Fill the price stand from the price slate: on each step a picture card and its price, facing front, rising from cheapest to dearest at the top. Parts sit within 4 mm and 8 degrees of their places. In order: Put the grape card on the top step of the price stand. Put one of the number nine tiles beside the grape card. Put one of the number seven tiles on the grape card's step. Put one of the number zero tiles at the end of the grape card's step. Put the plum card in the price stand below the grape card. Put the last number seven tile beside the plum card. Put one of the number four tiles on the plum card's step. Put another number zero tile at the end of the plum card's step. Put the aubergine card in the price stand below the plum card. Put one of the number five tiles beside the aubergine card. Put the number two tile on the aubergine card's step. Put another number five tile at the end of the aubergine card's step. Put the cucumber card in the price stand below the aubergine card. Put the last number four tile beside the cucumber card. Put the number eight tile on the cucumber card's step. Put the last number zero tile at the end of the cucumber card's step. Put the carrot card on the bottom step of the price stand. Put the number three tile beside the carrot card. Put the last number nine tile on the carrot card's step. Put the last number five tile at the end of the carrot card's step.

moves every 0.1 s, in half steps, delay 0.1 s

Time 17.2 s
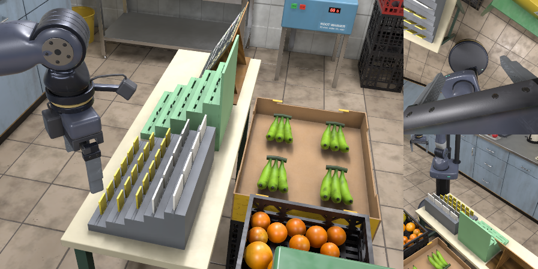C537 R453623388500600500553500415110e369570380

hold
B499503497
B498510488
B496520477
B494530466
B493539455
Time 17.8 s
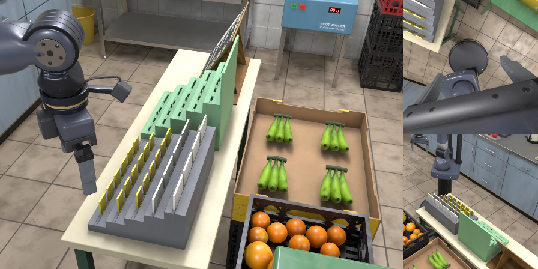C537 R448623388500600500548500412110e364570385

B492547445
B491554437
B490560431
B489565425
B489567422
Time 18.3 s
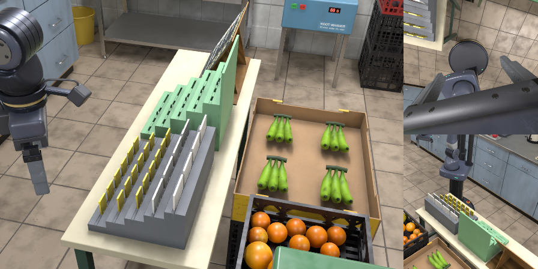C537 R433623389500600500528500404110e352570401

B490568421
B490567422
B490565423
B490561429
B491557434
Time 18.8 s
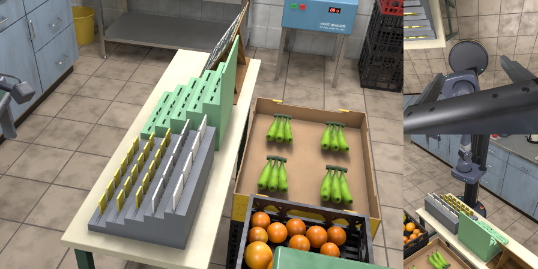C537 R413623395500600500499500400110e339570429

B491550442
B492542451
B494533461
B496524472
B497513484
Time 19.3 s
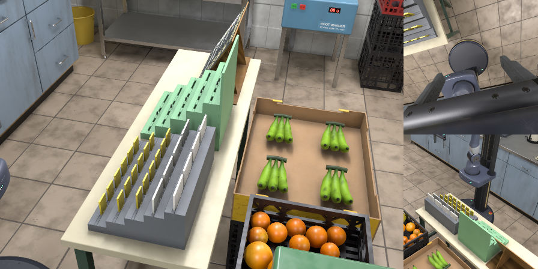C537 R401623403500600499480499402110e335570454

B499506495
B502507500
B505514501
B509524500
B512533500
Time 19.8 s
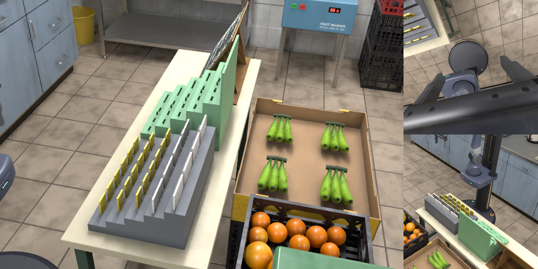C537 R403623407500600500479500402110e338570460

B514541501
B516547501
B519554500
B520558500
B521562501
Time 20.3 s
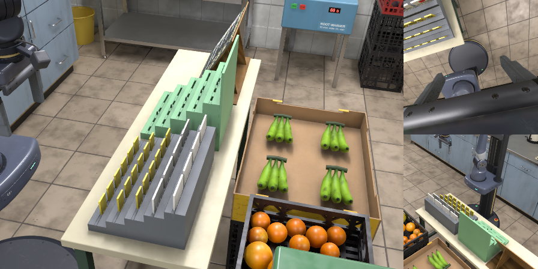C537 R419623431500600500479500402110e353570484

B522564501
B523566500
B523566500
B522563501
B521561501
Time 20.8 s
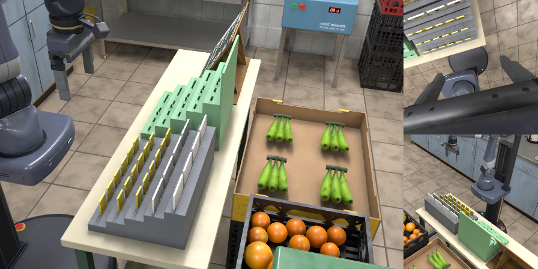C537 R436623460500600500479500402110e368570509

B520556500
B518552500
B516546500
B513538500
B511531500
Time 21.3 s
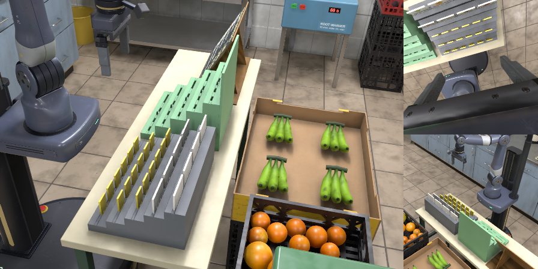C537 R452623486500600499479499402110e384570536

B508523501
B504513501
hold
hold
hold
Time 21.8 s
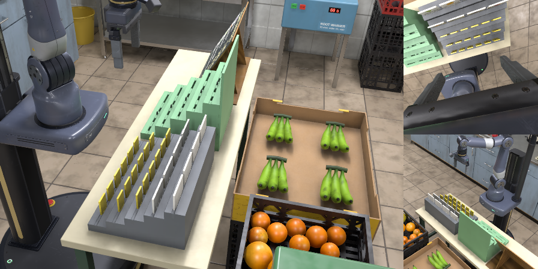C537 R456623493500600500479500402110e390570545

hold
R513512506500484500460
R528526512500464500460
R545544519500448500460
R556554524500440500460
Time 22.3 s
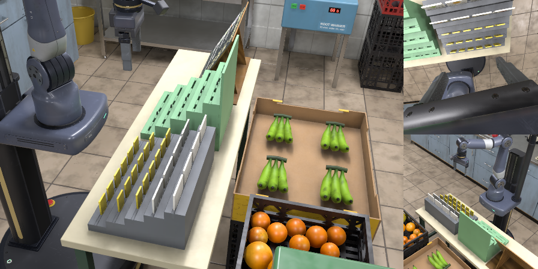C537 R460627495500600499497499400091e391570544

R564560527500434500460
R564562530501434498460
R564562530501434498462
R563562529500434500500
R564562527500434500500
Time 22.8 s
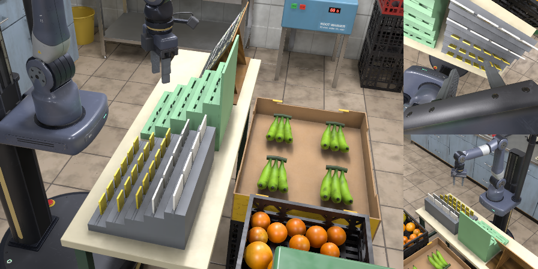C537 R478644503500600500555500417046e402571540

R564562527501434498500
R561564528501434498500
R561566528501436498500
R558566525501446498500
R556568524501458498500
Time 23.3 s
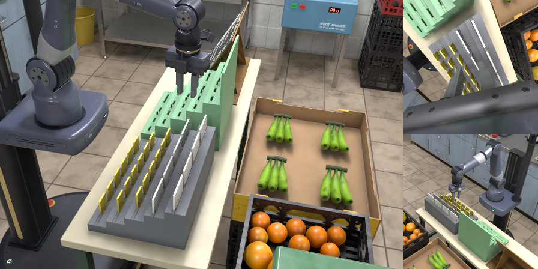C537 R495661511499600500593501463030e418575536

R548574521501476498500
R539578517
R524578511
R509574504498502499500
R500558500
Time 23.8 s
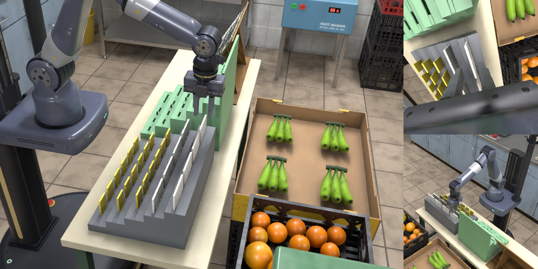C537 R506682515499600500598501478030e433583534

R497540501
R497520501
hold
hold
hold
hold
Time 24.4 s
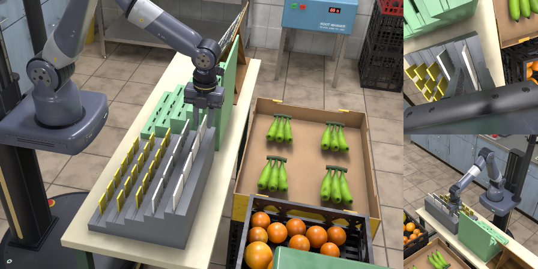C537 R506690516500600500597500478030e437585534

hold
R497496498
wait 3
R497498501500500500470
hold
R498500499
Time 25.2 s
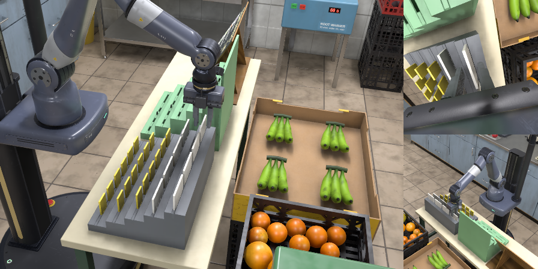C537 R505689515500600500597500477024e437585534

hold
hold
hold
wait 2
R497486501
R497466501
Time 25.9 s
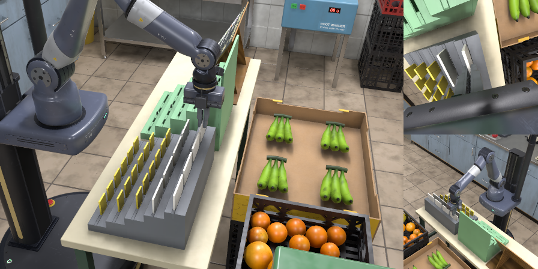C537 R506690515500600500597500478004e437585533

R498440506
R499418516
R500412539
R502422564
R505438584
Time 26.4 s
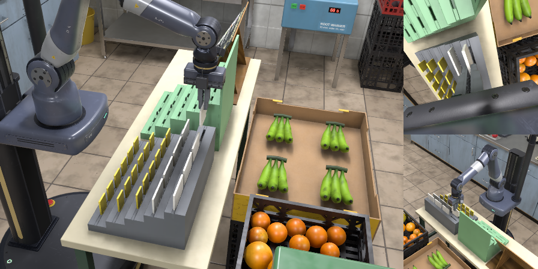C537 R506671521500600499597500477004e429580539

R509456596
R512470603503498499500
R514480607
R518486605
R522492605500500500500
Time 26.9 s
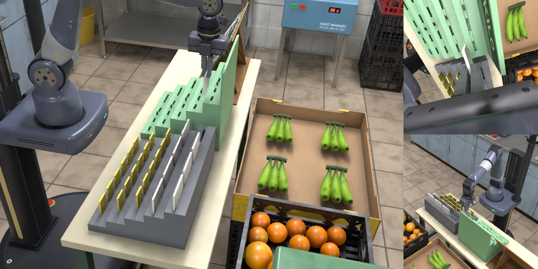C537 R509662548500600500598500478004e428579548

R524496606
R525500605
R529504603
R532510602
R532514598
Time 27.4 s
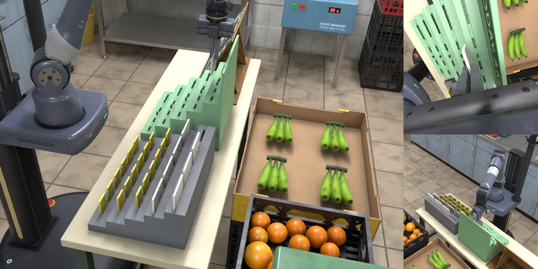C537 R515661574500600499598500478004e435583556

R529518588
R526522571
R518526544
R510520521
R503508507
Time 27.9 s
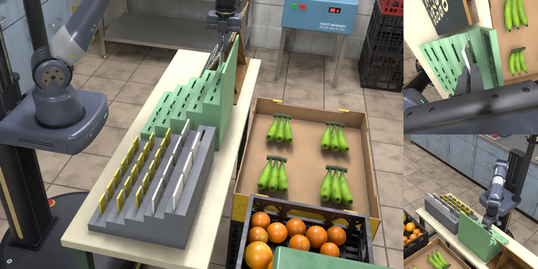C537 R523667596500600500598500478004e445593567

hold
hold
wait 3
R498498496
hold
hold
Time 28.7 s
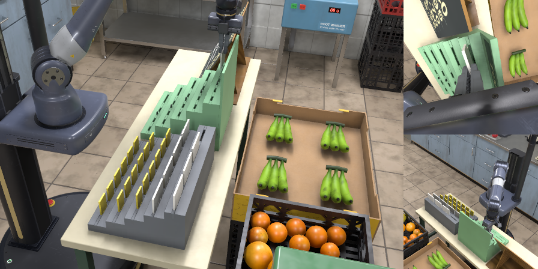C537 R523668596500600500598500478004e446593567

hold
R501504496
R505510493
R503514495
R499512497
R498514499
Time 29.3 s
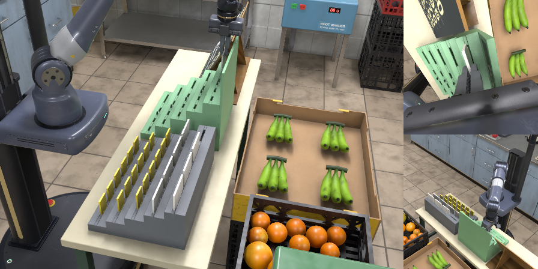C537 R524671596500600500598500478004e447594567

R497516498
R497516498
R498516496
R498510496
hold
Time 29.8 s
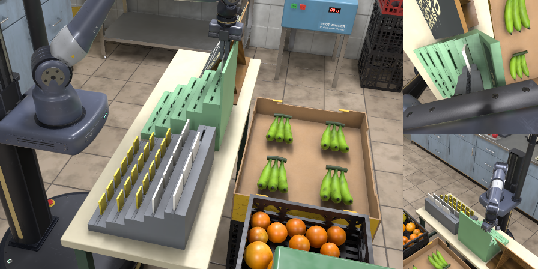C537 R524675596500600501598500478004e447595568

hold
R497496498500500500514
R497494498
R498490496
R497488498
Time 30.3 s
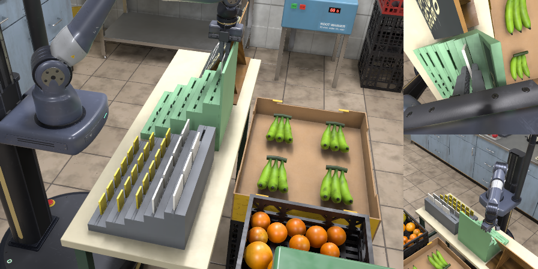C537 R524675596500600501598500478017e447595567

R495474497
R490460490
R473458465
R454466439
R443480424
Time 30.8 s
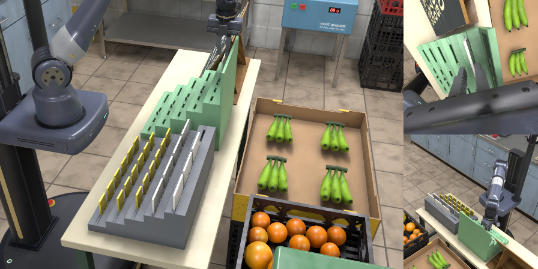C537 R522668592500600501598500478018e444591565

R440496417
R441510413
R444516413
R444522413
R445524414
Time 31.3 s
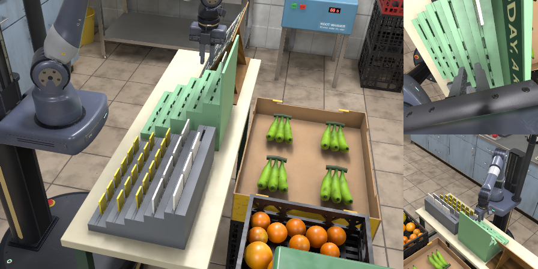C537 R506669568500600501598500478018e427579552

R448528413
R451528413
R451532413
R453534414
R455536413
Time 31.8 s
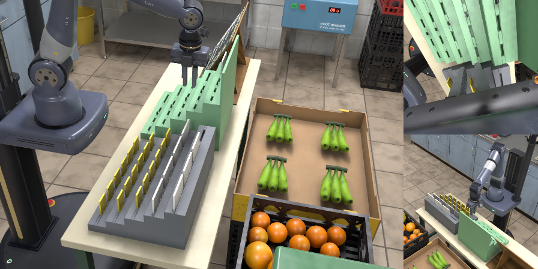C537 R492677545500600501598500478018e419575545

R455536413
R457538414
R460540414
R463544413
R463546416
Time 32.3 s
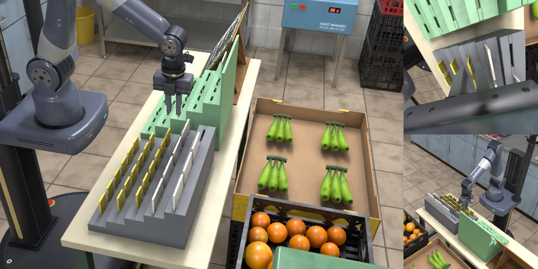C537 R482687524500600501598500478018e418575539

R470548428
R478548444
R489544466
R496536488
R498522499
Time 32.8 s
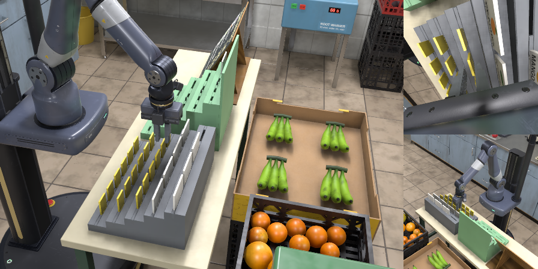C537 R476699507500600501598500478018e424579530

hold
hold
hold
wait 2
R499500502
R501500503
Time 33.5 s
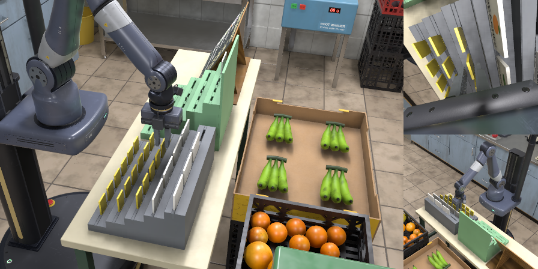C537 R476702507500600500598500478018e426580529

hold
hold
hold
R498500499500500500482
hold
hold
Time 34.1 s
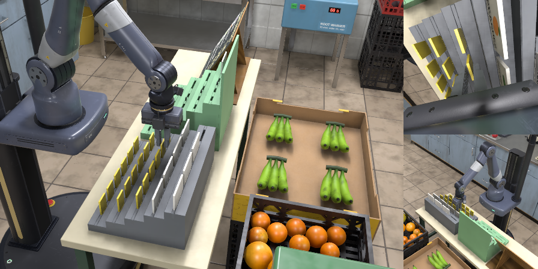C537 R476703507500600500598500478009e426580529

hold
hold
hold
R500488500
R500468500
R501444503
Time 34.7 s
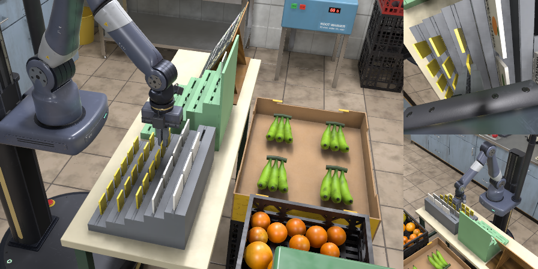C537 R476701507500600500598500478004e426580530

R503420507
R509410518
R521410534
R532420549500500500500
R542430563
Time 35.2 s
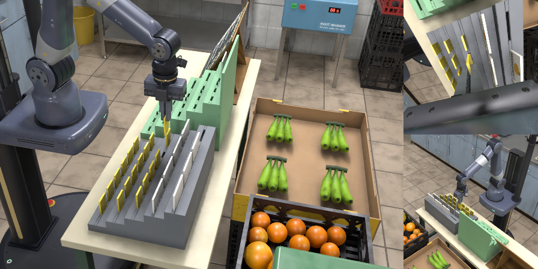C537 R479679512500600500598500478004e414574536

R547442573
R549454577
R551462581
R554468584
R554474584
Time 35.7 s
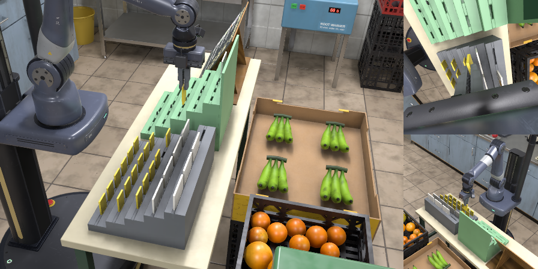C537 R492666533500600500598500478004e414574542

R555478586
R555484586
R555490586
R555496586
R555502586
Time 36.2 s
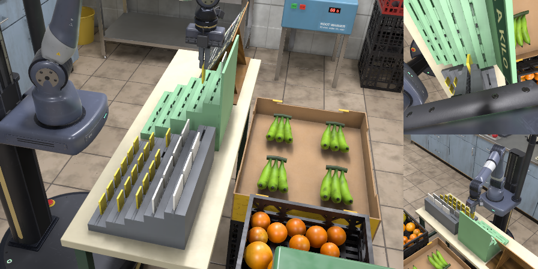C537 R507661557500600500598500478004e425578549

R551512581500502500500
R545522572
R533530554
R518534530
R506526512
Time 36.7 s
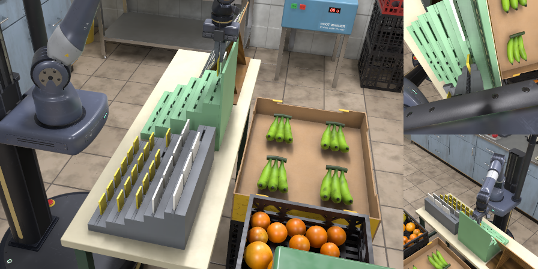C537 R519667576499600499597500477004e439586557

hold
hold
R498498496
hold
hold
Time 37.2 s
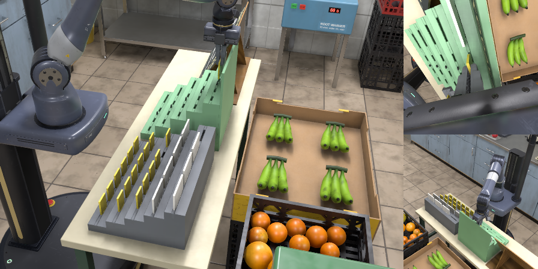C537 R520669576500600500597500477004e441587558

hold
R497498498
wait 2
R497504498
R496508499
R496514499
R498518499
R498520499
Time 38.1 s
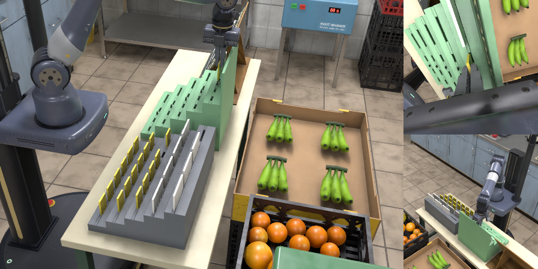C537 R519671576500600500597500477004e441588558

R497522498
R497514498
hold
hold
R497496498500500500515
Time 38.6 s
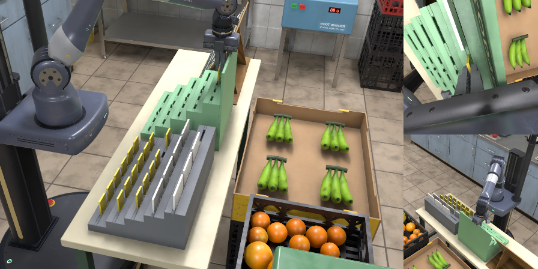C537 R520675577500600500597500477004e442588559

R497494498500500500514
R497490498
R497486498
R495472494
R489460485
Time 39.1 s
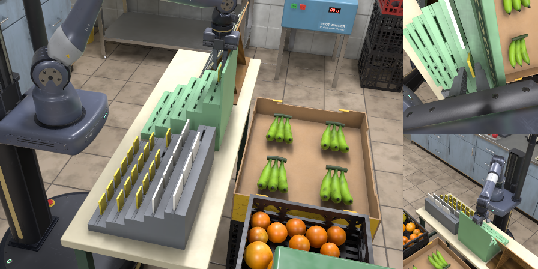C537 R519673576500600500597500477018e441588558

R470460460
R450470432
R439486416
R435500411
R435510411
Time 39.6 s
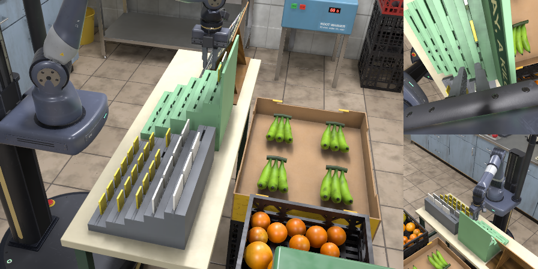C537 R509666561500600500597500477018e431581552

R436514412
R436518412
R435522411
R438524414
R438526414
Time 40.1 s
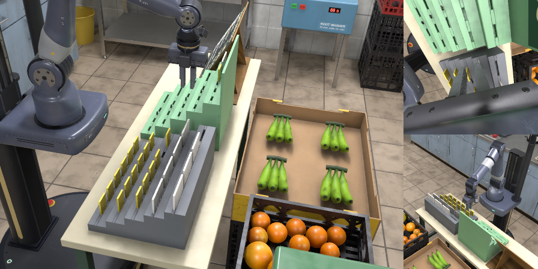C537 R492671537500600500597500477018e418575544

R438530414
R437530415
R439532416
R440534415
R440534415
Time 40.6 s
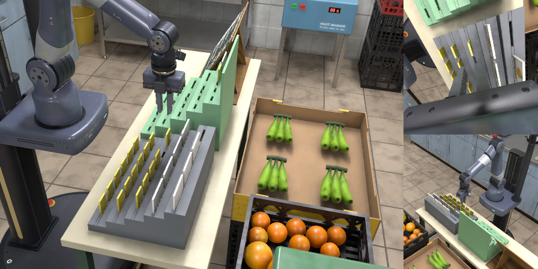C537 R476680514500600500597500477018e411573539

R440536415
R440536417500498500500
R440538417
R440540417
R441540416
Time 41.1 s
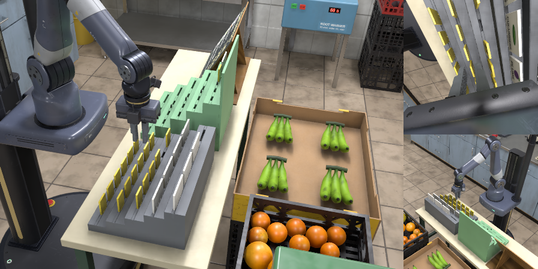C537 R460690492500600501598500478018e410574531

R443542417
R445544418
R444546420
R446550424
R453556431
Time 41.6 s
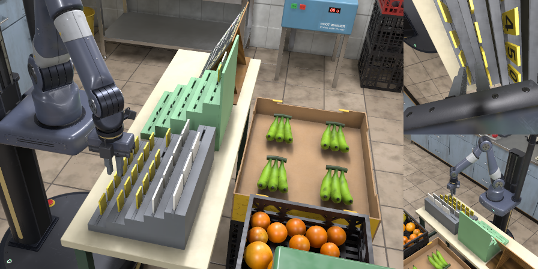C537 R444702470500600501598500478018e412579516

R463558445
R478554468
R494544488
R500524500
hold
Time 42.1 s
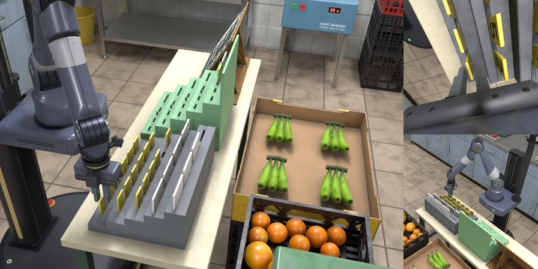C537 R438716460500600501598500478018e415586501

hold
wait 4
R502500501
hold
hold
hold
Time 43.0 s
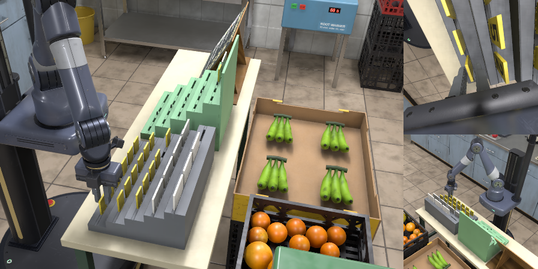C537 R438716460500600500598500478018e415587501

R499500502500500500482
hold
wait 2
R500498500
hold
R500486500
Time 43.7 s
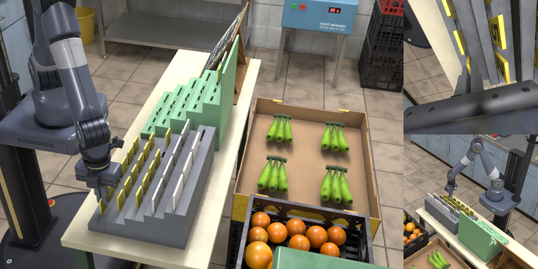C537 R438716461500600501598500478004e415587501

R499466502
R499438504
R506412509
R515402520
R528406537
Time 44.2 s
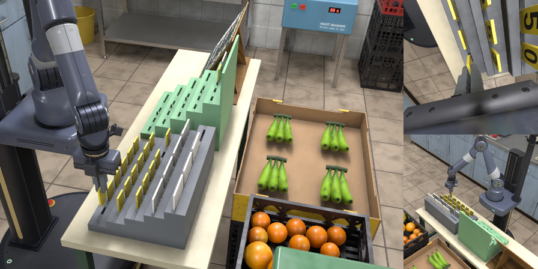C537 R438703461500600500598500478004e411581509

R540414552
R549426563
R556436570
R561448576
R562458579
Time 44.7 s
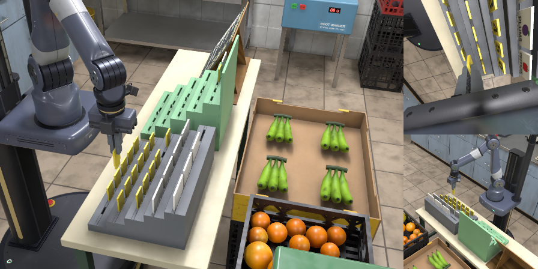C537 R449681476500600500598500478004e405574528

R565462581
R567466583
R567474583
R567478585
R569478587
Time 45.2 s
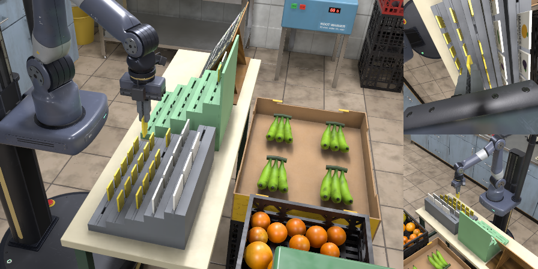C537 R469671500500600500598500478004e405572538

R569482584
R569484587
R571488588
R569490587
R570492585500502500500
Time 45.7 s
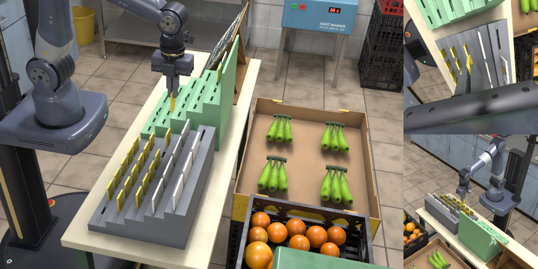C537 R487666524500600500598500478004e413574541

R570494585
R569498587
R569500587
R567504583
R561510576
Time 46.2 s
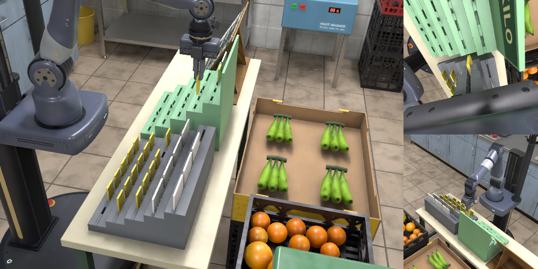C537 R504665545499600499597500477004e425578546

R551516564
R535522544
R519518522
hold
hold
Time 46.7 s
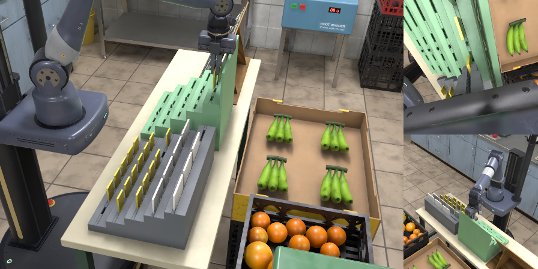C537 R516670560500600500597500477004e436584551

R497498498
hold
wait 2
R498498496
hold
R497498498
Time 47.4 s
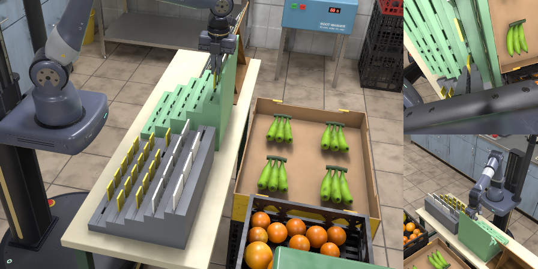C537 R516669560500600500597500477004e436584551

hold
hold
R500504500
R500512500
R500518500
R497520501
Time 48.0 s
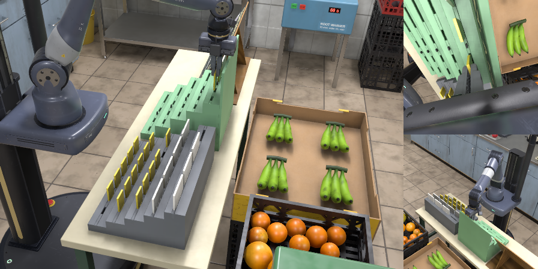C537 R516671560500600500597500477004e437584551

R496520499
R496518499
R497512498
hold
hold
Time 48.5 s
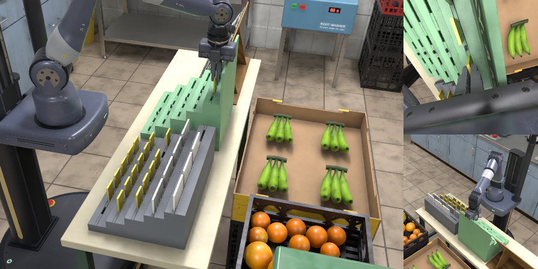C537 R516676560500600500597500478004e438585552

hold
R496496499500500500515
R496492499500500500514
R498490499
R499488497
R496476492
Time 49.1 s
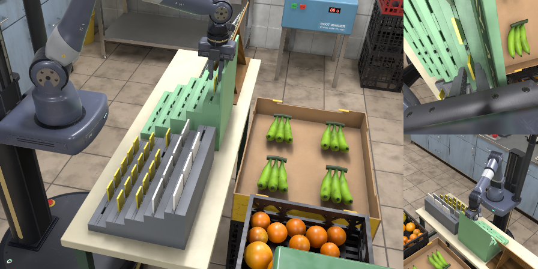C537 R516674560500600500597500478018e438584551

R488464482
R474468453
R462480425
R453490409
R451498405
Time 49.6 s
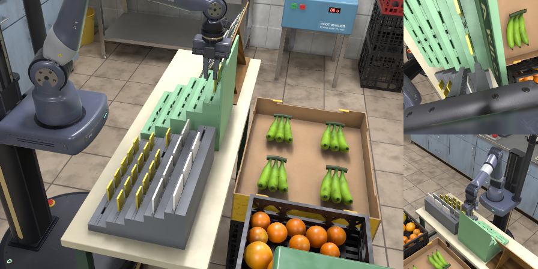C537 R510668548500600500597500477018e432581548

R449506404
R451510405
R451512403
R451512405
R451514405
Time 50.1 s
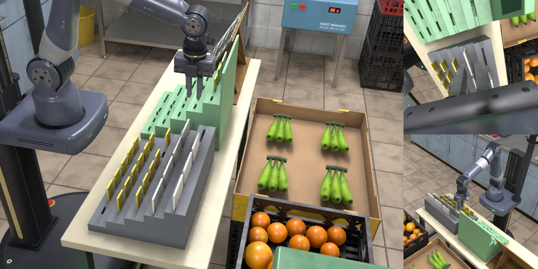C537 R497671522500600500597500478018e423577539

R451518405
R451520405
R452520408
R452522408
R454524408
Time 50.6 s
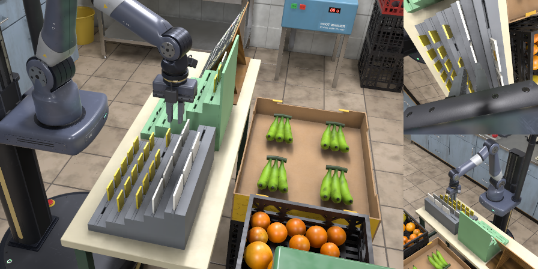C537 R483676494500600500597500478018e419577530

R454526408
R454526408
R453530409
R455534411
R455542413500498500500
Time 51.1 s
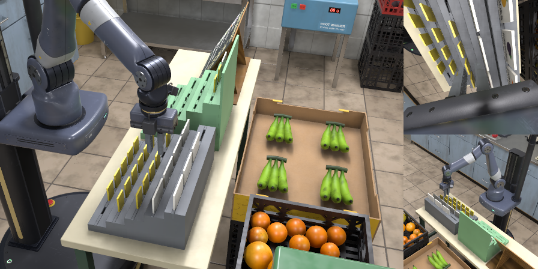C537 R471685469500600500597500478018e419580518

R458548420
R468556437
R476564457
R489556478
R495542494
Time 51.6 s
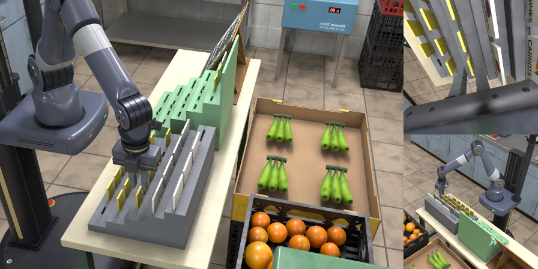C537 R464699455500600501598500478018e422586506

R500522500
hold
hold
R499498502
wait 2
R499500502
R499500504
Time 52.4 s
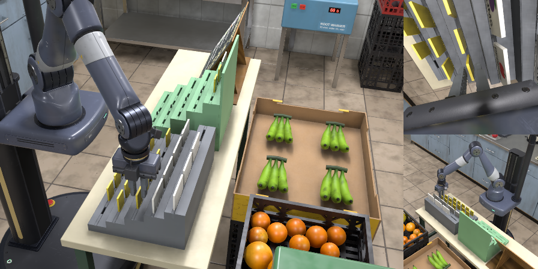C537 R464703454500600500598500478018e424589504

hold
hold
hold
R497498501500500500482
hold
hold
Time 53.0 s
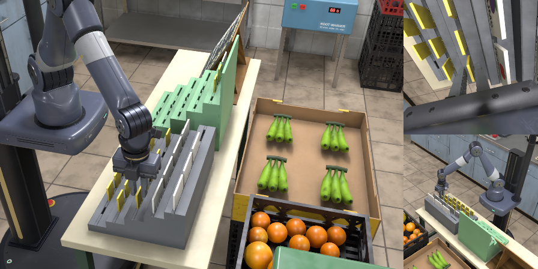C537 R464703455500600500598500478016e424588504

hold
hold
hold
R499488502
R499470502
R501444503
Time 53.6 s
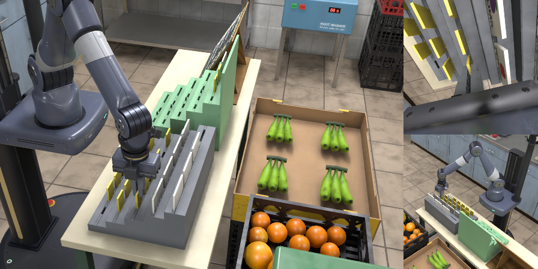C537 R464702455500600500598500478004e423588504

R503420507
R509406516
R516406530
R524414546
R531424560
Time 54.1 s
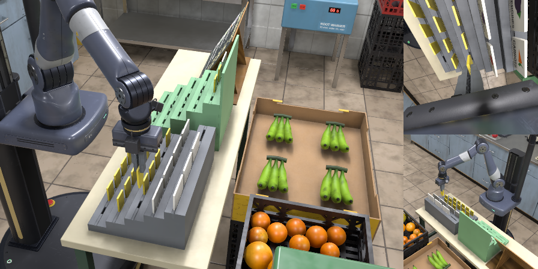C537 R466679459500600500598500478004e416580516

R538438572
R542452580
R544464584
R546472588
R547478591
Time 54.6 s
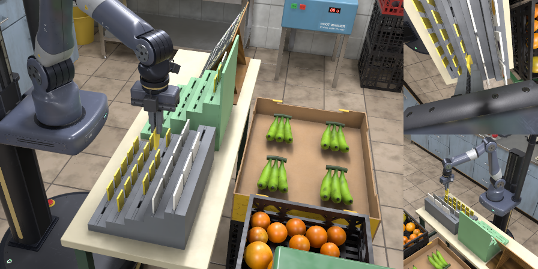C537 R476666478500600500598500478004e414576526

R548484589
R550490590
R548494592
R548498592
R547500591
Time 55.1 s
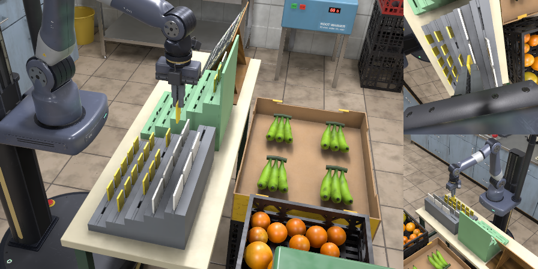C537 R489662502500600500598500478004e416575534

R550502590
R548506589
R548508592500502500500
R548510589
R546514585
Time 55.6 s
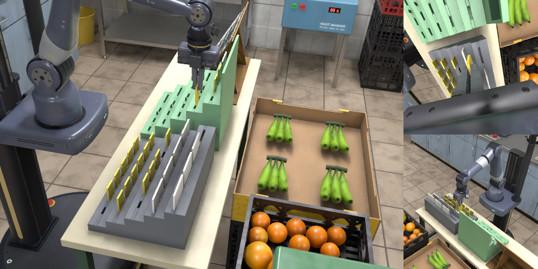C537 R504664530500600499597500478004e426578542

R540520579
R531522560
R522524539
R510518521
R502508508
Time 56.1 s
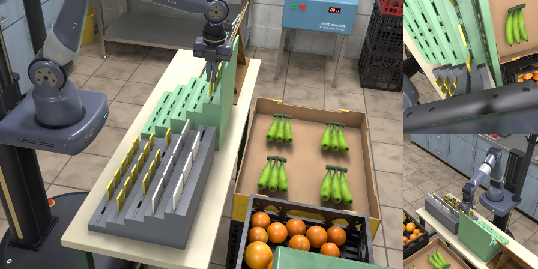C537 R513670547500600500597500478004e434582546

hold
hold
hold
hold
R498498496
hold
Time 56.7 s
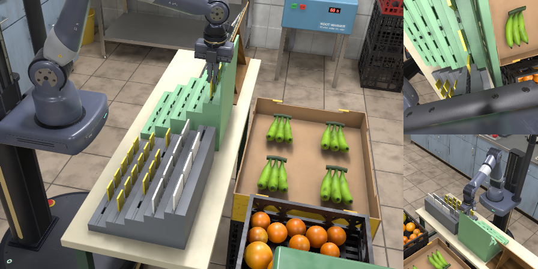C537 R513670547500600500597500478004e434582547

hold
hold
R498504499
R499508497
R499514497
R498518499
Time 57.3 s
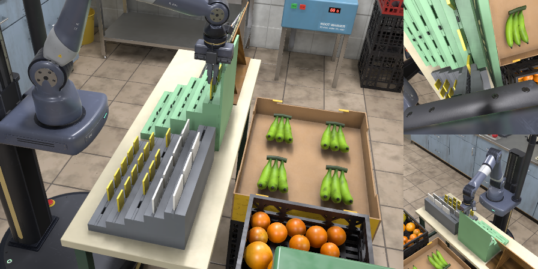C537 R513671547500600500597500478004e434582546

R497520501
R497522498
R498514499
hold
hold
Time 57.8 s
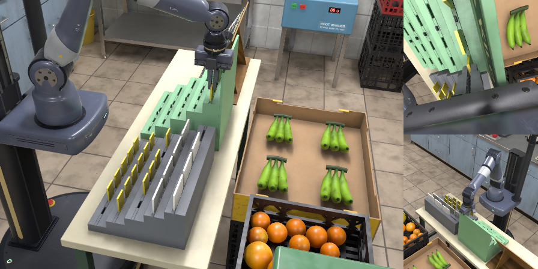C537 R513676547500600500597500478004e436583546

R497498498500500500514
R497496498
R498492499
R498486499
R497474498
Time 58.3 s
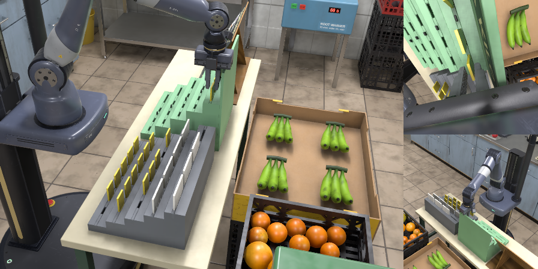C537 R513675547500600500597500478018e435583546

R495460489
R483456461
R471464434
R460482414
R459500408
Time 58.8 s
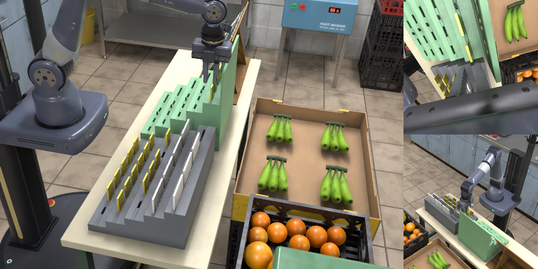C537 R509666537500600500597500477018e428579542

R458514406
R458522406
R458526406
R459528408
R460532409
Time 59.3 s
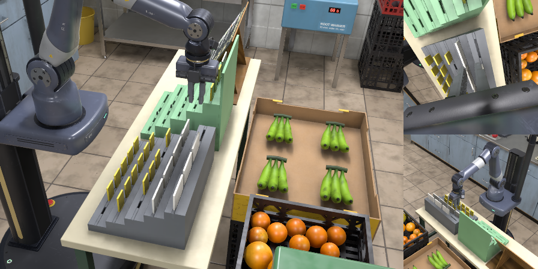C537 R499670514500600500597500478018e425578536

R459536411
R459538411
R461540412
R463542413498498499500
R462546418
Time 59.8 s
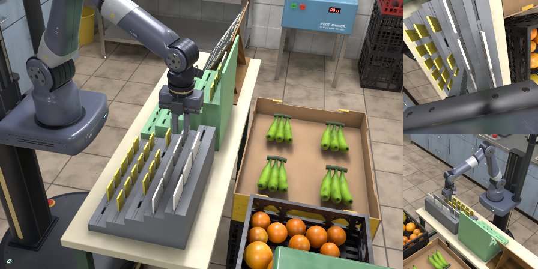C537 R489680489500600500597500478018e425580526

R467548428
R474550446
R486546471
R494536491
R498520499
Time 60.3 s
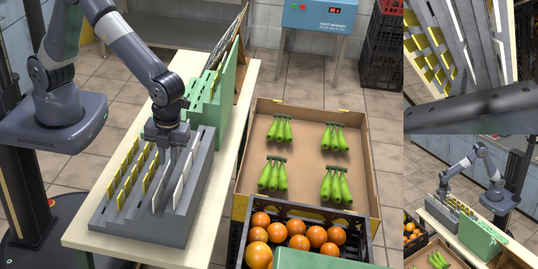C537 R482693473500600500598500479018e428585515

hold
hold
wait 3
R501500503
hold
hold
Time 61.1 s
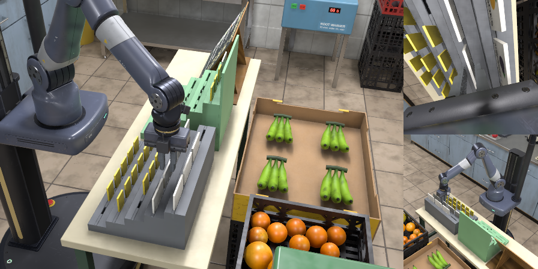C537 R482696473500600500598500479018e429586514

hold
R499498502500500500482
hold
hold
hold
hold
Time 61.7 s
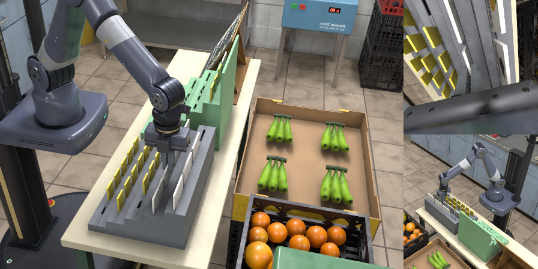C537 R482696473500600500598500478005e429586515

hold
R500488500
R500468500
R499442502
R499418504
R501404516
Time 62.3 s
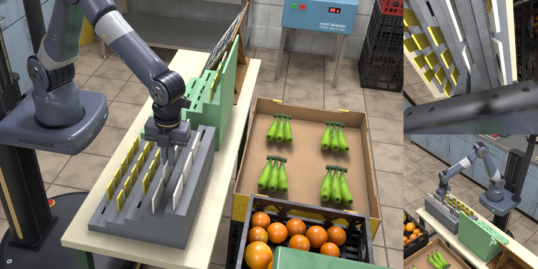C537 R482690473500600500598500478004e427584517

R507402532
R512416552
R517434575
R519454589
R522470598
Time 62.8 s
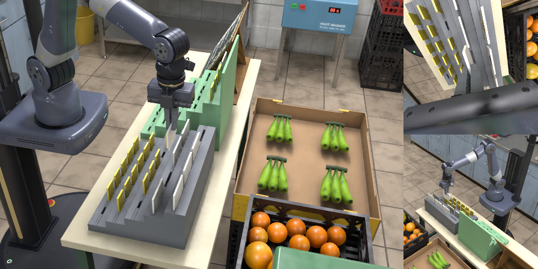C537 R485667484500600499598500478004e418577527

R523482601
R523490601
R523496604
R523500601
R524502602
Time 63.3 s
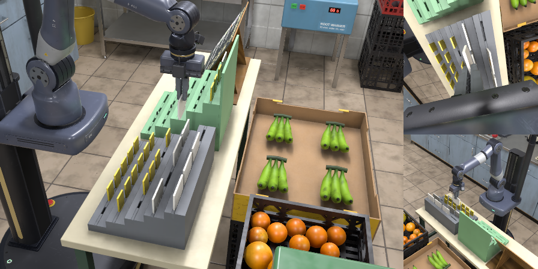C537 R491662514500600499598500478004e416575539

R524506602
R523508604
R523510601
R524512599
R523512601
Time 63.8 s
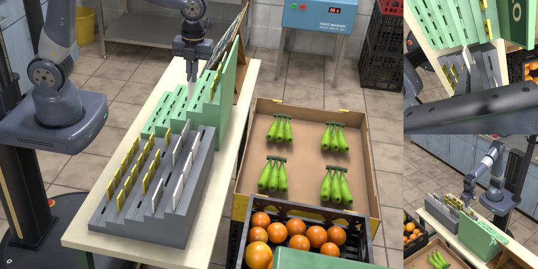C537 R498664542500600499598500478004e420576546

R521514600
R524514599
R524516599
R523518601
R522520598
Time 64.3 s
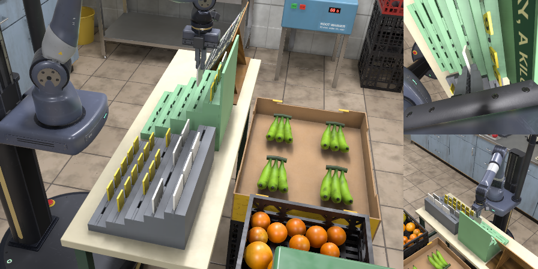C537 R504668570500600499598500478004e428580555

R522522598
R520524594
R520526584
R515528566
R509530543
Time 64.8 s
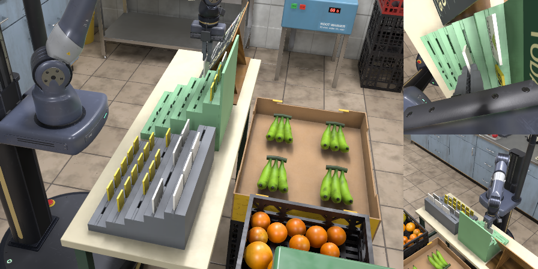C537 R510674593500600499598500478004e436586565

R504522519
R498510506
R497500501
hold
hold
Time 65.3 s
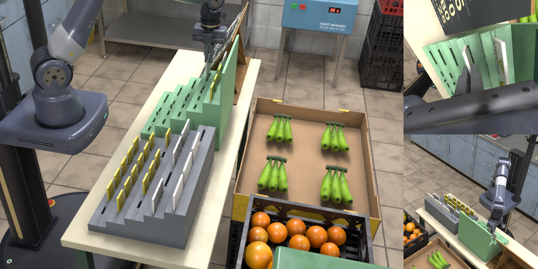C537 R511679599500600500598500478004e439589568

hold
R499498497500502500500
R498498496
hold
R498498496
hold
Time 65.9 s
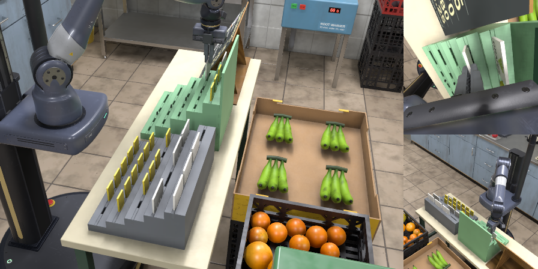C537 R511679599500600500597500478004e439589568

hold
R500504500
R499510502
R500514500
R498518499
R498520499
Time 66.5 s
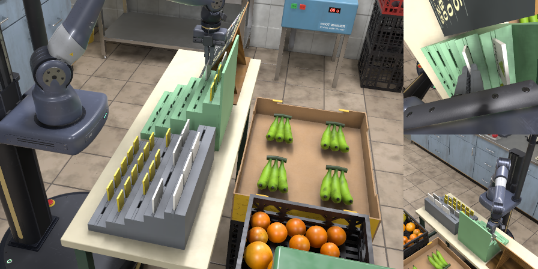C537 R512682599500600500597500478004e440589569

R498520496
R498510496
hold
hold
R498498496500500500515
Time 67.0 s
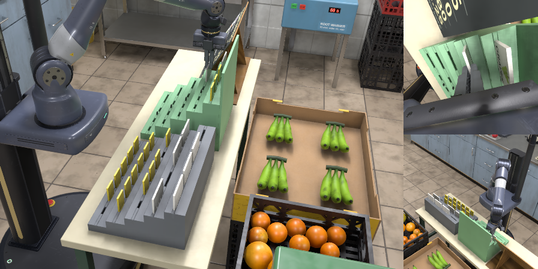C537 R512685600500600500597500478004e441590569

R498494496499500502514
R497490498
R497488501
R497474498
R494460491
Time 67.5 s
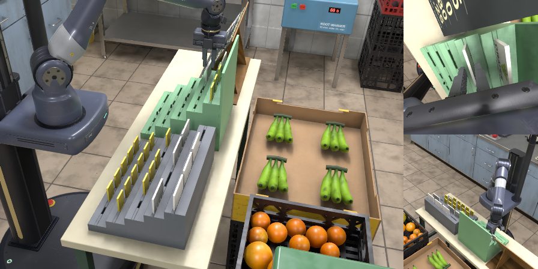C537 R511683599499600500597501478018e441590569

R478456465
R463466438
R451482420
R447500415
R445512414
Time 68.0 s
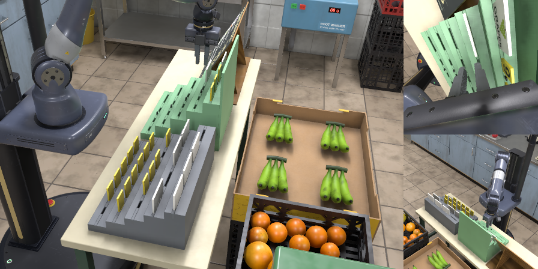C537 R503676586500600500597500478018e432583562

R447518415
R447524415
R447528415
R447530415
R449532416
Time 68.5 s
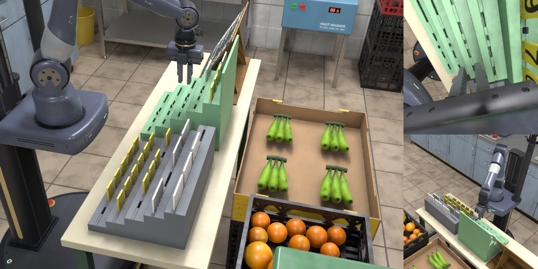C537 R489682563500600500597500478018e421576552

R450534417
R451536420
R449538419
R451540420
R451544420
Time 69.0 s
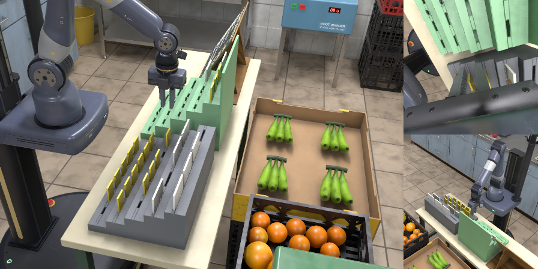C537 R476692540500600500597500478018e417575545

R453546424
R458548434498498499500
R469548450
R483546471
R495538489
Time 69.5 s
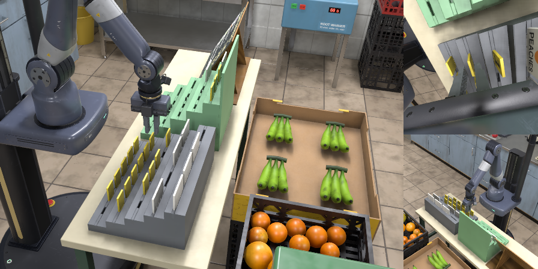C537 R466706523500600500598500479018e422577536

R498520499
hold
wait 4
R500500500
hold
R499500502
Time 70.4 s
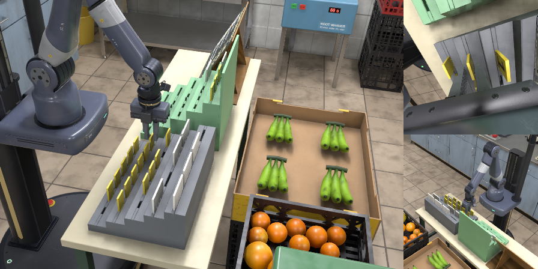C537 R466709523500600500598500479018e424578536

hold
R500500500
hold
R498500499500500500482
hold
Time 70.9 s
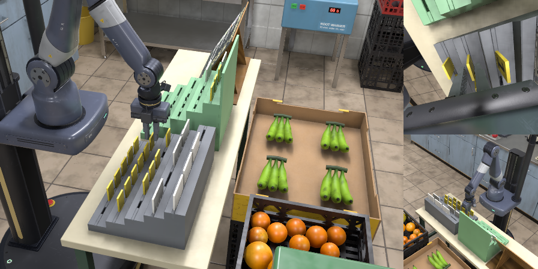C537 R466709523500600500598500479018e425578536

hold
R500498500
hold
hold
R498488499
R498468499
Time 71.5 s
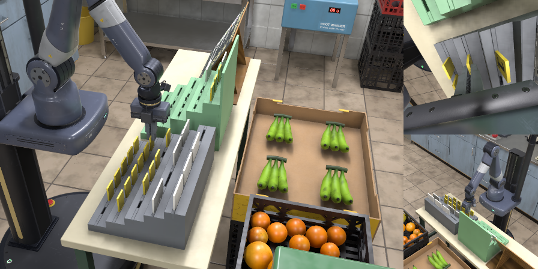C537 R466709523500600500598500479004e424578536

R504442505
R512422518
R527416535
R539426553
R550436568
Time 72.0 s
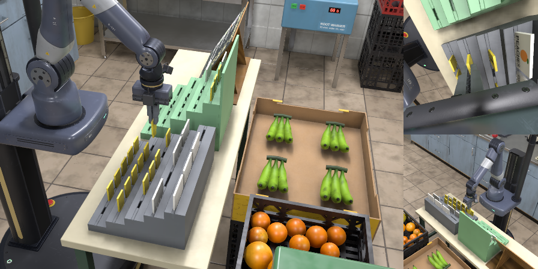C537 R469693527500600499598500479004e412573541

R555446575
R558454579
R561460581
R561464584
R561468584
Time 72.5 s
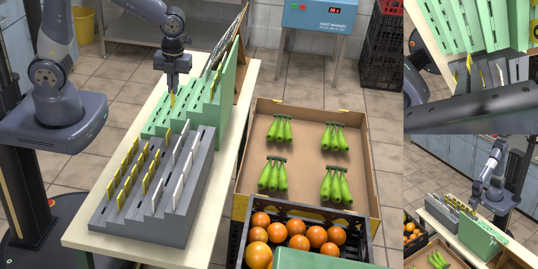C537 R485678550500600499598500478004e415574548

R561476584
R563482585503502499500
R561496581
R554512574
R541524557
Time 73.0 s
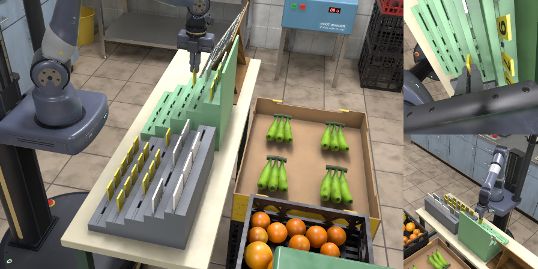C537 R502674573500600500597500478004e429580556

R523532533
R511528512
R502514501
hold
hold
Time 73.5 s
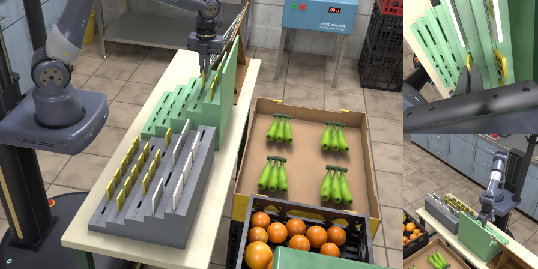C537 R507680580500600500597500478004e434583559

hold
hold
hold
R497498498
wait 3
R497504498
R497510498
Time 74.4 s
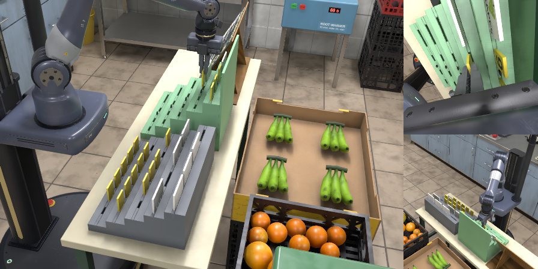C537 R507680579500600500597500478004e434583559

R498514499
R498518499
R498520499
R497522498
hold
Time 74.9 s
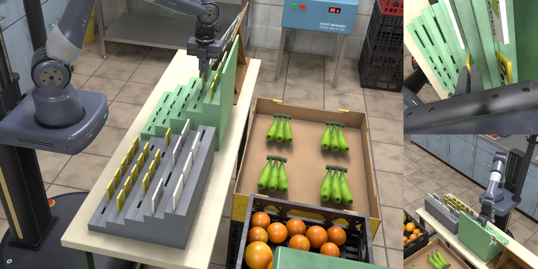C537 R507685580501600500597499478004e436584559

hold
hold
R497498498499500502514
R497494498
R497492498
R498488496
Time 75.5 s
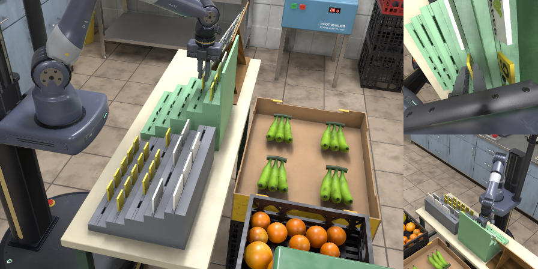C537 R506685579500600500597500478015e436585559

R494474491
R488462479
R471466451
R457480422
R451492405
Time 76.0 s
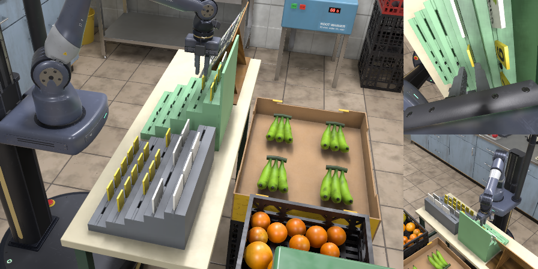C537 R504679574500600500597500478018e431581556

R450502400
R449508397
R452510397
R455514396
R458516398
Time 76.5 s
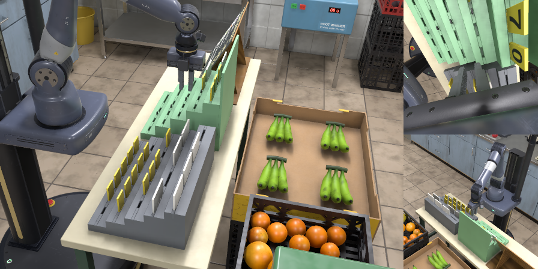C537 R490680545500600500597500478018e418575545

R459518397
R459520397
R461522395498500499500
R464522397
R465526396
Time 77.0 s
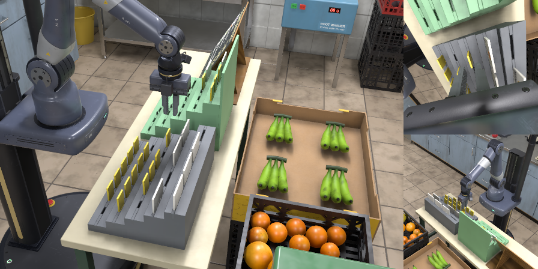C537 R480685520500600500598500478018e416575538

R468528395
R471530395
R474532397
R477536406
R483542423
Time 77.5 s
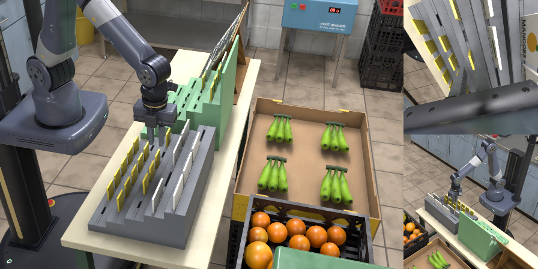C537 R472693492500600500597500478018e419578526

R491544453
R498540482
R499524497
hold
hold
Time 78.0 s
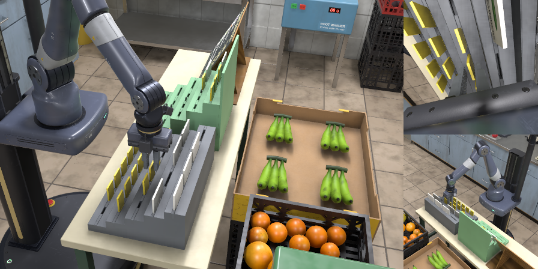C537 R470703481500600500598500478018e425583517

hold
hold
hold
R502500501
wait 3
R499498502500500500482
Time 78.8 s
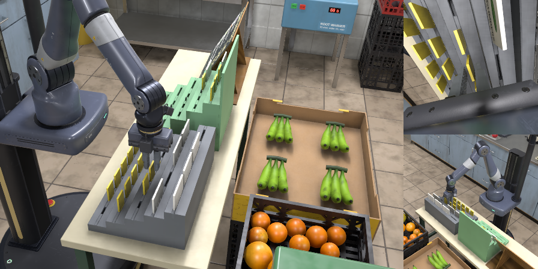C537 R470703481500600500598500478018e425583517

hold
hold
R498500499
hold
hold
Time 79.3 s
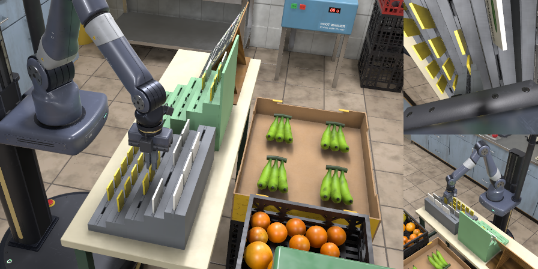C537 R470703481500600500598500478004e425583517

R500488500
R500468500
R501442503
R501416506
R506406519
R515408537
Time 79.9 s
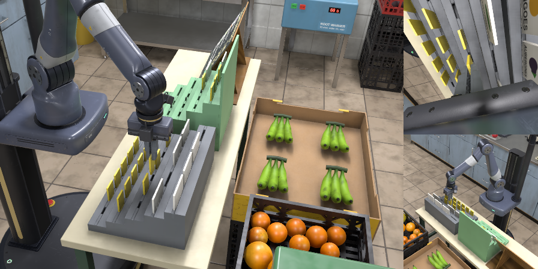C537 R470691481500600499597500478004e419579522

R524422560
R530444579
R535462590
R539476595
R539484598
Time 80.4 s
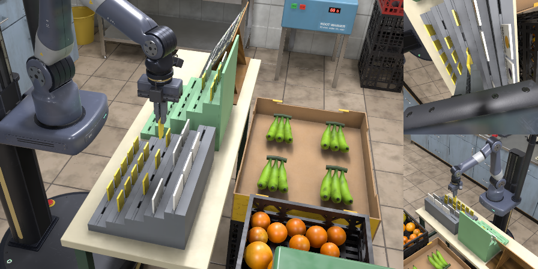C537 R478672501500600499597500478004e411574536

R539492598
R540498600
R540502600
R539504598
R539506598
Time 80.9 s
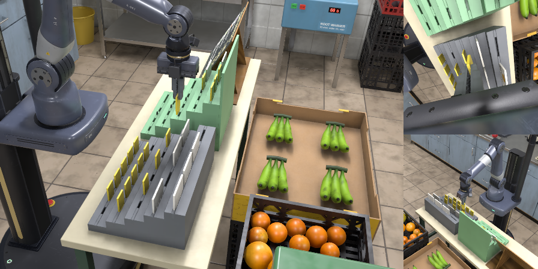C537 R489671528500600499597500478004e415574542

R540508600
R541512599
R537518594
R534522584
R527526567
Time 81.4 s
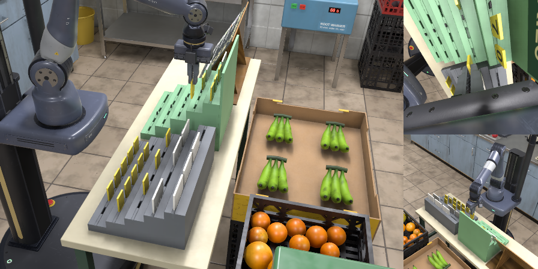C537 R498673552500600499597500478004e423577548

R518530541
R506524519
R501512506
hold
hold
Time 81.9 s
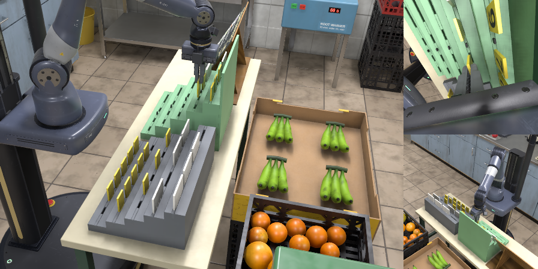C537 R503680563500600500597500478004e429580552

hold
hold
hold
R498498496
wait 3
R500504500
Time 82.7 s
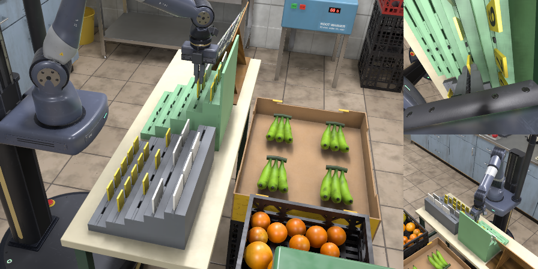C537 R503680562500600500597500478004e429580552

R500512500
R500518500
R498518499
R498518499
R497522498
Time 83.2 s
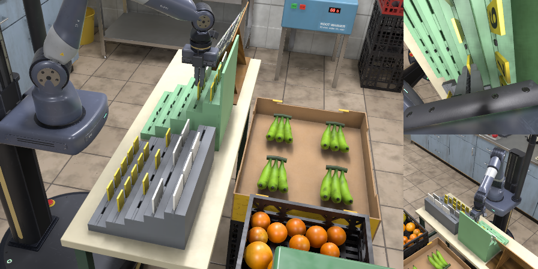C537 R503683563500600500598500478004e431581552

R498514496
hold
hold
R498498496500500500515
R498496496500500500514
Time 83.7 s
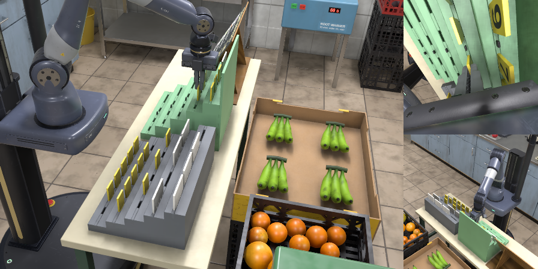C537 R503686563500600500598500478004e432581552

R497492498
R498486499
R496474495
R491464484
R473466457
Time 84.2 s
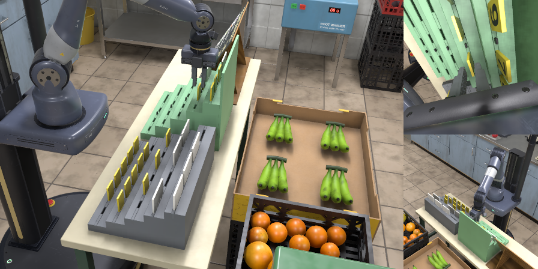C537 R502680561500600500598500478018e429580551

R456478431
R447490415
R448500410
R446508409
R446512409
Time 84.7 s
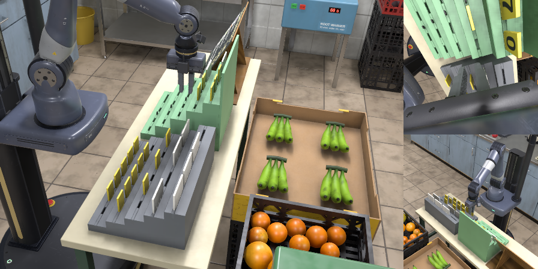C537 R491678542500600501597500478018e420576546

R445514411
R446516412
R446520412
R448522410
R446524412
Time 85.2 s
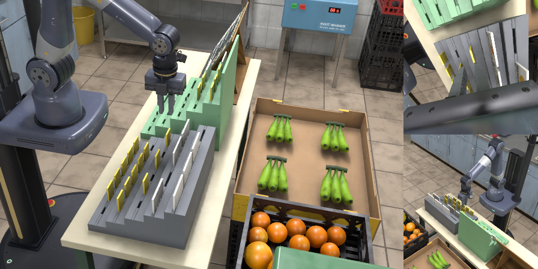C537 R477683518500600501597500478018e413574539

R446528412
R450532414
R450536414
R450546417
R455554425
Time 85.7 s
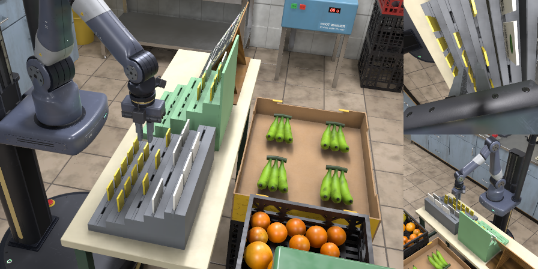C537 R462693493500600501597500478018e413575528

R467562443
R479566464
R490558483
R496542495
R500522500
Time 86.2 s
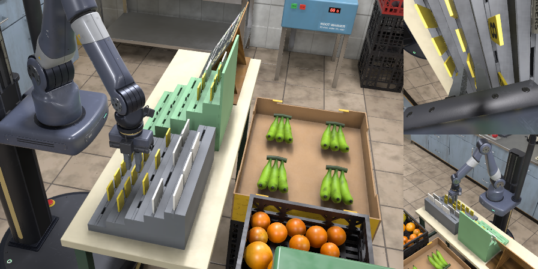C537 R457707484500600501598500478018e419580518

R500506500
hold
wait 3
R501500503
hold
hold
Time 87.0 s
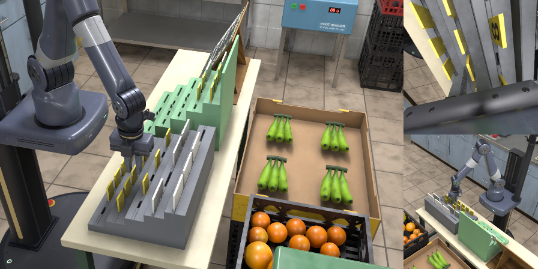C537 R457709484500600500598500478018e421581517

hold
R498500499500500500482
hold
hold
R499498502
hold
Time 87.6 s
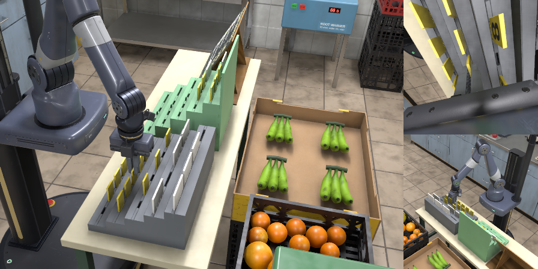C537 R457709484500600500598500478005e421582516

hold
R499488502
R499468502
R502442504
R504416508
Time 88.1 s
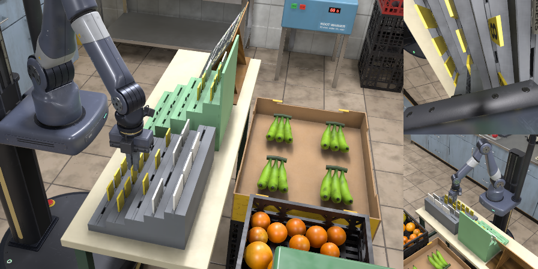C537 R457705484500600500598500478004e419580518

R512406521
R525406537
R537422555
R547436569
R554452581
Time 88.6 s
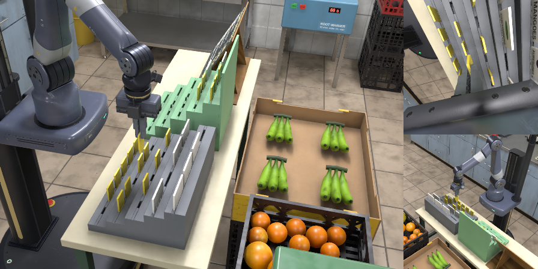C537 R463682494500600499597500478004e408573532

R556464585
R558476589
R560484590
R561490591
R560494590
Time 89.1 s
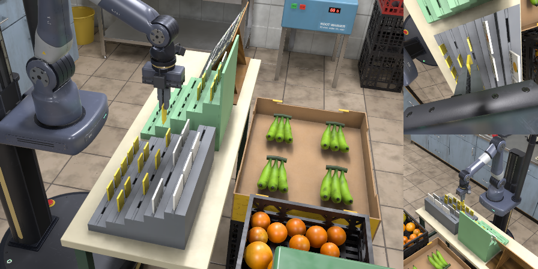C537 R479674517500600499598500478004e408573539

R561500591
R560506590
R557512586
R553518578
R543524564
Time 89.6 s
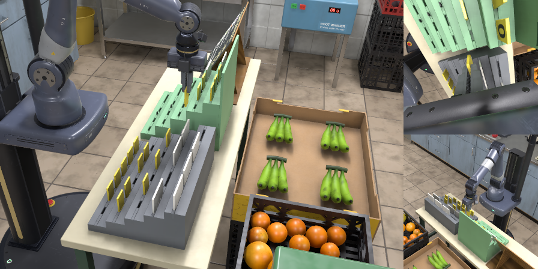C537 R494675541500600500597500478004e419575544

R527528543
R514522522
R505510506
R500502500
hold
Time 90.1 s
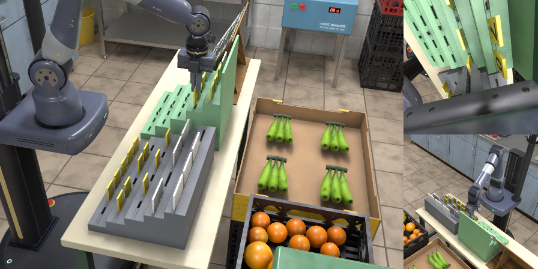C537 R500680550500600500597500478004e427579547

hold
hold
hold
R497498498
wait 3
R498504499
R497510501
R497516501
R498520499
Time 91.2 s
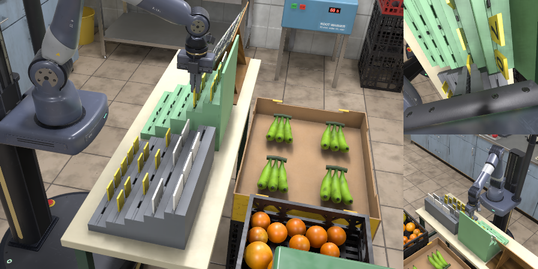C537 R500681549500600500597500478004e427579547

R498522499
R497522498
hold
R497502498
hold
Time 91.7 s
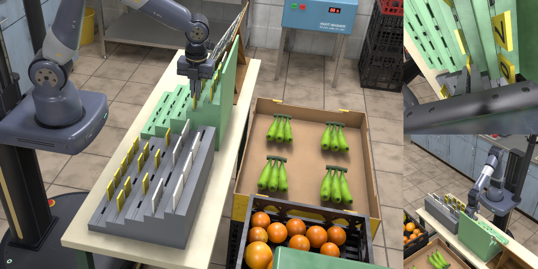C537 R500686550500600500598500478004e429580547

hold
R497498498499500502515
R497494498499500502514
R497492498
R498488499
R497474493
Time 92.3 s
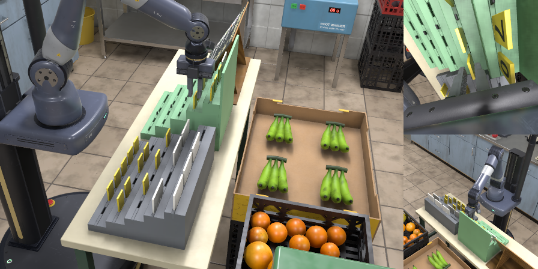C537 R499685549500600500598500478018e429580547

R495460482
R486462449
R479472418
R477484399
R480492392
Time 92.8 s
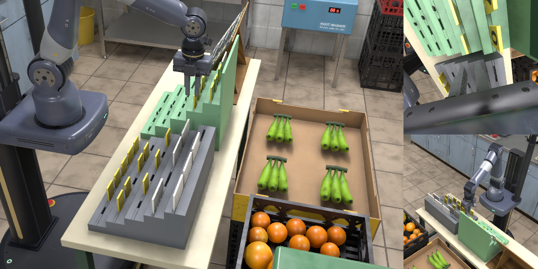C537 R497677537500600500598500478018e424577544

R484498389
R487500392
R490504391
R491506389
R494510389
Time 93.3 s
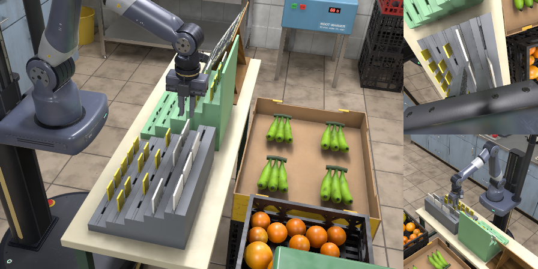C537 R493677507500600500598500478018e424578534

R497512391
R502514392
R505518394
R507528405
R506536424
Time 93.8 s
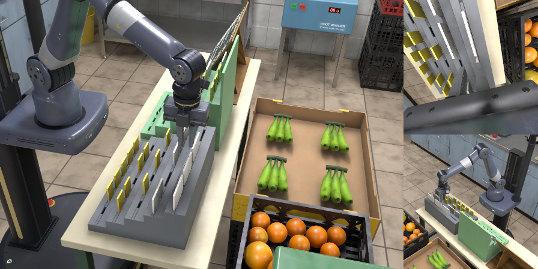C537 R494682475499600500598501478018e432586517

R503538456
R502536487
R500522500
hold
hold
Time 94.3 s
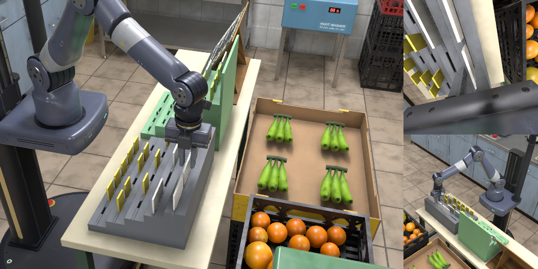C537 R495690469500600500598500478018e435590513

hold
hold
R499498502
R498498503
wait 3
R500498500501500498482
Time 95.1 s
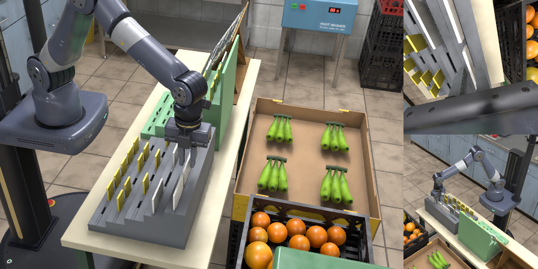C537 R495689470500600500598500478018e435590513

hold
R497500501
hold
hold
hold
R497488501
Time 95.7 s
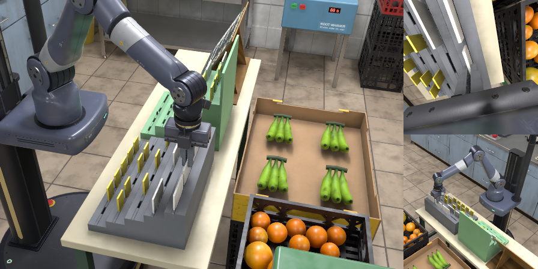C537 R495689470500600500598500478004e435590513

R497466501
R496438502
R495414507
R492402522
R486406541
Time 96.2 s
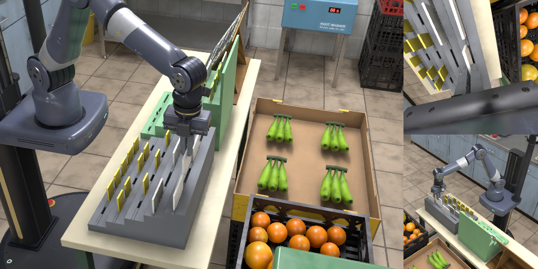C537 R495678470500600500598500478004e431586516

R483422564
R483446585
R486470602
R488486609
R489496607
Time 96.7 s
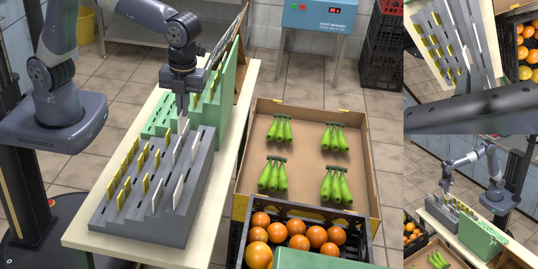C537 R491660489500600500597499478004e420577529

R493504609
R495510606
R497514607
R497516607
R498520608
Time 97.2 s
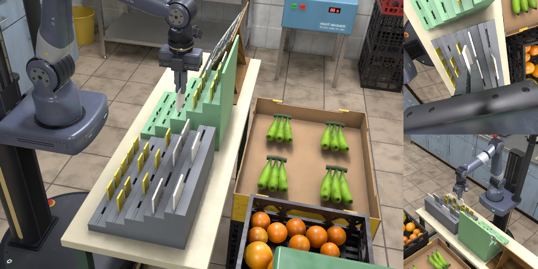C537 R489661518500600500597500478004e412574540

R502522606
R504524607
R503526604502500501500
R506526604
R506528604
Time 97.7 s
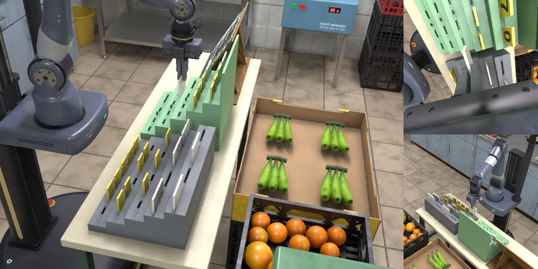C537 R489668550500600500597500478004e414574548

R508530605
R511530604
R513530601
R516532601
R516536601
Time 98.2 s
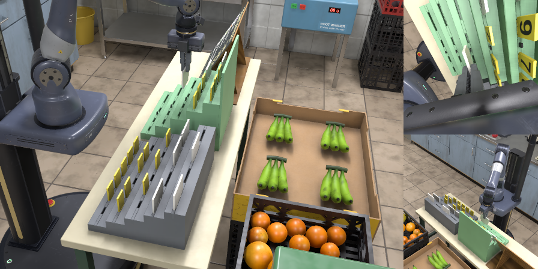C537 R492676576500600500597500478004e420576555

R518538593
R523538586
R522536566
R518536541
R511526520
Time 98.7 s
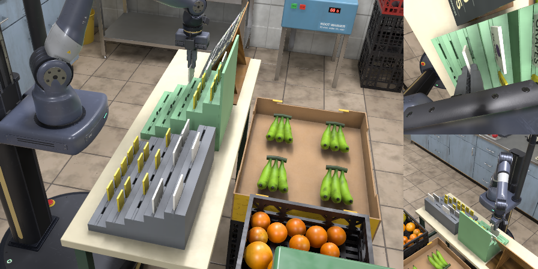C537 R497687601500600500597500478004e433585569

hold
hold
hold
R499500497
hold
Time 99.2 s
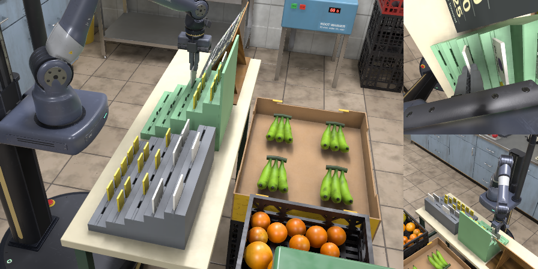C537 R498689603500600501598500478004e434586570

R498504499
R498510499
R498516499
R498518499
R498520499
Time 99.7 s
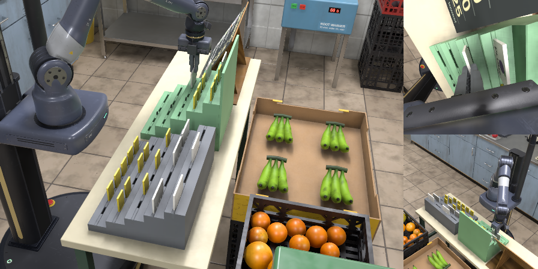C537 R498692603500600500598500478004e436587570

R498518499
R498510499
R498502499
hold
hold
R498498499500500500515
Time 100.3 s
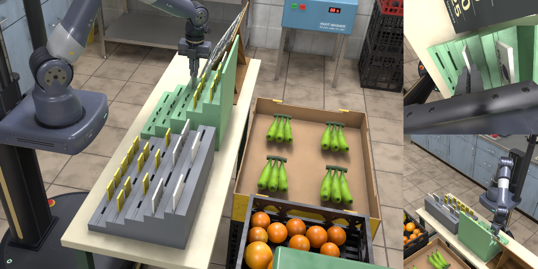C537 R498695603500600501598500478004e437588571

R498496499500500500514
R498492499
R498486496
R496472492
R491460484
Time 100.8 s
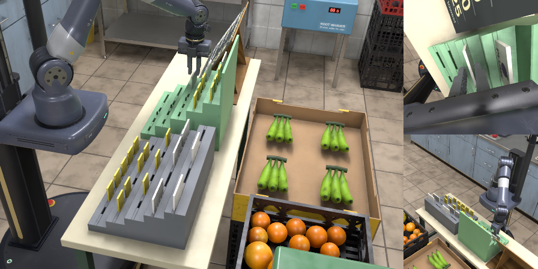C537 R498693603500600501598500478018e436587571

R477456455
R463464423
R455476406
R454488401
R455496396
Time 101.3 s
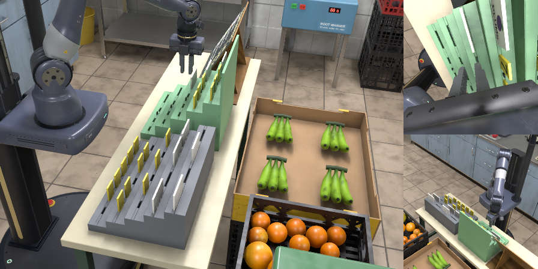C537 R491685586500600501598500478018e426580561

R457502397
R457504397
R459506397497500501500
R459510397
R459512397
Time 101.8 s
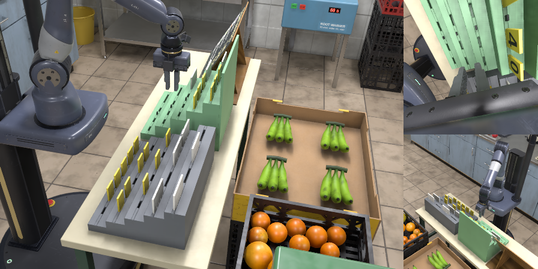C537 R479686558500600500598500478018e415574550

R461512395
R463512395
R465516396
R465516396
R465518393
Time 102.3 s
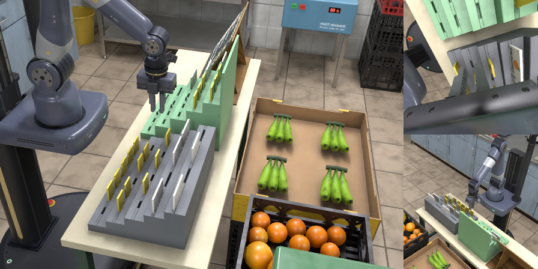C537 R470690530500600500598500478018e410573543

R466518394
R468520395
R469520394
R472520393
R473522394
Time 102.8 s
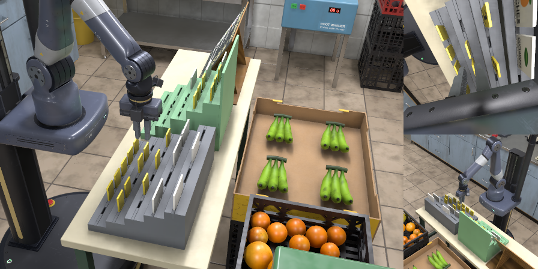C537 R461695502500600500598500478018e412574533

R473526394
R474528397
R478532405
R485536419
R492540451
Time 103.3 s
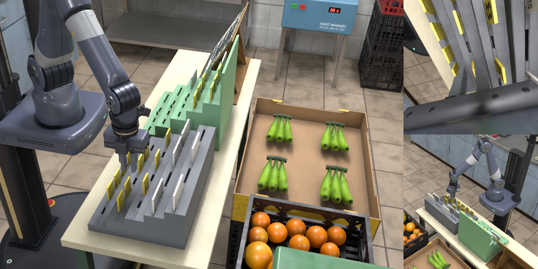C537 R454703475500600500598500478018e416579517

R496540481
R499526497
R500508500
hold
hold
R500500500501500498482
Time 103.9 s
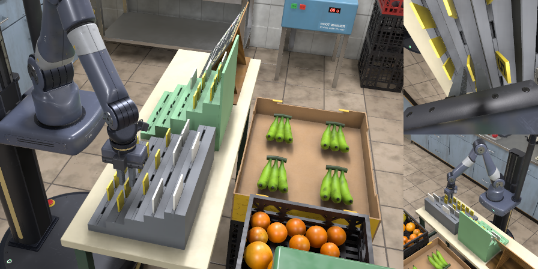C537 R454709471500600500598500478018e420584510

hold
R500498500500500500500
hold
hold
hold
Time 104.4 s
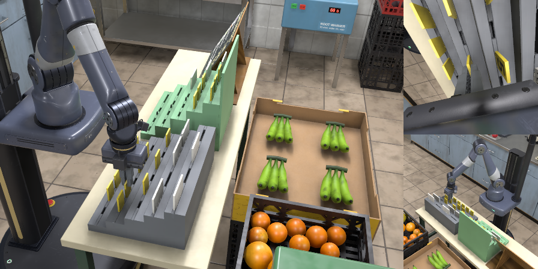C537 R454709471500600500598500478004e420584510

R499488502
R499468502
R502442508
R505420521
R515416542
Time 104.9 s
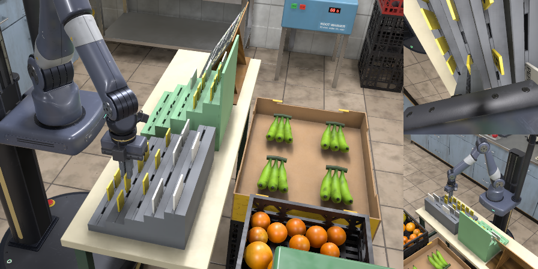C537 R454698473500600500598500478004e415579517

R524428568
R530444586
R533458593
R537468598
R536478600
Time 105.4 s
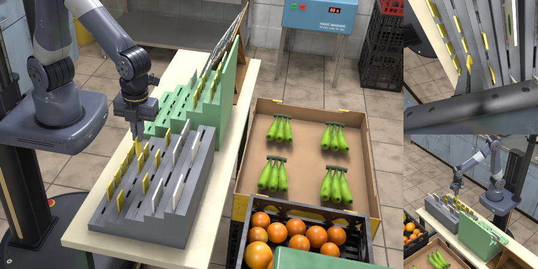C537 R461684492500600499598500478004e408574531

R537482601
R538486604
R536490603
R536492603
R538494604
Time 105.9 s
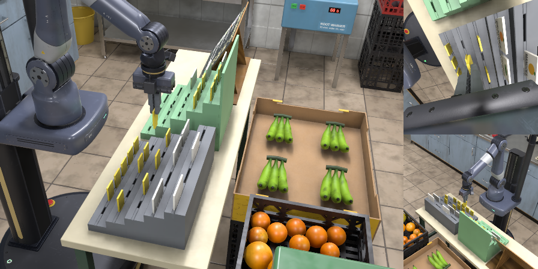C537 R471680520500600499598500478004e406572540

R539498602
R539500602
R539502602
R538506604
R538508604
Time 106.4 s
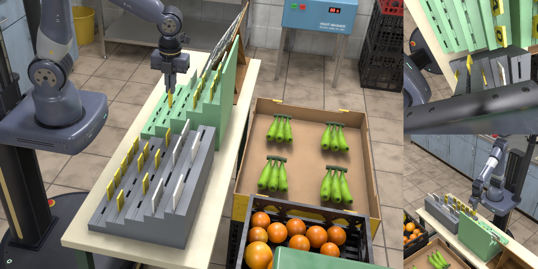C537 R481679548500600499598500478004e410573546

R537510601
R538514604
R535520597
R532528588
R527534570
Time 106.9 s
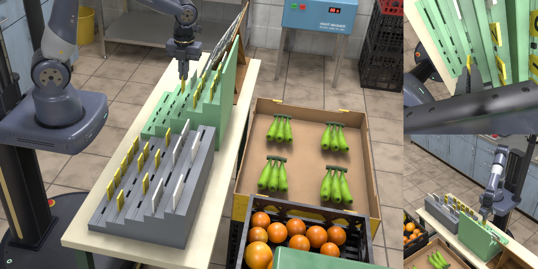C537 R490683575500600500598500478004e422577555

R517536543
R508528520
R501514506
R500502500500500500500
hold
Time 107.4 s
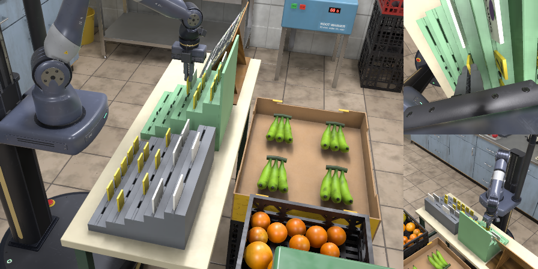C537 R494690583500600500598500478004e429581560

hold
R497500498
hold
R498504499
R498510499
R498518499
R498520499
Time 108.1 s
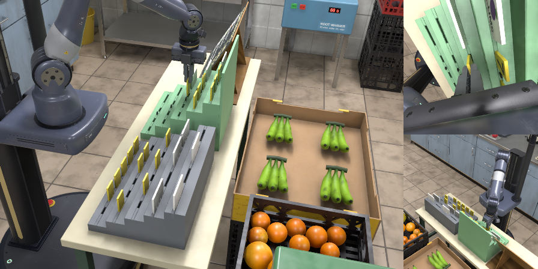C537 R494692583500600500598500478004e431582561

R498520499
R498518499
R498510499
hold
hold
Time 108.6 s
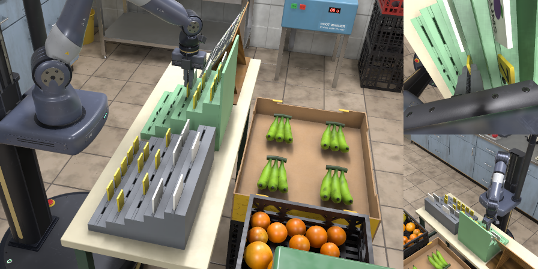C537 R494696583500600500598500478004e433583562

R498498499500500500514
R498496499
R498492499
R497488498
R496476492
R491464482
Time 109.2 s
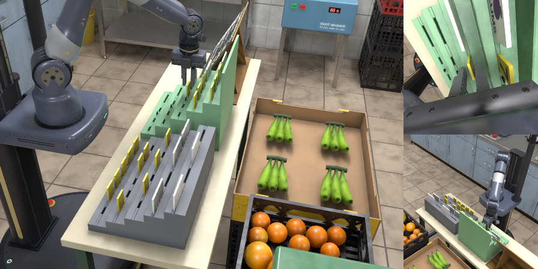C537 R494694583500600500598500478018e432582561

R477466452
R462478425
R456488409
R455494403
R457500404
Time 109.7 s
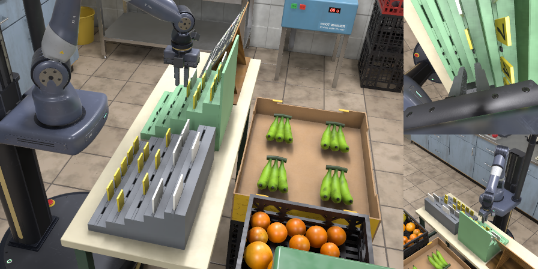C537 R486688566500600500598500478018e420576552

R458502403
R459504401
R461506402
R462508401
R462510401
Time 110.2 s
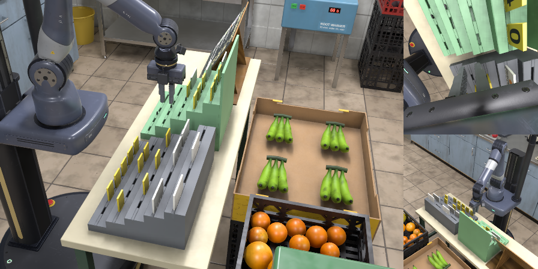C537 R475689540500600500598500478018e412573544

R462510401
R464510400
R466512401
R466514401
R467514400
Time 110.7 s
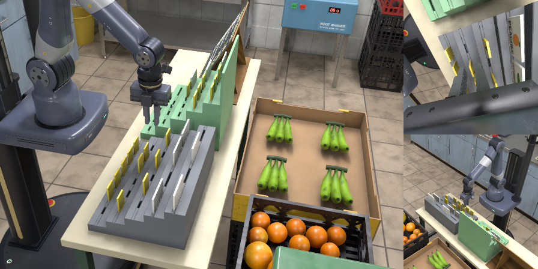C537 R467692516500600500598500478018e411573538

R468514398
R468516398
R471516397
R473518399
R473520399
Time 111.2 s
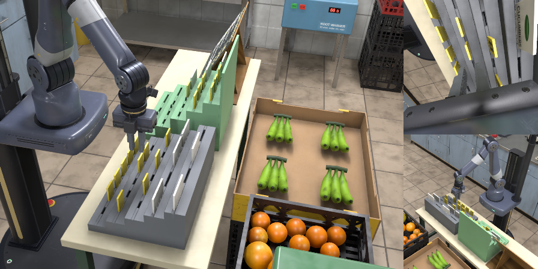C537 R457696487500600500598500478018e414577523

R473522399
R476524401
R480530409
R486536425
R492538455
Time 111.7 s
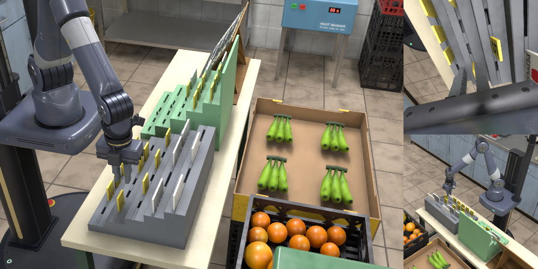C537 R451702463500600500598500478018e416582510

R497536483
R498522499
hold
hold
hold
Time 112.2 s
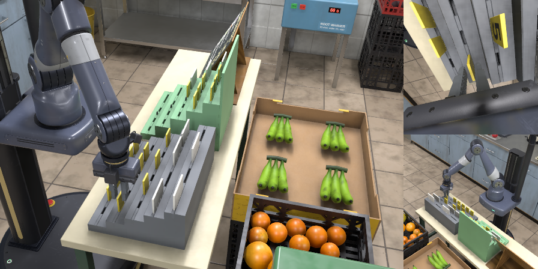C537 R450709458500600500598500478018e419587503

R500500500500500500482
hold
hold
hold
hold
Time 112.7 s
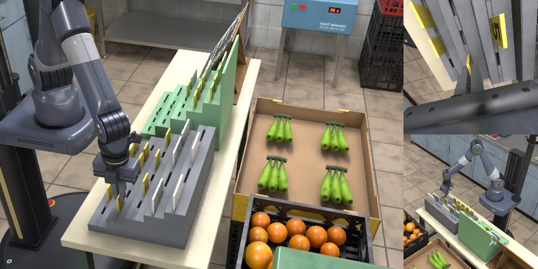C537 R451709457500600500598500478004e419587503

hold
R499486502
R499464502
R501442513
R506426533
R512426560
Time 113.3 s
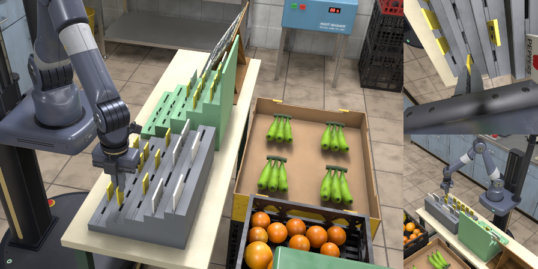C537 R451698461500600499598500478004e415581511

R520442584
R526460600
R528472604
R529478605
R531482606
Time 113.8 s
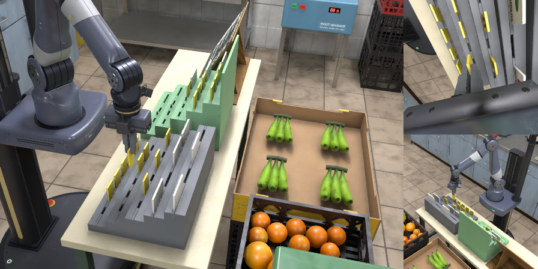C537 R458687486500600499598500478004e409574529

R534488606
R535490607
R538492607
R538494607
R539496605
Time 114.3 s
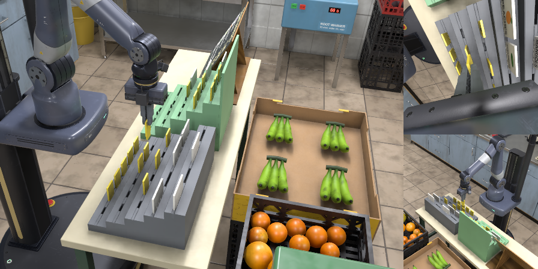C537 R466684512500600499598500478004e406572538

R542498604
R542500604
R543502603
R546504602
R549506602
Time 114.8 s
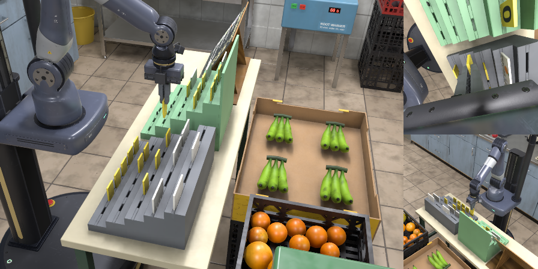C537 R477684540500600499598500478004e410573544

R547510598
R544514591
R539520573
R528526551
R515522527
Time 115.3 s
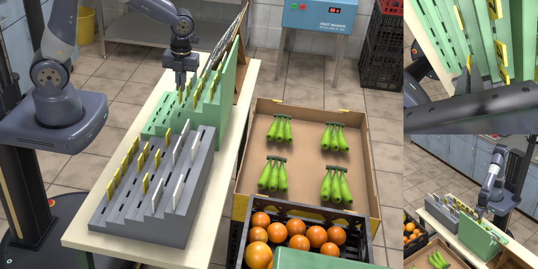C537 R488688564500600499598500478004e422577552

R505510511
hold
hold
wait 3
R501500496
hold
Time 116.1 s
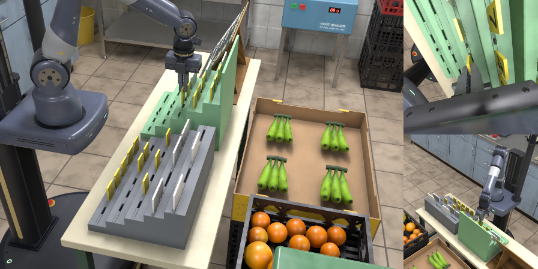C537 R490690566500600500598500478004e425578553

hold
R498498499
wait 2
R498504499
R497510501
R497514501
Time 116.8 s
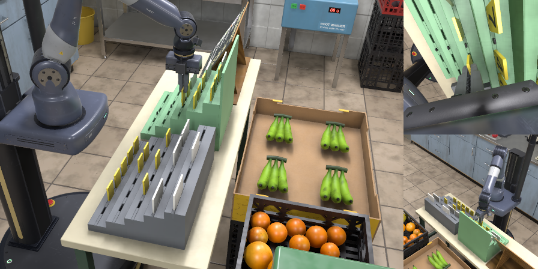C537 R490691566500600500598500478004e426578553

R498518499
R498520499
R498520499
hold
R498502499
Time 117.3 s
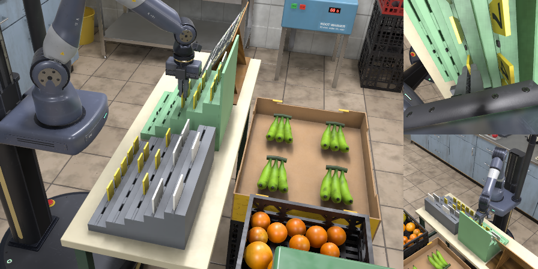C537 R490696566500600500598500478004e429580554

hold
hold
R498498499500500500515
R498494499500500500514
R498492499
R499488497
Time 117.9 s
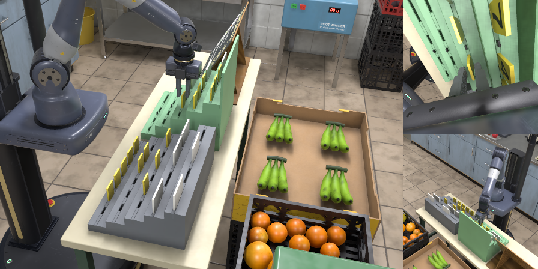C537 R490695566500600500598500478018e428580554

R498476492
R494464481
R485464451
R480474420
R476486401
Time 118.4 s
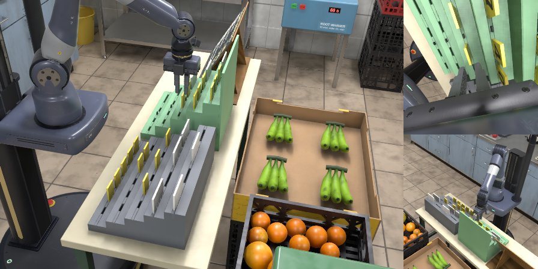C537 R488688559500600500598500478018e423577551

R474494397
R473498394
R473502394
R475504395
R473506394
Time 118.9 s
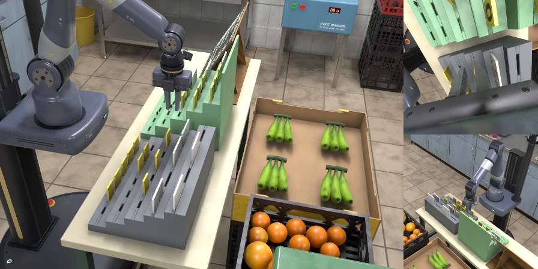C537 R482687531500600500598500478018e418575542

R472508396
R473510394
R475510395
R475512395
R475514395
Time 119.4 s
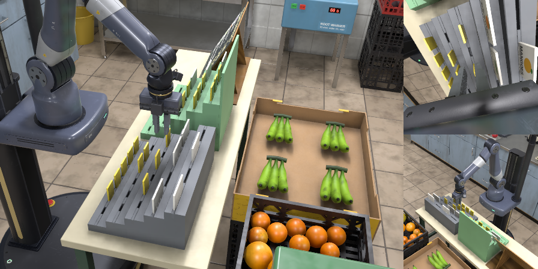C537 R475690503500600500598500478018e418576533

R475514395
R475516395
R476522398
R479530410
R482534427
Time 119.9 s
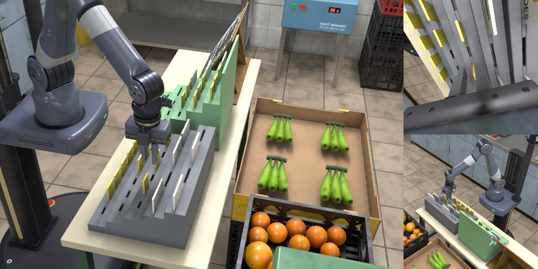C537 R469695475500600500598500478018e421580519

R489538456
R496536485
R500522500
hold
hold
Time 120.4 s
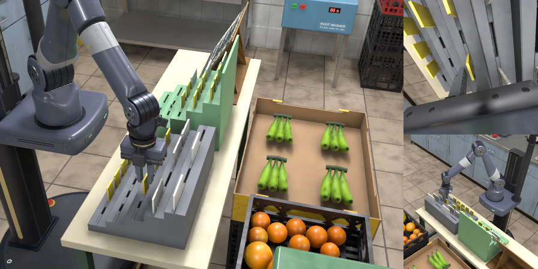C537 R467703467500600500598500478018e424585510

hold
hold
hold
R501500503
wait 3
R497498501501500498482
hold
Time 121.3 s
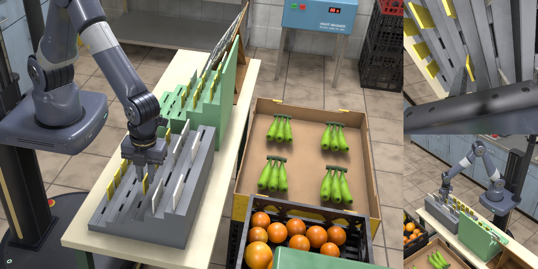C537 R467703468500600500598500478018e424585511

hold
hold
hold
hold
R499490502
R499470502
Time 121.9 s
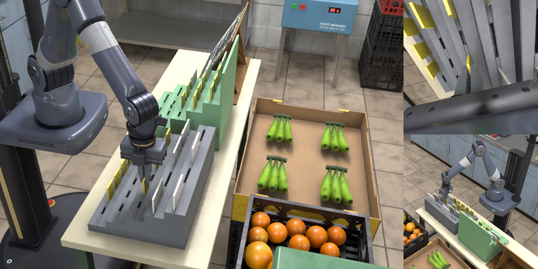C537 R467703468500600500598500478004e424585511

R497448508
R491430523
R484428545
R480442571
R482458590
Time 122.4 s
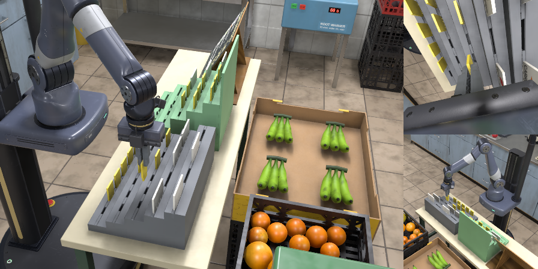C537 R465689472501600500598499478004e417579519

R486472597
R494482600
R501488600502500501500
R508494601
R516498601
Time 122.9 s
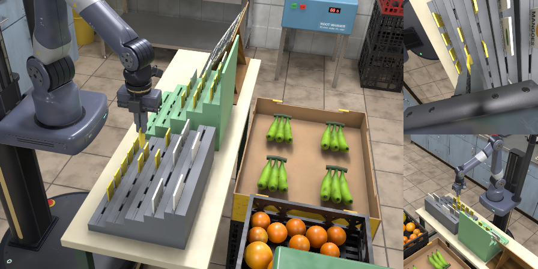C537 R462681498500600499598500478004e406572535

R522500602
R527504599
R533506596
R539510595
R546512592
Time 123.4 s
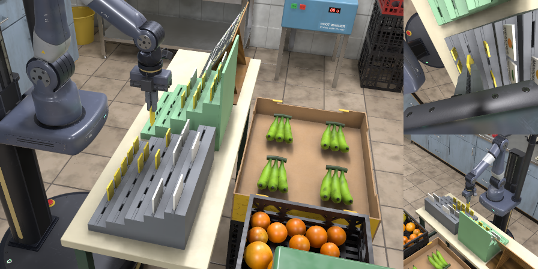C537 R468682525500600499598500478004e404572542

R552514590
R555516579
R556520567
R549524553
R535526534
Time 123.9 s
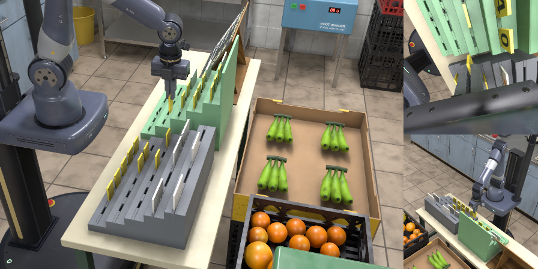C537 R482686548500600500598500478004e416574547

R520522516
hold
hold
hold
hold
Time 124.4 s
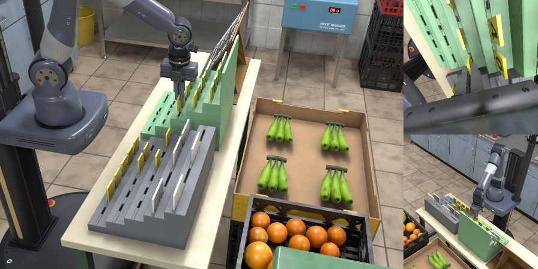C537 R487690553500600500598500478004e422577548

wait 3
R498504499
R498510499
R498516499
R498518499
R498520499
R497522498
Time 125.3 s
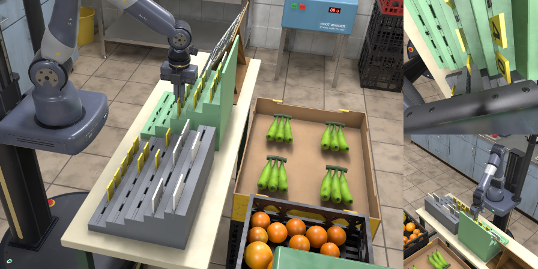C537 R487693553500600500598500478004e424577548

R497512498
hold
hold
R498498499499500502514
R498496499
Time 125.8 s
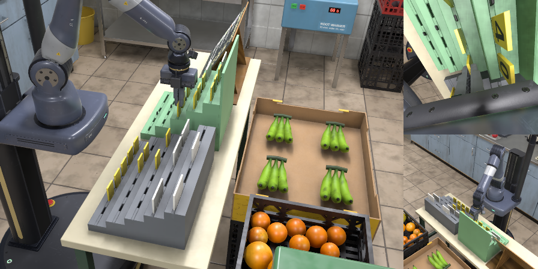C537 R487696553501600500598500478004e426578548

R499492497
R499488497
R499474494
R499460484
R499458448
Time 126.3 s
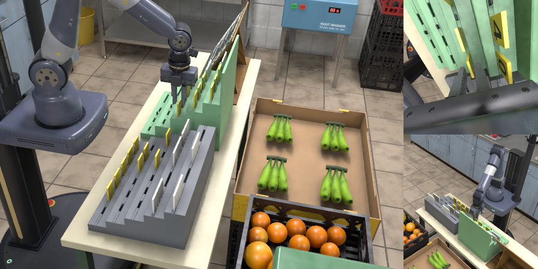C537 R487693552500600500598500478018e424577548

R499466414
R499478395
R501488389
R500498388
R500502388
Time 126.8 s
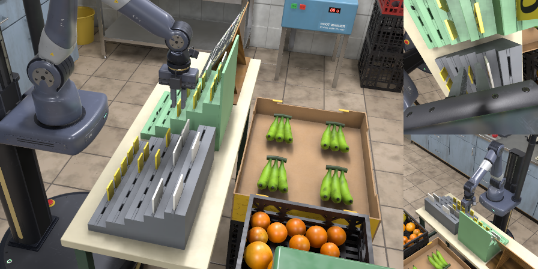C537 R487685530500600500598500478018e420576541

R498508387
R498514390
R499526402
R500538422
R499544456
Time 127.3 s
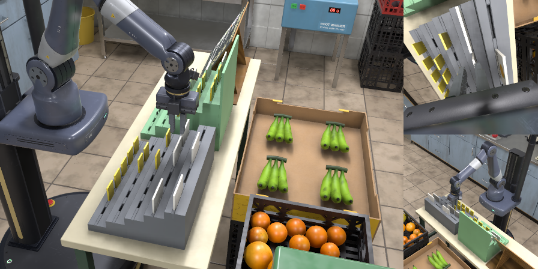C537 R487688501500600501598500478018e426580529

R500538486
R498524499
hold
hold
R499498502
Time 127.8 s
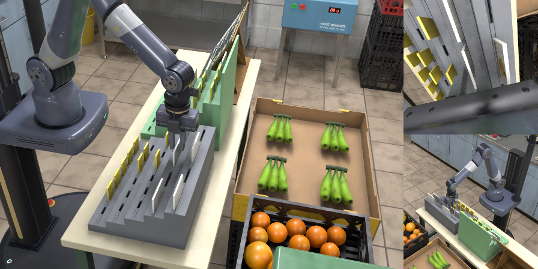C537 R487696495500600500598500478018e430583525

hold
hold
hold
R499500502
hold
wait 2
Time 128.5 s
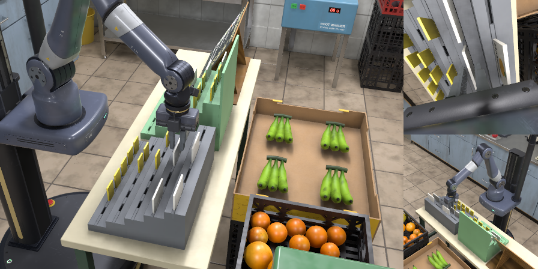C537 R487696496500600500598500478018e430583525

R498498499501500498482
hold
R497498501500500500500
R499500502
hold
hold
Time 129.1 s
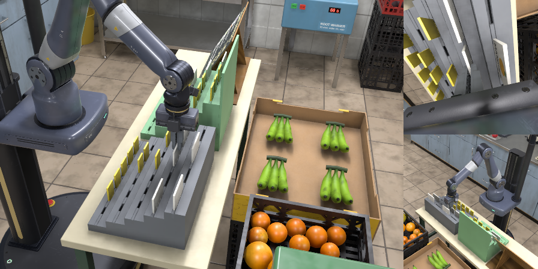C537 R487696496500600500598500478004e430583525

R500488500
R500470500
R493446507
R484428520
R473432542
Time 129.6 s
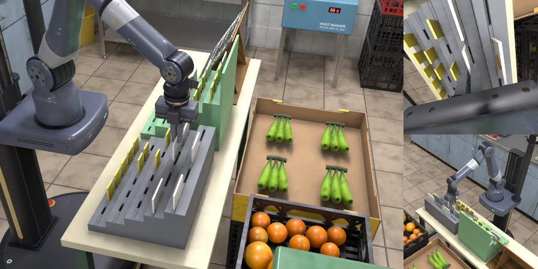C537 R487688497500600500598500478004e427581527

R465452568
R463474589
R469488598
R475498599
R478504602
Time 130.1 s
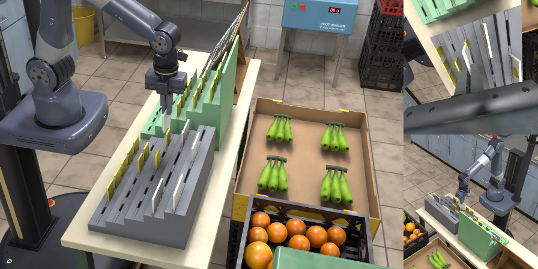C537 R478679518500600500598500478004e412574538

R483508602
R487510603
R492514604
R494516603
R497516603
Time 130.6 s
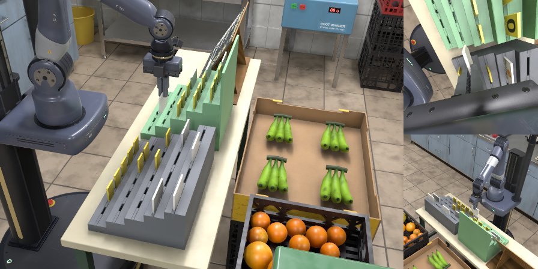C537 R474682546500600499598500478004e407572545

R498518601
R501520600
R506520601
R510522602
R514524602
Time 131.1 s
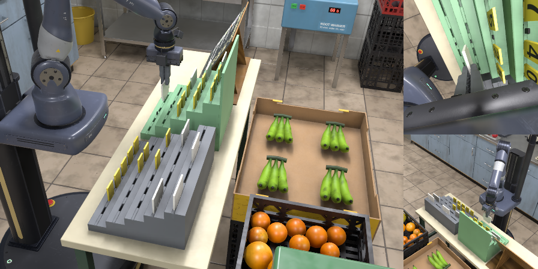C537 R475687573500600500598500478004e412573553

R520526599
R523528596
R528530590
R533530579
R532532559
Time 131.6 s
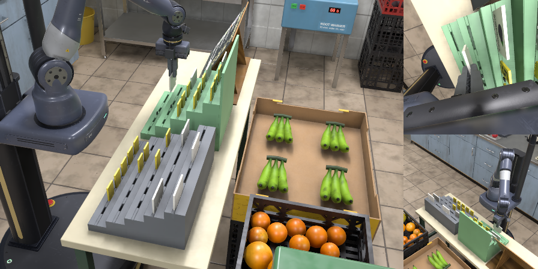C537 R480694599500600500598500478004e424579566

R528532534
R517524514
R507510505500500500500
hold
hold
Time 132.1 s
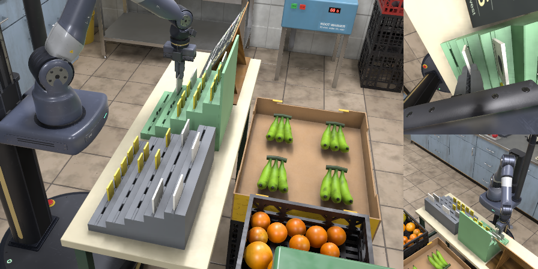C537 R485700606500600500598500478004e431585573

hold
hold
hold
R499498494
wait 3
R498502499
R497506501
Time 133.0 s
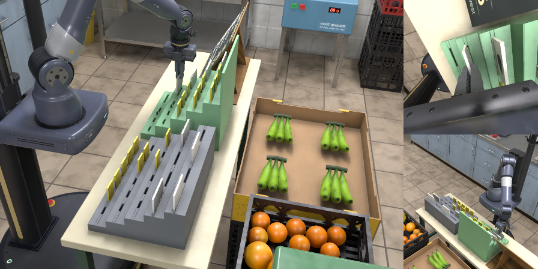C537 R485700606500600500598500478004e431585572

R497514501
R498518499
R499520497
R497518498
R497510498
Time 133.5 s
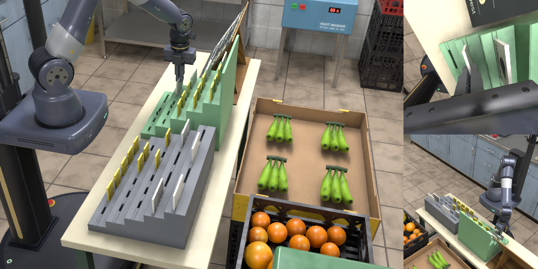C537 R485704606500600500598500478004e433587574

hold
hold
R498498499500500500514
R498496499
R498492499
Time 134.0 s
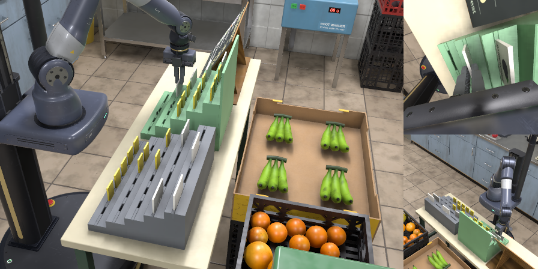C537 R485705606500600500598500478012e434587574

R499488497
R497474491
R492462480
R481464450
R470474421
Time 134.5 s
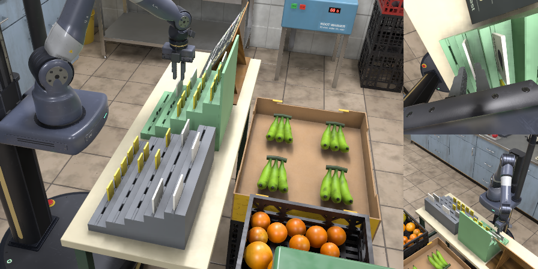C537 R484699603500600500598500478018e431584571

R464484405
R461492398
R461498398
R461500398
R461500398
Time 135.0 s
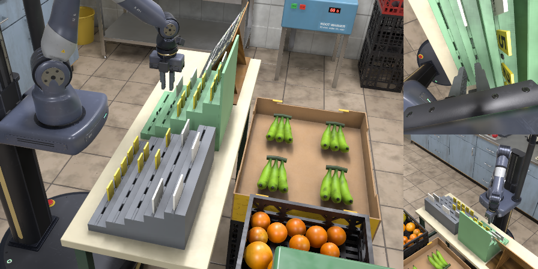C537 R474697574500600501598500478018e419576556

R461502398
R463506399
R461508398
R461508398
R462508396
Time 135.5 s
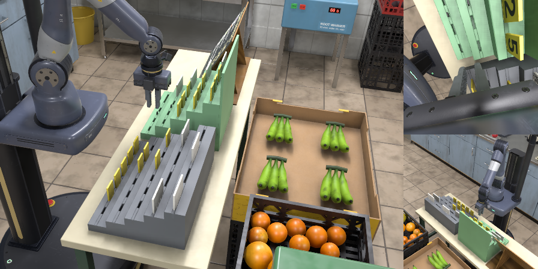C537 R464698547500600501598500478018e411573546

R462510396
R462514396
R464516397
R463518399
R463522399
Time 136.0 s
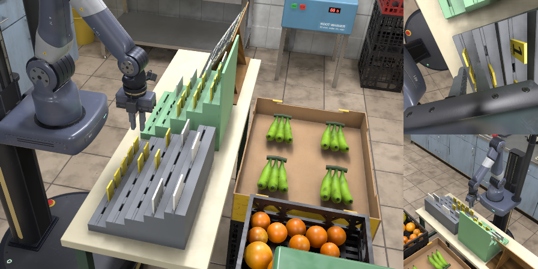C537 R455701522500600501598500478018e410573539

R465528403
R470538416
R478548434
R487548462
R496542485
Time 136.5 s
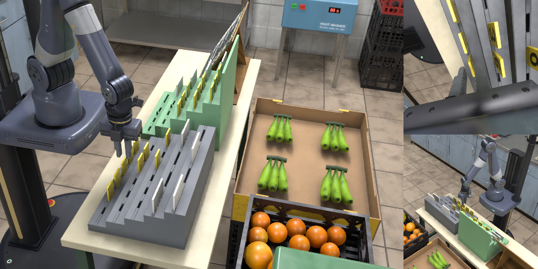C537 R447713500500600501598500478018e418578523

R499524497
hold
hold
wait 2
R502500501
hold
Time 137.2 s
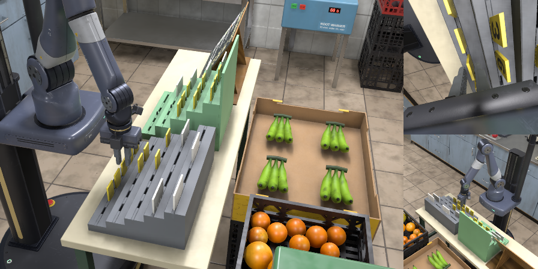C537 R447716500500600500598500478018e420580521

hold
R499500502
hold
hold
R498500499500500500482
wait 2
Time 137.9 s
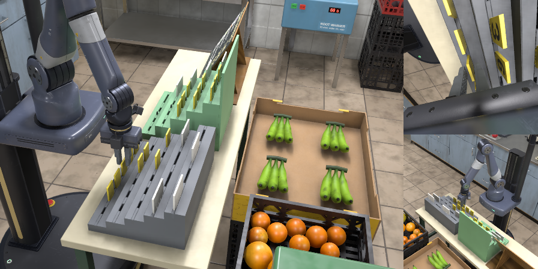C537 R447716500500600500598500478008e421580521

hold
hold
hold
R499488502
R499466502
R501438503
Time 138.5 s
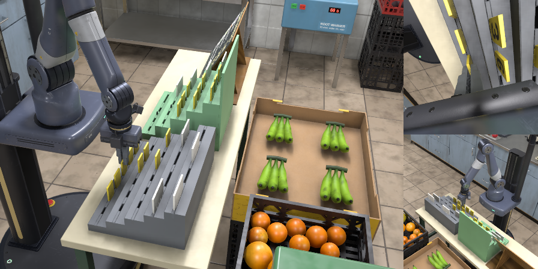C537 R447714500500600500598500478004e420579522

R503414507
R508404520
R518410544
R527430570
R535452587
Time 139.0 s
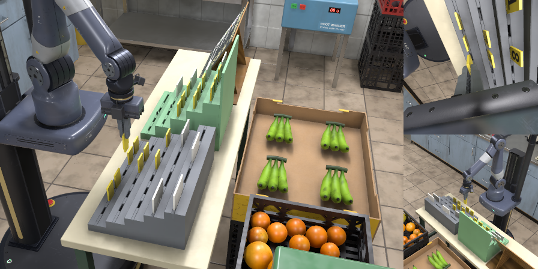C537 R449692507500600499598500478004e403572537

R539474598
R542488602
R543496603
R542502604
R542508604
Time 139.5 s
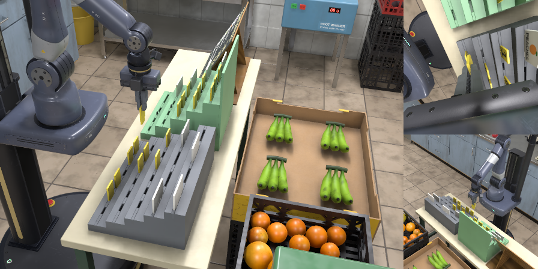C537 R460686534500600499598500478004e398571544

R541510603
R542514604
R543516603
R542520602
R541522603
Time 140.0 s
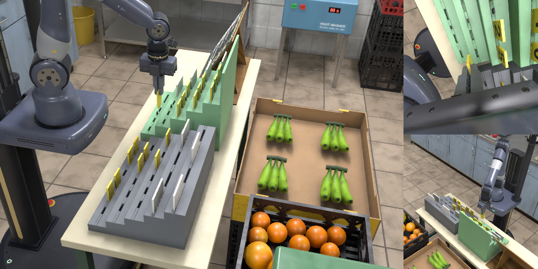C537 R471689561500600499598500478004e409573549

R538526597
R536530588
R529534571
R519536547
R509530523
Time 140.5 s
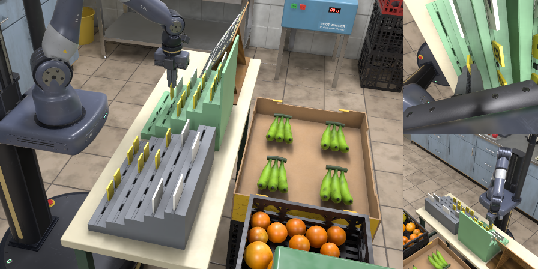C537 R480698585500600499598500478004e425579562

hold
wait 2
R498500499
hold
R498502499
R497506498
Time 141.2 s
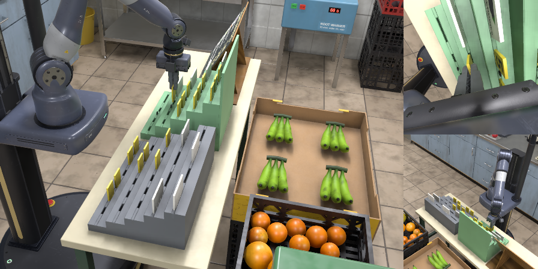C537 R481700586500600500598500478004e427580563

R497514498
R498518499
R500520500
R497520501
R497512498
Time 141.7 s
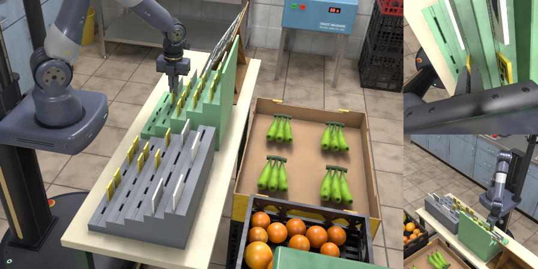C537 R481704586501600500598499478004e429582564

hold
R497500498
hold
R498498499499500502515
R498496499499500502514
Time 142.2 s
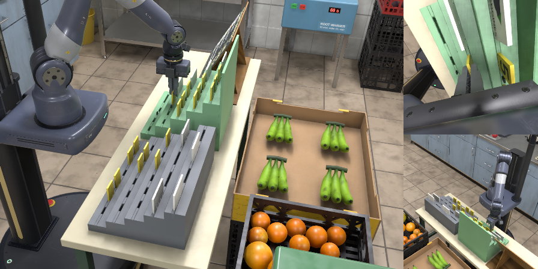C537 R480705586500600500598500478009e430582564

R498494499
R498492499
R498488499
R499472494
R496456485
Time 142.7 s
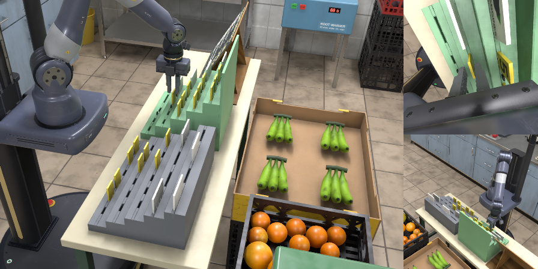C537 R480703586500600499598500478018e429582564

R487450455
R480454423
R478468402
R477478392
R481488390500500500500
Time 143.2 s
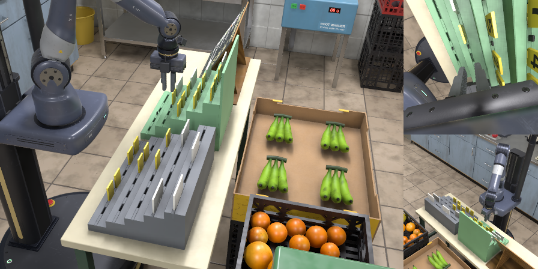C537 R476692566500600500598500478018e417575552

R483492387
R485496388
R486500386
R491502387
R492504388
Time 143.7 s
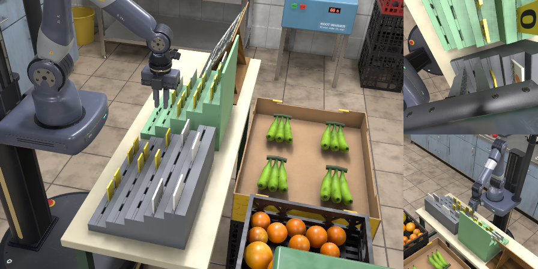C537 R473691536500600500598500478018e413573543

R495506387
R498508387
R499512385
R502516387
R504526399
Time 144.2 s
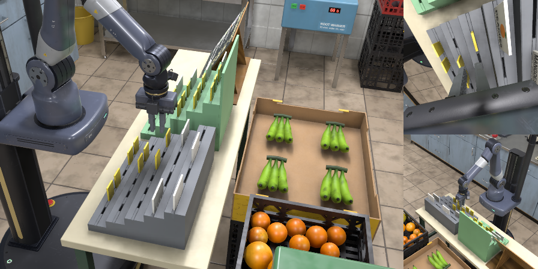C537 R472693509500600500598500478018e416575535

R505534416
R504540449
R503540482
R502524497
R500508500
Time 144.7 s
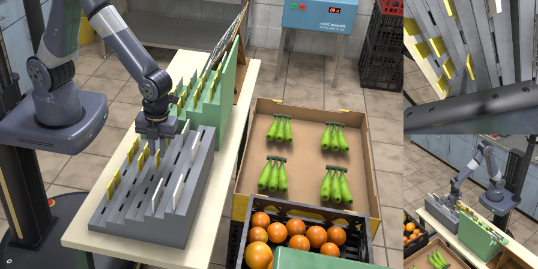C537 R473703494500600500598500478018e426581524

hold
hold
R497500501501500498482
hold
R498498499500500500500
R500498500
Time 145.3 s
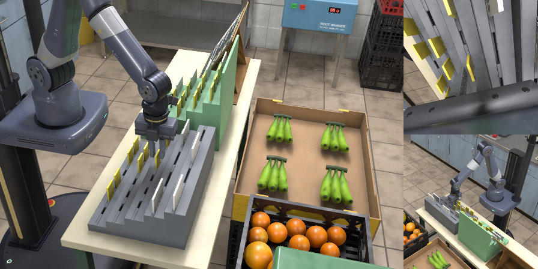C537 R473703494500600500598500478018e425581523

hold
hold
hold
hold
hold
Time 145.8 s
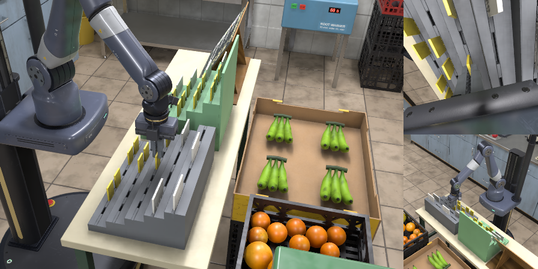C537 R473703494500600500598500478005e425581524

hold
R498490499
R497472501
R495448507
R492430519
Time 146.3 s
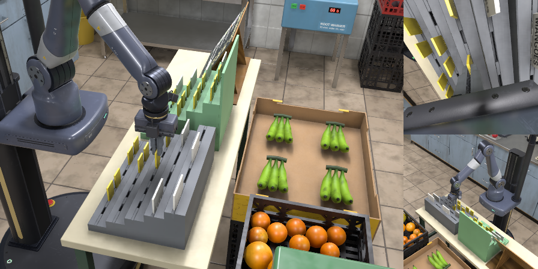C537 R473699494500600500598500478004e424580525

R486430541
R479444568
R479464587
R482482597
R488496599
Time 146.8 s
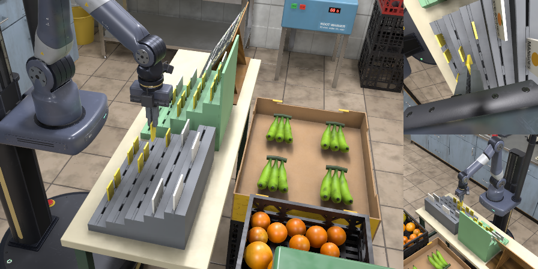C537 R469684510500600499598499478004e410573536

R491504601
R497510600
R502514599
R508520598
R511524597
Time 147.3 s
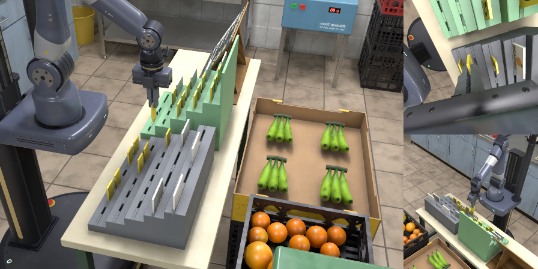C537 R468686537500600499598500478004e404572544

R517526595
R523528594
R527530587
R530532576
R526534557
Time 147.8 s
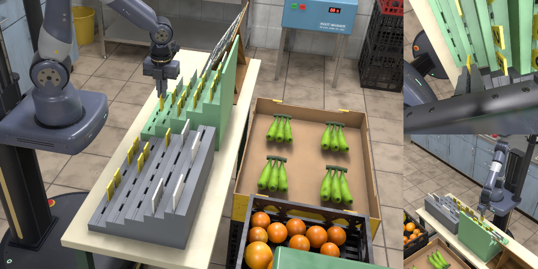C537 R473694562500600499598500478004e414574550

R519532535
R510524517
R505512506
hold
R498498499
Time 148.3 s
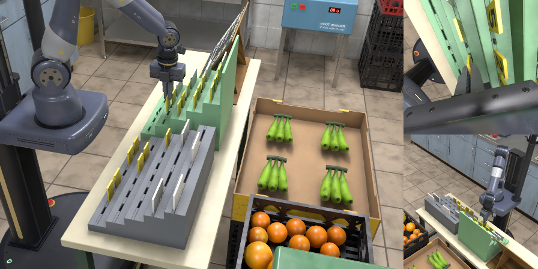C537 R477700569500600500598500478004e423577555

hold
R498502499
R501508498
R501514498
R498518499
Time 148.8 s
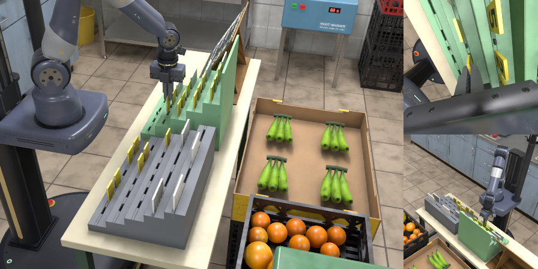C537 R477701569500600500598500478004e424578555

R498520499
R498520499
R498516499
hold
hold
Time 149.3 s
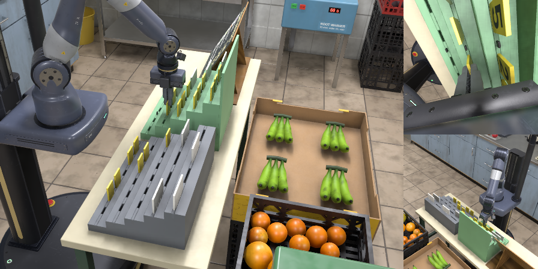C537 R477706569500600500598500478004e428579556

R498500499500500500514
R498496499
R501494498
R501488498
R496474495
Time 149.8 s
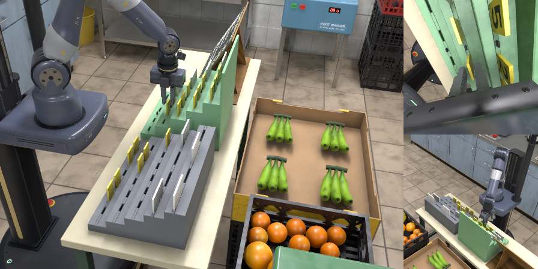C537 R477705569500600500598500478018e427579556

R492462487
R480466459
R466476430
R456490412
R453502407
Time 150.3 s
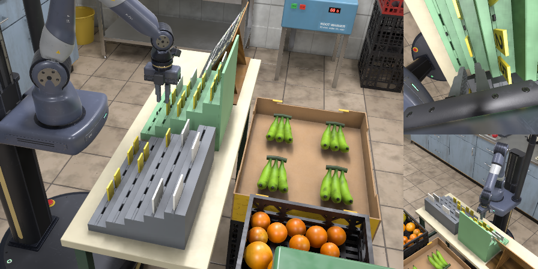C537 R472698558500600500598500478018e418575551

R451512405
R453516407
R453520407
R454524408
R454528408
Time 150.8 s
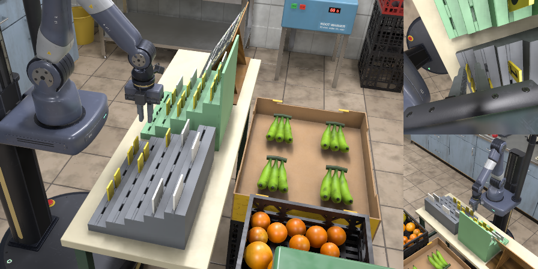C537 R458702531500600501598500478018e412573541

R455532411
R463540423
R472546442
R484544467
R494538488
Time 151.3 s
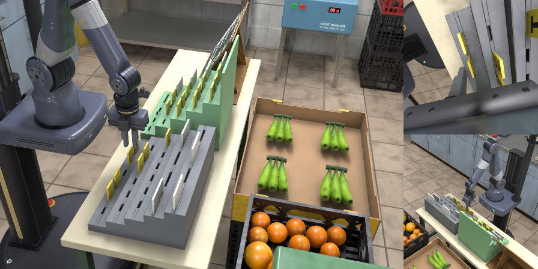C537 R450712514500600501598500478018e417576531

R498522499
hold
R498500499
hold
R500500500500500500482
hold
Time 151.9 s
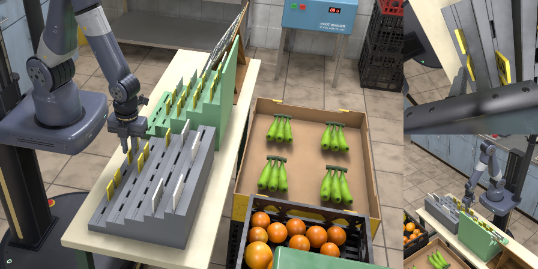C537 R450716513500600500598500479018e423579528

hold
hold
hold
hold
R498496499
R498480499
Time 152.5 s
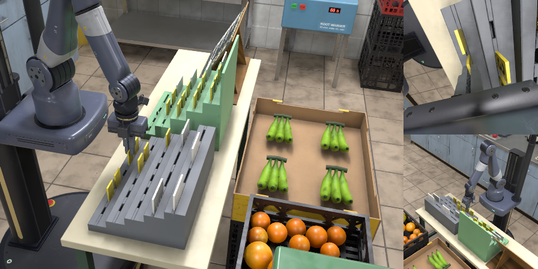C537 R450716513500600500598500479004e423579528

R500462500
R502438501
R503420507
R511414522
R522424542
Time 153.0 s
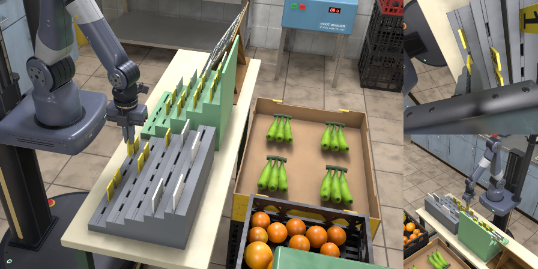C537 R450703514500600500598500479004e410573535

R535448563
R544474577
R549496585
R550508586
R549516585
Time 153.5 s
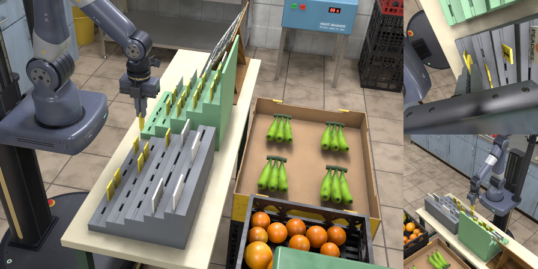C537 R460691531500600499598500478004e403571543

R547520583
R544524577
R538526565
R526526547
R516524530
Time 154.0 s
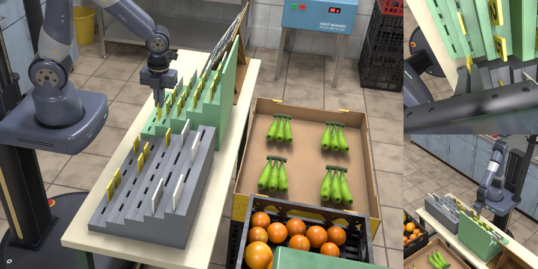C537 R471697552500600499598500479004e416574548

R508516513
hold
hold
hold
hold
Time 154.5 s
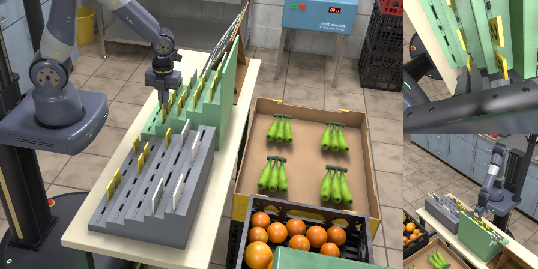C537 R474700556500600500598500478004e421576550

R498504499
R497510498
R497516498
R498518499
R498520499
R498520499
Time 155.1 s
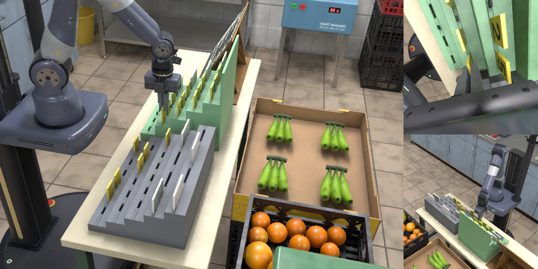C537 R474703556500600500598500478004e423577550

hold
R498502499
hold
hold
R498498499500500500514
R498496499
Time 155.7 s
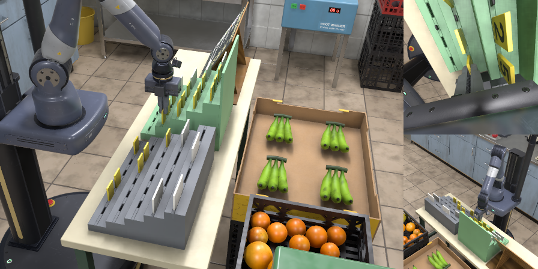C537 R474706556500600500598500478005e425578550

R498492499
R499488497
R500476493
R501462481
R506456453
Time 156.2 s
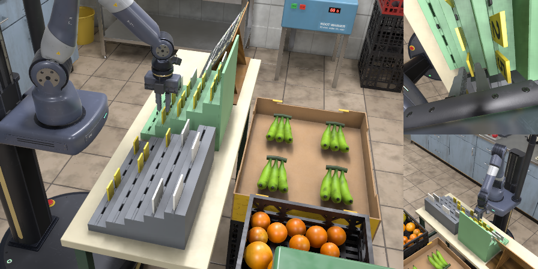C537 R474702555500600500598500479018e423577550

R511458425
R513462404
R514466398
R514470398
R513472397
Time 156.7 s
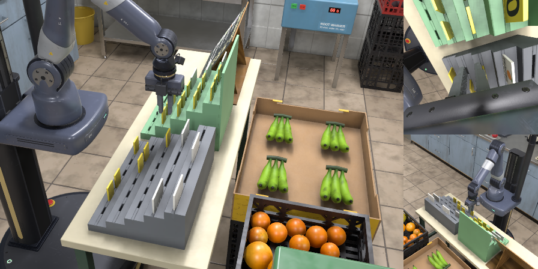C537 R477691533500600500598500478018e416575543

R512474394
R514474395
R516476397
R514478395
R513480393
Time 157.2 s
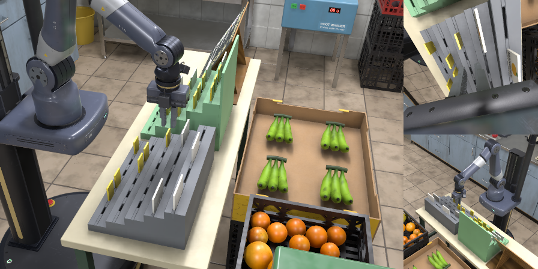C537 R481684505500600500598500478018e418576534

R515480394
R515482394
R514486395
R514490395
R515492394
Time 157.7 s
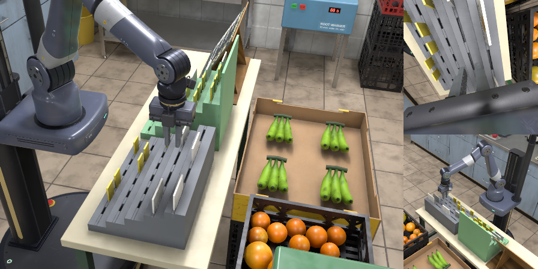C537 R486679473500600500598500478018e426583518

R514498395
R512508399
R511526413
R509540434
R503544463
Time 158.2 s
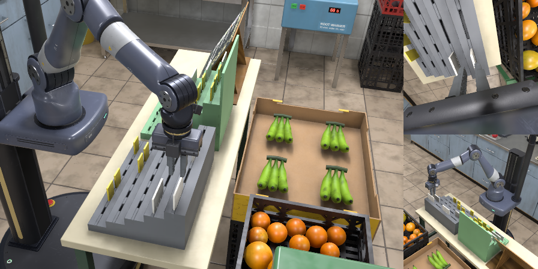C537 R490684449500600500598500478018e433594503

R499538487
R500522500
R499506502
hold
hold
hold
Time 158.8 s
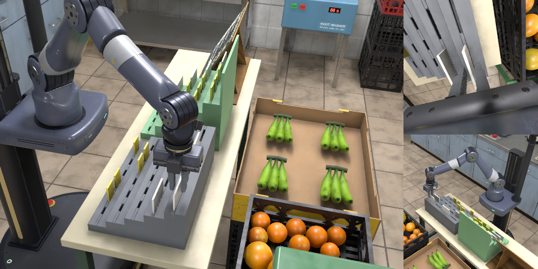C537 R490689447500600500598500478018e435597501

hold
hold
R498498503
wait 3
R498498499500500500482
hold
hold
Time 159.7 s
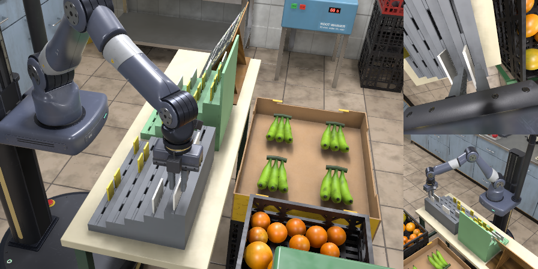C537 R490689447500600500598500478010e435596501

hold
hold
hold
R499486502
R499464502
R494440513
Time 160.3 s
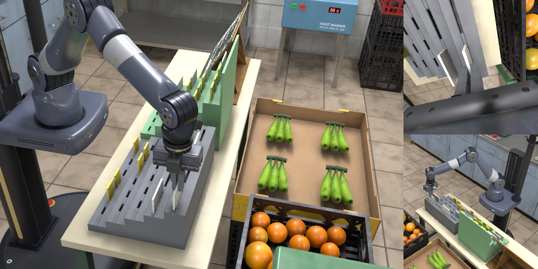C537 R490689447500600500598500478004e434596501

R486424531
R476428556
R467444579
R464464594
R464478602
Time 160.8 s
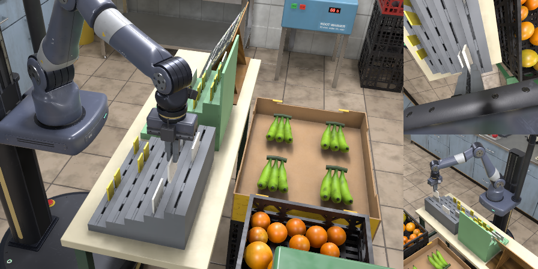C537 R485672458500600499598500478004e426585512

R467490604
R469496608
R472502607
R473508606
R476512605
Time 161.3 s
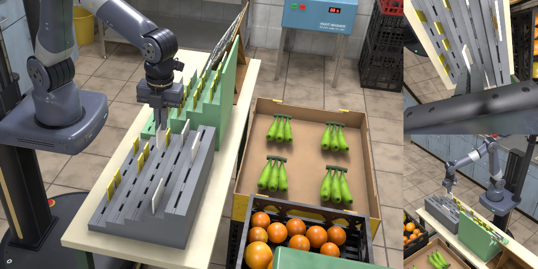C537 R476670489500600499598500478004e411574532

R478512606
R479516607
R481518606
R483520605
R486522605
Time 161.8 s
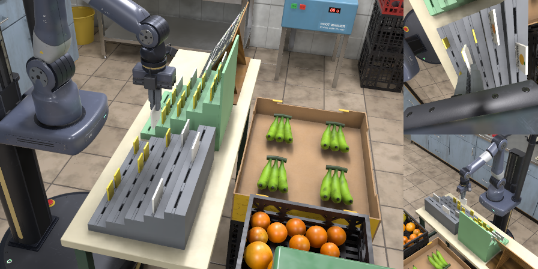C537 R470674515500600499598500478004e403572541

R489524604
R491526605
R492528604
R493528605
R496530604
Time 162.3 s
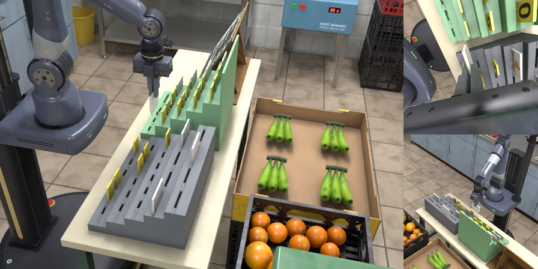C537 R467681543500600499598500478004e400571546

R498532605
R501534605
R503534604
R506534601
R507536602
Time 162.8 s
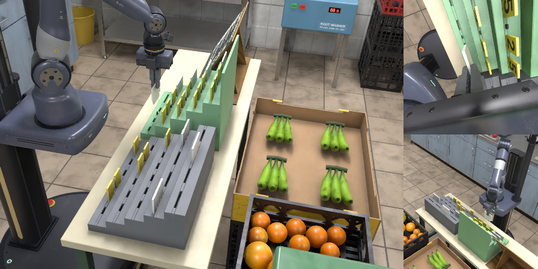C537 R466690574500600499598500478004e411573555

R512540603
R516542601
R517544595
R517546587
R517546567
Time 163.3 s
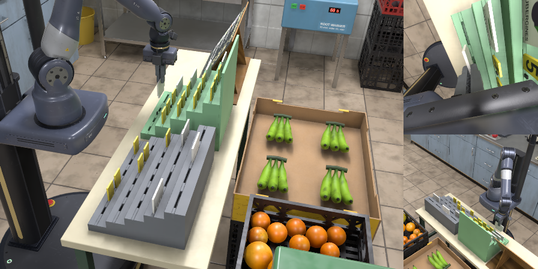C537 R469700598500600499598500479004e421579568

R514542543
R508528520
R504512508
hold
hold
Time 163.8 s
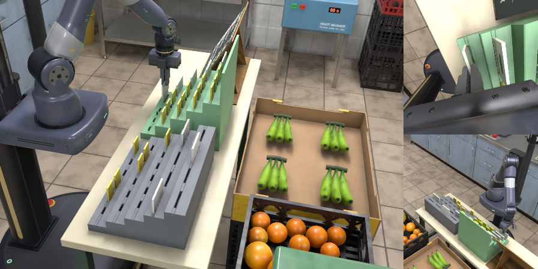C537 R472709609500600500598500478004e429585577

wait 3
R499500494
hold
R499498497
hold
hold
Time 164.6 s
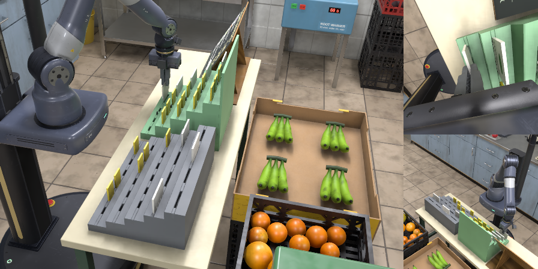C537 R472709609500600500598500479004e429585576

R501504498
R503512499
R503518499
R500520500
R498518499
R498518499
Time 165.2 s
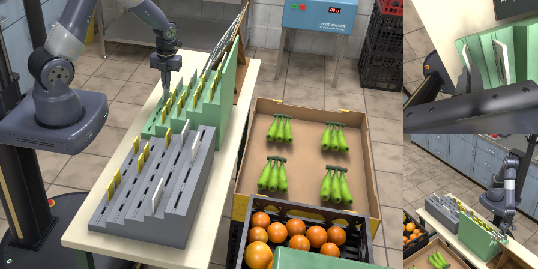C537 R472713609500600500598500479004e432588579

R498512499
hold
hold
R498498499500500500514
R498496499
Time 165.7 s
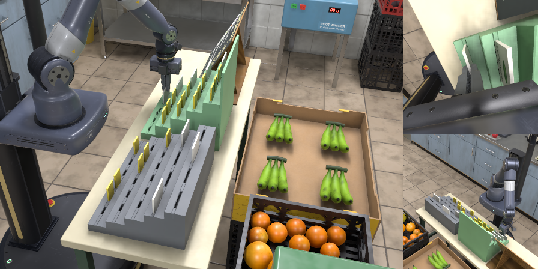C537 R472715609500600500598500478004e432588579

R498492499
R499486497
R497472493
R496458485
R488450458
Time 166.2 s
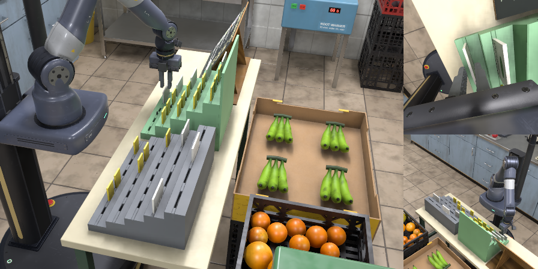C537 R472710608500600500598500479018e429585576

R481452429
R476460408
R477470399
R479478393
R480482392
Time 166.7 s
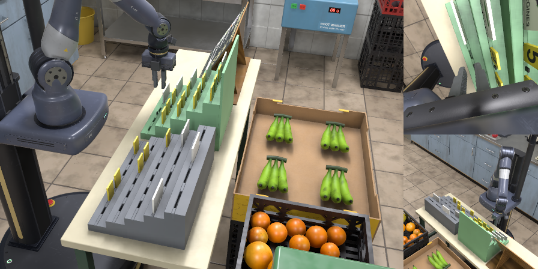C537 R467700587500600500598500478018e420578563

R483484391
R486486390
R487490392
R490492391
R491494389
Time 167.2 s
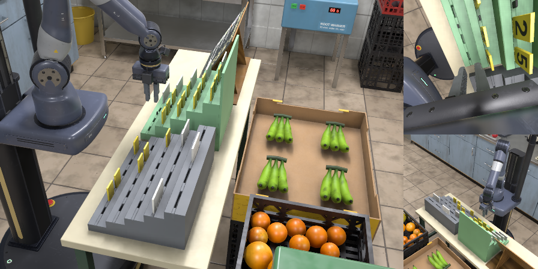C537 R463697558500600501598500478018e411573550

R492498388
R494500389
R497504388
R500510388
R502518392
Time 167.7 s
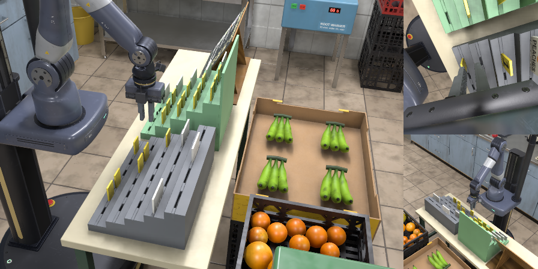C537 R462697528500600501598500478018e410573542

R503534407
R506546429
R504548459
R501542484
R499524497
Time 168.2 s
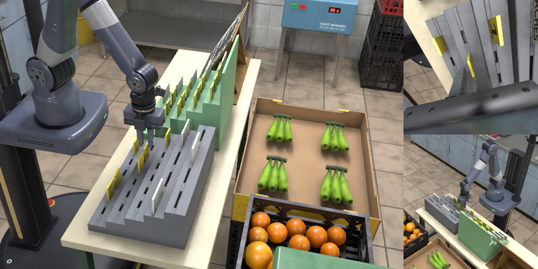C537 R463708510500600500598500479018e422578530

hold
hold
R500500500500500500482
hold
hold
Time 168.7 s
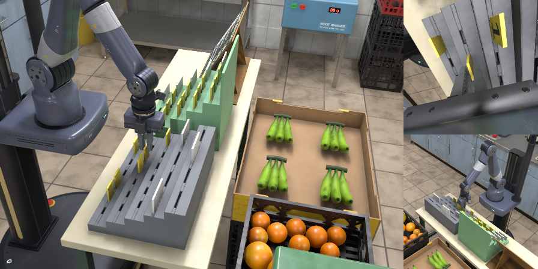C537 R463709510500600500598500479009e423579529

hold
R498496499
R498478499
R499458502
R496436517
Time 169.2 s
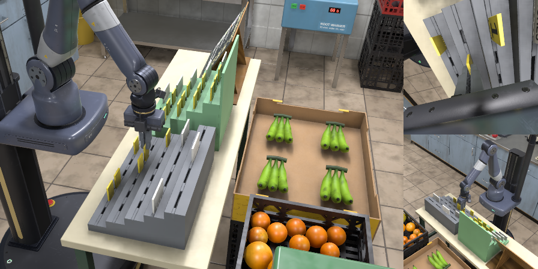C537 R463705510500600500598500479004e419577531

R493424534
R493436563
R491456586
R494478600
R496492604
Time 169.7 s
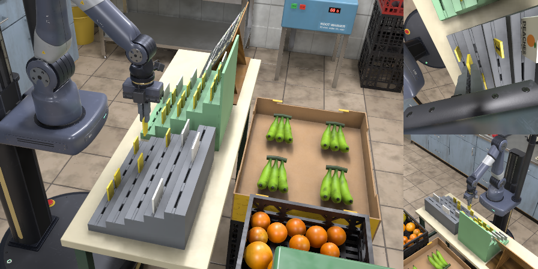C537 R461691525500600499598500478004e406572541

R501502605
R502510603
R504516603
R506520604
R509522603
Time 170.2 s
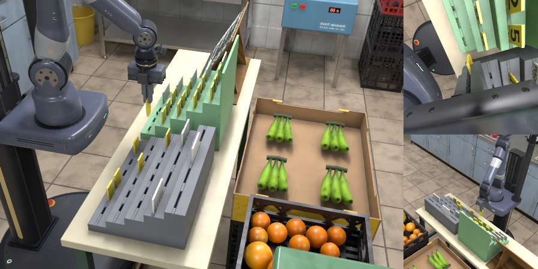C537 R462693553500600499598500478004e404572547

R511526600
R514532600
R518536597
R517542587
R516546572
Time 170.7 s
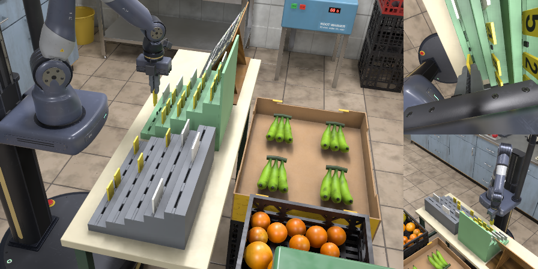C537 R465700580500600499598500479004e416575557

R513544548
R507538525
R503522507
hold
hold
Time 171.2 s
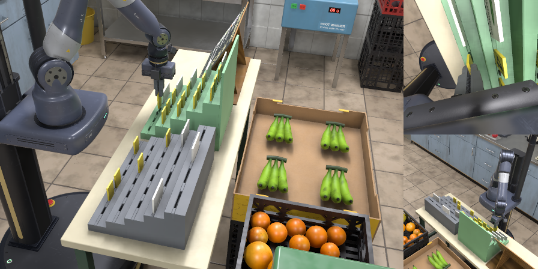C537 R467709589500600500598500479004e426581566

R500506500
R500514500
R501518498
R499520497
R498520499
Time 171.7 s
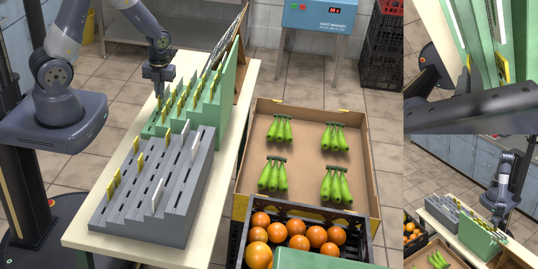C537 R468712589500600500598500479004e428582568

R498520499
hold
R498502499
hold
hold
R499498497500500500514
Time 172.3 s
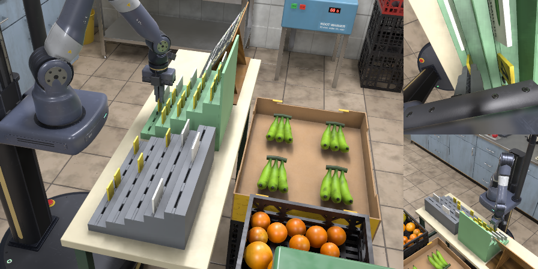C537 R467716589500600500598500479004e431584569

R499496497
R498492499
R498488499
R498474492
R495462479
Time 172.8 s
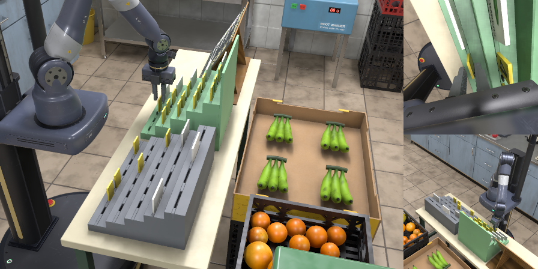C537 R467714589500600500598500479018e430583568

R486464447
R479472415
R474480400
R473486394
R473492391
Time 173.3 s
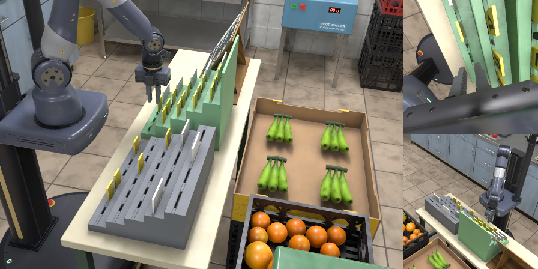C537 R463706568500600501598500478018e419576555

R472494389
R473496391
R473498391
R473498391
R473500391
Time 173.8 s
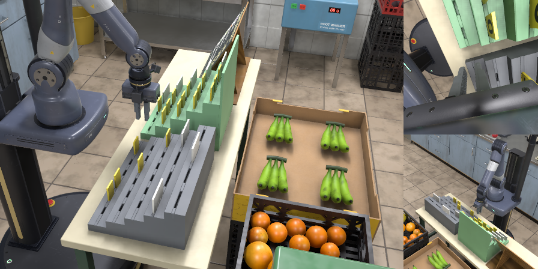C537 R456705541500600501598500478018e414574545

R472502389
R472504389
R473506391
R473508391
R474510390
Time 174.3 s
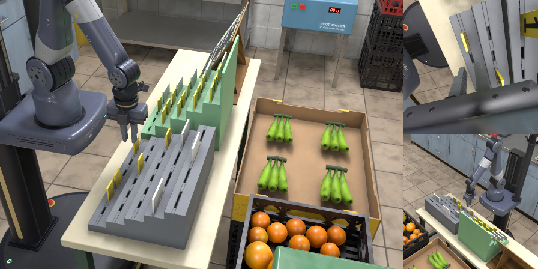C537 R449706512500600501598500478018e412574534

R473514391
R478522402
R481530419
R488538450
R495538482
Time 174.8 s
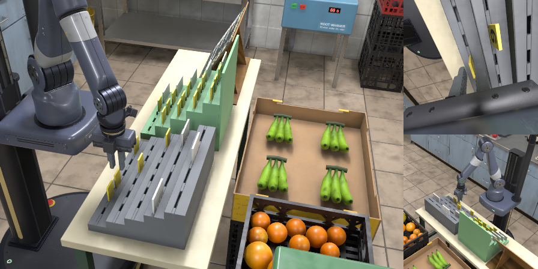C537 R444713487500600500598500478018e416580516

R499524497
hold
hold
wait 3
R499502502
hold
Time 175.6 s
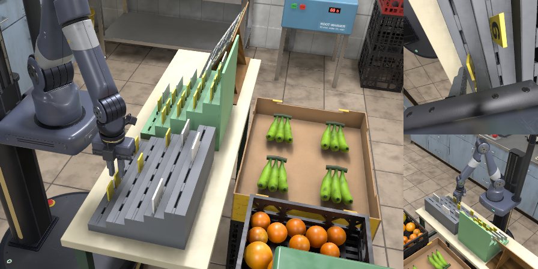C537 R444716487500600500598500479018e419581514

hold
hold
R500498500500500500482
hold
hold
R499500502
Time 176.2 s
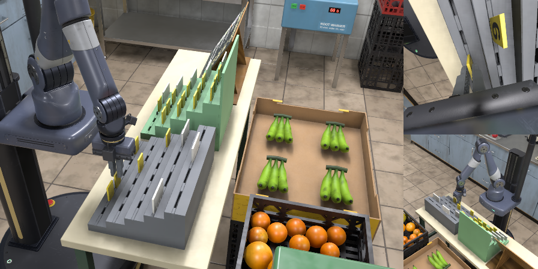C537 R444716487500600500598500479005e419581514

hold
hold
R500490500
R500470500
R497448508
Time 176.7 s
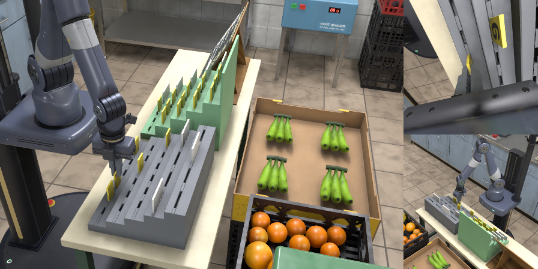C537 R444714487500600500598500478004e418581515

R494430523
R493430546
R494442571
R496462590
R501476598
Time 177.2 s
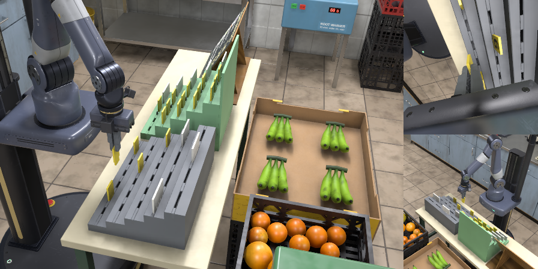C537 R442697502500600499598500478004e402572535

R506486601
R512494603
R514500602
R520502601
R523506601
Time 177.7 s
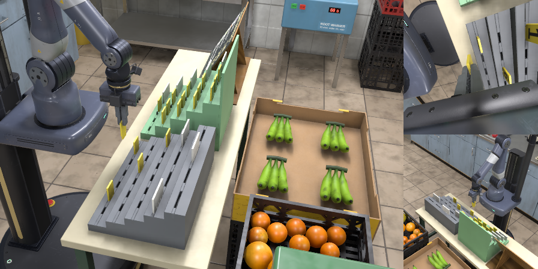C537 R445696526500600499598500478004e396571543

R527510599
R531514596
R535516597
R540520593
R542524590
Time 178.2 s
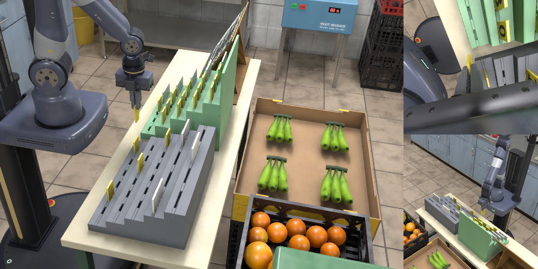C537 R453699552500600499598500479004e402571547

R544530584
R542536573
R532538552
R521538529
R511528512
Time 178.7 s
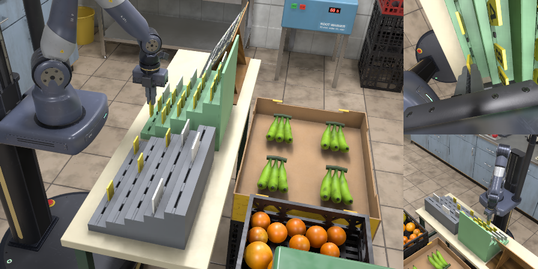C537 R462707571500600499598500479004e419576556

R505514503
hold
hold
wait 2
R500502500
R500508500
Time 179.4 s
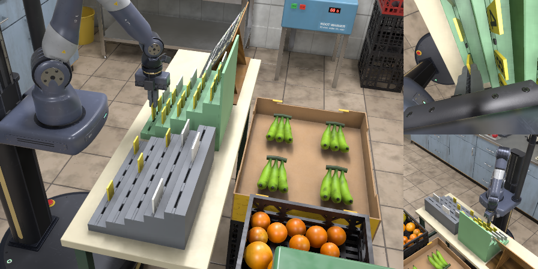C537 R464710572500600500598500478004e424578559

R500514500
R498518499
R498520499
R498524499
hold
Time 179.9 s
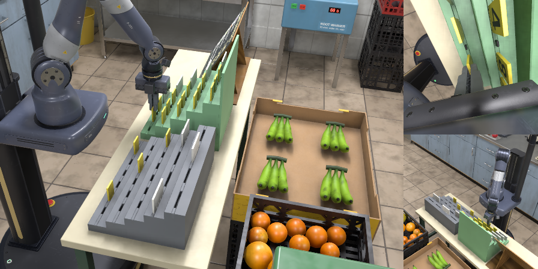C537 R464715572500600500598500478004e428580560

R498502499
hold
hold
R500498500500500500514
R500496500
R498492499
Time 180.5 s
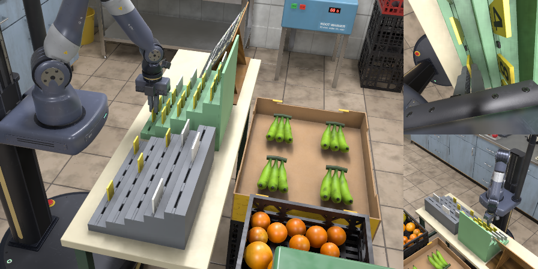C537 R464716572500600500598500478011e429581560

R498488499
R498476496
R498464489
R490460462
R482464434
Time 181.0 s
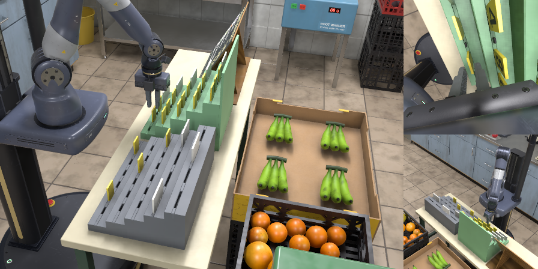C537 R463709571500600500598500479018e424578558

R479476415
R475486405
R476496401
R476502401
R476508401
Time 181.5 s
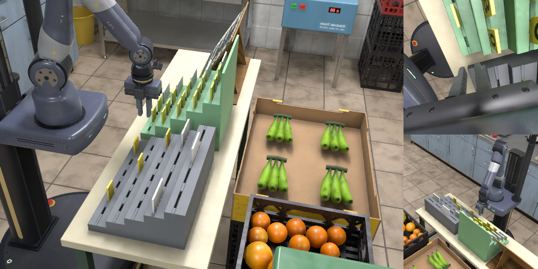C537 R457705544500600500598500478018e414574545

R475516405
R478530422
R485540444
R493542468
R498534489
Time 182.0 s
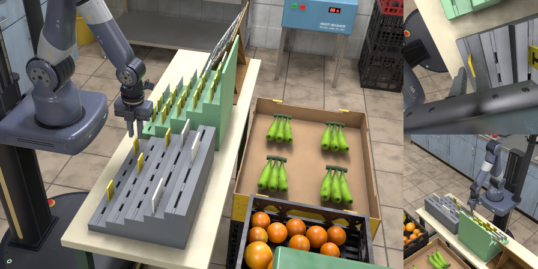C537 R453712527500600500598500478018e419576537

R498520499
hold
hold
hold
R500498500500500500482
hold
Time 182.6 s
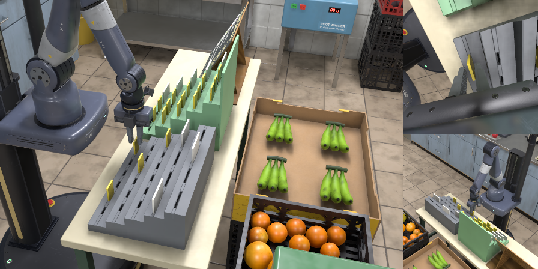C537 R453716526500600500598500478018e424578535

R501500498
hold
hold
hold
R500490500
R500474500
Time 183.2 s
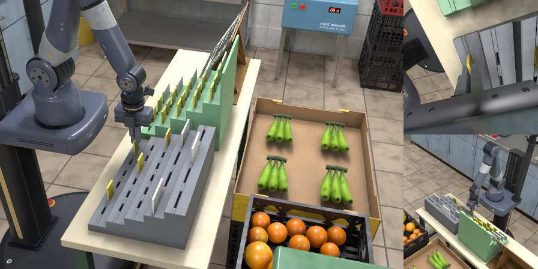C537 R453715526500600500598500479004e423578536

R500452507
R502432518
R508436542
R517458570
R524486589
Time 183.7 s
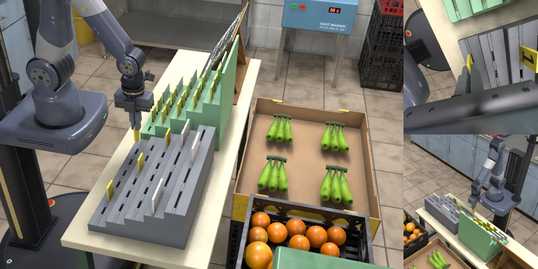C537 R454703531500600499598500478004e410573541

R523506594
R521522590
R518532580
R514536558
R507536532
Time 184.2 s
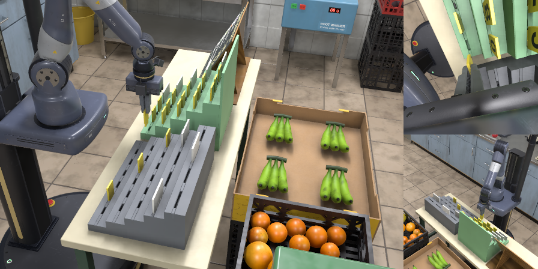C537 R460705556500600499598500479004e418575551

R503528514
hold
hold
R498500499
hold
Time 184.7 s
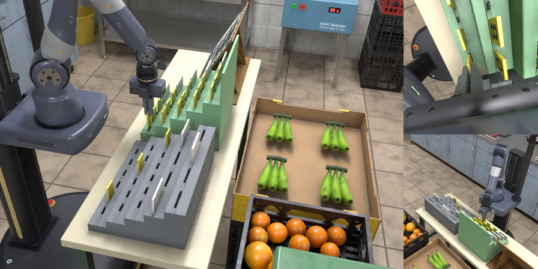C537 R461710559500600500598500478004e422577552

R498502499
R497506498
R497512498
R497516498
R498520499
R498522499
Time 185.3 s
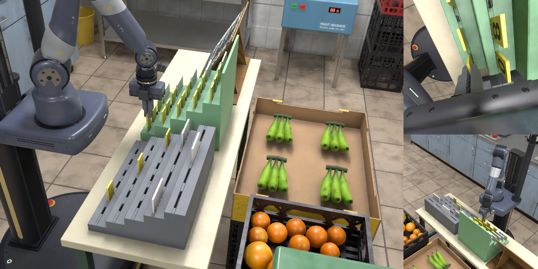C537 R460713559500600500598500478004e425578553

R498516499
hold
hold
R497498501500502500526
R498496499
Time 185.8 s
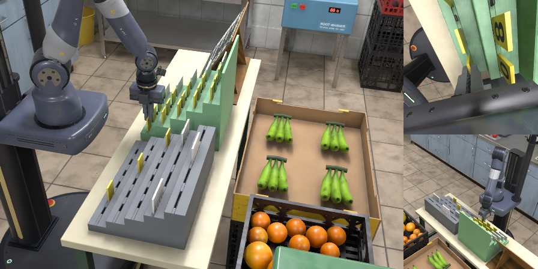C537 R460716559500600500598500479004e428579553

R498492499
R500488500
R498476499
R500460500
R500438500
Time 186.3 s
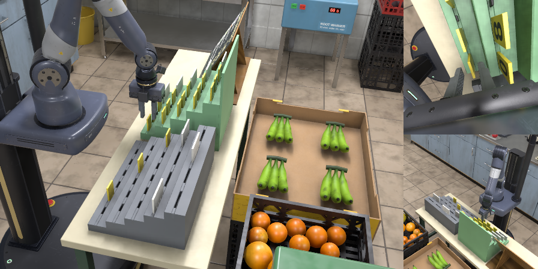C537 R460711559500600500597500478030e422577552

R498420503
R494408508
R493404517
R491406523
R490406529
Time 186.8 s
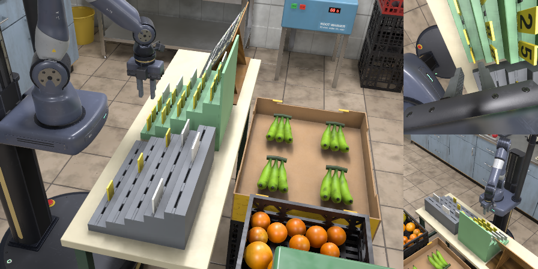C537 R459689562501600500597499478030e398571548

R489406534
R489410534502498501500
R488420531
R490432529
R492448522
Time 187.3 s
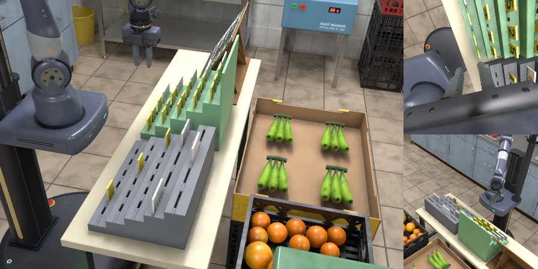C537 R456667570501600500598499478030e385570545

R495466514
R497482508
hold
hold
R501500498
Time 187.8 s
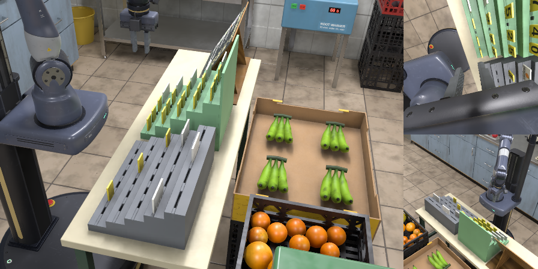C537 R455659573500600500598500478030e382571543

hold
hold
hold
hold
hold
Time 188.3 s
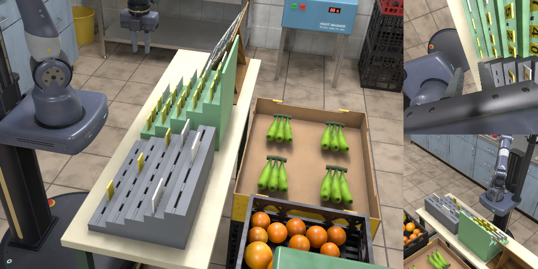C537 R455659573500600500598500478030e382571543

hold
hold
hold
hold
hold
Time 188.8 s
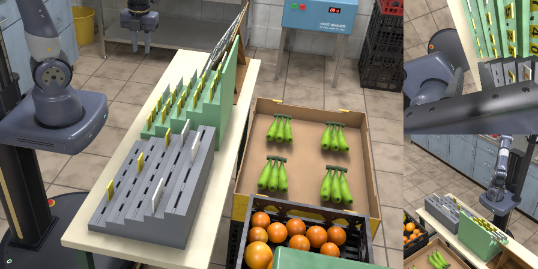C537 R455659573500600500598500478030e382571543

done
